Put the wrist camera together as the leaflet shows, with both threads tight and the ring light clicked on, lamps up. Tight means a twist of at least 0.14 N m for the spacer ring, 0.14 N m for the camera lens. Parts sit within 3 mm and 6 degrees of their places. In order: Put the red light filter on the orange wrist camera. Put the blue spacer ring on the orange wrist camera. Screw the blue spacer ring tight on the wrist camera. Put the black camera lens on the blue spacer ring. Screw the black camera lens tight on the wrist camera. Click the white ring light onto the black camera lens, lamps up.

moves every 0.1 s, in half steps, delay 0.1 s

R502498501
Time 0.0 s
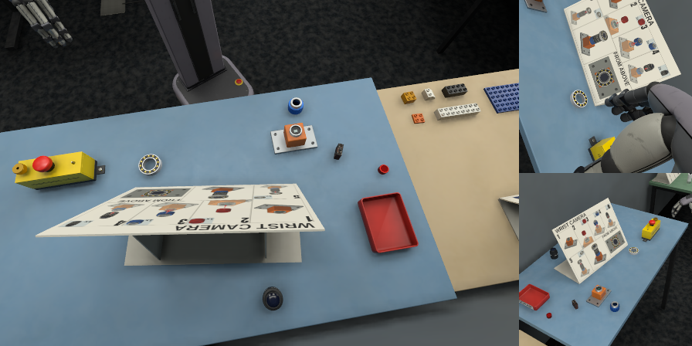C571 R396594365500600500555500416080t513490603i518589604m503590605r489590602e427532438

R503498503
R507502501500498497500
R517506498498494493500
R529510493494490488500e495502491
R540516489493486484500e494504485
R553520486489482478500e492506481
R562522484486478473500e488506477
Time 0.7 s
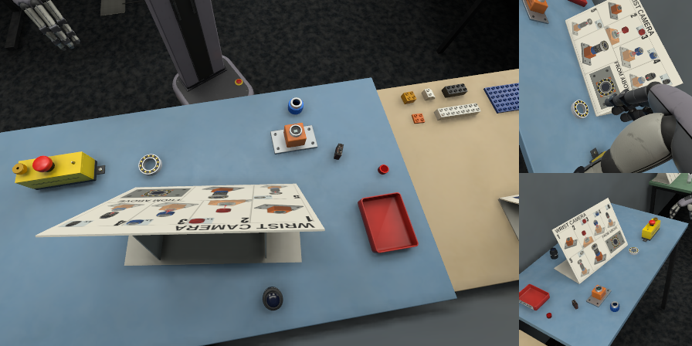C571 R400596364506600498559494419080t513490603i518589604m503590605r489590602e426532437

R570520480481476466500e485506475
R577518478478476461500e480508471
R581514476471476456500e478510467
R584510476465480454500e477512465
R581502473458486450500e473512463
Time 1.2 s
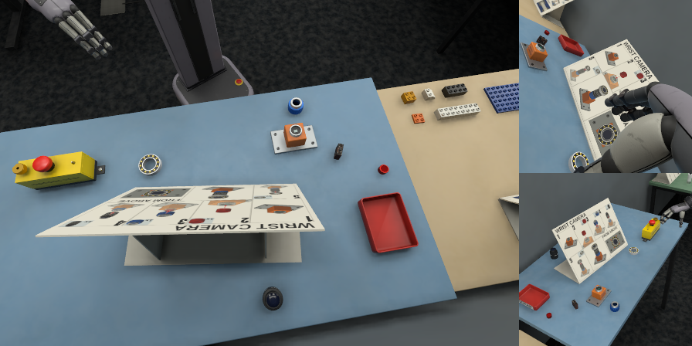C571 R416601359532594487567468433080t513490603i518589604m503590605r489590602e423534431

R575494471452494448500e472514462
R565488468448502447500e470518458
R552484465443514446500e469522456
R534480461441528449500
R513480462440544454500
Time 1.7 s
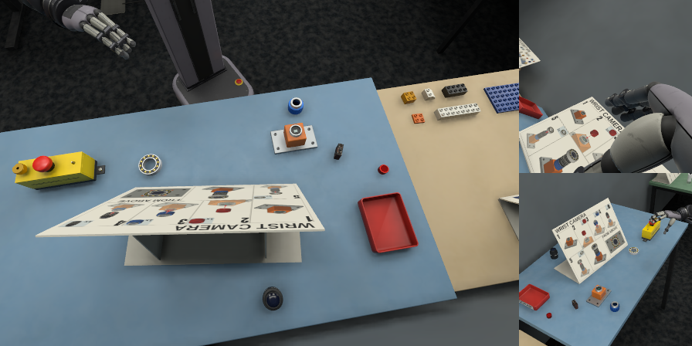C571 R434598349565561455545421459080t513490603i518589604m503590605r489590602e415538421

R489482463443560459500
R465490467450574467500e459530459
R443504472458588476500e456532459
R426518483469600485500e456534462
R421528495481608498500e467534465
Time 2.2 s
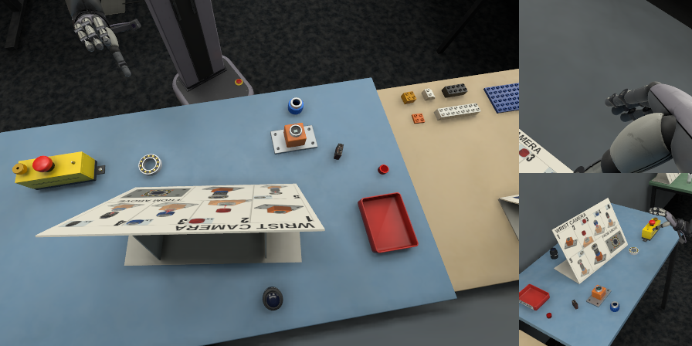C571 R427595340540518410507402483080t513490603i518589604m503590605r489590602e407544412

R451524496490608518500e495526475
R503512493500598541500e536518488
R558502493510584554500e571512501
R592514498526570557500e585512507
R614554505553556549500e574520501
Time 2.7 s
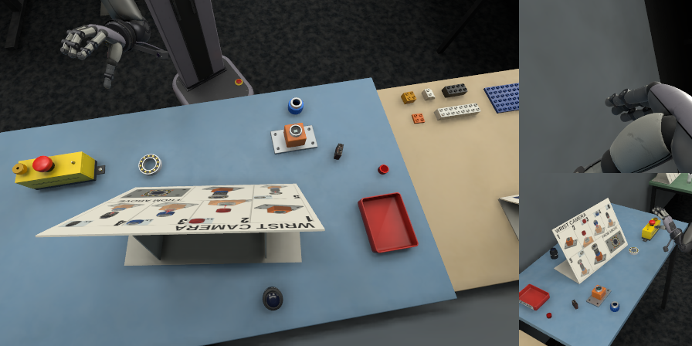C571 R422598338467513407516403481080t513490603i518589604m503590605r489590602e414549410

R625604514580536534500e552530490
R639636528602516521500e531538481
R650642547609498512500e518540478
R659626568609484506500e512538479
R662602586602470501500e508536481
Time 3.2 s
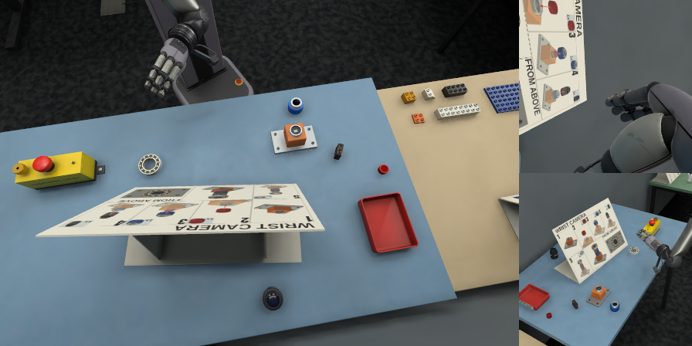C571 R447621342444549433526434429080t513490603i518589604m503590605r489590602e422555407

R665576598595460495500e505532484
R660550604587452488500e503530484
R653526604576448482500e501528486
R643502601566448476500e499526486
R632482592556450473500e499526486
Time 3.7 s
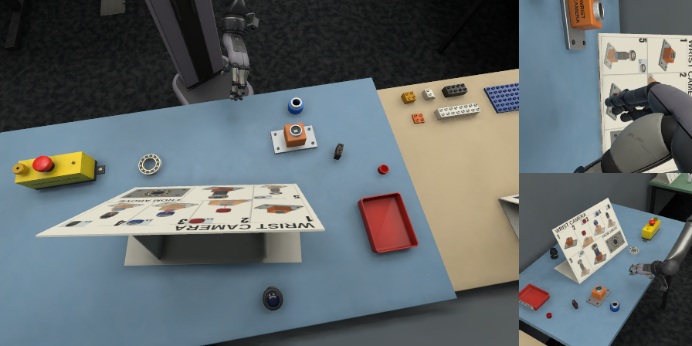C571 R483639363461587469548491413080t513490603i518589604m503590605r489590602e424562404

R616468582545454470500e499522489
R598460570537458471500e498520490
R581456558528464472500e496518492
R566456546521470474500
R551462536516478477500
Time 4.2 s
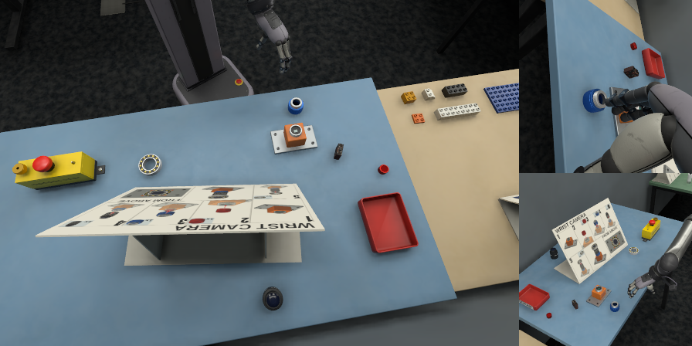C571 R511632381490599494576504436080t513490603i518589604m503590605r489590602e424568401

R538470526511484483500
R523478516506490489500
R512488510504494495500
hold
hold
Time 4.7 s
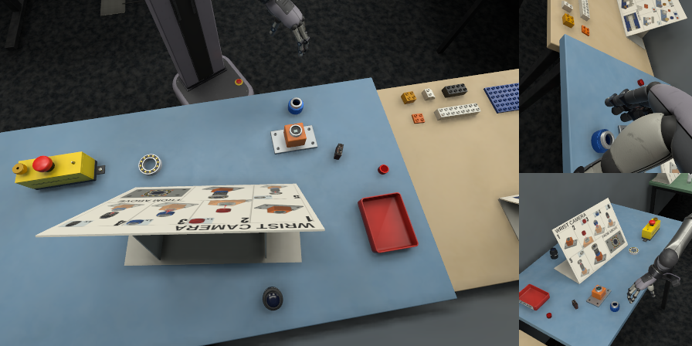C571 R517627386500600500583500444080t513490603i518589604m503590605r489590602e424568401

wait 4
R500498503
hold
hold
B502500500
B508501498
B518503495
B529504493
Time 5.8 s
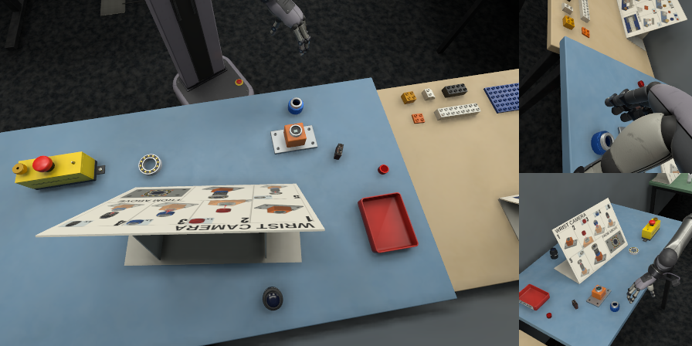C571 R518627384500600500583500444080t513490603i518589604m503590605r489590602e426568398

B539505491
B548506489
R501500498 B556508486
B562508485
B566509484
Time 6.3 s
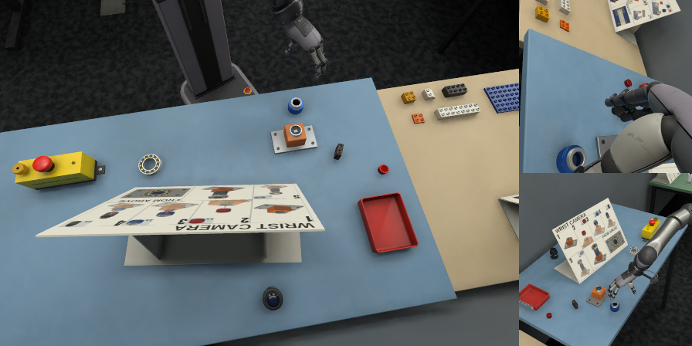C571 R529627362500600500580500440080t513490603i518589604m503590605r489590602e438568378

B568509484
B568509483
B567508484
B564508485
B559508486
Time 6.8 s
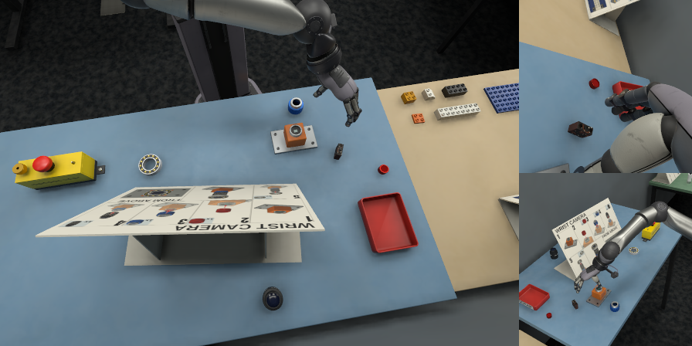C571 R543627331500600500577500436080t513490603i518589604m503590605r489590602e451568355

B552507487
B544506489
B535505491
B525503494
B514502497
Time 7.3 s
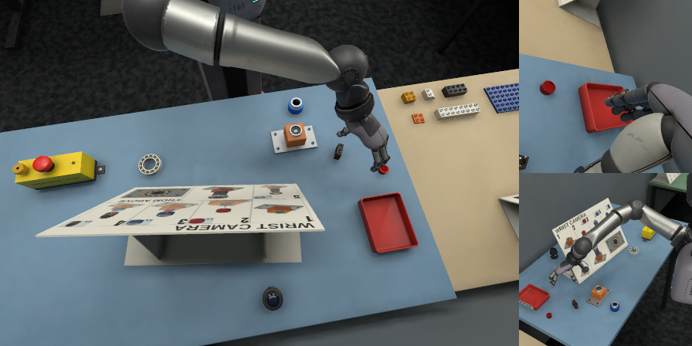C571 R552627306500600500574500433080t513490603i518589604m503590605r489590602e461568334

hold
hold
hold
hold
hold
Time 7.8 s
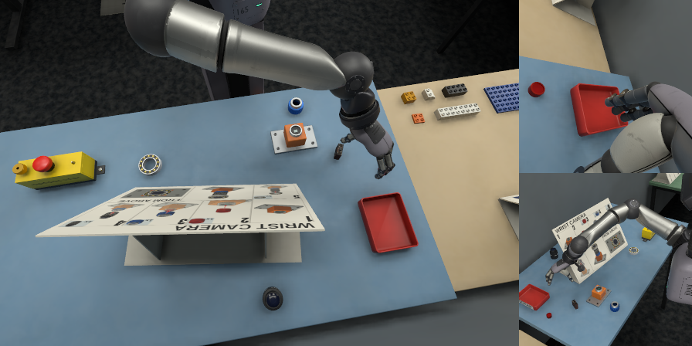C571 R553627303500600500574500432080t513490603i518589604m503590605r489590602e463568332

hold
Ri501500500r500495501
Rm501500500r500472499
Ri502500500r501448478
Rm502500500r502452460
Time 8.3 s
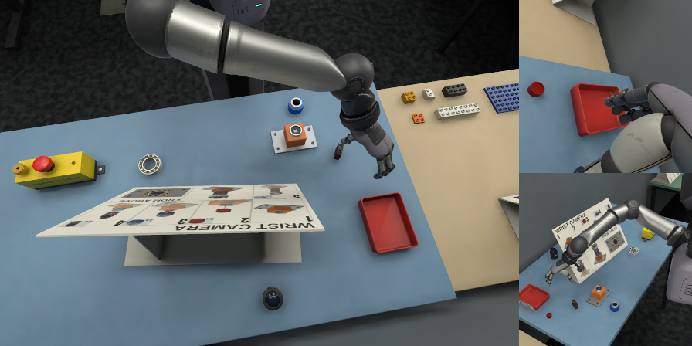C571 R553627303500600500574500432080t513490603i518589604m503590605r489582603e463568331

Rr501472456
hold
hold
Rr500500496
R507504503t500507501i500490501m500492500
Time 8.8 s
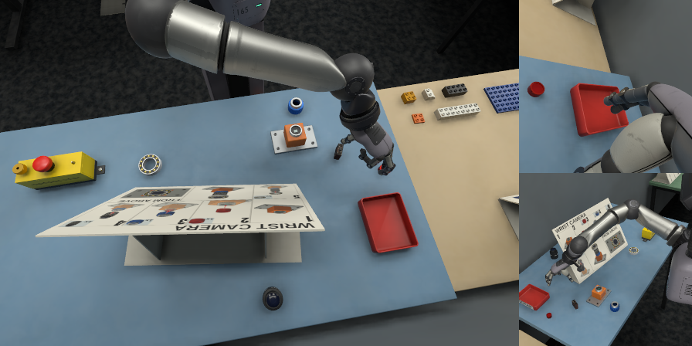C571 R553627303500600500574500432080t513489603i520589604m505590605r491533557e463568331

R526518506500498500500t500512501i500485501m500488500
R549536509500496500500t500512501m500488500
R571554511500494500500t500512500i500489500m500488500
R584564511498492499500t500512500i500490500m500488500
R591568512498492499500t500506500i500495500m500489500
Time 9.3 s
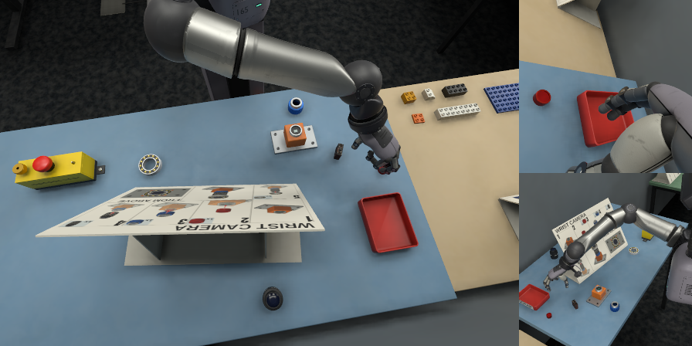C571 R562634304500600501575501434056t513504605i520572605m505574605r491534555e474574332

R585564513498492499500t500506500i500496500m500495500
R571554511t500503500
R549536509498496499500t501517498i500491499m500493498r500500499
R526518506t500502500i500498500m500498500r501500500
Ri500501500
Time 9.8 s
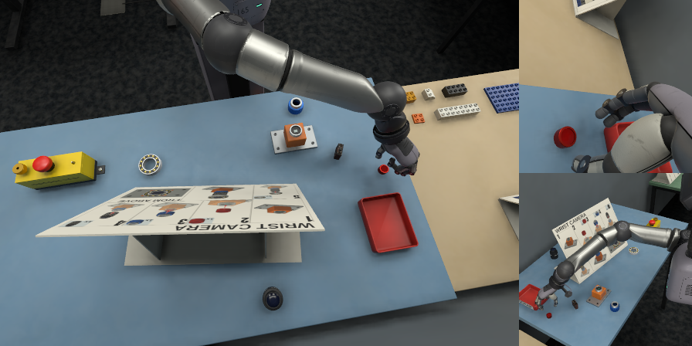C571 R577645305500600500578501437039t513514604i520565605m505566605r491534555e487584336

Rm500503501r500500501
Ri500502500
Rt500499500
R500510500
R500536500
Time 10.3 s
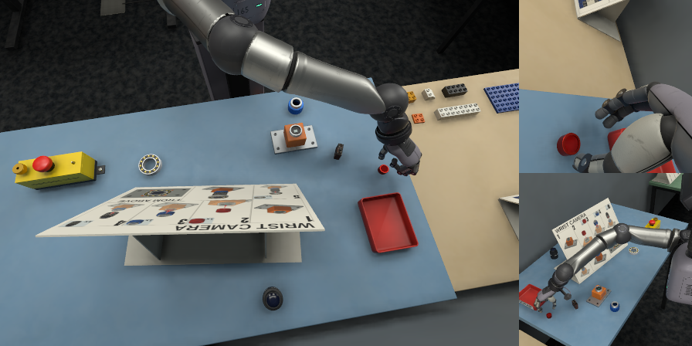C571 R578646305500600500578500438040t513513605i520566605m505566605r491534556e488585337

R499554502
R500550503
R499536502
R499522502
R499514502
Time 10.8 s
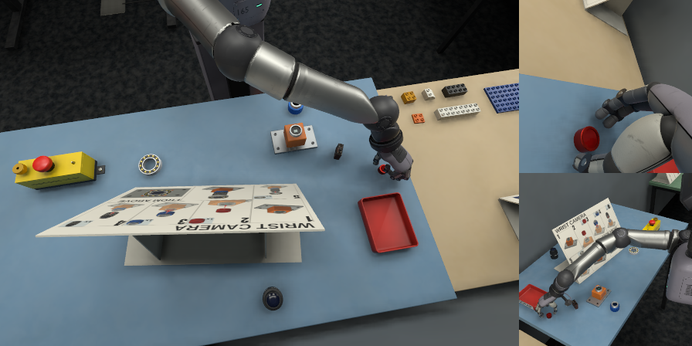C571 R578656305500600500578500438040t513513604i520566605m505566605r491534556e489590337

hold
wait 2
Rt500504500i500497500m500496500
Rt500505500i500495500m500495500
Rt500505500i500495500m500495500
Rt500505500i500495500m500495500
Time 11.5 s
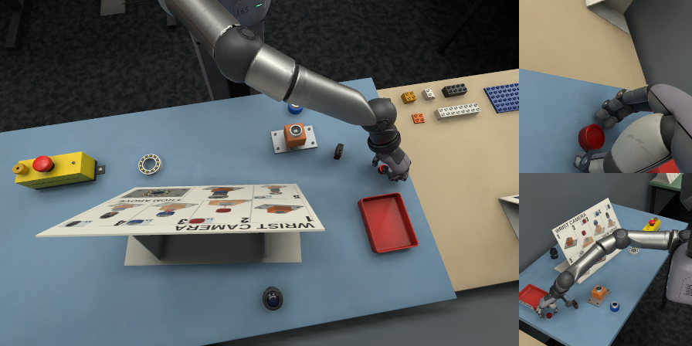C571 R578657305500600500578500438035t513516605i520563605m505563605r491534556e490591337

Rt500504500i500495500m500495500
Rt500504500i500495500m500495500
Rt500504500i500495500m500495500
Rt500504500i500495500m500495500
Rt500505500i500495500m500495500
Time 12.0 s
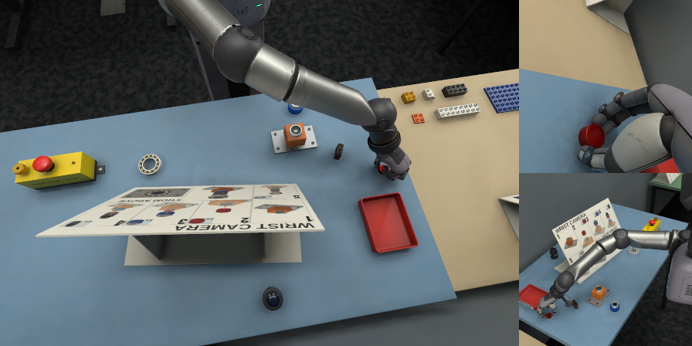C571 R578657305500600500578500438022t513521605i520556605m505556605r491534556e490591337

Rt500499500i500500499m500494500
Rt500505499i500498499m500498499
Rt501510497i499496499m500497498r500500498
R500496503m500499498
R493476505t500510497i499495499m500497498r500500497
R484452507t500509498i499494498m500496498
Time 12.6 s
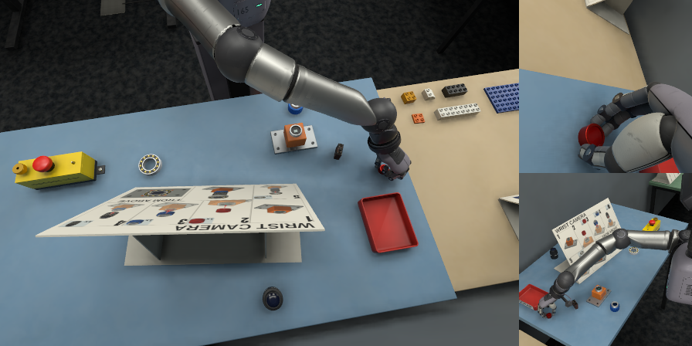C571 R578657305500600500578500438018t513523604i520554606m505553605r491534554e490591337

R454436519t500508498r500500498
R419436532r500500498
R392446544
R380456549t501511498i499494499m499495499r500500498
R376462551t501512497i499493498r500500498
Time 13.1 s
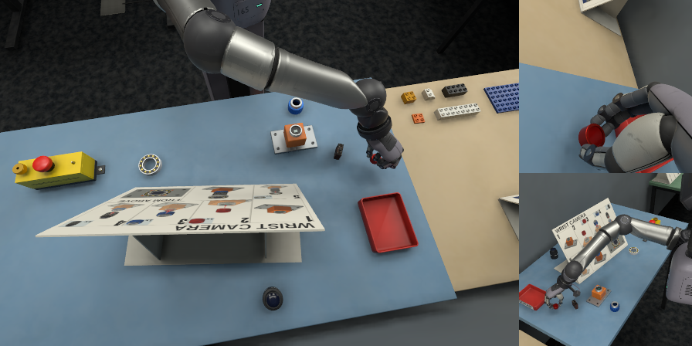C571 R567646310501600499578499438018t512523604i520554605m506553605r491534551e477578333

R376466551m500495498r500501498e382452489
R376468551r500501498e382462496
R376470551m500495498e383470505
R377476552t502512497r500501498e380478511
R379484551e381490516
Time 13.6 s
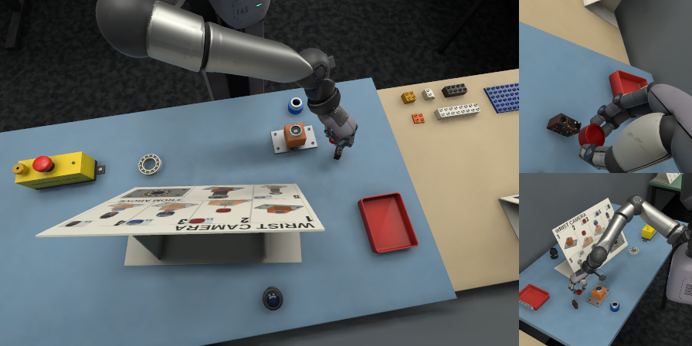C571 R538638322501600499578499438017t512523605i520554605m505552605r491535548e446566332

R402502544e406504514
R431522531
R465524518
R487516507
hold
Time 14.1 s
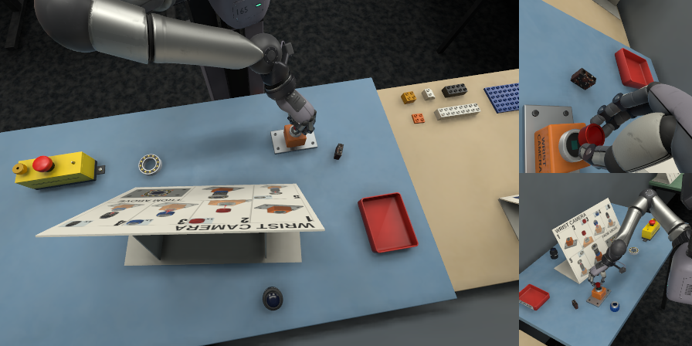C571 R521639329501600499578499438017t513523605i520554605m505552605r491535547e433567334

R499500502502500501500
hold
hold
R504506501
R504512501
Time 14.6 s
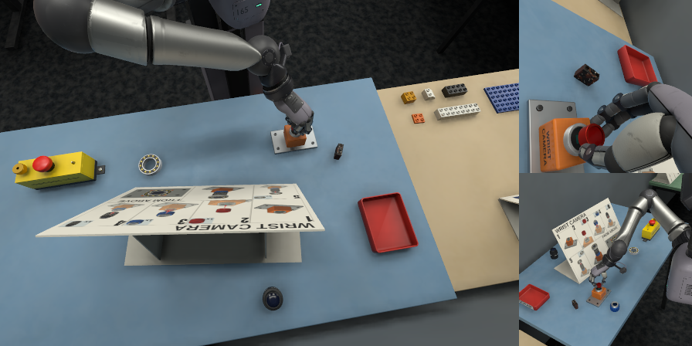C571 R520640329500600500578500438017t513523605i520554605m505552605r491535547e432567334

R504514501
R503512500
R502508501
R502506501
R500506503
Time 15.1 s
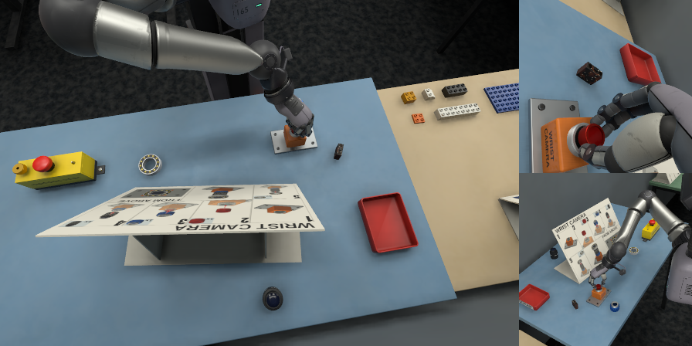C571 R521642329500600500578500438017t513523605i520554605m505552605r491535547e433568333

hold
R500504503
Rt500512497r500501500
hold
R502500501
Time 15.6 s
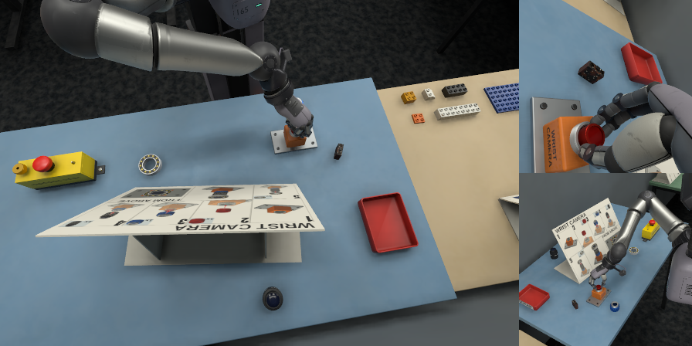C571 R521643329500600500578500438017t513523605i520554605m505552605r491536547e434569333

hold
Rt500509498i499494499m500497499
Rt500503500i500498500m500499500
Rt500499500i500501500m500501500
R503500503t500498500i500502500m500502500
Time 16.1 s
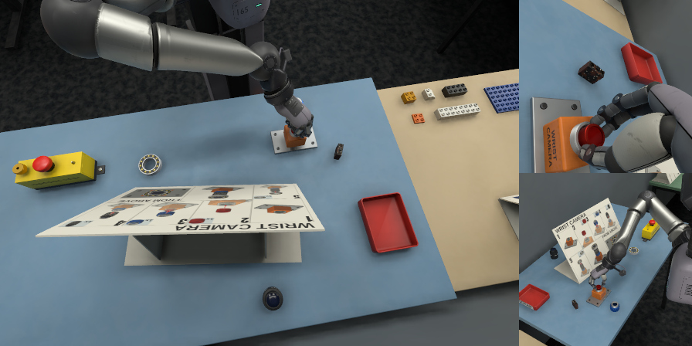C571 R521643329500600500578500438018t513522605i520554606m505552605r491536547e434569333

R502496504t500497500i500504500m500504500
R502476504500506500500t500496499i500504499m500505500
R501452508500512500500t500489499i500511499m500515500r500499504
R503444528499524502500t500483500i500518500m500520500r500498505
R505454553499532502500t500486500r500498506
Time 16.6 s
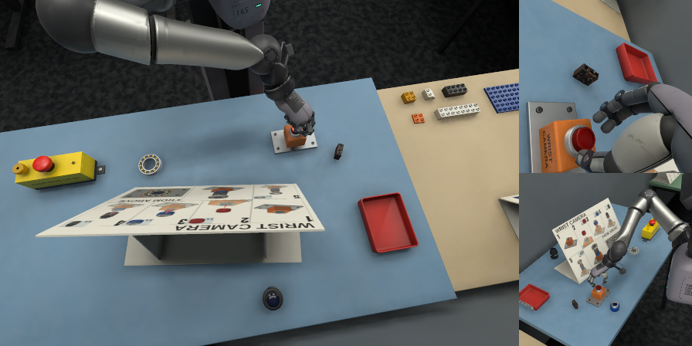C571 R521637330500600500574500433042t512512604i520566605m505566605r491535550e434565334

R508478579499540502500t500492500m500509500r500499504e561472501
R509500590500542500500r500499504
R508520594500544500500
R507534593500542500500
R508542576500534500500
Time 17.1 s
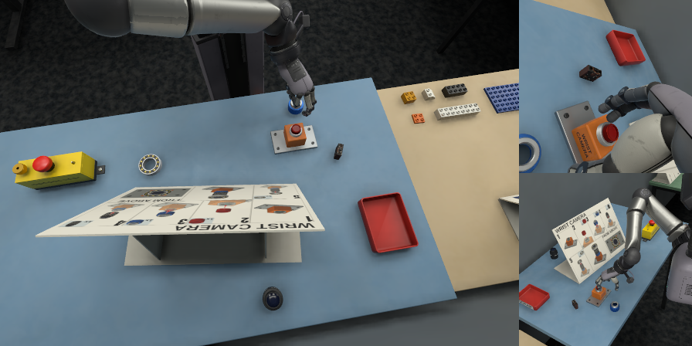C571 R522636347500600500553500415059t512504604i520575606m505575605r491533555e446561334

R505544553500522500500
R503532528500512500500
hold
hold
hold
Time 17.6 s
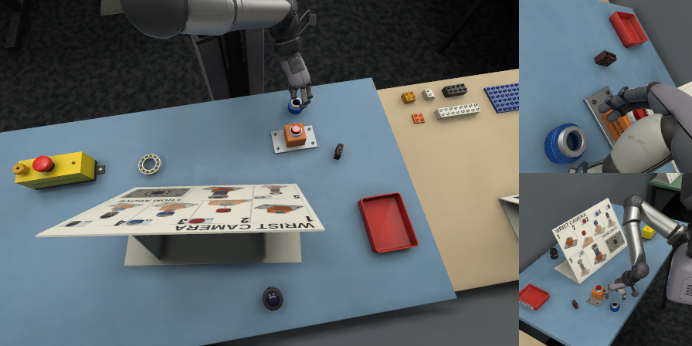C571 R523643356500600500541500409059t512503604i520575606m505575605r491533555e463562334

R502500501
hold
hold
R502500501
R503500500
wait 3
R502520501
R502538501
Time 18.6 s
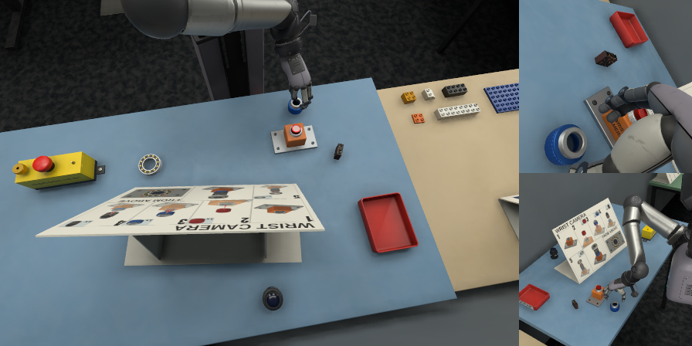C571 R524644355500600500541500409059t512503604i520575606m505575605r491533555e464562334

R502552501
R502552501
R502544501
R500534503
R499520502
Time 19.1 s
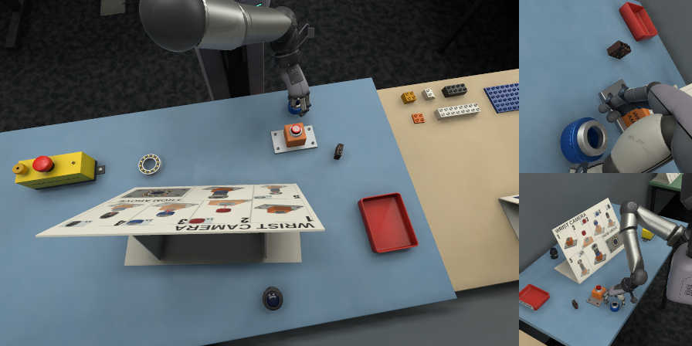C571 R524654355500600500541500409059t512503604i520575606m505575605r491533555e469569333

hold
hold
R502498501
R502498501
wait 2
Rt500506500i500496500m500495500
hold
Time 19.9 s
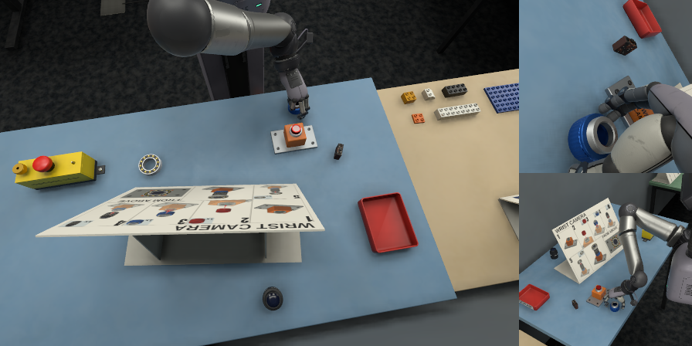C571 R524656355500600500541500409059t512503604i520575606m505575605r491533555e470569333

Ri500496500m500495500
Rt500505500i500496500m500495500
Rt500504500i500496500m500495500
Rt500504500i500495500m500495500
Rt500504500i500495500m500495500
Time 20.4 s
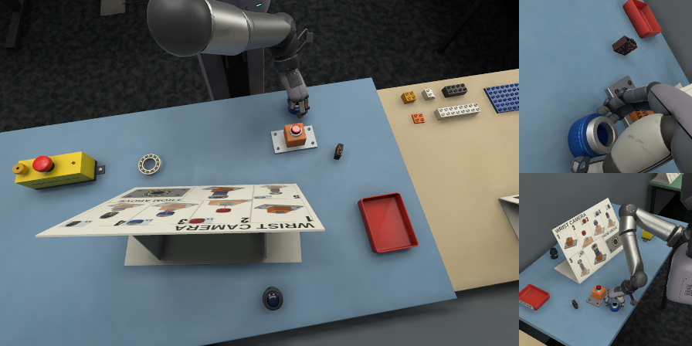C571 R524656355500600500541500409045t512511604i520569606m505568605r491533555e470569333

Rt500504500i500495500m500495500
Rt500499500i500495500m501500500
Rt500499500i500499500m500499500
Rt501508499i500497499m500496499r500500499
Rt501517497i499494499m500492498r500500497
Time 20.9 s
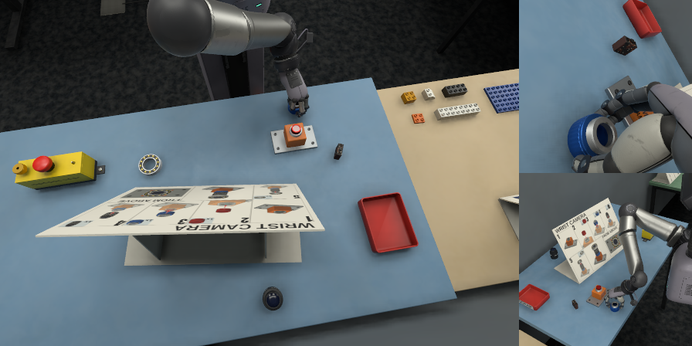C571 R524656355500600500541500409040t512511605i520564606m505565606r491533555e470569333

Rt501513498i499496499m500495498
Rt501513498i499495499m500494498
R502486501500496500500t501513498i499494499m500493498r500500498e488496498
R502460501500490500500r500500498e472478500
R499432492500480500500r500500498e441456503
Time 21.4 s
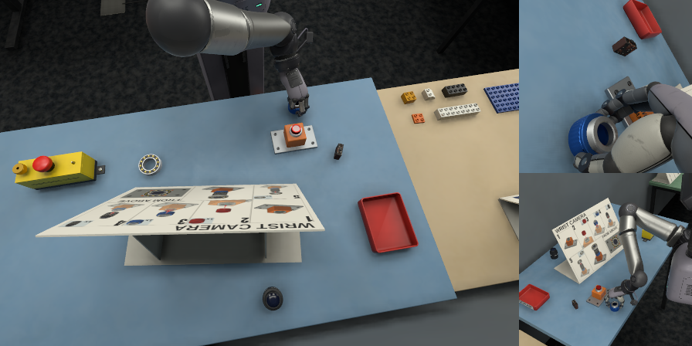C571 R524655355500600500542500409037t513514604i520564605m505564605r491533552e469569333

R497410475500468500500t500513498r500500498e406442508
R495408452500460500500e376450510
R494416428500456500500r500501498e365468511
R492438408500456500500t500514498m500492498r500501498e369492509
R492456396500456500500t500516497m500490498e384510509
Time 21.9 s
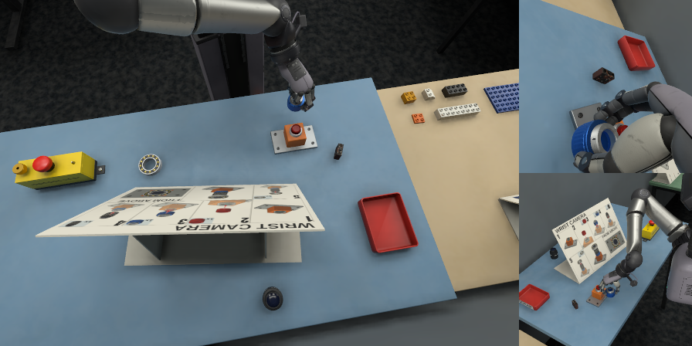C571 R523637346500600500563501423035t513515604i519560605m505564605r491534549e449560334

R493482404498462499500t500518496i500496499m500489497r500501499e415522506
R494510428498470499500t500518496i500495499r500501499
R497522456498482499500t500520495i500493499m499486496
R498520480r500501499
hold
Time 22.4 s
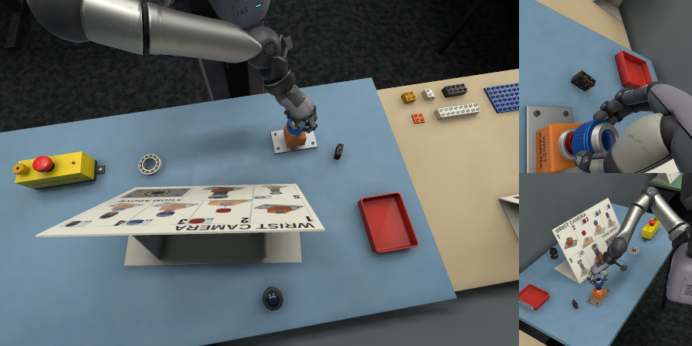C571 R521636330500600500580500439034t513516604i520560605m505565605r491535547e432564335

hold
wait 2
R503498503
R506504505
R512518510
R514526511
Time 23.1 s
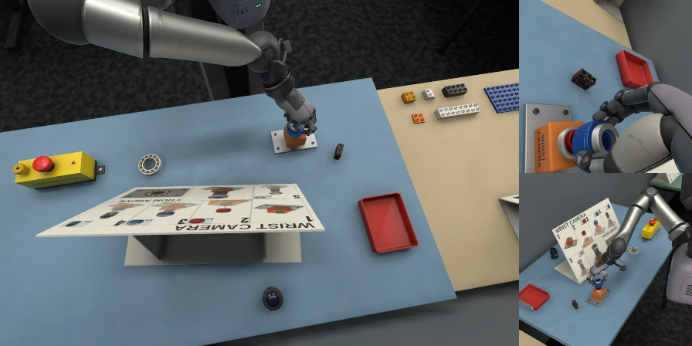C571 R521637329500600500580500440033t513516604i520560605m504565605r491536547e432564335

R511524509
R505516504
R500510503
R500510503
R500512503
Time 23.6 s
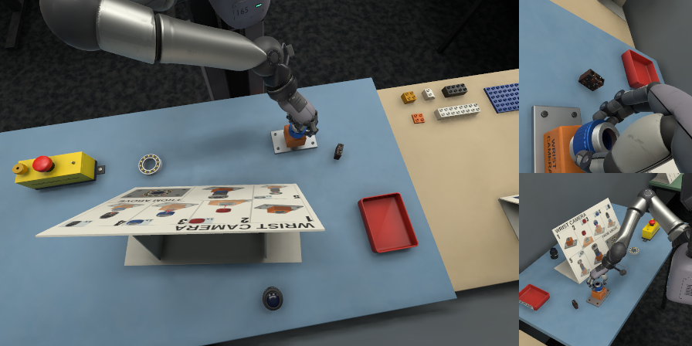C571 R523641330501600500580499440033t513516604i520560605m504565605r491536547e436566333

R500514503
hold
hold
R499510502m501484496
hold
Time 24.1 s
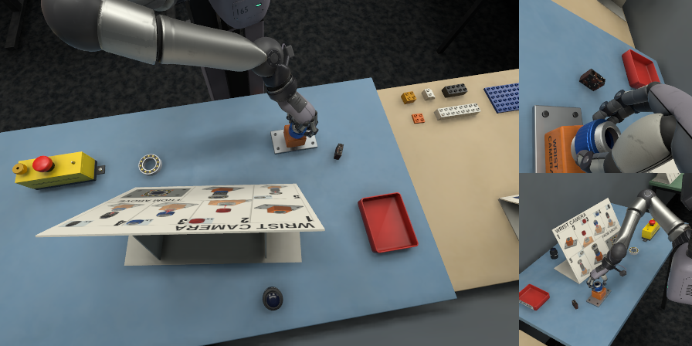C571 R523642330501600500580499440033t512517604i520560605m504565605r491536547e436566333

hold
R497502503
R497498507
R497500507
R498504506
R500506503t500513498i499498500m500487496
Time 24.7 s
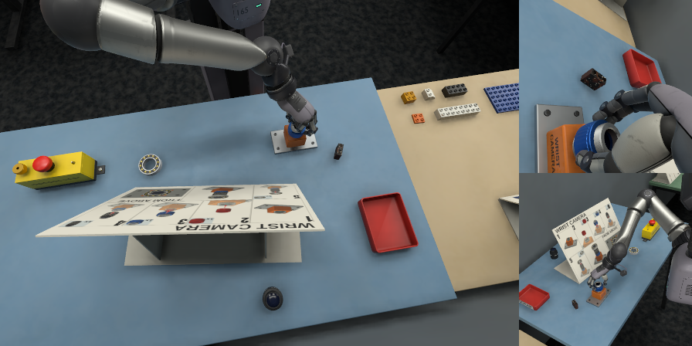C571 R522642331500600500580500440033t512516604i520559605m506565606r491536547e436566333

R502508501
Rt499513498i499498500m499487496
R498504499t499517496i499497499m499487496
Rt499519495i499496499m499486496
hold
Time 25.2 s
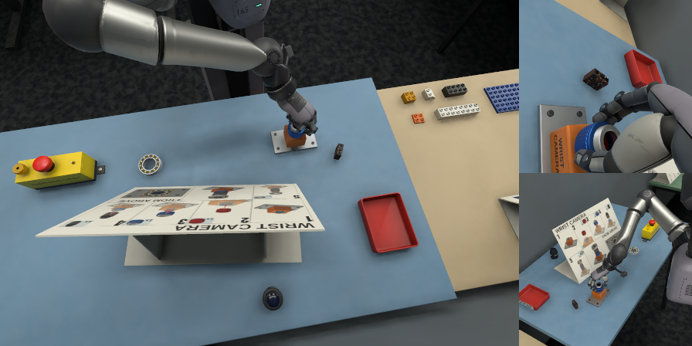C571 R523643332501600500580499440031t513517604i519558605m506563605r491536547e436567333

hold
R500500500500500500500
hold
hold
hold
R500500500
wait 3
R498502499t499513497i500498499m499490497
R497502497t500504500i500499500m500497500
R495502493500498503500t500499500i500501500m500501500
R494500492t500498500i500502500m500502500
R492500488t499497500i500503500m500503500
R492498488t499496500i499505500m500503500
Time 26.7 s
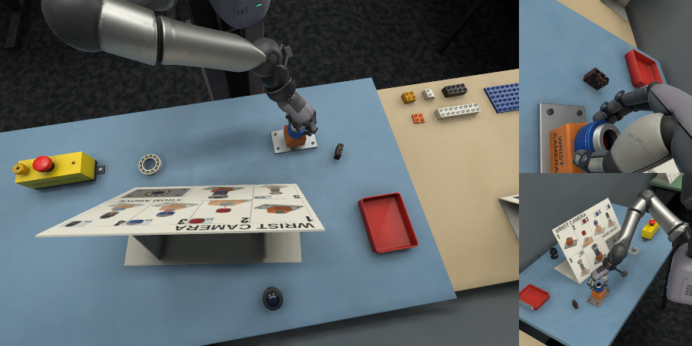C571 R522643331500600500580500441035t515515605i520560605m506566606r491536547e435566333

R495498491t498493500i499509500m500506500r500499504
Ri499509500m499503500r500498505
Rt499497500i500507500r500498506
Ri501502500r500499505
Ri501499500
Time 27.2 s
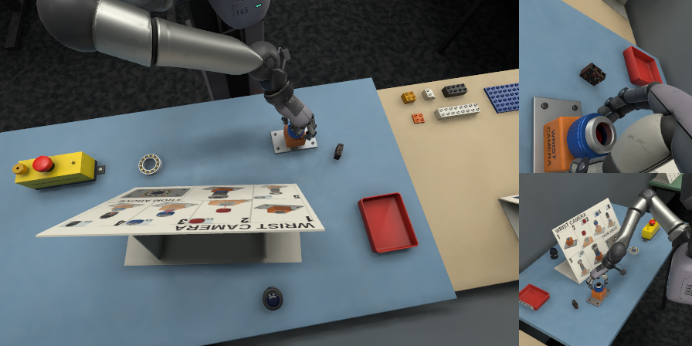C571 R521643329500600500580500441051t513508605i519571605m506571605r491534551e434566334

Rr500500502
hold
Rr500500501
R502498504
hold
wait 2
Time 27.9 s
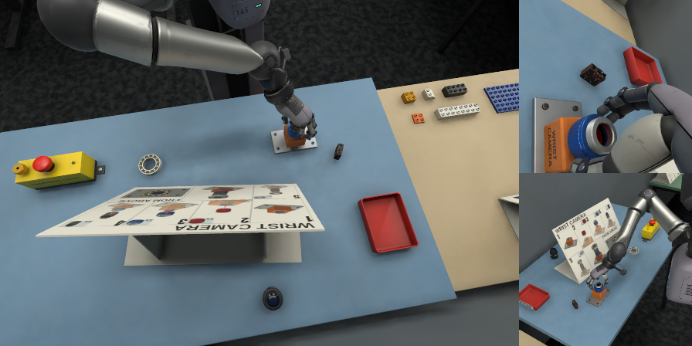C571 R521642330500600500580500441050t513508605i520571605m505571605r491534555e434566334

Rt500504500i500495500m500496500
Rt500505500m500495500
R500500500i500495500m500495500
R500500500500508500500t500504500i500495500m500495500
R500500500500548500500t500504500i500495500m500495500
R502500501500592500500t500499500i500500501m500494500
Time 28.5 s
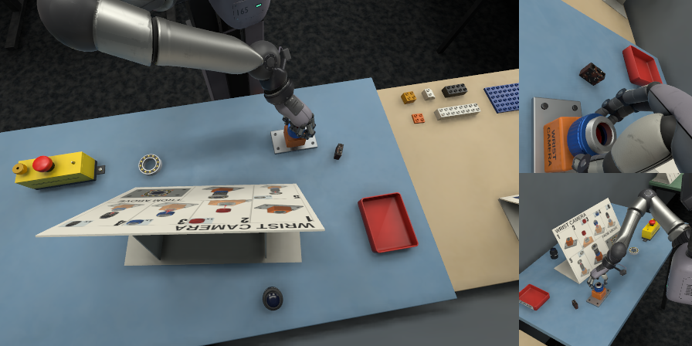C571 R521642329500600500579500438039t513513605i520565605m505565606r491534555e434566334

R502500501500624500500t500506499i499497500m500497499r500500499e601494490
R503498503497636500500t501514498i499493499m500494498r500500497
R503498503497638500500t502521496i499490498m500492497
R502498501497640500500
R502498501499640502500t504522495i499489498m499490497r500500498
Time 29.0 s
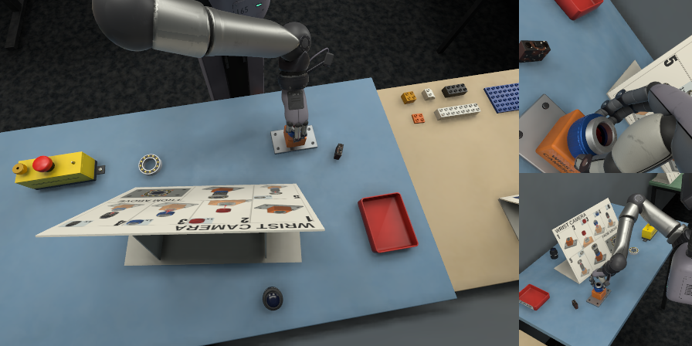C571 R521643329500600501498501400036t511514604i520563605m506563605r492534553e454565332

R502498501499640502500r500500498
R502498501499638502500r500500498e580518516
R502498501499638502500r500500498e571502524
R503496500499640502500
R503496500499640502500r500501498
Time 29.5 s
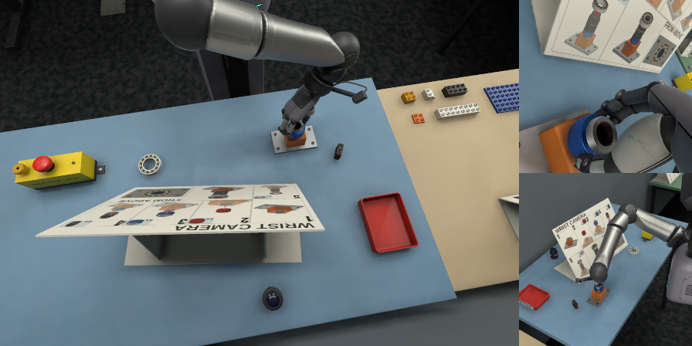C571 R521643330500600500408500460036t512514604i520563605m505562605r492534550e475568335

R503498500500640500500
R501498498500640500500
R501498498500640500500t505521495r500501498
R501498498500640500500
R501498498500640500500
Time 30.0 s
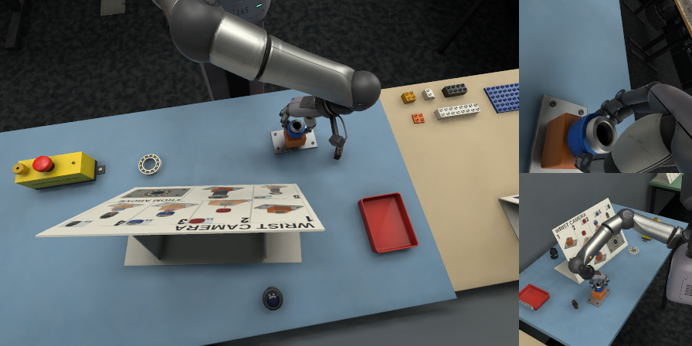C571 R521643330500600500419500559036t512515604i520563606m505563605r491536547e475574333

R501498498500640500500
R501498498500640500500e411506476
R498498499500640500500e392510477
R498498499501642498500
R498498499501642498500e377494496
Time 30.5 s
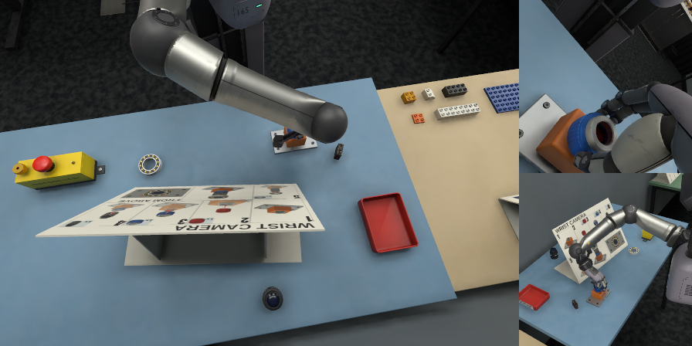C571 R521643330499600499500501600036t513515604i520563606m505563605r491536547e461576329

R500498500500642500500
R499498502500634497500
R499496502500594497500
hold
R500498503501516498500
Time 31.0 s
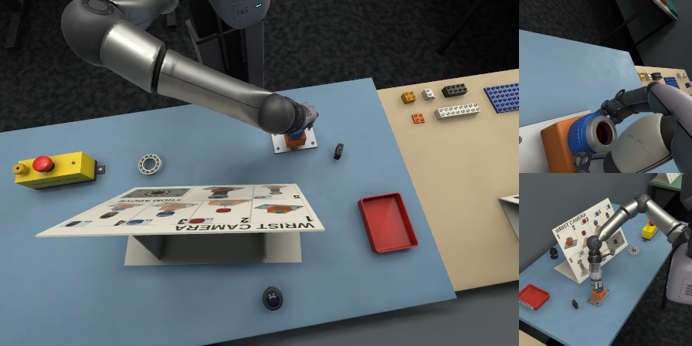C571 R521643329500600500579500561036t513515604i520563606m505563605r491536547e439571331

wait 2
Rt502516497i499491498m500492498
Rt501505499i500497499m500497499
R500498503498498499500t500499500i500501500m500501500
R500498503498490499500t500498500i500502500m500502500
R499498502498456499500t500497500i500503500m500503500
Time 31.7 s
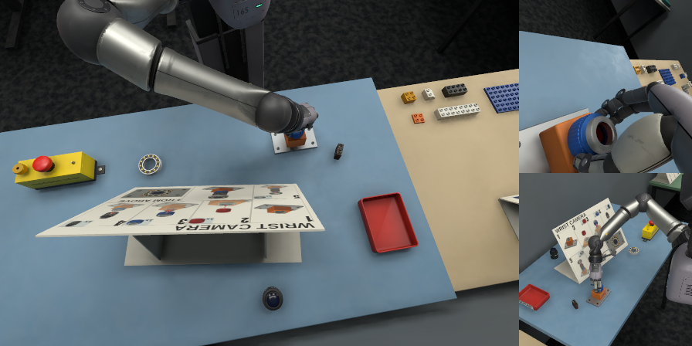C571 R521643329500600500581500559039t512513604i520565605m505564605r491536547e438571331

R502498501500416500500t501496500i500504500m500504500
R503498500500386500500t500495500i500505500m500506500r500499504
R504498501500374500500t500497500m501505500
R503498503500372500500i500502500m501503500r500499504
R500498503500372500500m501500500r500499505
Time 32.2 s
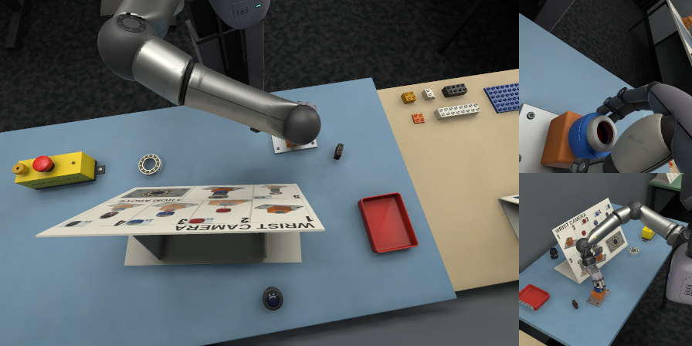C571 R521643329500600500515500599050t513508604i520570605m505571605r492535551e454577328

R500498503500372500500
R500498503500372500500r500500504
R502498501499372502500r500500502
R502498501499372502500t500501500
R502498501499372502500e557466528
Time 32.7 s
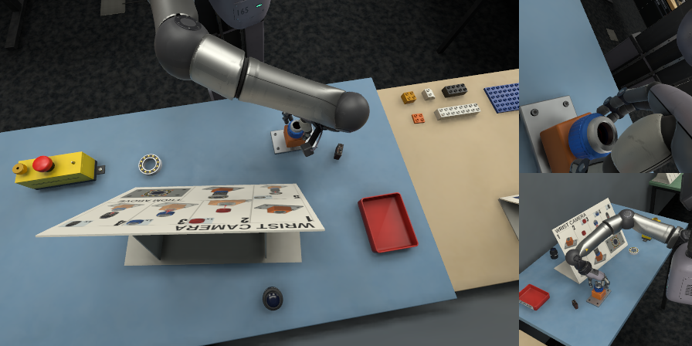C571 R521643329501600500434500576050t513508604i520570605m506570605r492534555e469579330

R500498503499372502500e546444535
R499498502499372502500
R499498502500372500500
R499498502500372500500
R499498502500374500500
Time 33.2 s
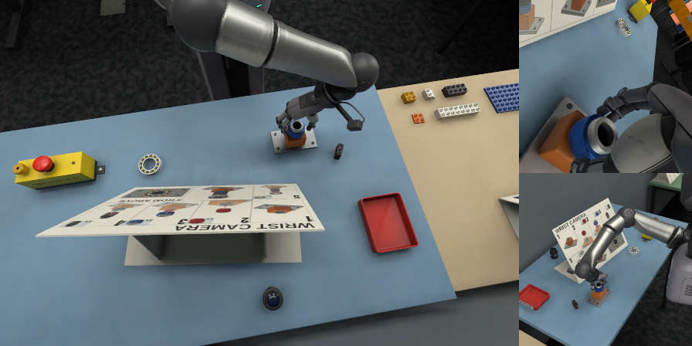C571 R521643329500600500401500489049t513509604i520570605m506570606r492534556e478570335

R500498503500374500500
R500498503500372500500
R500500503500372500500
R499500502500372500500
R500500503502374501500
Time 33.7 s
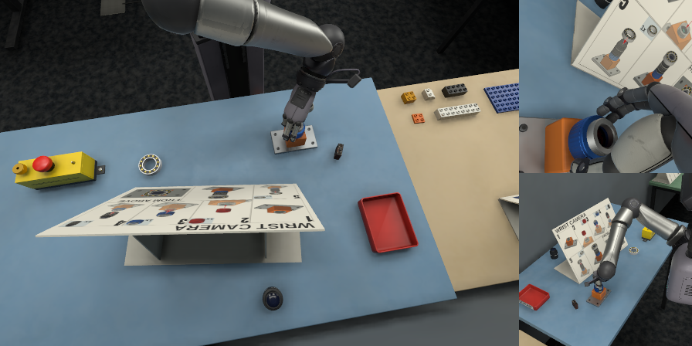C571 R521643329500600500453500412049t513509604i520570605m506570606r492534556e470562336

R500498503502374501500
R500498503500372500500
R500498503501372498500
R500498503501372498500
R502498501501380498500
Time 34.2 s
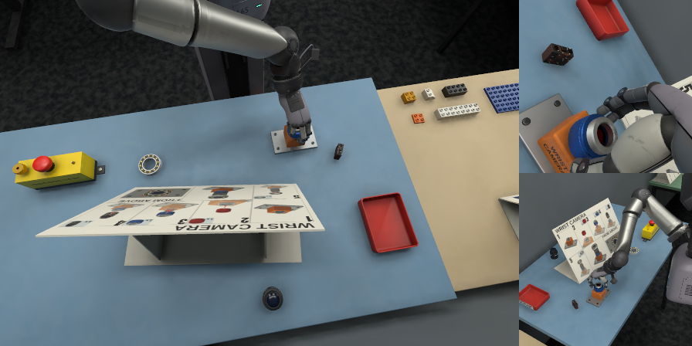C571 R521643329500600501545501411049t513509604i520570605m506570606r492534556e450559335

R500498500498416499500
R501498498498456499500
hold
hold
hold
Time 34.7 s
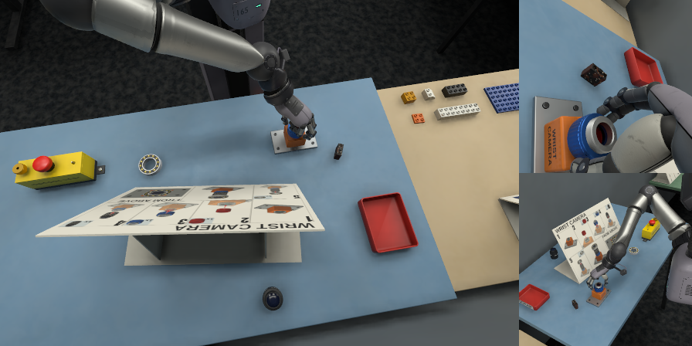C571 R521643329500600500581500442049t513509604i520570605m506570606r492534556e438560336

Rt500505500i500496500m500496500
R502500501500502500500i500495500m500495500
Rt500505500m500495500
R502498501500510500500t500504500i500495500m500494500
R502498501500548500500t500499500i500495500m500494500
R502500501500592500500i500495500m500497500e562502491
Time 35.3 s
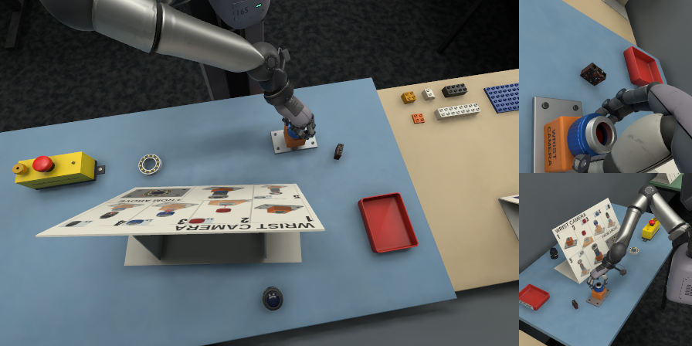C571 R521643329500600500579500439039t512512605i520565606m506564606r492534556e439560336

R503500503499624502500t501504500i499498500m499497499
R500500503499636502500t501514498i499496499m499495498r500500498
R500498503497638500500t502522496i499493498m499492497
R500498503497640500500t502522495i499491498m500491497r500500497
R502498501497640500500t502522495i499490498m500490497e600524507
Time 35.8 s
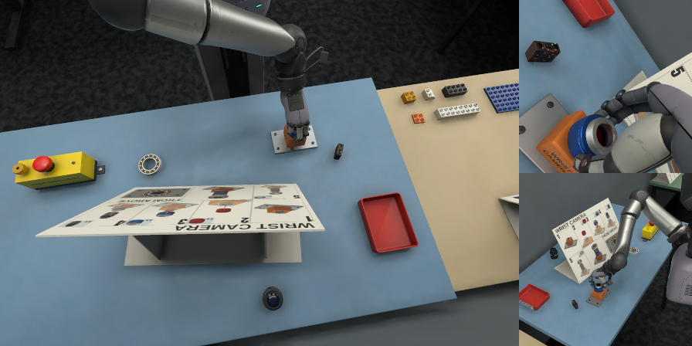C571 R521643329500600501499501400036t512514604i520563605m505562605r492534554e461559336

R502498501499640502500r500500498
R502498501499640502500r500500498
R502498501499640502500r500500498
R502496501499640502500
R502498501500640500500t504521495r500500498
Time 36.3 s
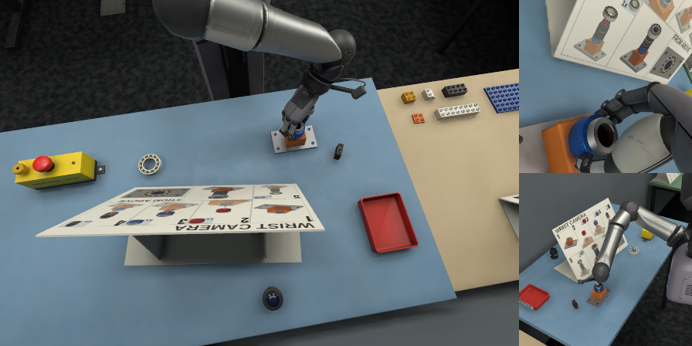C571 R521643329500600500413500451036t511514604i520563605m505563605r492534551e476567336

R502498501500640500500
R502498501500640500500
R503498500500640500500i498489498m500489497r500501498
R503498500500640500500
R503498500500640500500
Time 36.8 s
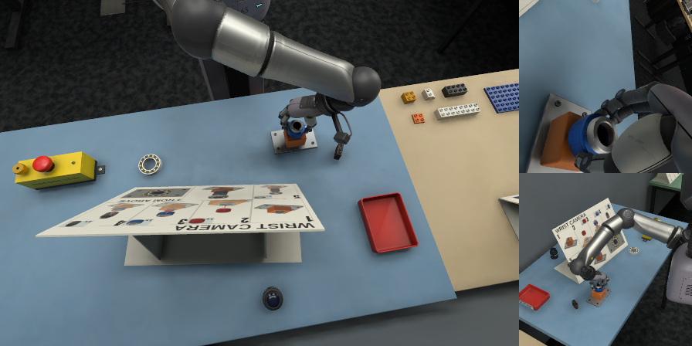C571 R521643330500600500409500541036t512515604i520563605m505563605r492534549e476573334

R501498498500640500500
R501498498500640500500t502520496r500501499e412508475
R500498500500640500500e392510477
R500498500501640498500e379514481
R500498500501640498500
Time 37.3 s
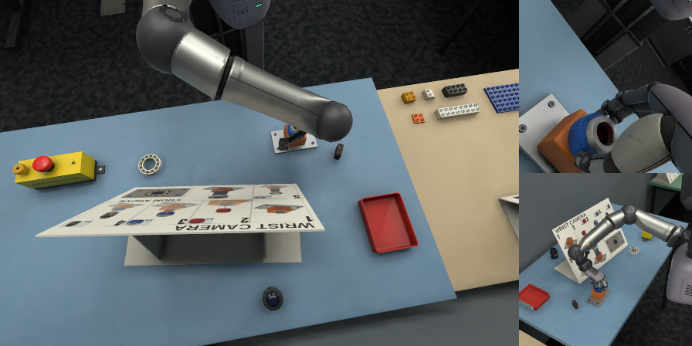C571 R521643330499600499489501599036t513515604i520563605m505563605r492536547e461575329

R500498500501642498500
R502498501500634500500
R502498501501594498500
R502498501500550497500
hold
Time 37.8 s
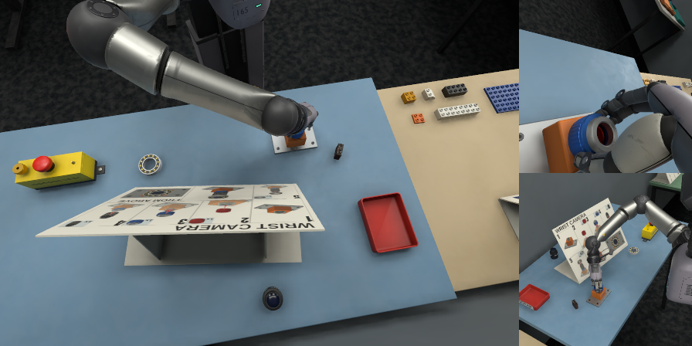C571 R521643329499600500578500562036t512514605i520563605m505563605r492536547e439571331

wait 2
Rt501516497i499492499m500492498
R502498501500498500500t500505499i500497499m500497499
Rt500499500i500501500m500501500
R502498501500492500500t500498500i500502500m500502500
R502498501500456500500t500497500i500503500m500503500
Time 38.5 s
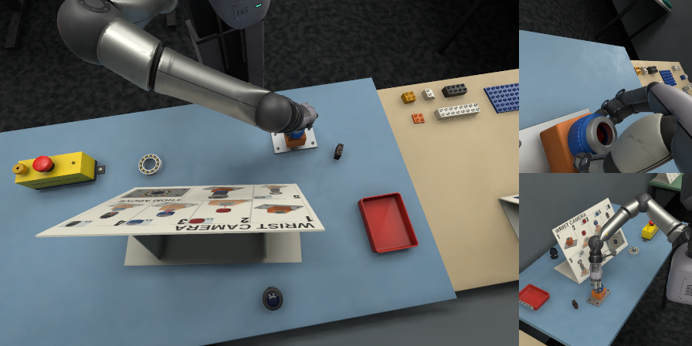C571 R521643329500600500580500560039t513513604i520564605m505564606r492536547e438571331

R502498501500416500500t500496500i500504500m500504500
R502500501500386500500t500495500i500505500m500506500r500499504
R502500501500374500500t500497500
R502500501500372500500i500502500m500502500r500500505
R503498503500372500500r500499505
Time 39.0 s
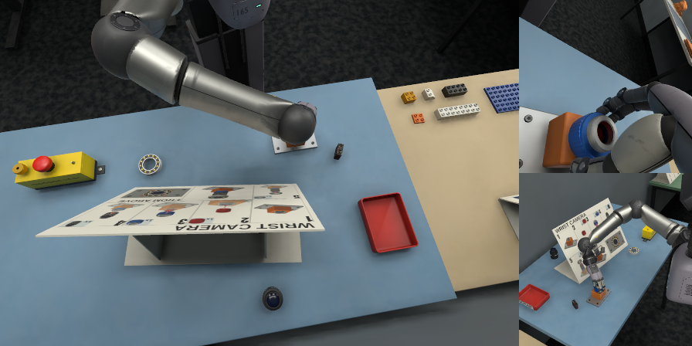C571 R521643329500600500524500597049t513508605i520570605m505570606r492535550e454578328

R502498504500372500500
R502498504499372502500r500499503
R500498503499372502500
R502498501499372502500
R502498501499372502500t500501500e557466528
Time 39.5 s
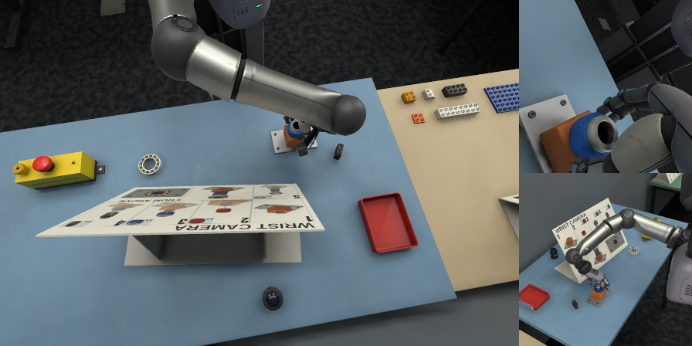C571 R521643329501600500434500575050t513508604i520570605m505570606r492534555e472579331

R500498503499372502500e546444535
R499498502499372502500
R499498502500372500500
R499498502502372501500
R499498502500372500500
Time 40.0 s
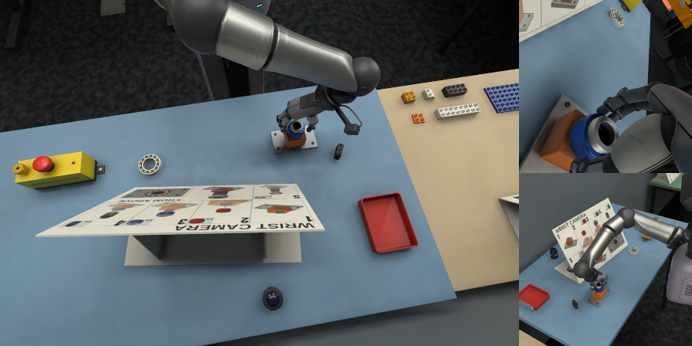C571 R521643329500600500401500488049t513509605i520570605m505570606r492534555e477569336

R499498502500374500500
R500498503500374500500
R500498503500374500500
R500500503500372500500
R499500502500372500500
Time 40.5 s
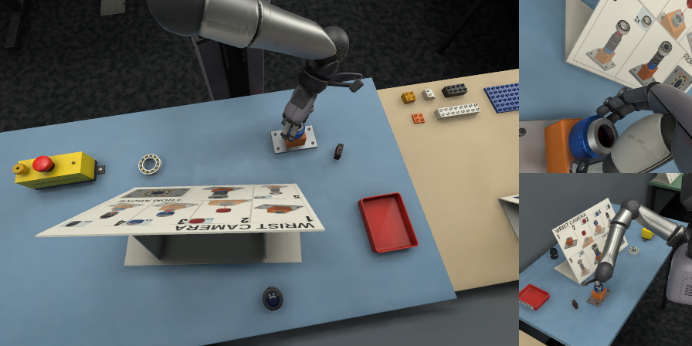C571 R521643329500600500445500417049t513509605i520570605m505570606r492534555e470562336

R500500503500372500500
R500498503500372500500
R500498503500372500500
R500498503500372500500
R500498503500380500500e407508504
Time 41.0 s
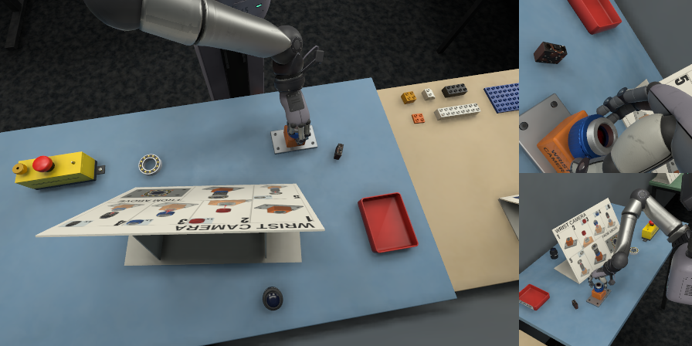C571 R521643329500600500537500407049t513509605i520570605m505570606r492534555e450559335

R502496501501416498500
R501498498
R503498500501486498500
hold
hold
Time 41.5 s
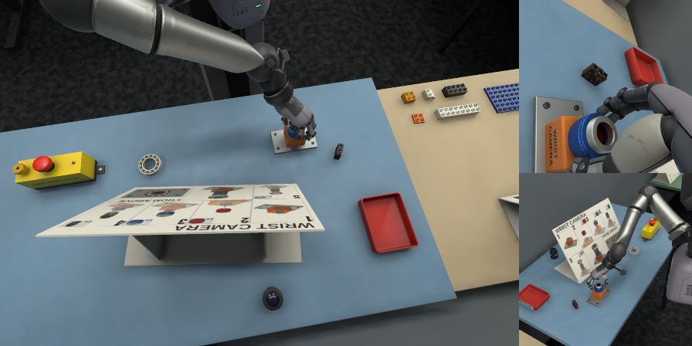C571 R521643329500600500581500442049t513509605i520570605m505570606r492534555e438560336

hold
R500500500499502502500t500504500i500496500m501495500
Rt500505500i500495500
Rt500505500m500494500
R502498501500510500500t500504500i500495500m500494500
R502500501500548500500t500499500i500495500m500494500
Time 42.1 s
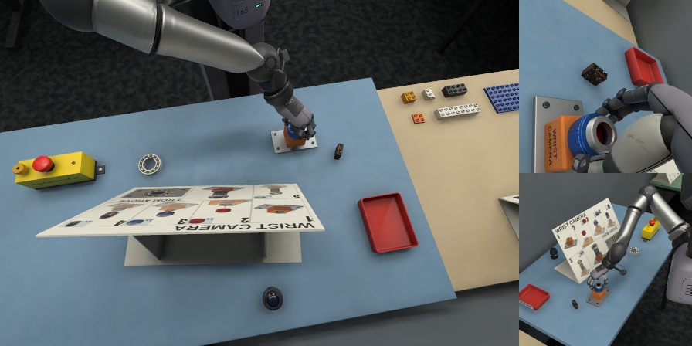C571 R521643329500600500581500442041t513512605i520566606m506565606r492534555e438560336

R502500501500592500500i500494500m500499500
R502500501500624500500t501507499i499497499m500496498
R500498503497636500500t501516498i499495499m499493498r500500498e612498498
R500498503497638500500t502523495i499493498m499490496
R502498501497640500500m500491497r500500497
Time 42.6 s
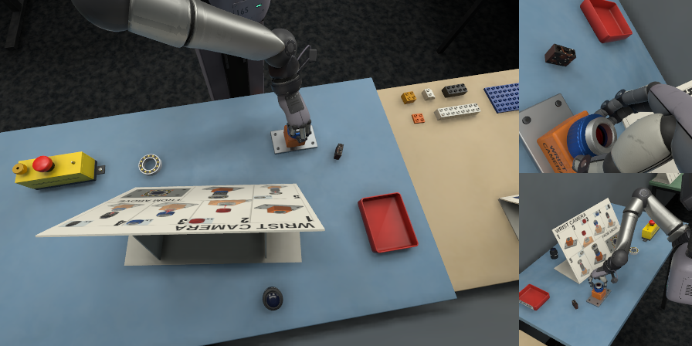C571 R521643329500600501531501405038t512512604i520563605m505562605r492534555e451559335

R502498501499640502500t503522495i499491498m500489497
R503498500499640502500r500500498
R503498500499640502500r500500498
R503498500499640502500r500500498
R503498500499640502500
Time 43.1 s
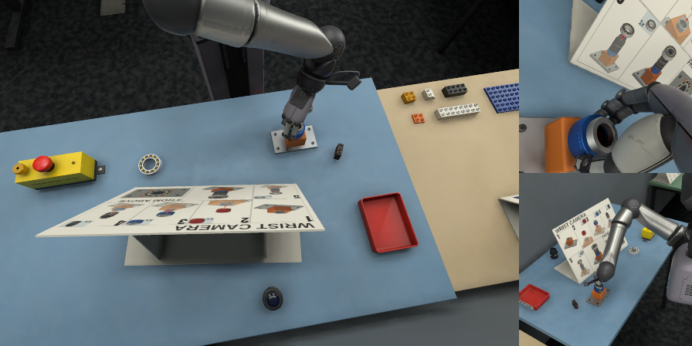C571 R521643329501600500426501433036t511514604i520562605m505562605r492534551e474565336

R503498500500640500500r500500498
R503498500500640500500
R503498500500640500500
R501498498500640500500t505521495i499490498r500501499
R501498498500640500500
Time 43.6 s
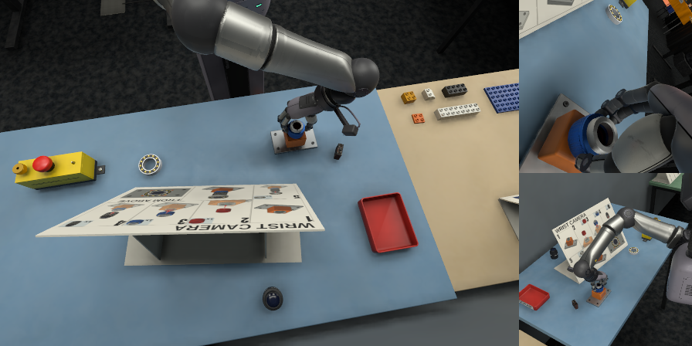C571 R521643330500600500405500530036t512514604i520563605m505563606r492534549e477573334

R501498498500640500500
R501498498500640500500
R500498497500642500500r500501499e411510474
R500498497500642500500e392514474
R500498497500642500500e377518480
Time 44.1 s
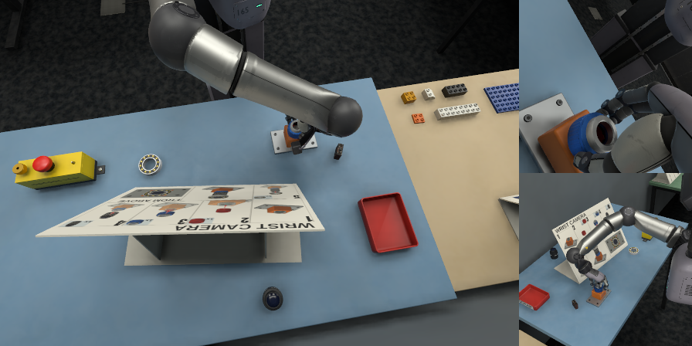C571 R521644330500600499478501598036t513515604i520563605m505563606r492535548e461576329

R498498499501640498500
R498498499501640498500
R500498500501634498500t502520495
R499498502501596498500
hold
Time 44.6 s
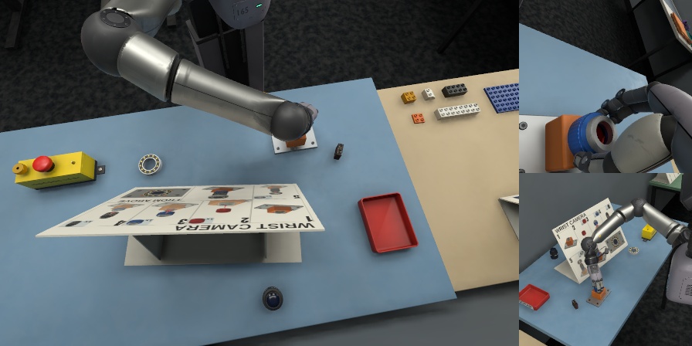C571 R521644329499600500565501576036t513515604i520563605m505563606r492536547e442574329

hold
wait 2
Rt502515497i499492499m500491497
Rt501505500i500497500m500497500
Rt500499500i500501500m500501500
R500498503500492500500t500498500i500502500m500502500
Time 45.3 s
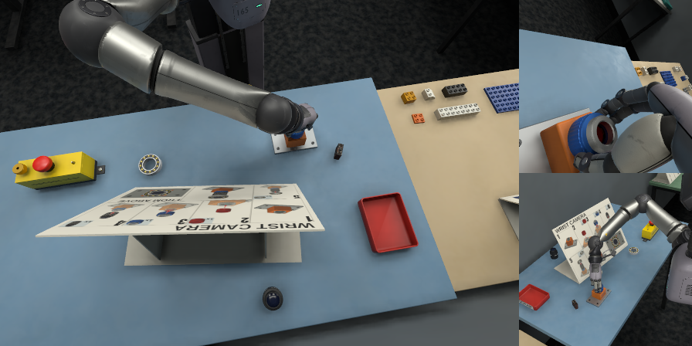C571 R521643329500600500580500560038t513513604i520564605m505564606r492536547e438572331

R500498500500456500500t500497500i500503500m500503500
R502498501500416500500t500496500i500504500m500504500
R502500501500386500500t500496500i500505500m500506499r500499504
R503500503500374500500i500503500
R503498503500372500500m500502499r500499505
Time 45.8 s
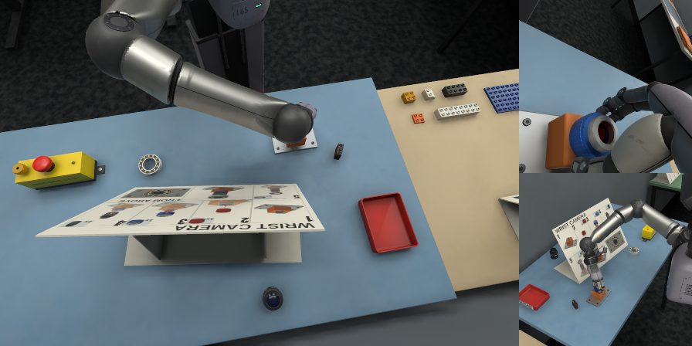C571 R521644329500600500542500591048t513509604i520570605m505569606r492535549e445576328

R503498503500372500500r500499504
R502498501500372500500r500499504
R500498503500372500500
R500498503499372502500
R500498503499372502500r500500501
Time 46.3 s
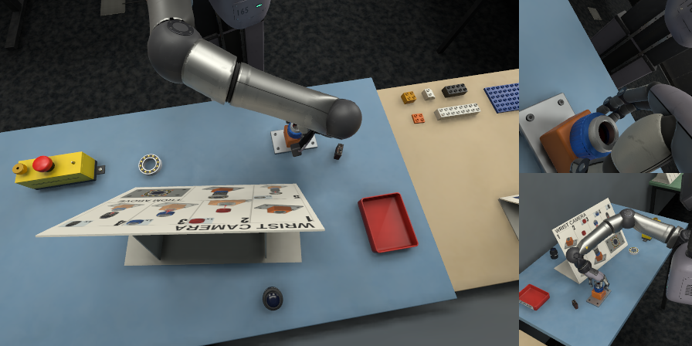C571 R521643329501600501449500586049t513508604i520570605m505571605r492534555e466580329

R502498501497372500500e554462529
R502498501500372500500e546442535
R500498503500372500500
R499498502499372502500
R499498502499372502500
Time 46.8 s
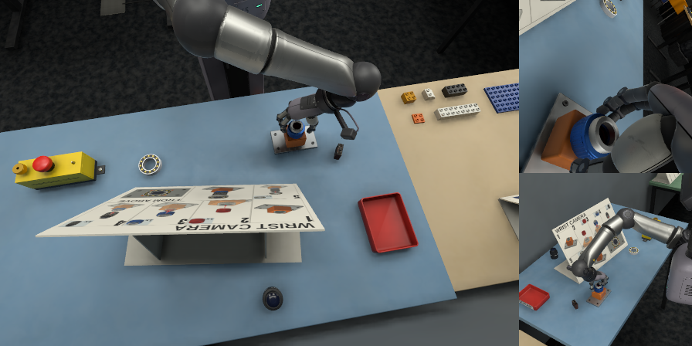C571 R521643329500600500400500497049t513508604i520570605m505571605r492534556e478570335

R499498502500372500500
R500498503500372500500
R500498503500372500500
R500498503500372500500
R499500502502372501500
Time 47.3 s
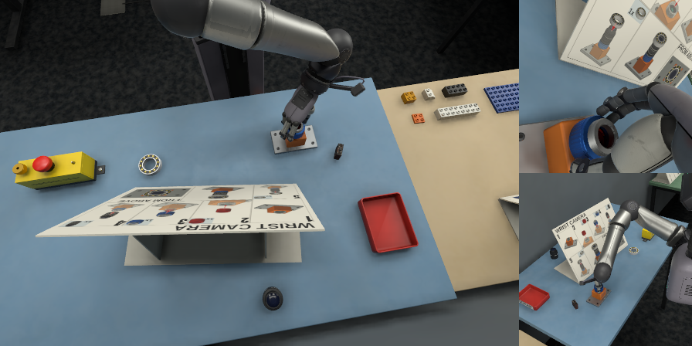C571 R521643329500600500438500422049t513508604i520570605m505571605r492534556e473564336

R499500502502372501500
R500500503500372500500
R500498503501374498500
R500498503501374498500
R500498503501372498500
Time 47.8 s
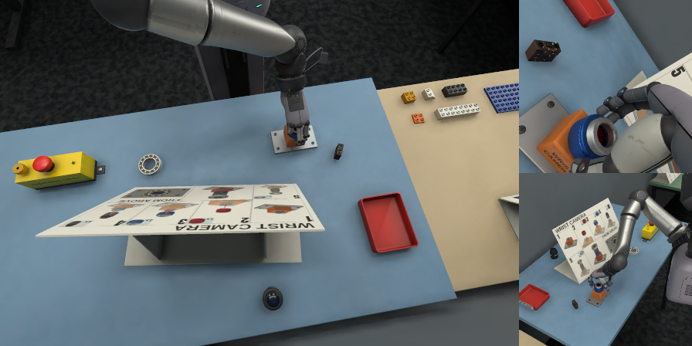C571 R521644329500600500529500404049t513508604i520570605m505571605r492534556e454559335

R502498501498378499500
R502498501498414499500
hold
R503498500
hold
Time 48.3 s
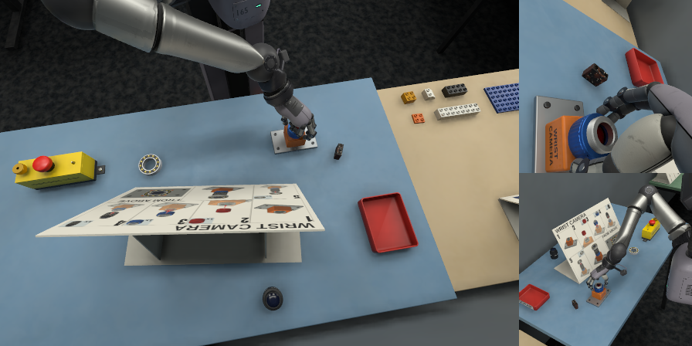C571 R521643329500600500582500443049t513508604i520570605m505571605r492534556e438559336

hold
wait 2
Rt500506500i500495500m500495500
hold
Ri500495500m500495500
R500498503500508500500t500499500i500495500m500495500
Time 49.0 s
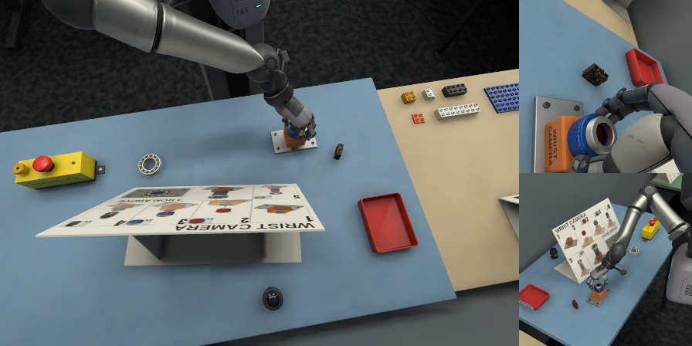C571 R521643329500600500582500443042t513512604i520566605m505567605r492534556e438559336

R502500501500548500500t500499500i500495500m500495500e523508491
R502500501500590500500i499500500m500495500
R502500501500622500500t500505500i499498500m500499500
R502498501499634502500t501513499i499494499m500496499r500500498
R500498503497638500500t501520496i499490498m500492497
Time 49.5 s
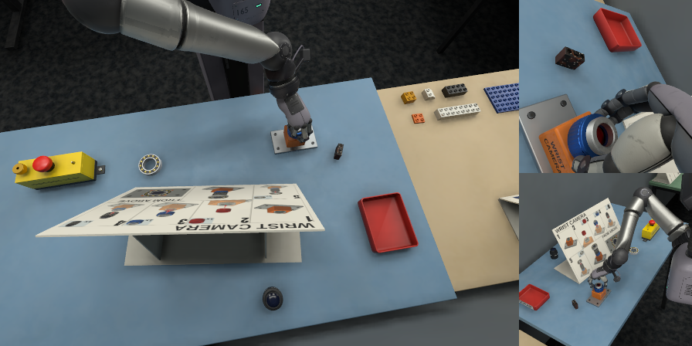C571 R521644329500600501533501406038t512512605i520563605m505563605r492534555e451559335

R502498501497640500500t502520496m500492497r500500497
R502498501497640500500t503521496i499489498m500490497e600524507
R502496501499638502500r500500498
R502496501499638502500r500500498
R502496501499638502500r500500498
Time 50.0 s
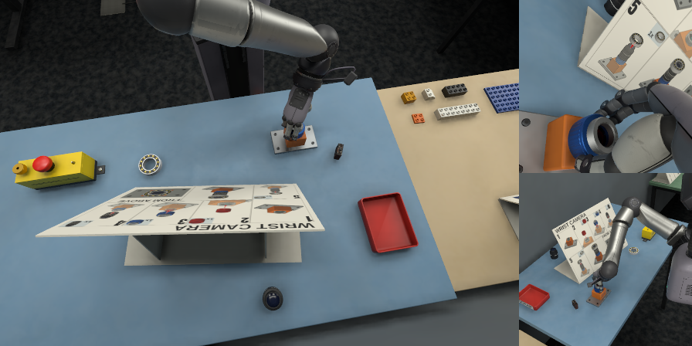C571 R521644329501600500443501418036t511513604i521562605m505562605r492534552e468562335

R503496500499638502500r500500498
R503498500500638500500t505521496r500500498
R503498500500638500500
R503498500500640500500r500501498
R503498500500640500500
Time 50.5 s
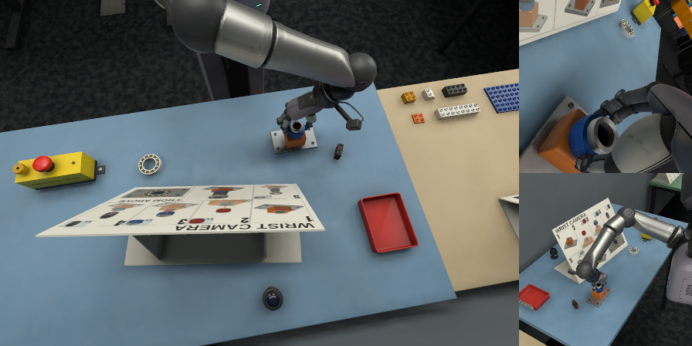C571 R521644330500600500400500506035t511514604i521562605m505562605r492534549e477570335

R504498498500640500500
R503498497500638500500
R503498497500634500500t504520495i498488497r500501499
R501498498500606500500
R501496498500576500500
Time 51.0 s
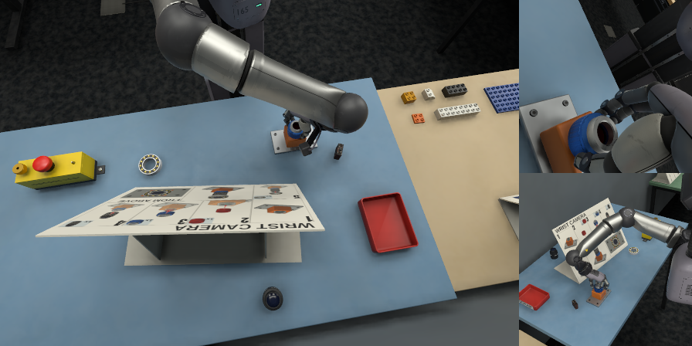C571 R521644330500600500453500588035t513515604i521563605m505563605r492535548e471575331

R501496498500552500500
R501496498500544500500e465504492
R500496497500540500500e462514490
R498496499500540500500
R498498499500540500500
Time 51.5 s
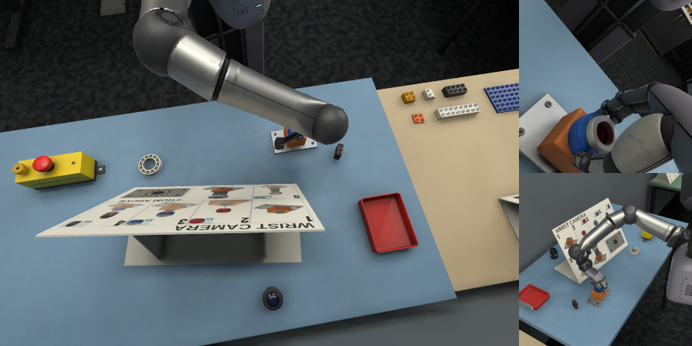C571 R521644330499600500490500599035t513515604i520563605m505563605r492536547e462576329

R500496500500540497500
R500496500500540497500e463502495
R500496500498540499500e458510494
R500498500500540500500
R500496500500540500500
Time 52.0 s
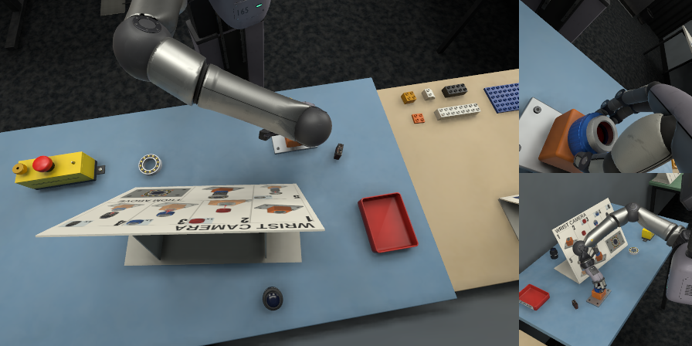C571 R521644329500600500519500598036t513515604i520563605m505562605r492536547e454577328

R500496500500540500500
R500496500500540500500
R500496500498540499500
R500496500498540499500
R500496500498540499500
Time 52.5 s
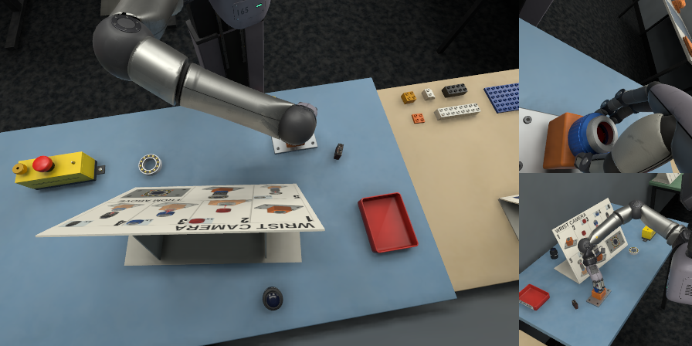C571 R521644329500600500547500588035t512515604i521563605m505562605r492536547e447576328

R500496500500538500500
R500496500500532500500
R500496500500524500500t507520496r500501500
R500496500498518499500
R500496500498514499500
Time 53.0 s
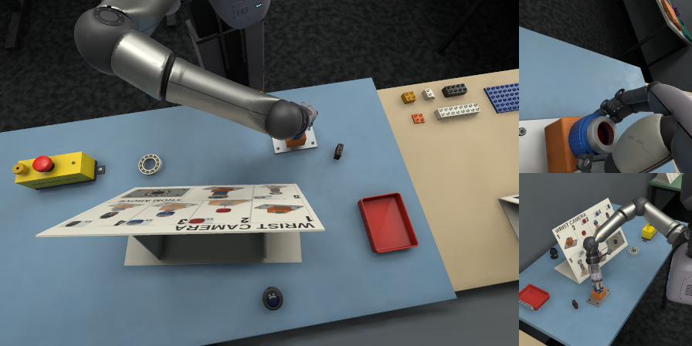C571 R521644329500600500566500575035t510515604i521563605m505563605r492536547e442574329

R500498500498514499500
R500498500500514500500
R500496500500514500500t509520496
R500496500500514500500
R500498500500514500500
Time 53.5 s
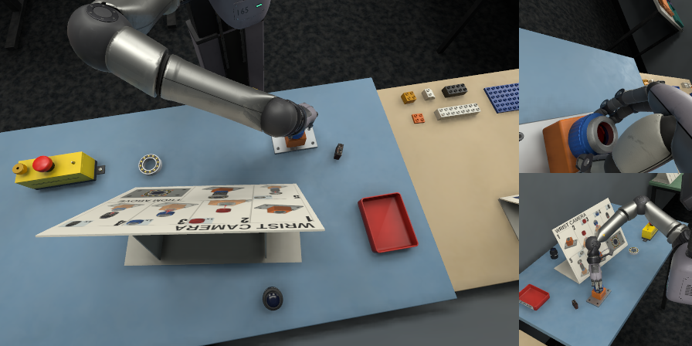C571 R521644329500600500573500569036t510515604i521563605m506563605r492537547e440573330

R500498500500514500500
R500498500500514500500
R499498502500514500500t510520495i497487497
hold
hold
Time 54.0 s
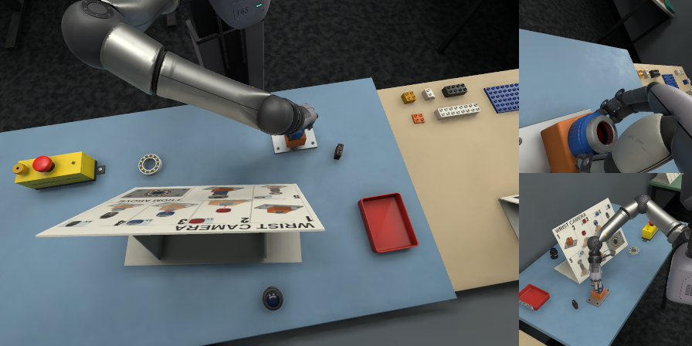C571 R521644329500600500579500561036t511515604i521563605m506563605r492537547e438572330

R499498502500504500500
R500498503500500500500
hold
Rt511520495m499489497
hold
hold
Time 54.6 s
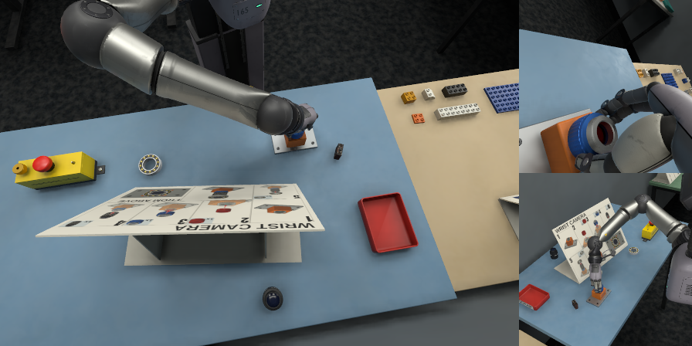C571 R521644329500600501579500561037t512513604i520563605m505563605r492537547e438572330

Rt507514498i498492499m500493498
Rt501503500i500498500m500498500
Rt499499500i500501500m500501500
R500496503500498500500t500498500i500502500m500503500
R502492501500474500500t500497500i500504500m500504500
R502486501500446500500t501495500i500505500m500505500r500500501
R502478501499412502500t501491500i500510500m500510500r500499504
R502472501500388500500i500508500m500508500r500497505
R503468503500372500500t501495500r500498506
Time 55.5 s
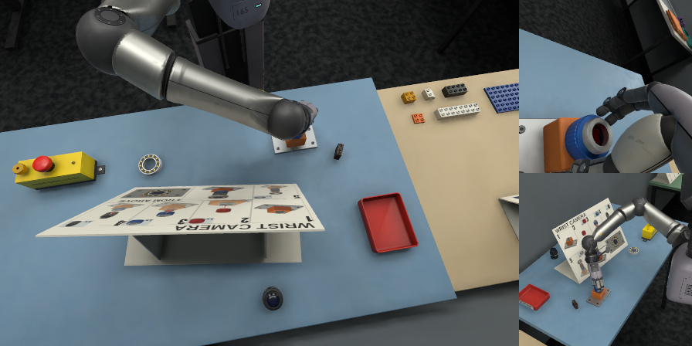C571 R521641329500600500545500589056t512505604i520573606m505573606r492535550e446575329

R503466503500368500500
R503466503500368500500r500500503
R502466501500368500500
R505468497500366500500t500501500
R513468490499366502500e583476531
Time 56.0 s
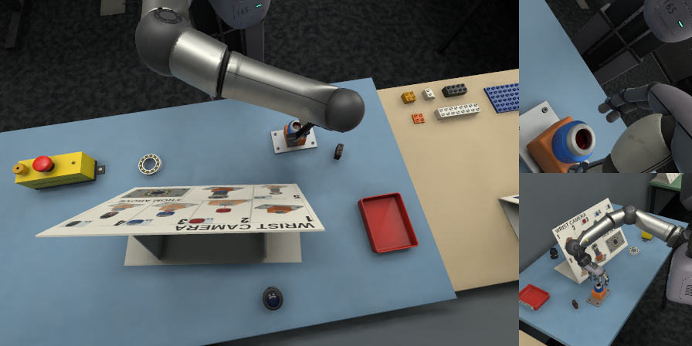C571 R521634329501600500449500586059t513503604i520575606m505575605r492534555e467575330

R525472479499366502500e587452548
R536476465499368502500e592434565
R552482449499368502500e592436575
R565490439497368500500e579462564
R574506441497366500500e557484547
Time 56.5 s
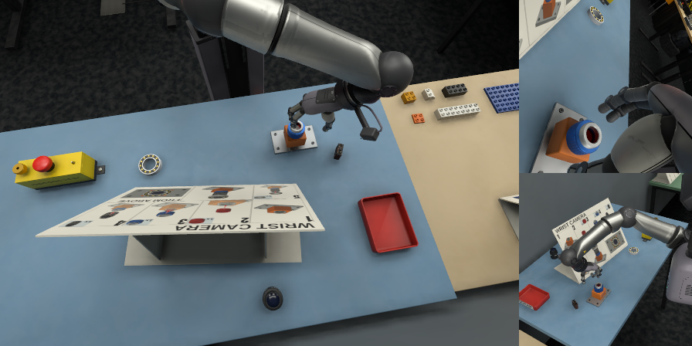C571 R530629321500600501400500505059t513504604i520575606m505575605r492534555e486565342

R573522454498370499500
R562530471498388499500
R548528485498412499500
R529518496498446499500
hold
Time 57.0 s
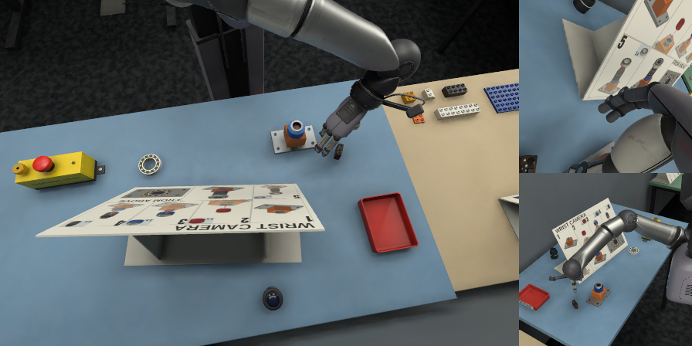C571 R541634314499600501423500436059t513504604i520575606m505575605r492534555e490565345

R504502501498492499500
hold
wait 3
R499498502
R497498500
hold
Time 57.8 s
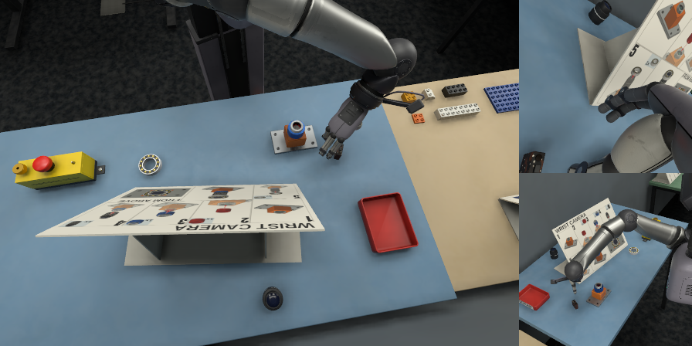C571 R542635314500600500427500431059t513504604i520575606m505575605r492534555e490565345

hold
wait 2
R499490502e500490500
R499474502e500474500
R500454503e500456500
R500440503e499444502
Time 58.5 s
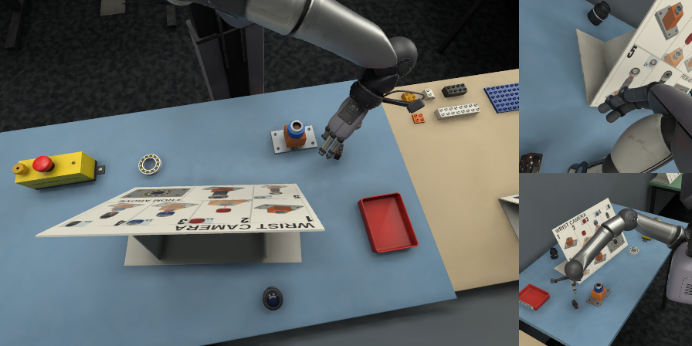C571 R542632314500600500427500431059t513504604i520575606m505575605r492534555e490561345

R500430503e497440503
R500438500e499444502
R500444500e500448500
R500448500e500448500
R500454503e501450498
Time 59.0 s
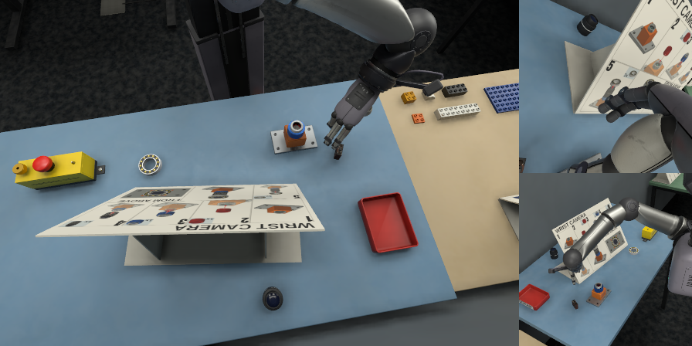C571 R542619314500600500427500431059t513504604i520575606m505575605r492534555e490549345

R500468503e501460498
hold
hold
hold
hold
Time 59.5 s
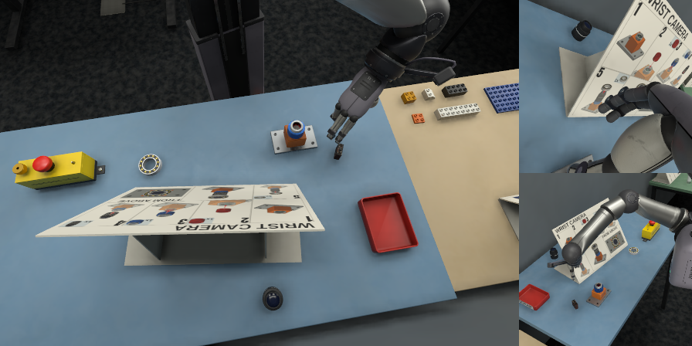C571 R542614314500600500427500431059t513504604i520575606m505575605r492534555e490544345

hold
hold
B506500498
B518499494
B531498489
B542497486
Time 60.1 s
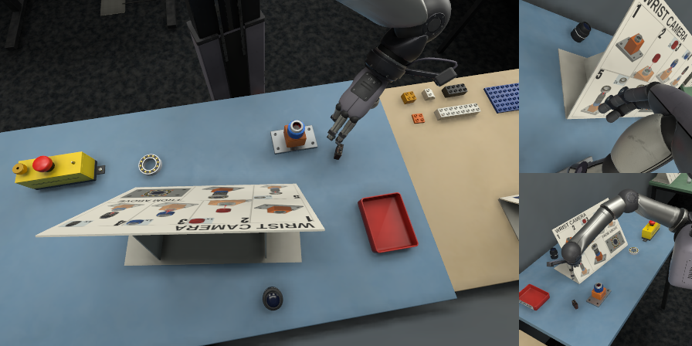C571 R542614312500600500427500432059t513504604i520575606m505575605r492534555e491544342

B552496483
B559495480
B564495478
B566495477
B565495477
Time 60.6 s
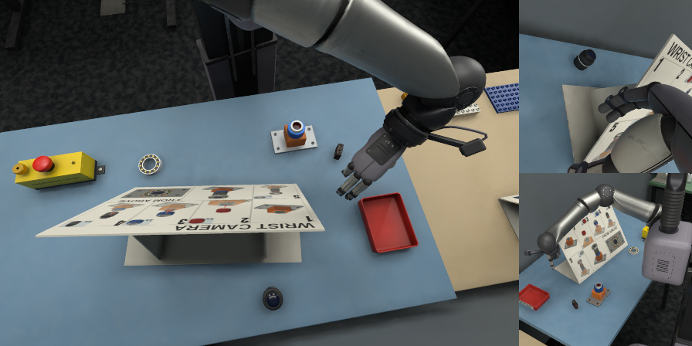C571 R544614281500600500423500437059t513504604i520575606m505575605r492534555e494544316

B561495479
B555496481
B548497484
B537498487
B525498491
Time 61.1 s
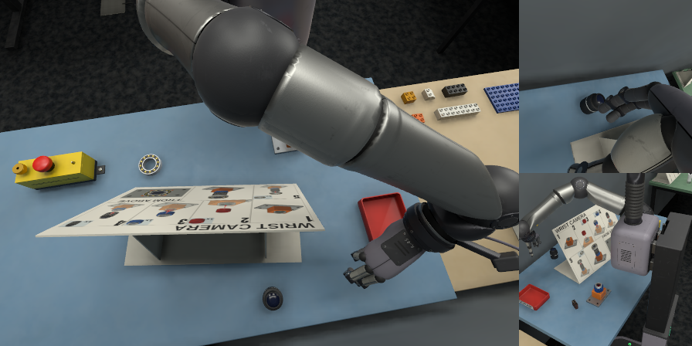C571 R543614244500600500418500443059t513504604i520575606m505575605r492534555e496544282

B512499495
hold
hold
hold
hold
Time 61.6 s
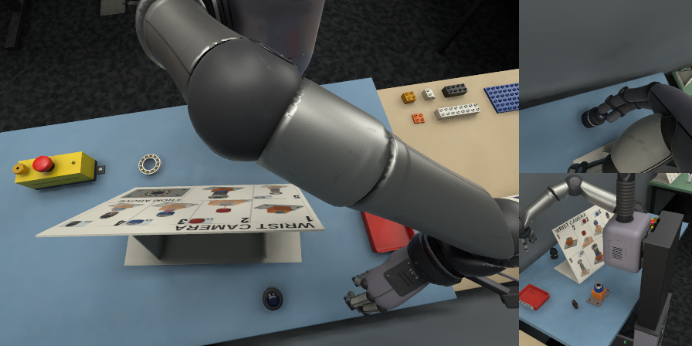C571 R542614240500600500417500444059t513504604i520575606m505575605r492534555e496543279

hold
hold
hold
R478510498505502504500
R454526491508504506500
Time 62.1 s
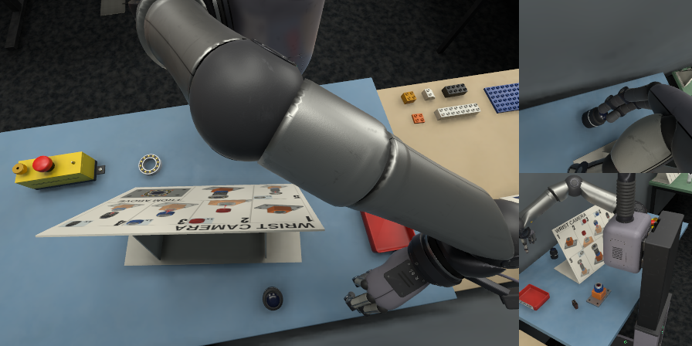C571 R542614239500600500417500444059t513504604i520575606m505575605r492534555e496544279

R424544482512506507500
R408554477514506509500
R397560475514508509500
R394562475514508509500
R392562477511508506500
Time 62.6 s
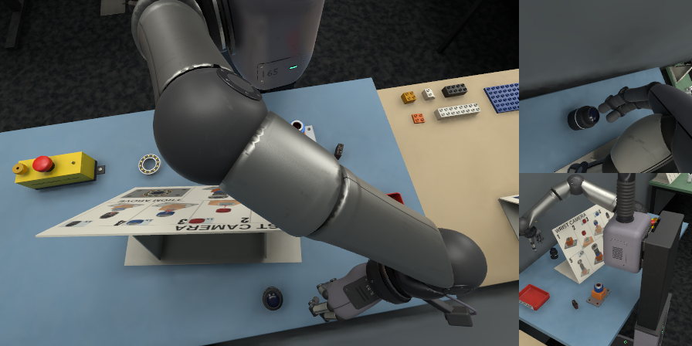C571 R526623236495599509415500447059t513504604i520575606m505575605r492534555e488546274

R394560478508508506500
R409550482505506504500
R430538487
R459522493500502500500
hold
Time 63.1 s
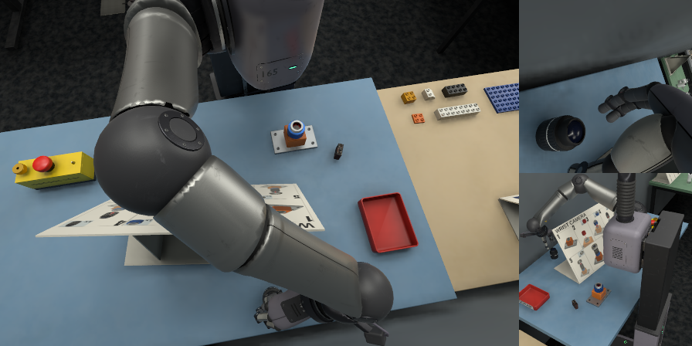C571 R505636232492599515412500452059t513504604i520575606m505575605r492534555e476550270

hold
hold
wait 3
R503496503
hold
hold
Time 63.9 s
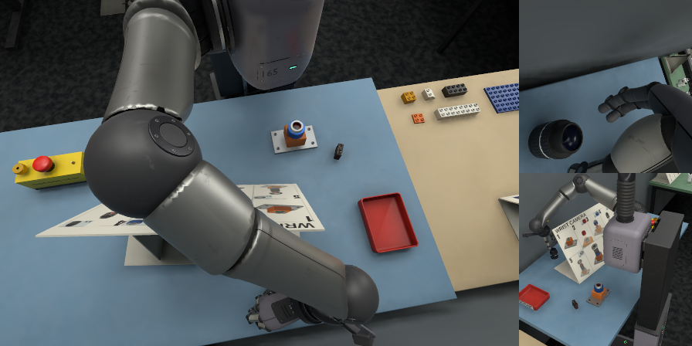C571 R503637231492599515412500452059t513504604i520575606m505575605r492534555e474551269

hold
R500518500
R498540499
R498556499
R500558500
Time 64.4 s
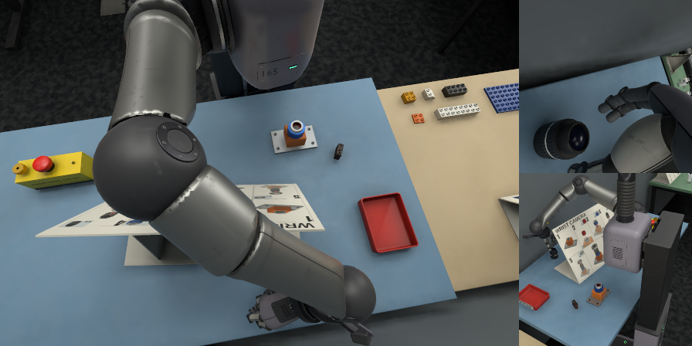C571 R503641231492599515412500452059t513504604i520575606m505575605r492534555e475553269

R502550501
R500540503
R500522503
R500510503
hold
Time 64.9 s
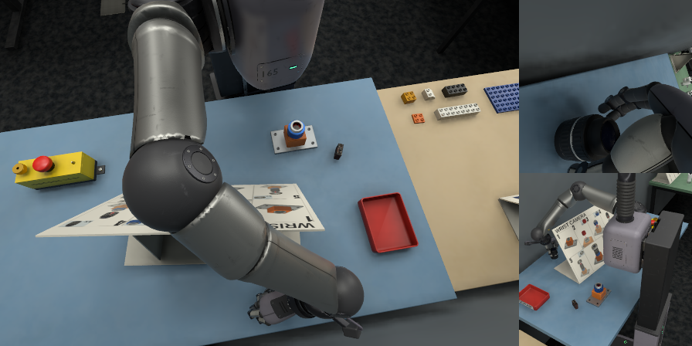C571 R503650231492599515412500452059t513504604i520575606m505575605r492534555e477559268

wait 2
Rt500505500i500496500m500495500
hold
Rt500505500i500496500m500495500
Rt500505500i500496500m500495500
Rt500505500i500496500m500495500
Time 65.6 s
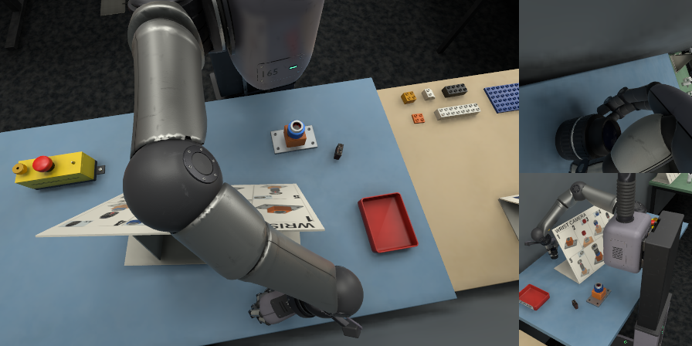C571 R503650231492599515412500452050t513508604i520571606m505570605r492534555e477560268

Ri500495500m500495500
Rt500504500i500495500m500495500
Rt500504500i500495500m500494500
Rt500504500i500494500m500499500
Rt500501500i500499500m500499499
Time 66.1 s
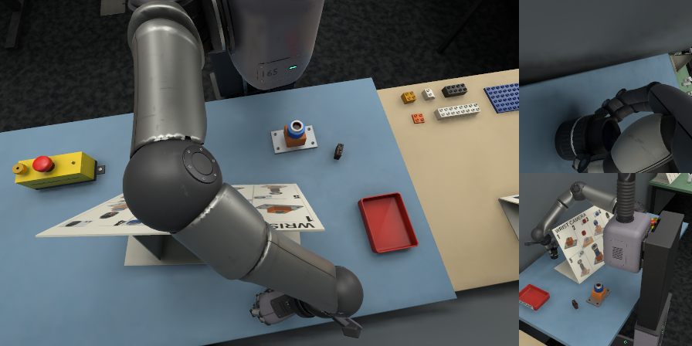C571 R503650231492599515412500452039t513513605i520565606m505564606r492534555e477560268

Rt500508499i499497499m500496498
Rt501516497i499493498m500491497r500500498
Rt501518497i499492499m500491498
Ri499491499m500490498r500500498
R503482503t501518497r500500498
R506456502500498500500t501518496r500500498
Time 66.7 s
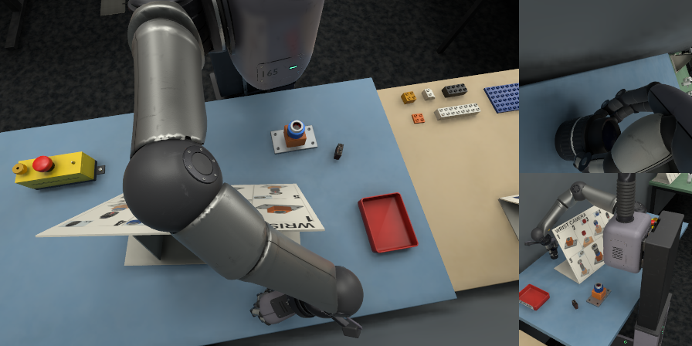C571 R503650231492599515412500452036t513514604i520563605m505563605r492534553e477560268

R525428507500486500500r500500498
R554410516500466500500
R585408525500446500500t501520495i499490498m500489497r500500498
R608418532499432502500r500500498
R618428539500426500500
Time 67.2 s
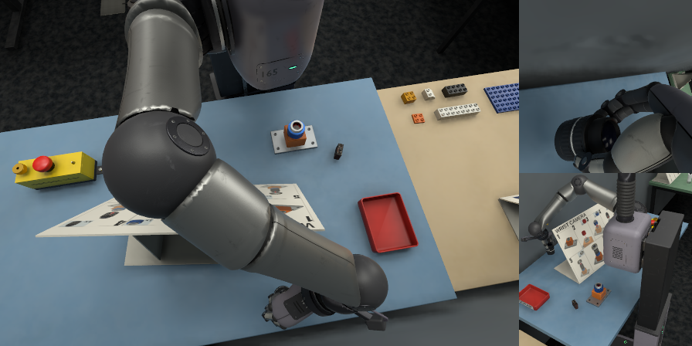C571 R510637232490599513421500438036t513514604i520563606m505563605r492534551e478550270

R619434548500422500500r500501498
R614436557500420500500
R606438566500418500500
R592444565500426500500
R573454557500438500500r500501499
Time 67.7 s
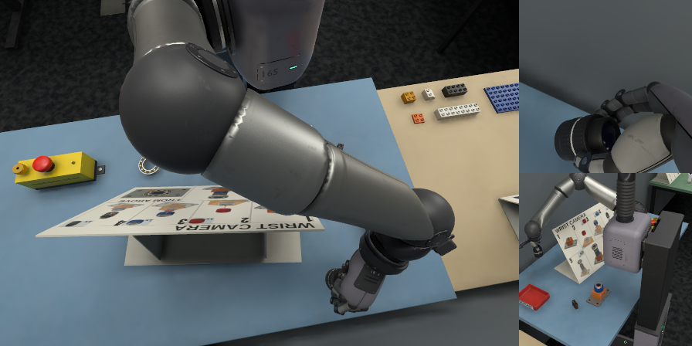C571 R535622242484599505469500405036t513514604i520563605m505563605r492535548e485540276

R547468541500458500500
R525482523
hold
hold
hold
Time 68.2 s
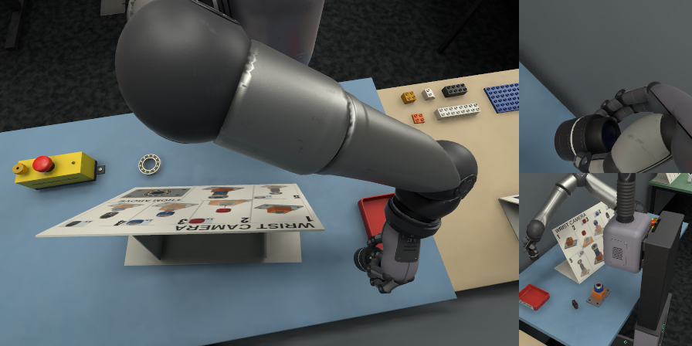C571 R546616250483598500498500400036t513514604i520563605m505563605r492536547e487536279

hold
hold
R499500502
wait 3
B499500500
B494500500
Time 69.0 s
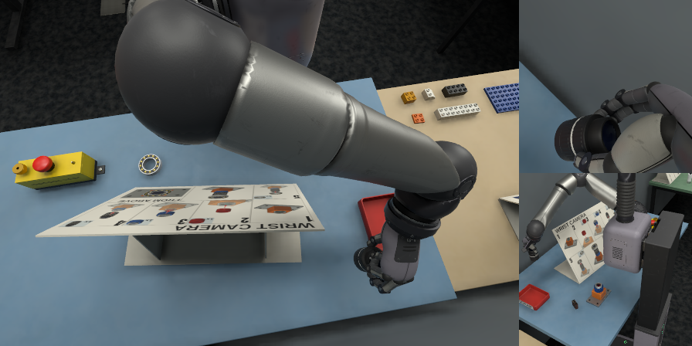C571 R545616249483599500498500400036t513514604i520563605m505563605r492536547e487536279

B484501500
R499496504 B471501500
B459502499
B450502499
B443502499
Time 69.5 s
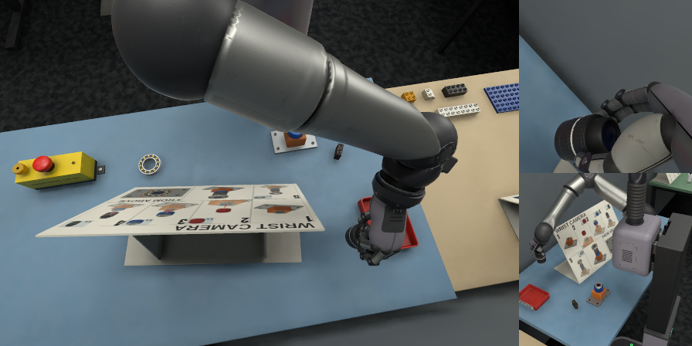C571 R542616262483599500498500400036t513514604i520563605m505563605r492536547e484536290

B437502499
B434503499
B433503499
B435503500
B438503500
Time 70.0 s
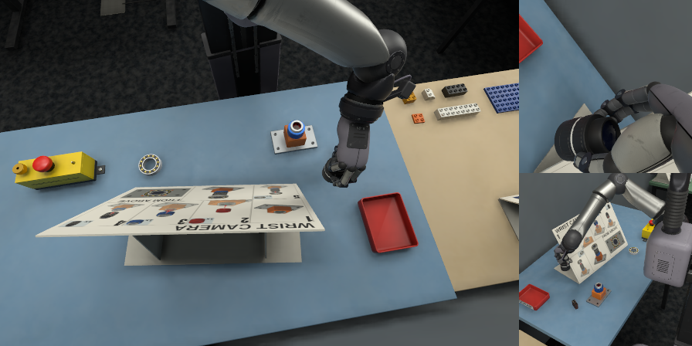C571 R534616296483599500498500400036t513514604i520563605m505563605r492536547e476536322

B444502499
B453502499
B463501500
B474501500
B485501500
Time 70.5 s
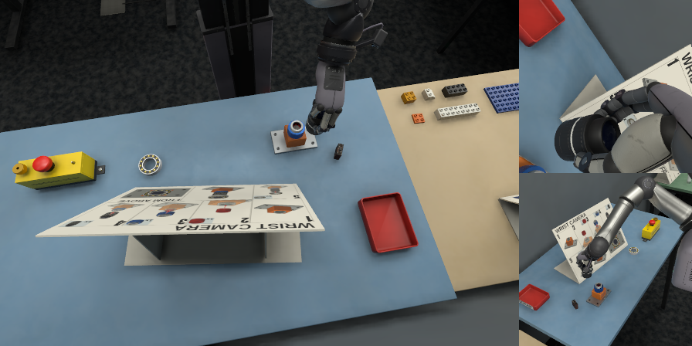C571 R529616321483599500497500400036t513514604i520563605m505563605r492536547e470536349

hold
hold
hold
hold
hold
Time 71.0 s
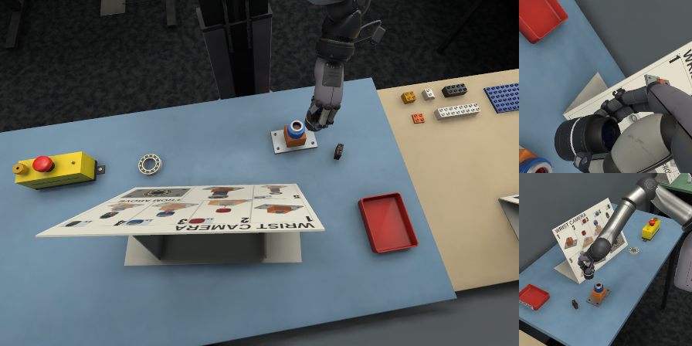C571 R528616322483599501497500400036t513514604i520563605m505563605r492536547e470536353

hold
hold
hold
R487516513500482500500
R474534525500460500500
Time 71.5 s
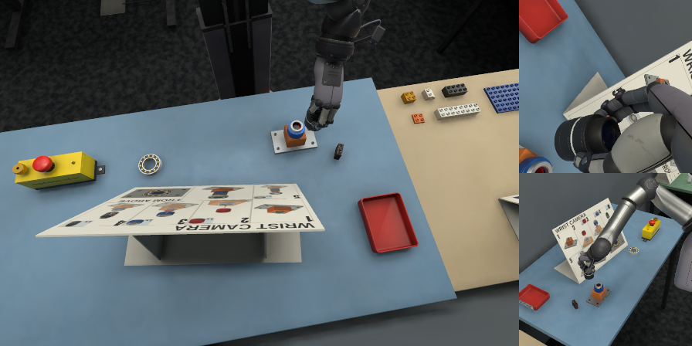C571 R528617323483599500500500400036t513514604i520563605m505563605r492536547e469536353

R464548535500436500500
R462550534500420500500
R469542529501410498500
R478532524503410500500
R487520516503424500500
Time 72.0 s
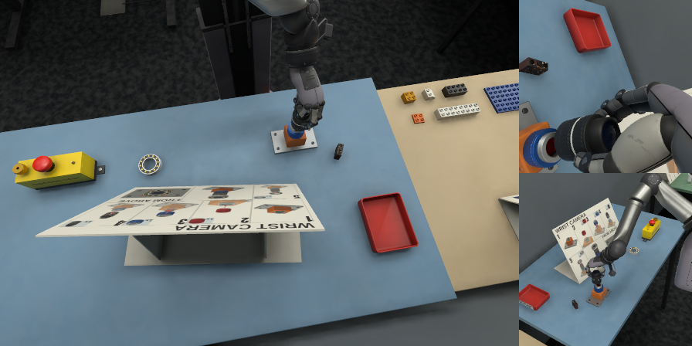C571 R521626329486599491554500416036t513514604i520563605m505563605r492536547e456536350

R495510509500440500500
R499504504500464500500
hold
hold
hold
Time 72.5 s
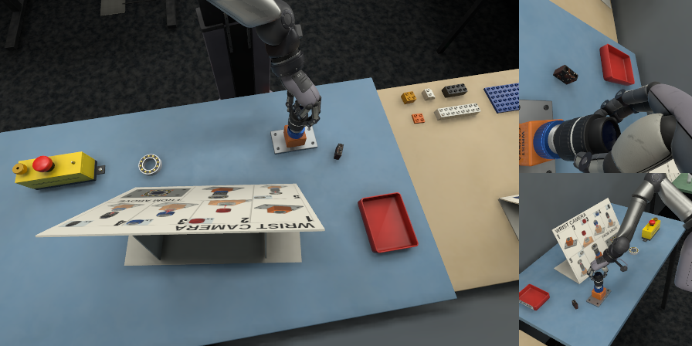C571 R521628330489599487575500434036t513514604i520563605m505563605r492536547e450536349

R503504500
R504510501
R504514501
R503512500
R502510501
R502508501
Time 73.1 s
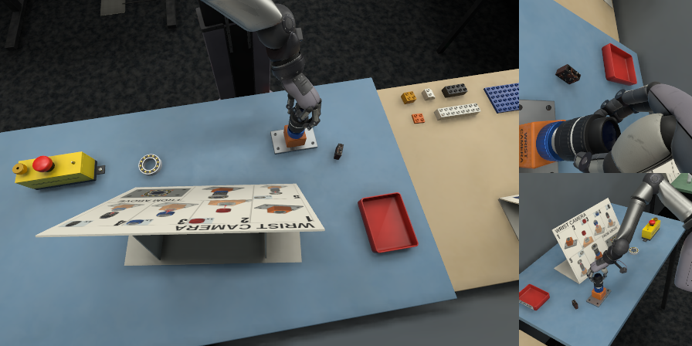C571 R521630329489599488575500434036t513514604i520563605m505563605r492536547e451538348

R500508503
R502508501
hold
hold
hold
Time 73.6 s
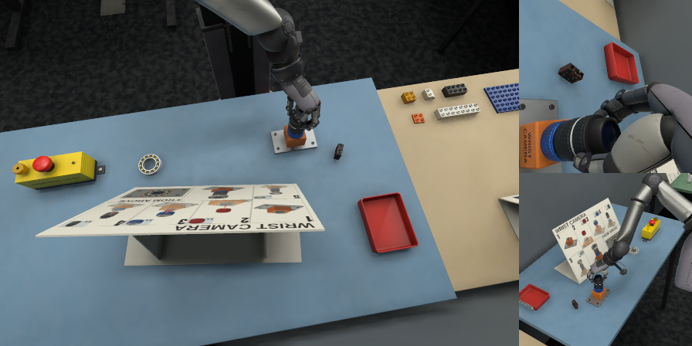C571 R521632329489599487575500434036t513514604i520562605m505562605r492536547e452539348

R501502498500546500500e527512496
R501502498500592500500
R501502496500628500500
R501502496499638502500
R500502497499640502500
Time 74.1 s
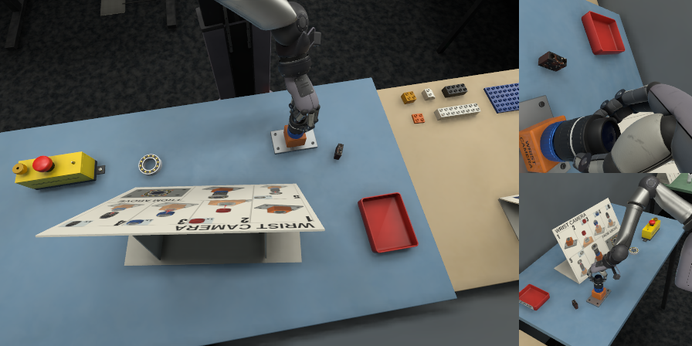C571 R521632329485599493542500409036t513513604i520562605m505562605r492536547e459541347

R498502499499640502500t502522496m499492498
R498502499499640502500
R497502500499640502500
R499502502500640500500
R499502502500640500500
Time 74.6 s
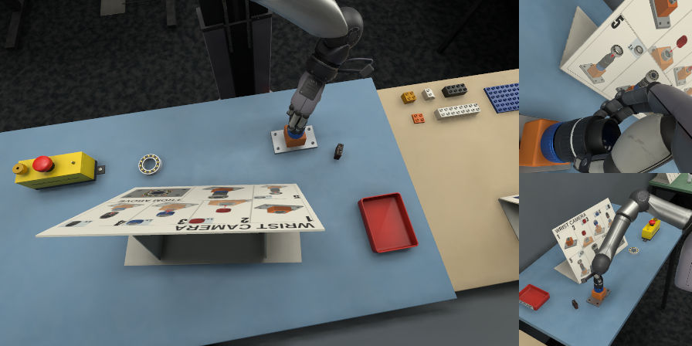C571 R521632329488599511434500425036t512513604i520562605m504562605r492536547e478552349

R499502502502640501500
R499502504502640501500
R499502504500640500500
R499502504500640500500t503520495m500490497
R499502504500640500500
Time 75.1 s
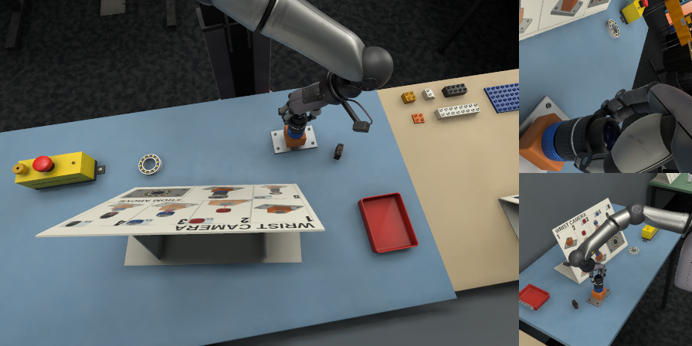C571 R521632329502599516400500509036t512515604i520563605m504563606r492536547e481561348

R501502506500640500500
R501502506500640500500
R502502507503640500500e402504469
R503502505503640500500
R503502505501642498500e372506476
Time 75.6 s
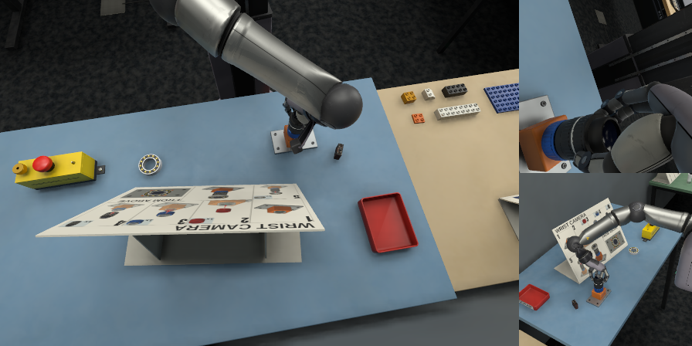C571 R521632330515599506457501590036t514515604i520563605m504563605r492536547e468565342

R505502504500642500500
R505502504501642498500
R506502505501640498500
R505502504501632498500
R506502502503594497500t499520496
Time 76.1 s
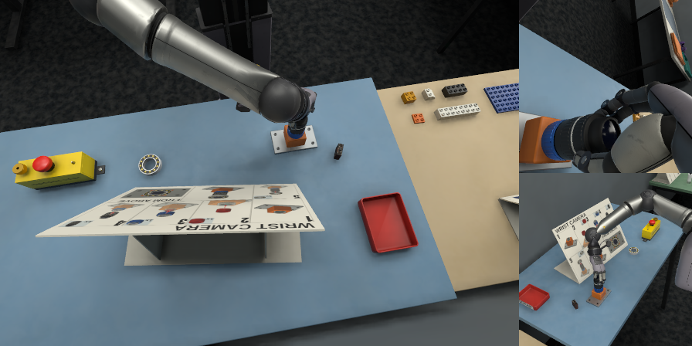C571 R521632330512599488565501576036t514514604i520563605m504562605r492536547e439558341

R504502501503550497500
R504502501
hold
hold
R503502500t501516497i499493498m501493498
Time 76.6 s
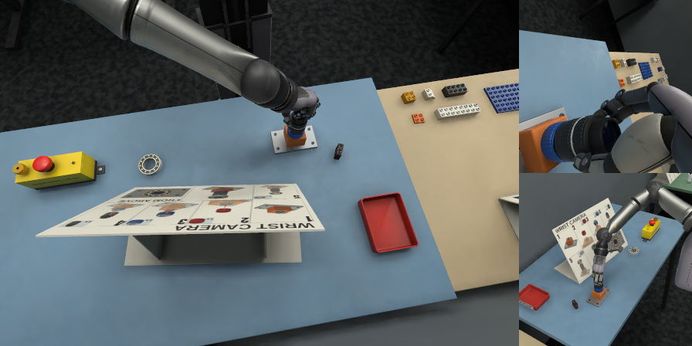C571 R521632330509599486585499552037t513513604i520563605m505563605r492536547e437555343

Rt500505500i500498500m500498500
R501500498t500499500i500501500m500501500
R501500498499492502500t500498500i500502500m499502500
R501500498499454502500t500497500i500503500m500503500
R500500497499410502500t500496500i500504500m500504500
R500500497502378501500t500496500i499506500m500506500r500499504
R501498498503364503500t500498500i499504500m500504500r500498505
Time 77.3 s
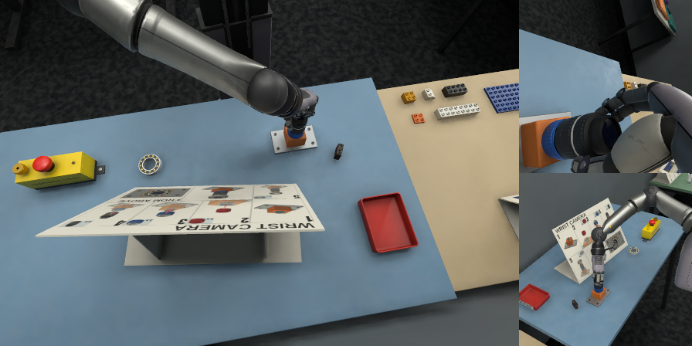C571 R521632329512599488564501577045t513510604i521567605m505567605r492536547e439559341

R504498501503362505500r500498506
R504498501502360507500m501501500r500499504
R503498503499360507500r500500503
R503498503498360509500r500500502
R503498503495362509500
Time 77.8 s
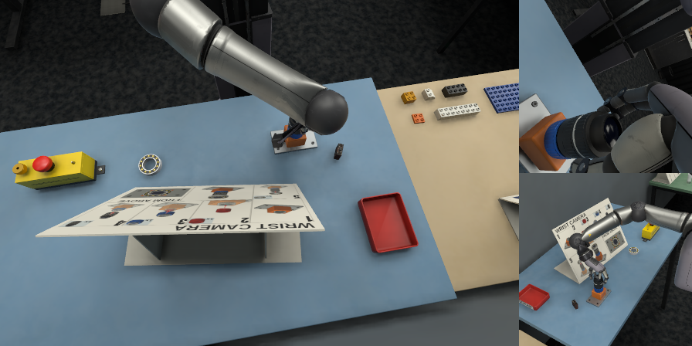C571 R521633329513599504466500594049t513508604i520570605m505570605r492534554e463568341

R503498503494362508500r500500501
R503496503491362505500e555462527
R502498501490360502500e537440525
R500496500490360502500
R499498502492362501500
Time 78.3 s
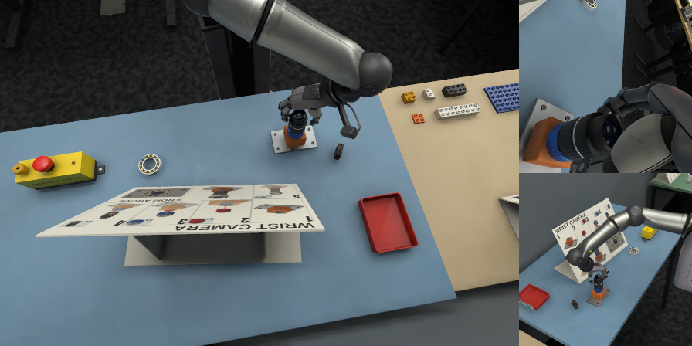C571 R521633329501600506400501508049t513508604i520570605m506570605r492534555e480560347

R499498502493362499500
R499498502494362498500
R499498504495362496500
R499498504495362496500
R499500504498362496500
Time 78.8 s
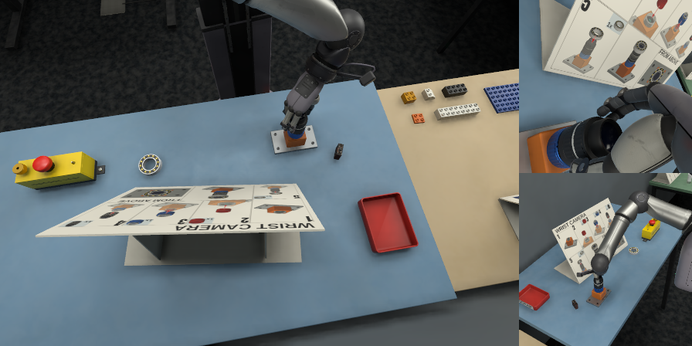C571 R521632329499600500443500418049t513508604i520570605m506570605r492534555e471548348

R500500503501362498500
R500500503501362498500
R500498503500362500500
R500498503500362500500
R500498503500370500500e419490501
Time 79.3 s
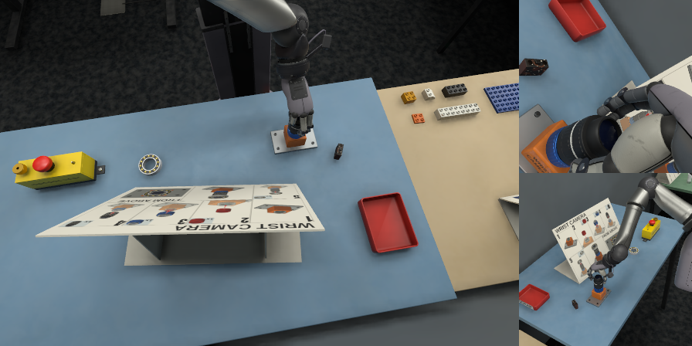C571 R521632329500600500543500410049t513508604i520570605m506570605r492534555e452541347

R499498502501410498500
R500498500500454497500
hold
hold
hold
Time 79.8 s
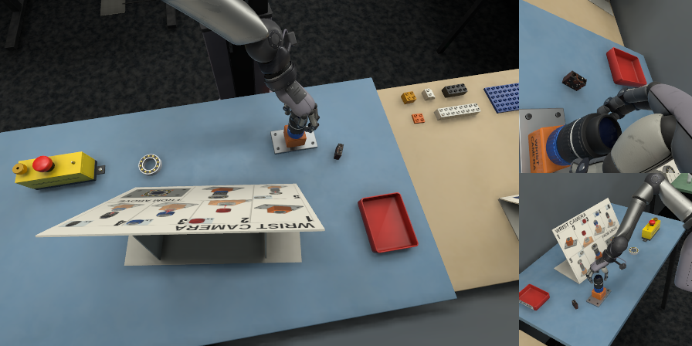C571 R521632329500600500575500434049t513508604i520570605m506570605r492534555e445540347

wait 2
Rt500505500i500495500m500495500
hold
Rt500505500i500495500m500495500
R502498501500508500500t500504500i500495500m500495500
R502498501502548501500t500499500i500495500m500495500
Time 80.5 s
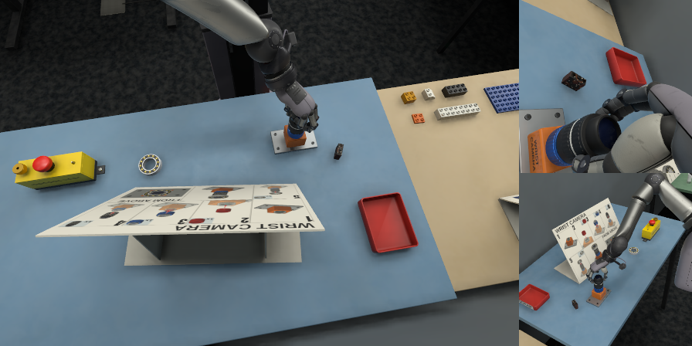C571 R521632329500600500575500434041t513512605i520566605m505566605r492534555e445540347

R502500501502592501500i501500500m500495500
R502500501499624502500t501505500i500499500m500499500
R500500503499636502500t501514498i499496499m500496498r500500498
R502498504497638500500t502522496i499491498m499493497e597524504
R502498501499640502500t503522495i499491498m499492497r500500497
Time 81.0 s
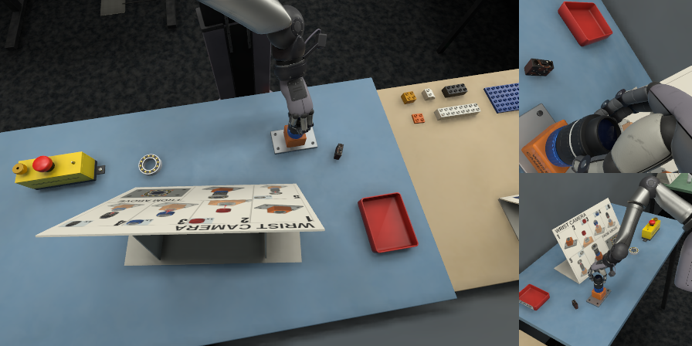C571 R521633329500600501521501402038t512512605i520563605m506562605r492534555e456542347

R502498501499640502500t503522495i499490498m499490497
R502496501499640502500r500500498
R503496500499638502500r500500498
R503496500499638502500t504521495r500500498
R503498500499640502500
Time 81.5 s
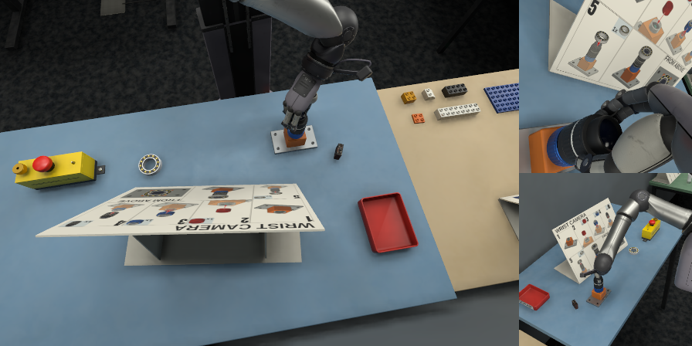C571 R521633329501600500426501433036t511514604i520562605m504562605r492534551e474550347

R503498500499640502500i499490498r500500498
R503496500500640500500
R503496500500638500500
R503498500500640500500t504520496i499488498r500501498
R501498498500640500500
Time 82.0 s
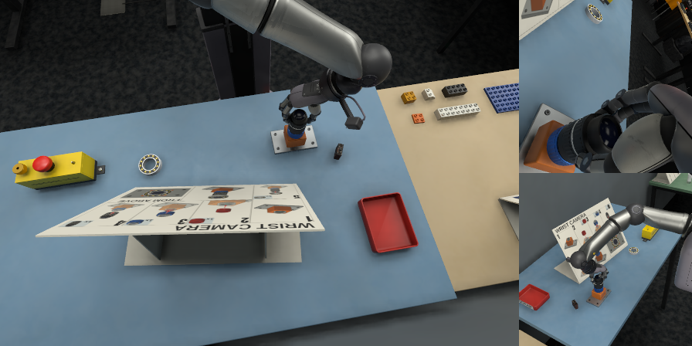C571 R521633330500600500405500530036t512515604i520563605m504563605r492534549e480562347

R501498498498640499500
R501498498498640499500
R501498498500640500500r500501499
R501498498500640500500e393494473
R501498498500640500500
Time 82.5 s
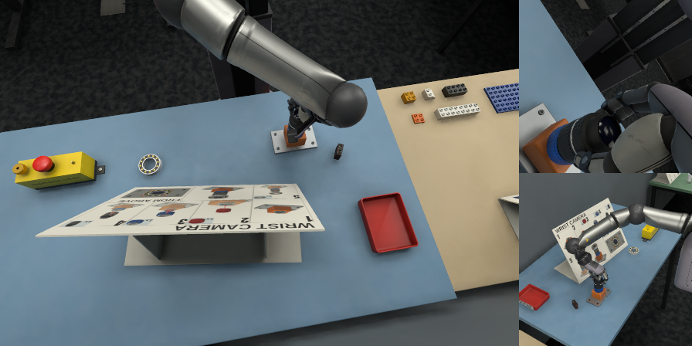C571 R521633330500600500488500599036t513515604i520563605m505563605r492536547e465566341

R501498498500642500500e371480488
R500498500500642497500
R500498500500634497500
R500496500500594497500
R500496500501550498500t501520495m501490497
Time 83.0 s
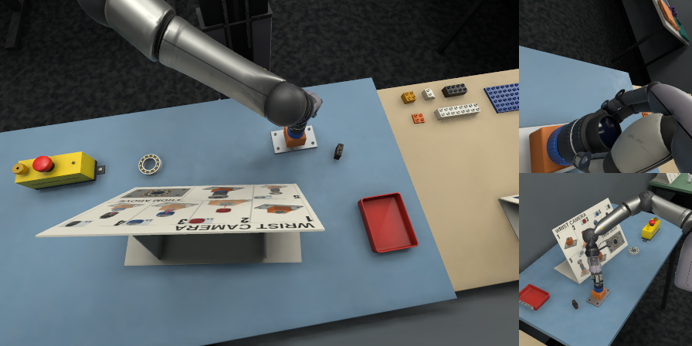C571 R521633329499600500578501562036t513514604i520563605m504562605r492536546e442560341

R502498501
Rt501517497i499490498m500491498
Rt501514497i499492498m500493498
Rt501511499i499494499m500495499
Rt501504500i500498500m500498500
Rt500499500i500501500m500501500
Rt500498500i500502500m500502500
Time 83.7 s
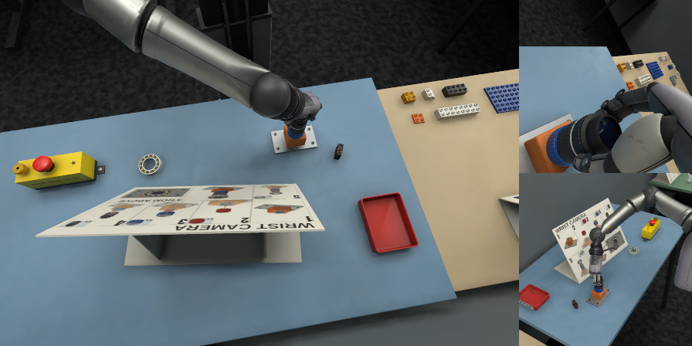C571 R521633329500600500586500551038t512513605i520563605m505563606r492536546e441559341

R500498500500492500500t500497500i500503500m500503500
R502498501500456500500t500496500i500504500m500504500
R502498501500414500500t500496500i500505500m500506500r500499504
R502500501500384500500m500504500r500499505
R503500503500374500500t501499500r500500506
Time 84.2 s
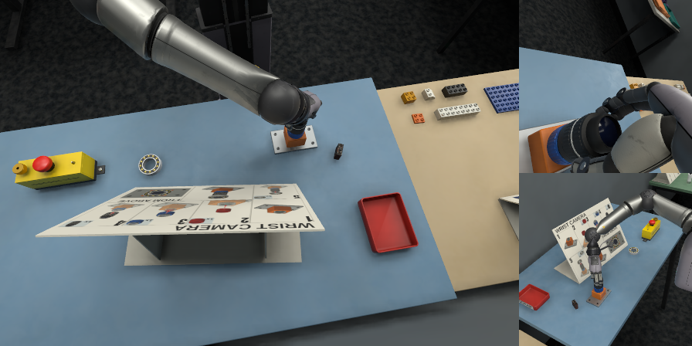C571 R521633329500600500566500575048t512509605i520569605m505569606r492535548e444562340

R503498503500372500500r500499505
R502498504500372500500r500499504
R500498503500372500500
R500498503500372500500
R500498503499372502500
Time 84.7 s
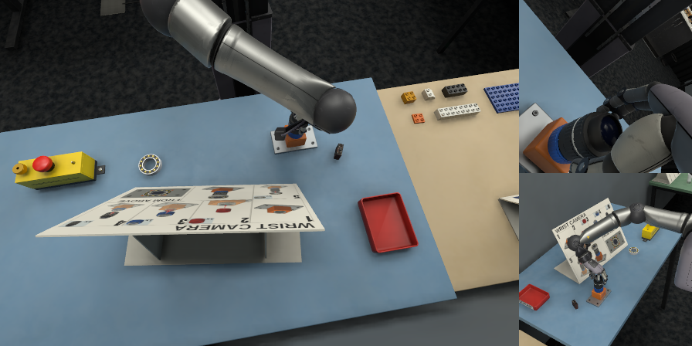C571 R521633329501600500477500597049t513508605i520570605m505570606r492534555e466568341

R502498501499372502500
R502498501499372502500
R500498503499372502500
R500498503499372502500
R499498502500372500500
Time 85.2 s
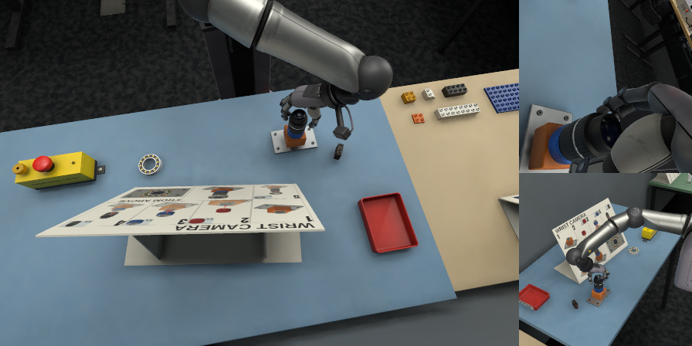C571 R521633329500600500407500536049t513508605i520570605m505570606r492534555e479566346

R499498502500372500500
R499498502500372500500
R499498502500372500500
R500498503500372500500
R500498503500372500500
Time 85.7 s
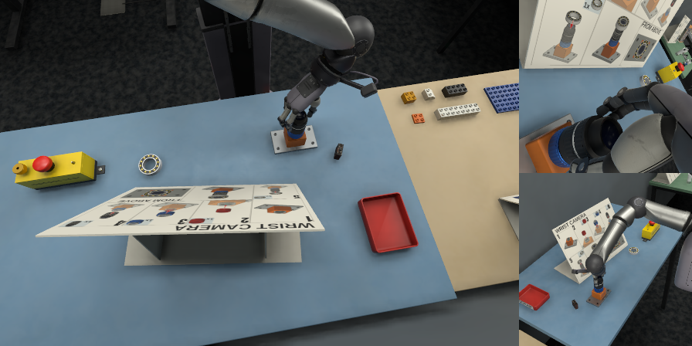C571 R521633329500600500418500443049t513508605i520570605m505570606r492534555e475556346

R500500503500374500500
R500498503500374500500
R500498503502374501500
R500498503502372501500
R500498503500372500500
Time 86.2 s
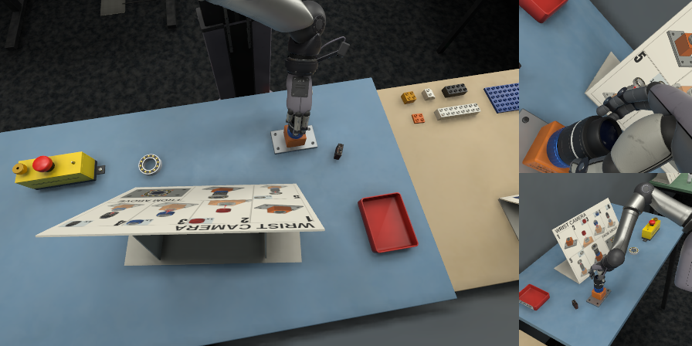C571 R521633329500600500499500400049t513508605i520570605m505570606r492534555e461547345

R500500503501372498500
R499498502501380498500
R500498500501416498500
R500498500500456497500
hold
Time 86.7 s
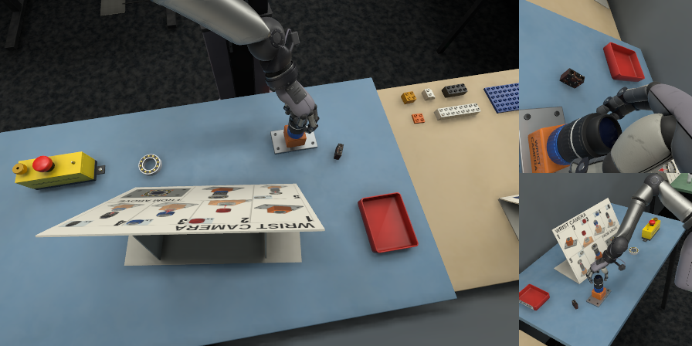C571 R521633329500600500574500433049t513508605i520570605m505570606r492534555e445542346

R503498500500498500500
hold
R502498501
Rt500504500i500496500m500495500
Rt500505500i500495500
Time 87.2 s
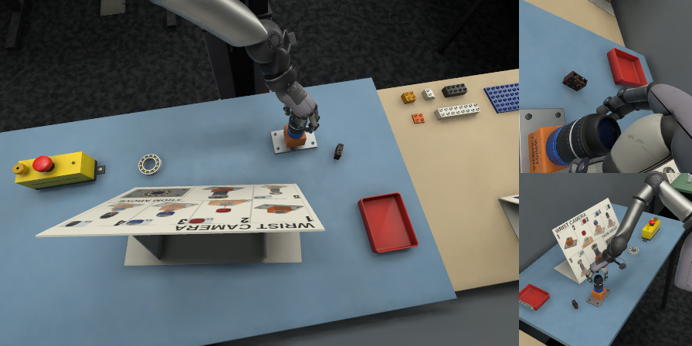C571 R521633329500600500576500435048t513508605i520570605m505569606r492534555e444542346

R502500501m500495500
R502500501500502500500t500504500i500495500m500494500
R502500501500510500500t500504500i500495500m500494500
R502500501500548500500t500499500i500495500m500497500e513516493
R502500501500590500500t500503500i499498500m500498499
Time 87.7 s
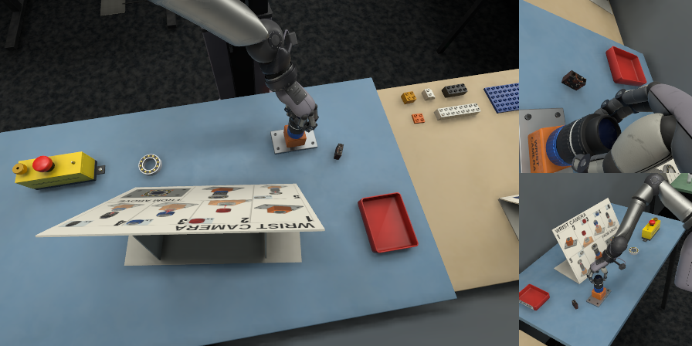C571 R521633329500600500573500432038t513512605i521563606m506563606r492534555e444542346

R500500503499624502500t501512498i499496499m500494498r500500499
R500498503499636502500t502520496i499493498m499491497r500500497
R502498501499638502500t502522495i499491498m499490497
R502498501497640500500t502522495i499490498m499489497e594532505
R502498501497640500500r500500498
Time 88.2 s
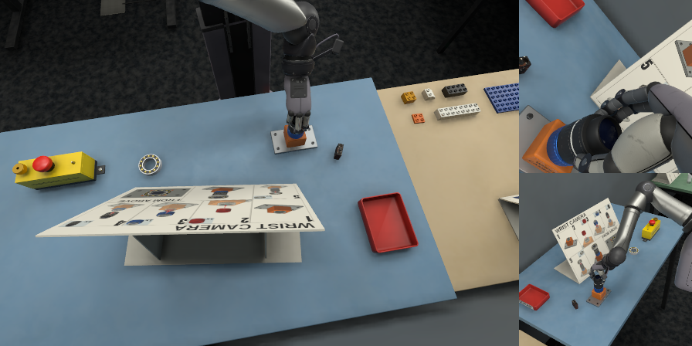C571 R521633329501600501480501402036t512514604i520562605m505562605r492534552e462547345

R502498501499640502500r500500498
R503498500499638502500r500500498
R503498500499638502500
R503498500499640502500t504521495r500500498
R502498501500640500500e538542508
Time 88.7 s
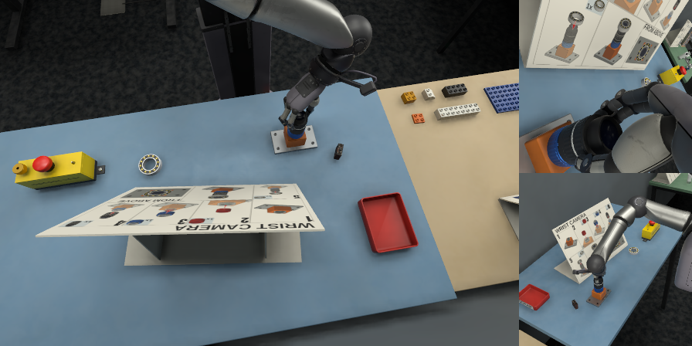C571 R521633329500600500405500468035t511514604i520562605m504562606r492534550e477558346

R503498500500640500500
R503498500498640499500i498490498m501488496r500501498
R503498500498640499500
R503498500500640500500
R503498497500640500500
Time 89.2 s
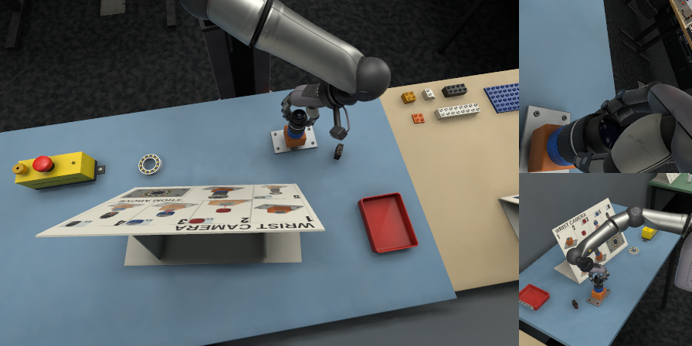C571 R521633330500600500418500558036t513514604i520563605m505563606r492535547e479565346

R503498497500640500500t502520496i499488498r500501500
R503498497498640499500
R501498498498640499500
R501498498500640500500
R500498497500642500500
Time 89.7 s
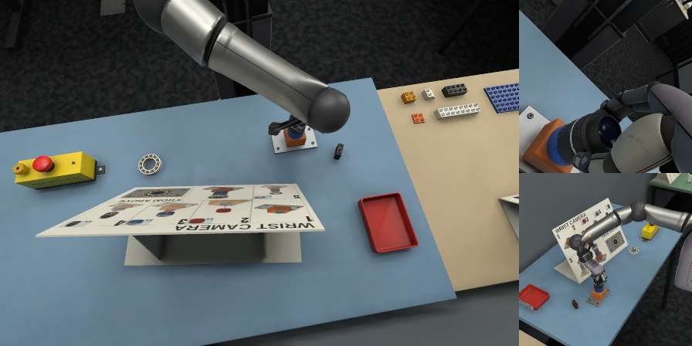C571 R521633330499600499518501598036t513514604i521562605m506562605r492536547e459566340

R500498497500642500500e379472497
R498498499500634497500
R500498500500594497500
R500498500500550497500
hold
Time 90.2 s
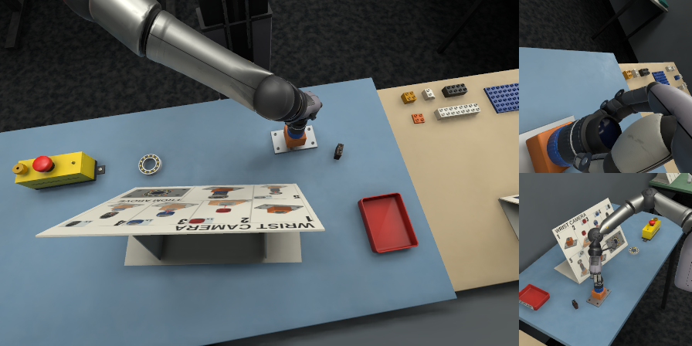C571 R521633329500600500583500555036t512514604i521562605m506562605r492536547e442561341

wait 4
Rt501511498i499495499m500494498
Rt499500500i500499500m500499500
Rt500498500i500501500m500501500
R500498500500492500500t500497500i500503500m500503500
R500500500500456500500t500497500i500504500m500504500
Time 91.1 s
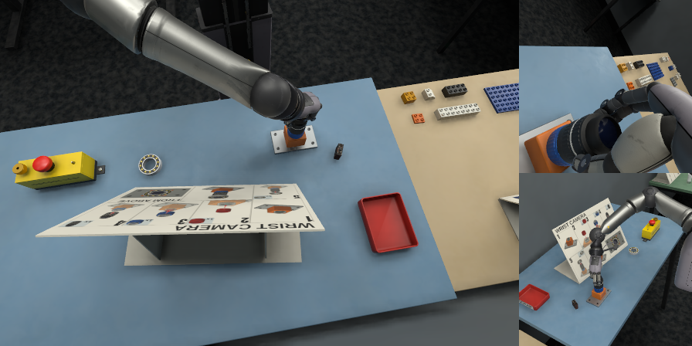C571 R521633329500600500585500553040t513512605i521564606m506564606r492536547e440560341

R502500501500414500500t500495500i499507500m500507500r500499502
R502500501500384500500t500497500r500499504
R503498503500374500500i499503500m500503500r500499504
R503498503500372500500r500499505
R502498504500372500500r500499504
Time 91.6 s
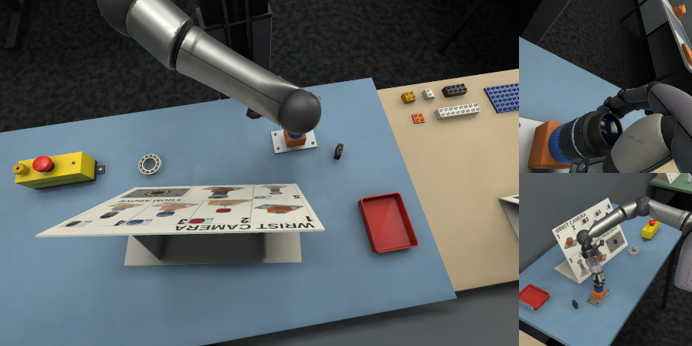C571 R521633329500600500523500597050t513508605i520571606m506571606r492535551e457568340

R502498504500372500500t500501500r500499504
R502498504499372502500
R500498503499372502500
R502498501499372502500
R500498500499370502500
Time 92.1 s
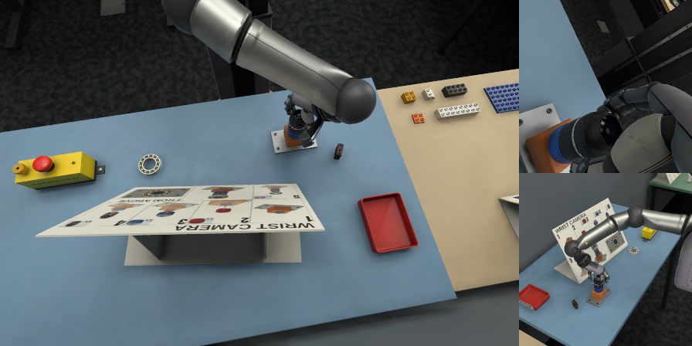C571 R521633329501600500441500581049t513508605i520571606m506571606r492534555e473569344

R500498503499370502500e533456519
R499498502499372502500
R499498502499372502500e506438512
R499498502500372500500
R499498502500372500500
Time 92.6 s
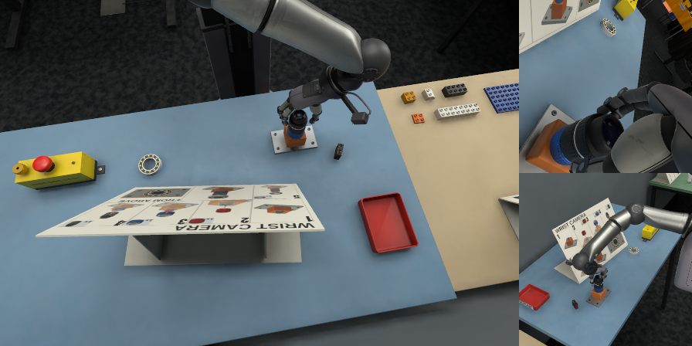C571 R521633329500600500401500487049t513509605i520571606m506571606r492534555e479558347

R499498502500372500500
R499498502500372500500
R500498503502372501500
R500498503502374501500
R500500503500374500500
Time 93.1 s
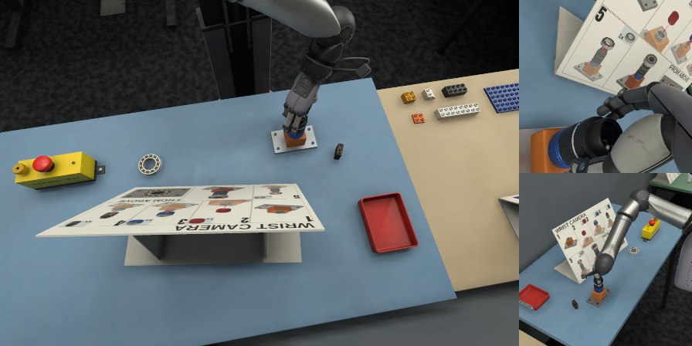C571 R521633329500600500455500411049t513509605i520571606m506571606r492534555e469547347

R500498503501372498500
R499500504501372498500
R499498504500372500500
R500498503500372500500
R500498503500380500500e428490503
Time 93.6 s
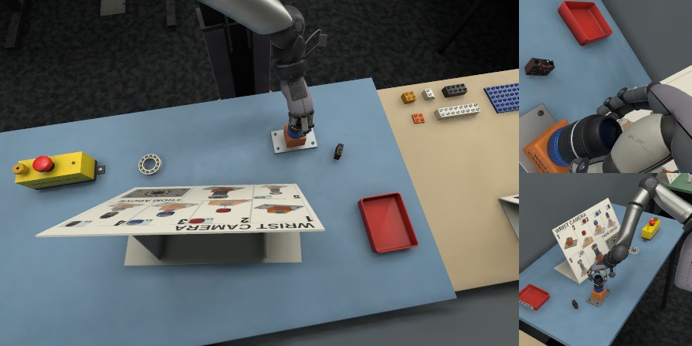C571 R521633329500600500539500408049t513509605i520571606m506571606r492534555e455542346

R500498500501416498500
R500498500500458497500
R501498498
R503498500500498500500
hold
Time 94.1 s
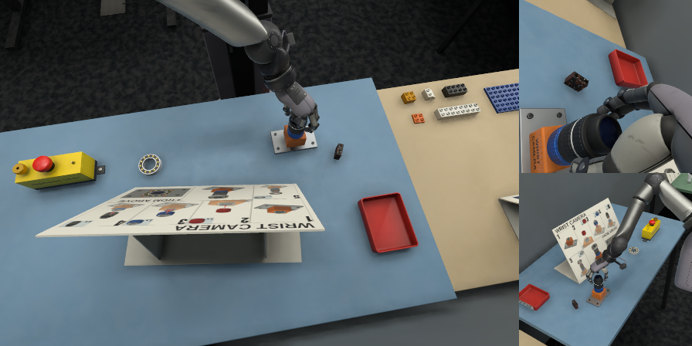C571 R521633329500600500577500436049t513509605i520571606m506571606r492534555e445541347

hold
hold
Rt500504500i500496500m500495500
Rt500505500
R502500501500502500500i500496500m500494500
R502500501500510500500t500504500i500495500m500494500
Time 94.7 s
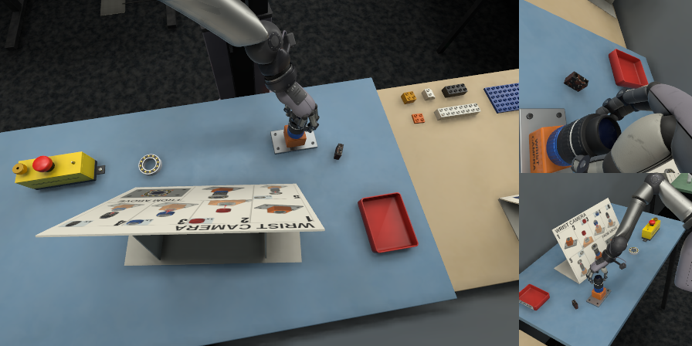C571 R521633329500600500577500436043t513512605i520567606m506566606r492534555e445540347

R502500501500548500500t500499500i500495500m500494500
R502500501499590502500i500494500m500497500
R502500501499622502500i500497500m499499499
R502498504499634502500t501509499i500497499m499496498r500500499
R500498503497638500500t501518497i499494498m499492497r500500498
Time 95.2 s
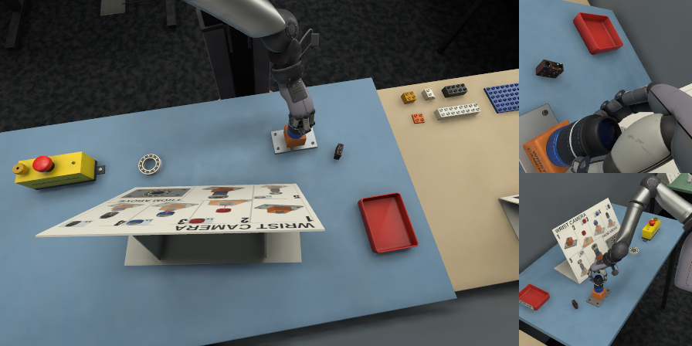C571 R521633329500600501534501406040t512510605i520562606m505563606r492534555e451542346

R500498503497638500500t502524495i499492498m500490497r500500497e591532505
R500498503499638502500
R502498501499638502500i499491498m500489497r500500498
R502498501499638502500t503521496r500500498
R502498501499638502500r500500498
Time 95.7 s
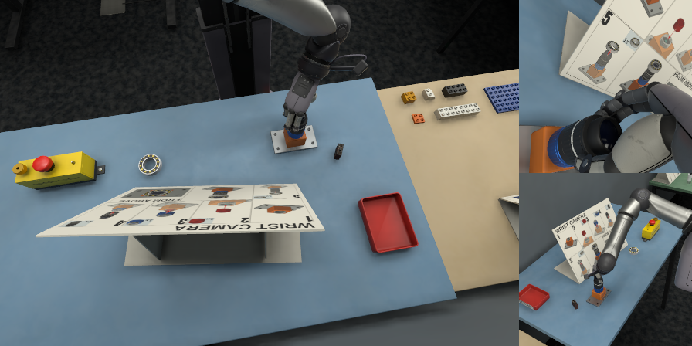C571 R521633329500600500436500423036t511513604i520561605m505562605r492534552e470549347

R503498503500638500500t504521496r500500498
R503498503500638500500
R504498501500640500500r500500498
R504498501500640500500
R503498500500638500500
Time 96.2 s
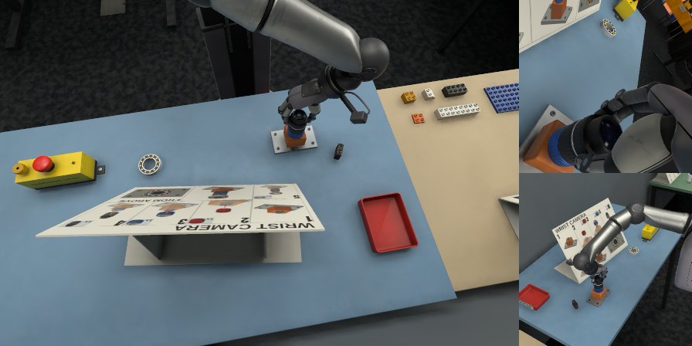C571 R521633329500600500401500516035t512514604i520562605m505563606r492534549e479560347

R503498500500638500500i498489498r500501499
R503498500500638500500
R503498500500634500500
R501498498500606500500
R501498498500576500500t501519496r499501499
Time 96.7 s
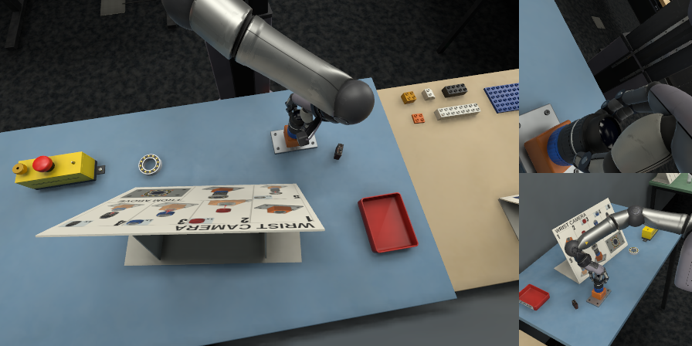C571 R521633330500600500461500592036t513514604i520563605m505562606r492535548e474567344

R503498500500552500500
R503498500498544499500
R501498498498540499500
R501498498498540499500
R501498498500540500500
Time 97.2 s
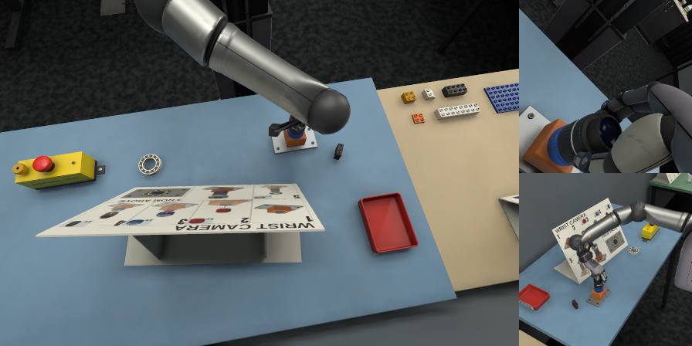C571 R521633330500600500502500600036t513514604i520563605m505562606r491536547e464567341

R501498498500540500500
R501498498500540500500
R501498498498540499500
R501498498498540499500e458502494
R503498500498538499500
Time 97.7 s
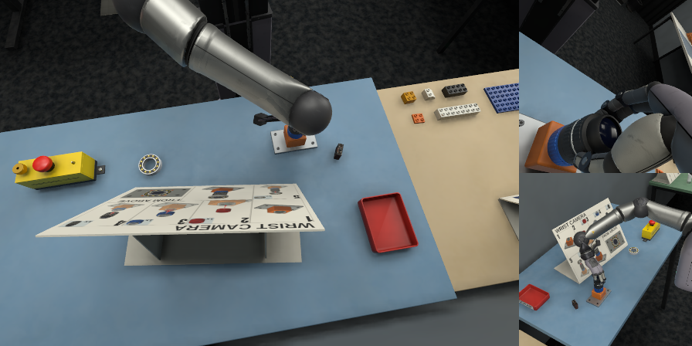C571 R521633330500600500529500596036t513514604i520563605m505562606r491536547e458566340

R501498498500538500500
R501498498500538500500
R501498498500540500500t500519496r500501500
R503498500498540499500
R501498498498540499500
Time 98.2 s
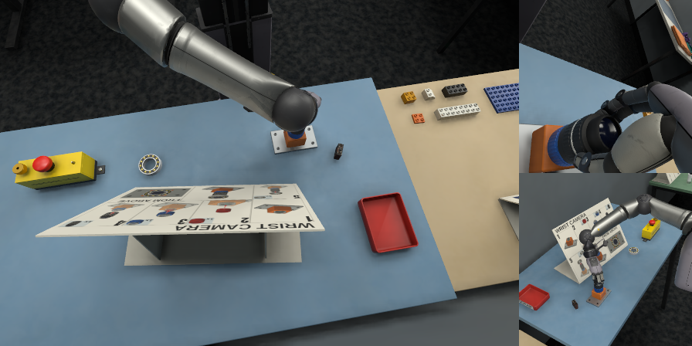C571 R521633330500600500557500582036t512514604i520563605m505562606r491536547e448565340

R501498498500540500500
R501498498500540500500
R501498498500540500500
R501498498498540499500
R503498497498538499500t504520496
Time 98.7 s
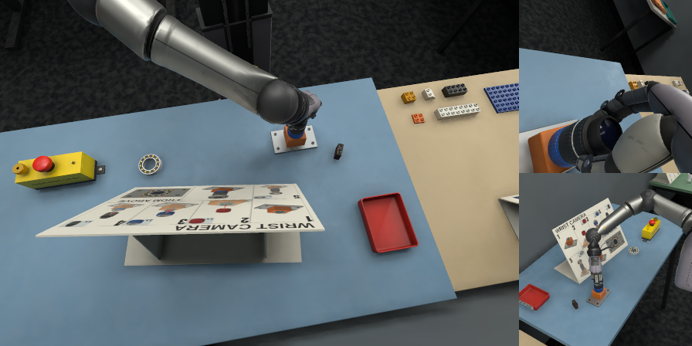C571 R521633330500600501577500564035t509514604i520562605m505563606r491537547e443562340

R503498497498528499500
Rt507520496
hold
hold
Rt506515497i498492498m500491497
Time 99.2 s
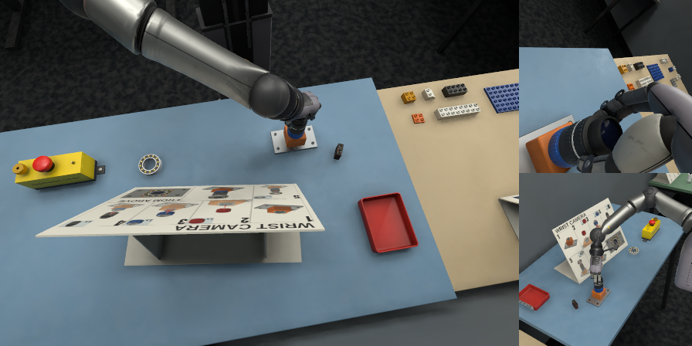C571 R521633330500600501585499552035t509514604i520562605m506563606r491537547e440560341

Rt502505500i499497500m500497500
R503498497499500502500t499499500i500501500m500501500
R503498497499492502500t499498500i500502500m500502500
R501500498499456502500t500497500i500503500m500503500
R501500498500414500500t500496500i500504500m500504500
R502500501500382500500t502496500i499506500m499506500r500499503
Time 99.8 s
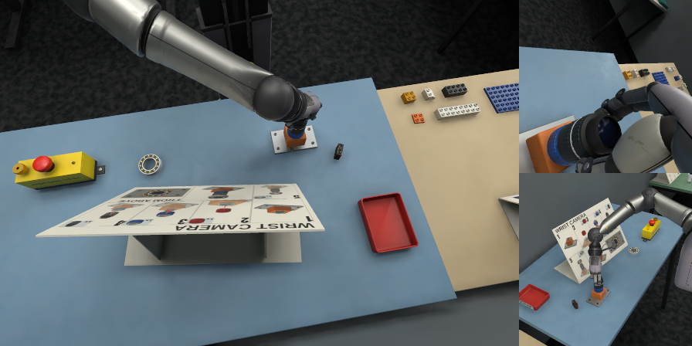C571 R521633329500600500577500564042t509511604i521565606m506566606r491537547e442561341

R503498503500370500500t503497500i499506499m499504499r501498505
R503498503500366500500t503499500i500503500r501498506
R502498504500366500500r500498505
R502498504500366500500i500499500
R500498503500374500500t501500500r500500502
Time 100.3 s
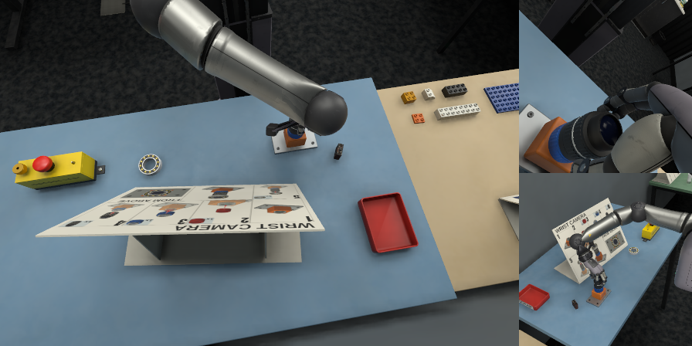C571 R521633329501600500491500600050t512508604i520571605m505570605r492534554e463568341

R500498503500412503500
R500498503500454503500
R499498502499486502500
hold
hold
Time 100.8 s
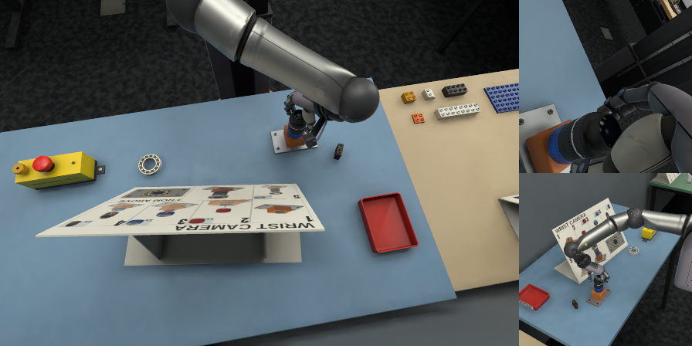C571 R521633329500600500445500583049t512508604i520570605m505570605r492534555e475569344

Rt500504500i500495500m500496500
Rt500505500m500495500
R502498501t500505500i500495500
R502498501500504500500t500505500i500498500m500495500
R502498501500514500500t500504500i500501500m501500500
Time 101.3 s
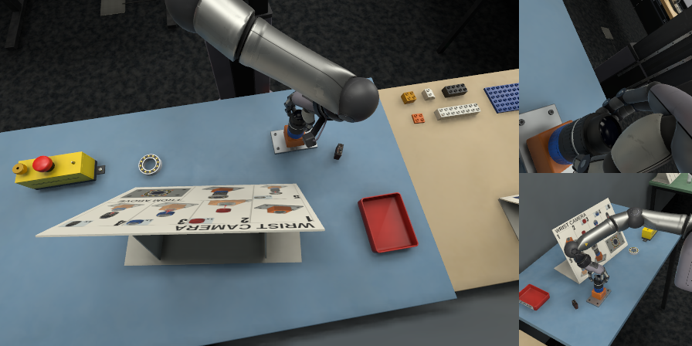C571 R521633329500600500445500584041t512513604i520566605m505566605r492534555e475569344

R502498501500528500500t500504500
R500498500500536500500t500502500i500498500m500498500
R499498502500538500500t501509499i499493500m499493499r500500499
R500500503500538500500t502516497i499489499m499489498r500500497
R500498503500538500500t502519496m499489497
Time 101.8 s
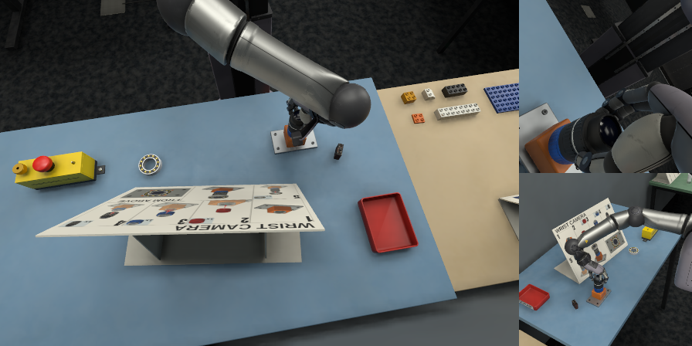C571 R521633329500600500464500593037t512516604i520565605m505566605r492534555e472569343

R502500501500540500500t504520495i499489498m500488497
R503498503500540500500r500500498
R503498503500540500500t507520495r500500498
R503498503500538500500t508520495r500500498
R502498501500532500500
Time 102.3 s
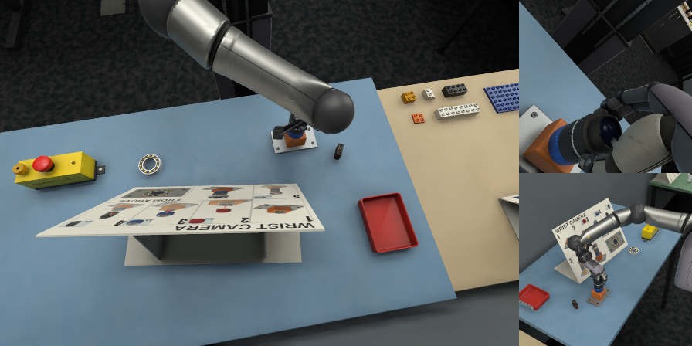C571 R521633329500600500495500600035t509516604i521564605m506564605r492534551e465569341

R500498500500524500500t509520495m499489497r500500498
R499498502498518499500
R499498502498516499500t511520495i497489498r500501498
R500498503500498500500
Rt513520495r500501499
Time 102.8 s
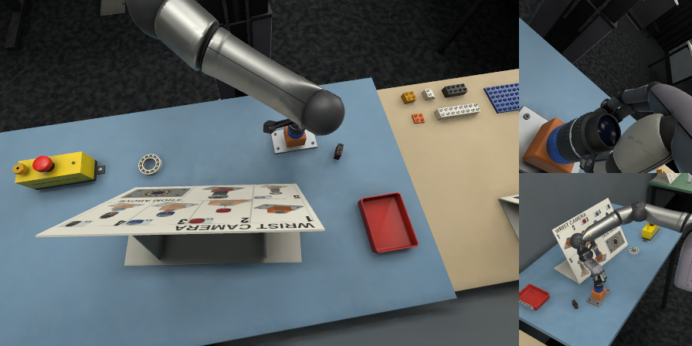C571 R521633329500600500508500600034t507517604i521564605m505564605r492535548e462568340

hold
R499498502
Rt513521495r500501499
Rt510516497i498491499m500493498
Rt504505500i499497500m500497500
Rt500499500i500501500m500501500r500499501
R497498500t500498500i500502500m500502500r500499501
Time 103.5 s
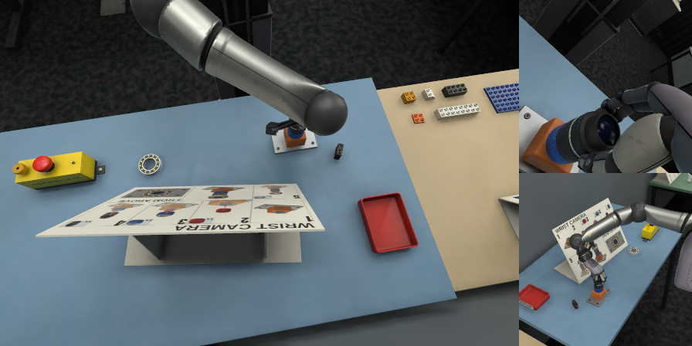C571 R521633329500600501504499600037t508515604i521565606m505564606r492536547e463569341

R497494500499498502500t500497500i500503500m500503500
R493474499500482500500t501496500i500504500m500504500
R483452499500460500500t502488500i500511500m500512500r500499503
R449452492498434499500t503483500i499516500m500520499r500499505
R410468486500418500500t503486500i499512500m500515499
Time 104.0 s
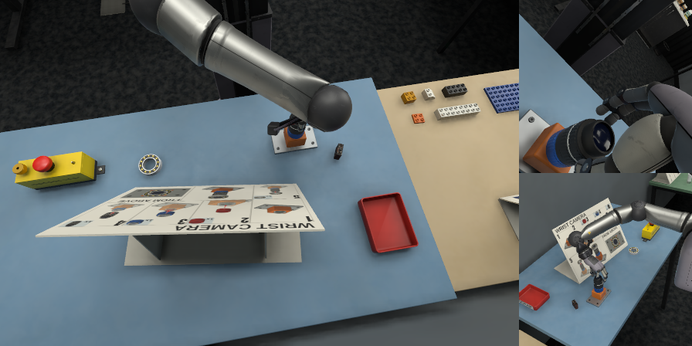C571 R519628329500600500490500599053t509507605i521573606m505573606r492535549e463567341

R380494480500414500500m500507499r500500505
R368512475502418501500m500499500r500500503
R368524475500422500500t501499500
R370526476500424500500e423472502
R368528478499424502500r500500501e421466508
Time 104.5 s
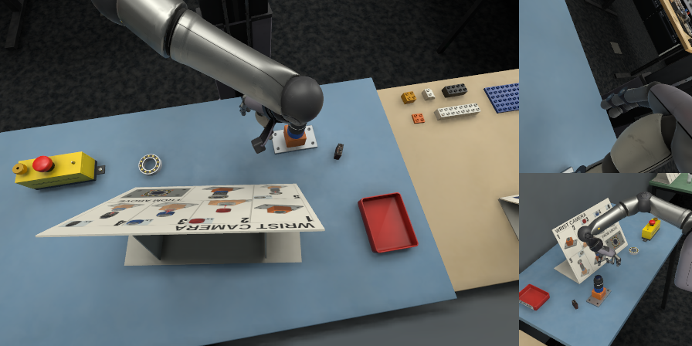C571 R491629324501600500430501571074t512496604i520582606m505583605r492534555e448560340

R368526478500426503500
R368528478502426501500
R368526478502426501500
R370528476500426500500
R371526478499426502500
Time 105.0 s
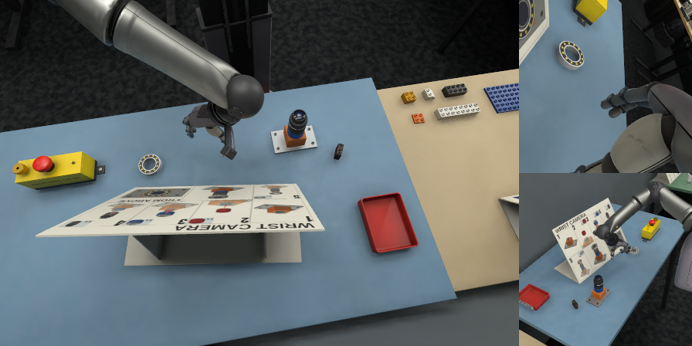C571 R464635319500600500404500528074t512496604i520582606m505583605r492534556e433556343

R371526478500426500500
R371526478500426500500
R371528478500424500500
R377530480499422502500
R400530483499426502500e400532581
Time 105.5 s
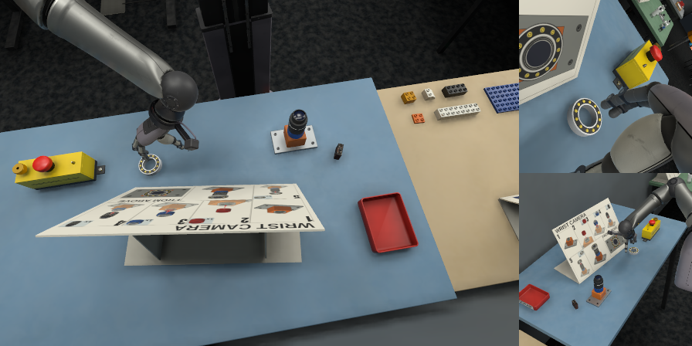C571 R436641314501600500404501472074t512496604i520582606m505583605r492534556e409556355

R429528489499436502500e421538572
R461520494499458502500
hold
hold
hold
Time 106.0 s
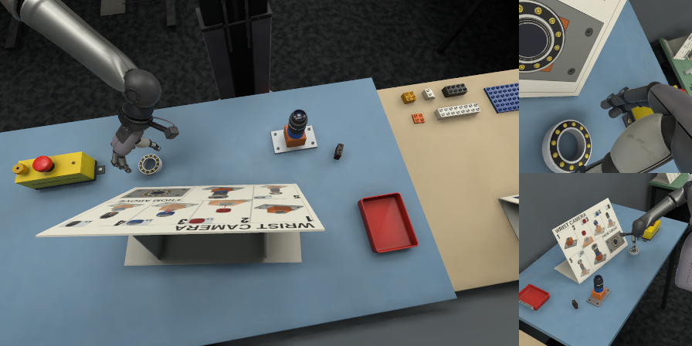C571 R423646312500600500420500440074t512496604i520582606m505583605r492534556e394561368

hold
R500526503
R499550504
R501556506
R503544503
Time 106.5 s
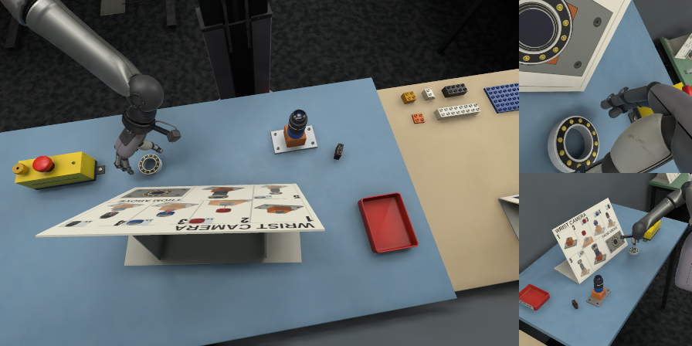C571 R423651313500600500420500440074t512496604i520582606m505583605r492534556e395562366

R502530501
R502520501
hold
hold
hold
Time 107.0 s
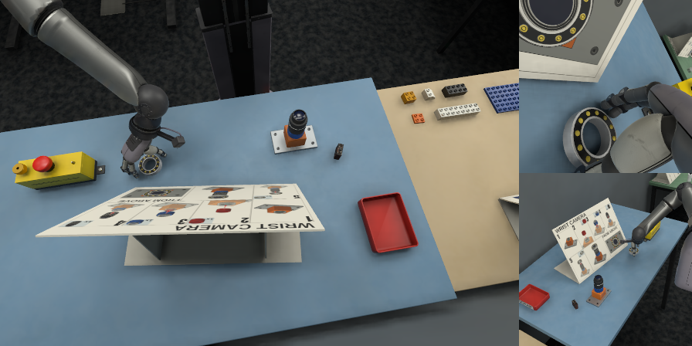C571 R423657312500600500420500440074t512496604i520582606m505583605r492534556e398563363

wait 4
R503498500
hold
hold
hold
Rt500504500i500497500m500496500
Rt500505500m500495500
Rt500505500i500497500m500495500
Rt500505500i500497500m500495500
Rt500505500i500497500m500495500
Rt500505500m500495500
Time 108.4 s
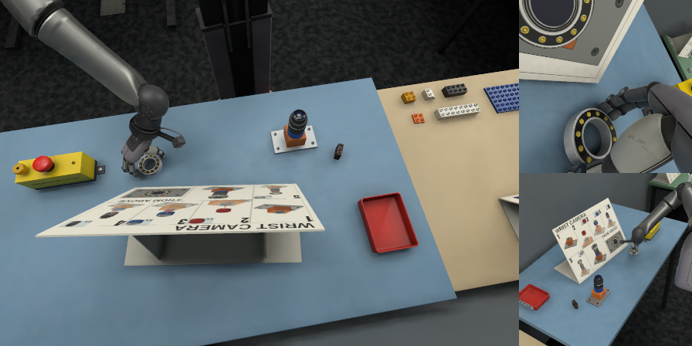C571 R423657312500600500420500440064t513501605i520579606m505577605r492534556e398563363

Rt500505500i500497500m500495500
Rt500505500m500495500
Rt500499500i500497500m501500500
Rt500499500i500497500
hold
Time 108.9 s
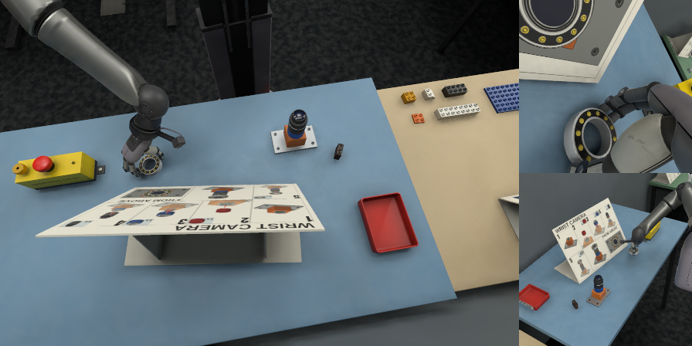C571 R423657312500600500420500440055t513505604i520574606m505572605r492534556e398563363

Ri500497500
Ri500497500m499500500
hold
Rt500508500i500499500m499496500
Rt501524497i499491499m500489498r500500498
Rt503538492i499484498m500482496
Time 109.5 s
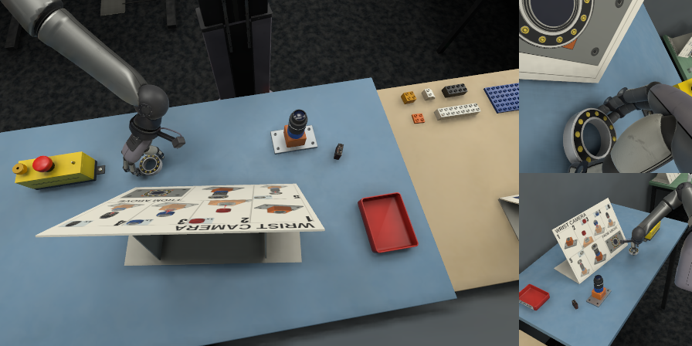C571 R423657312500600500420500440053t513506605i520572606m505572605r492534556e398563363

Rt503539490i498480497m500481495r500500497
R503494503t503540488i498478496m500478494
R507474503500498500500i498477496r500500498
R516450505500494500500r500500498
R546434509500486500500i498478496r500500498
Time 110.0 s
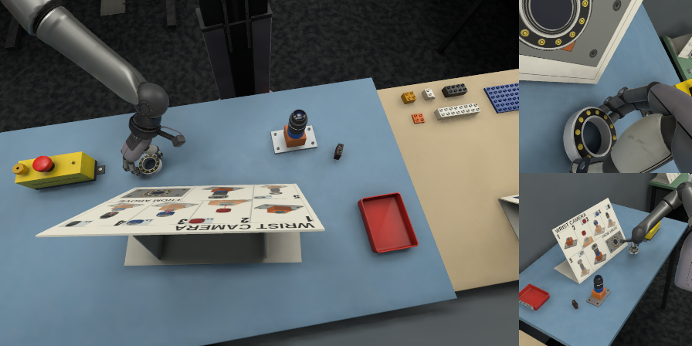C571 R424653313500600500420500439050t512508605i521571605m505571605r492534552e397562364

R577432516500476500500
R604440521500468500500t504540488r500500498
R614448521500464500500e536470472
R619454522500462500500
R619458525500462500500r500501498
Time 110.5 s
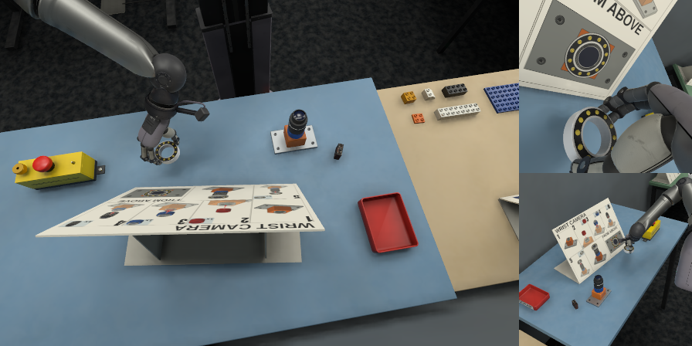C571 R442641316500600499434500425050t512508605i521571605m506571605r492534549e400557362

R621460526500462500500
R622460524501462498500
R622460524501462498500
R620460523501462498500r500501499e570472472
R620460523500462500500e573474474
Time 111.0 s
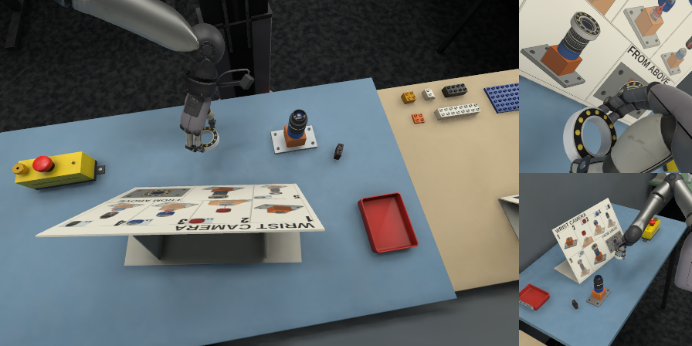C571 R468633320500600500458500409050t512508605i521571605m506571605r492535548e414549354

R620460523500462500500e573476477
R622458524500462500500
R621458526500462500500
R621460526500462500500
R622462524501462498500
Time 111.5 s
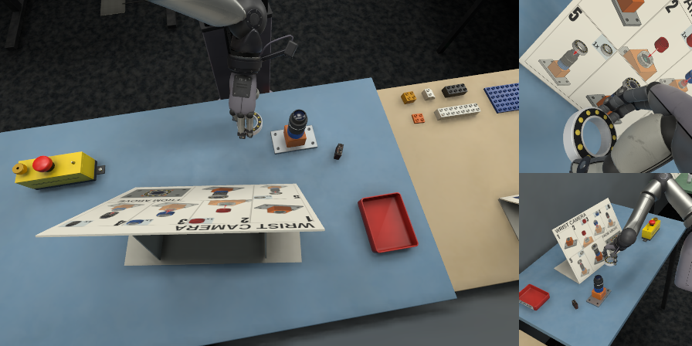C571 R497623325500600500488500401050t513508605i521571605m506571605r492536547e434542348

R622466524501460498500
R618476523501462498500e573498495
R593498519500470500500e563510492
R564518513498480499500
R533522507t505540487
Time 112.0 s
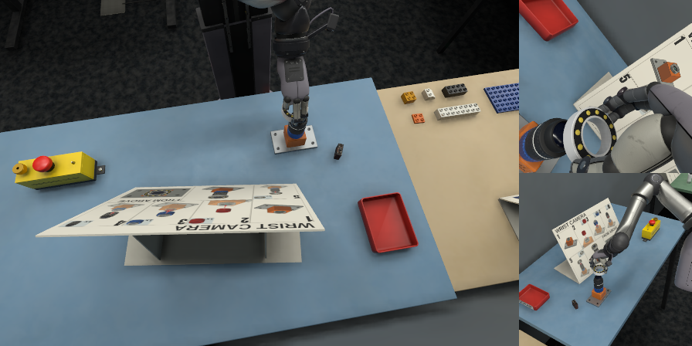C571 R518620329499600500511500401050t513508605i521571605m506571605r492536547e447541347

hold
hold
hold
hold
hold
R497506503
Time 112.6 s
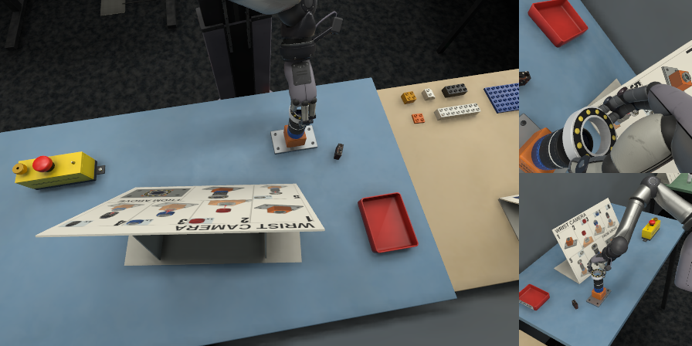C571 R521622329500600500514500401050t514508604i521571605m505570605r492536547e451543346

R495514503
R495518503
R499516502
R500514503
R502514501
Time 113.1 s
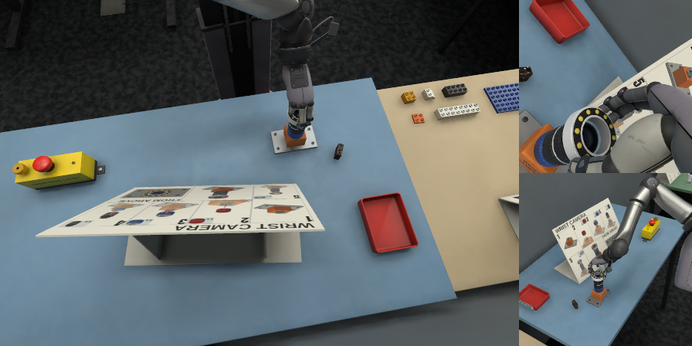C571 R520625329500600500514500401050t514508604i521571605m505570605r492536547e451544345

R502516501
R500518500
R500520500
R500520500t502541488
R500522500
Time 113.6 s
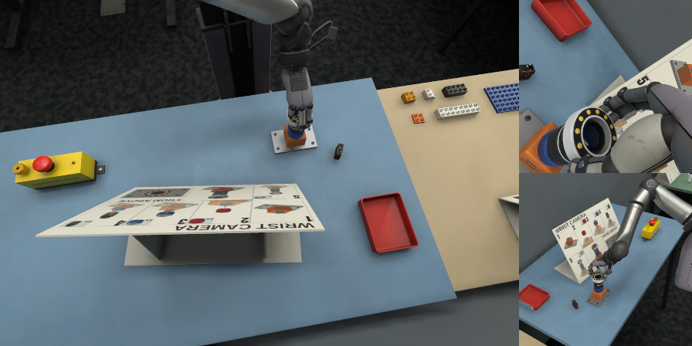C571 R520628329501600499514499401050t514508604i520570605m505570605r492536547e452545345

R500526500
R500528500
R500526500
R499522502
R499520502
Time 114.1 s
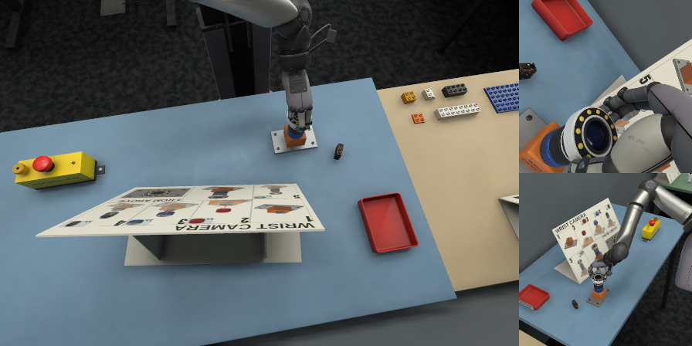C571 R521629329501600499514498401050t514507604i520570605m505569604r492536547e453546344

R499512502503498503500
R499502502
R500496500
R500492503502500501500
R500492503
hold
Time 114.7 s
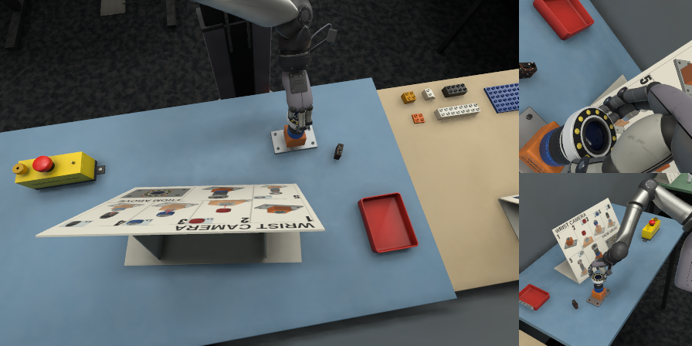C571 R520629329500600500515500401050t514507604i520570605m505569605r492536547e452546345

hold
Rt501533493i498485498m499485497
R502496501t500511499i499495500m500495499
Rt500499500i500501500m500501500
Rt500498500i500502500m501502500
R500496503t500497500i500503500m500503500
R502492504t500497500i500504500m500504500
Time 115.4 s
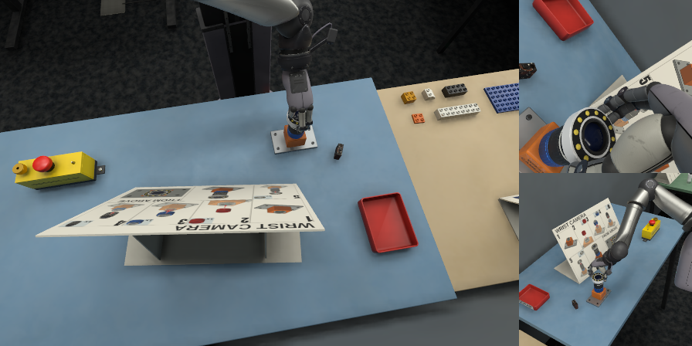C571 R521628329500600500515500401056t514504604i520572605m505572605r492536547e452545345

R502472504t500489499i500511500m500511500r500499504
R497448507i500511500m500511500r500498505
R482426522t499494500i500506500m500507500r500498506e462462518
R464416538t499499500r500499505e447456524
R458428546t499502501
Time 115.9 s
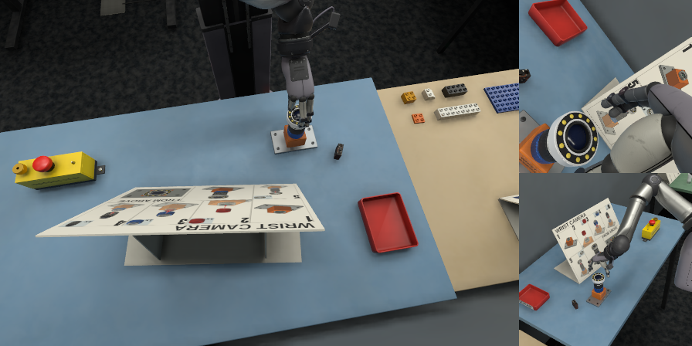C571 R519619331500600500515500401076t513494604i520583605m505583605r492534552e449541347

R460448542r500500502
R476472529
hold
hold
hold
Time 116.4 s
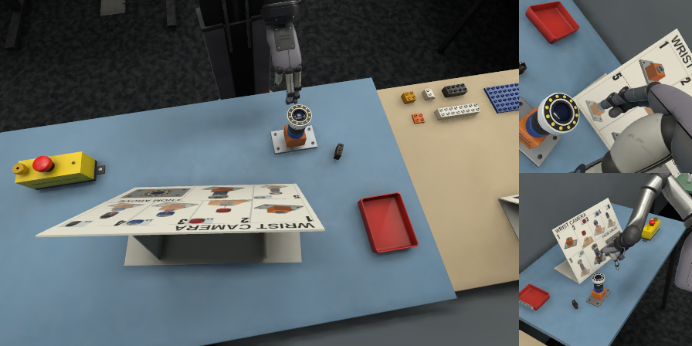C571 R513610338500600500515500401074t513496605i520583605m505583605r492534555e441535351

hold
hold
hold
hold
hold
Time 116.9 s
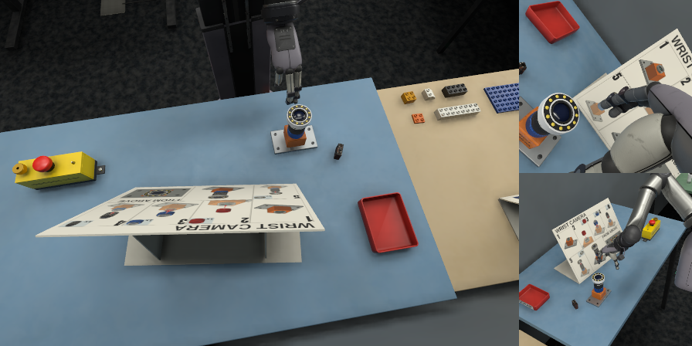C571 R513610338500600500515500401074t513496605i520583605m505583605r492534555e441535351

hold
hold
hold
hold
hold
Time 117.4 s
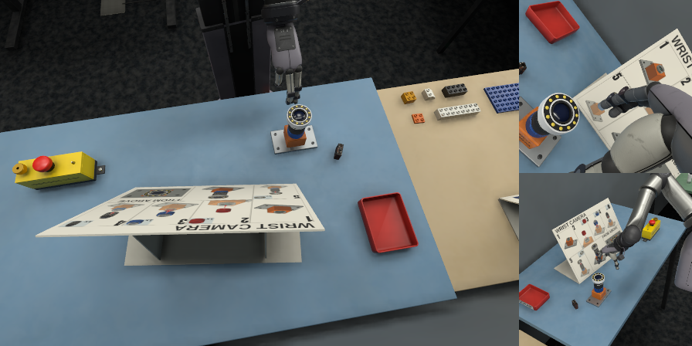C571 R513610338500600500515500401074t513496605i520583605m505583605r492534555e441535351

done
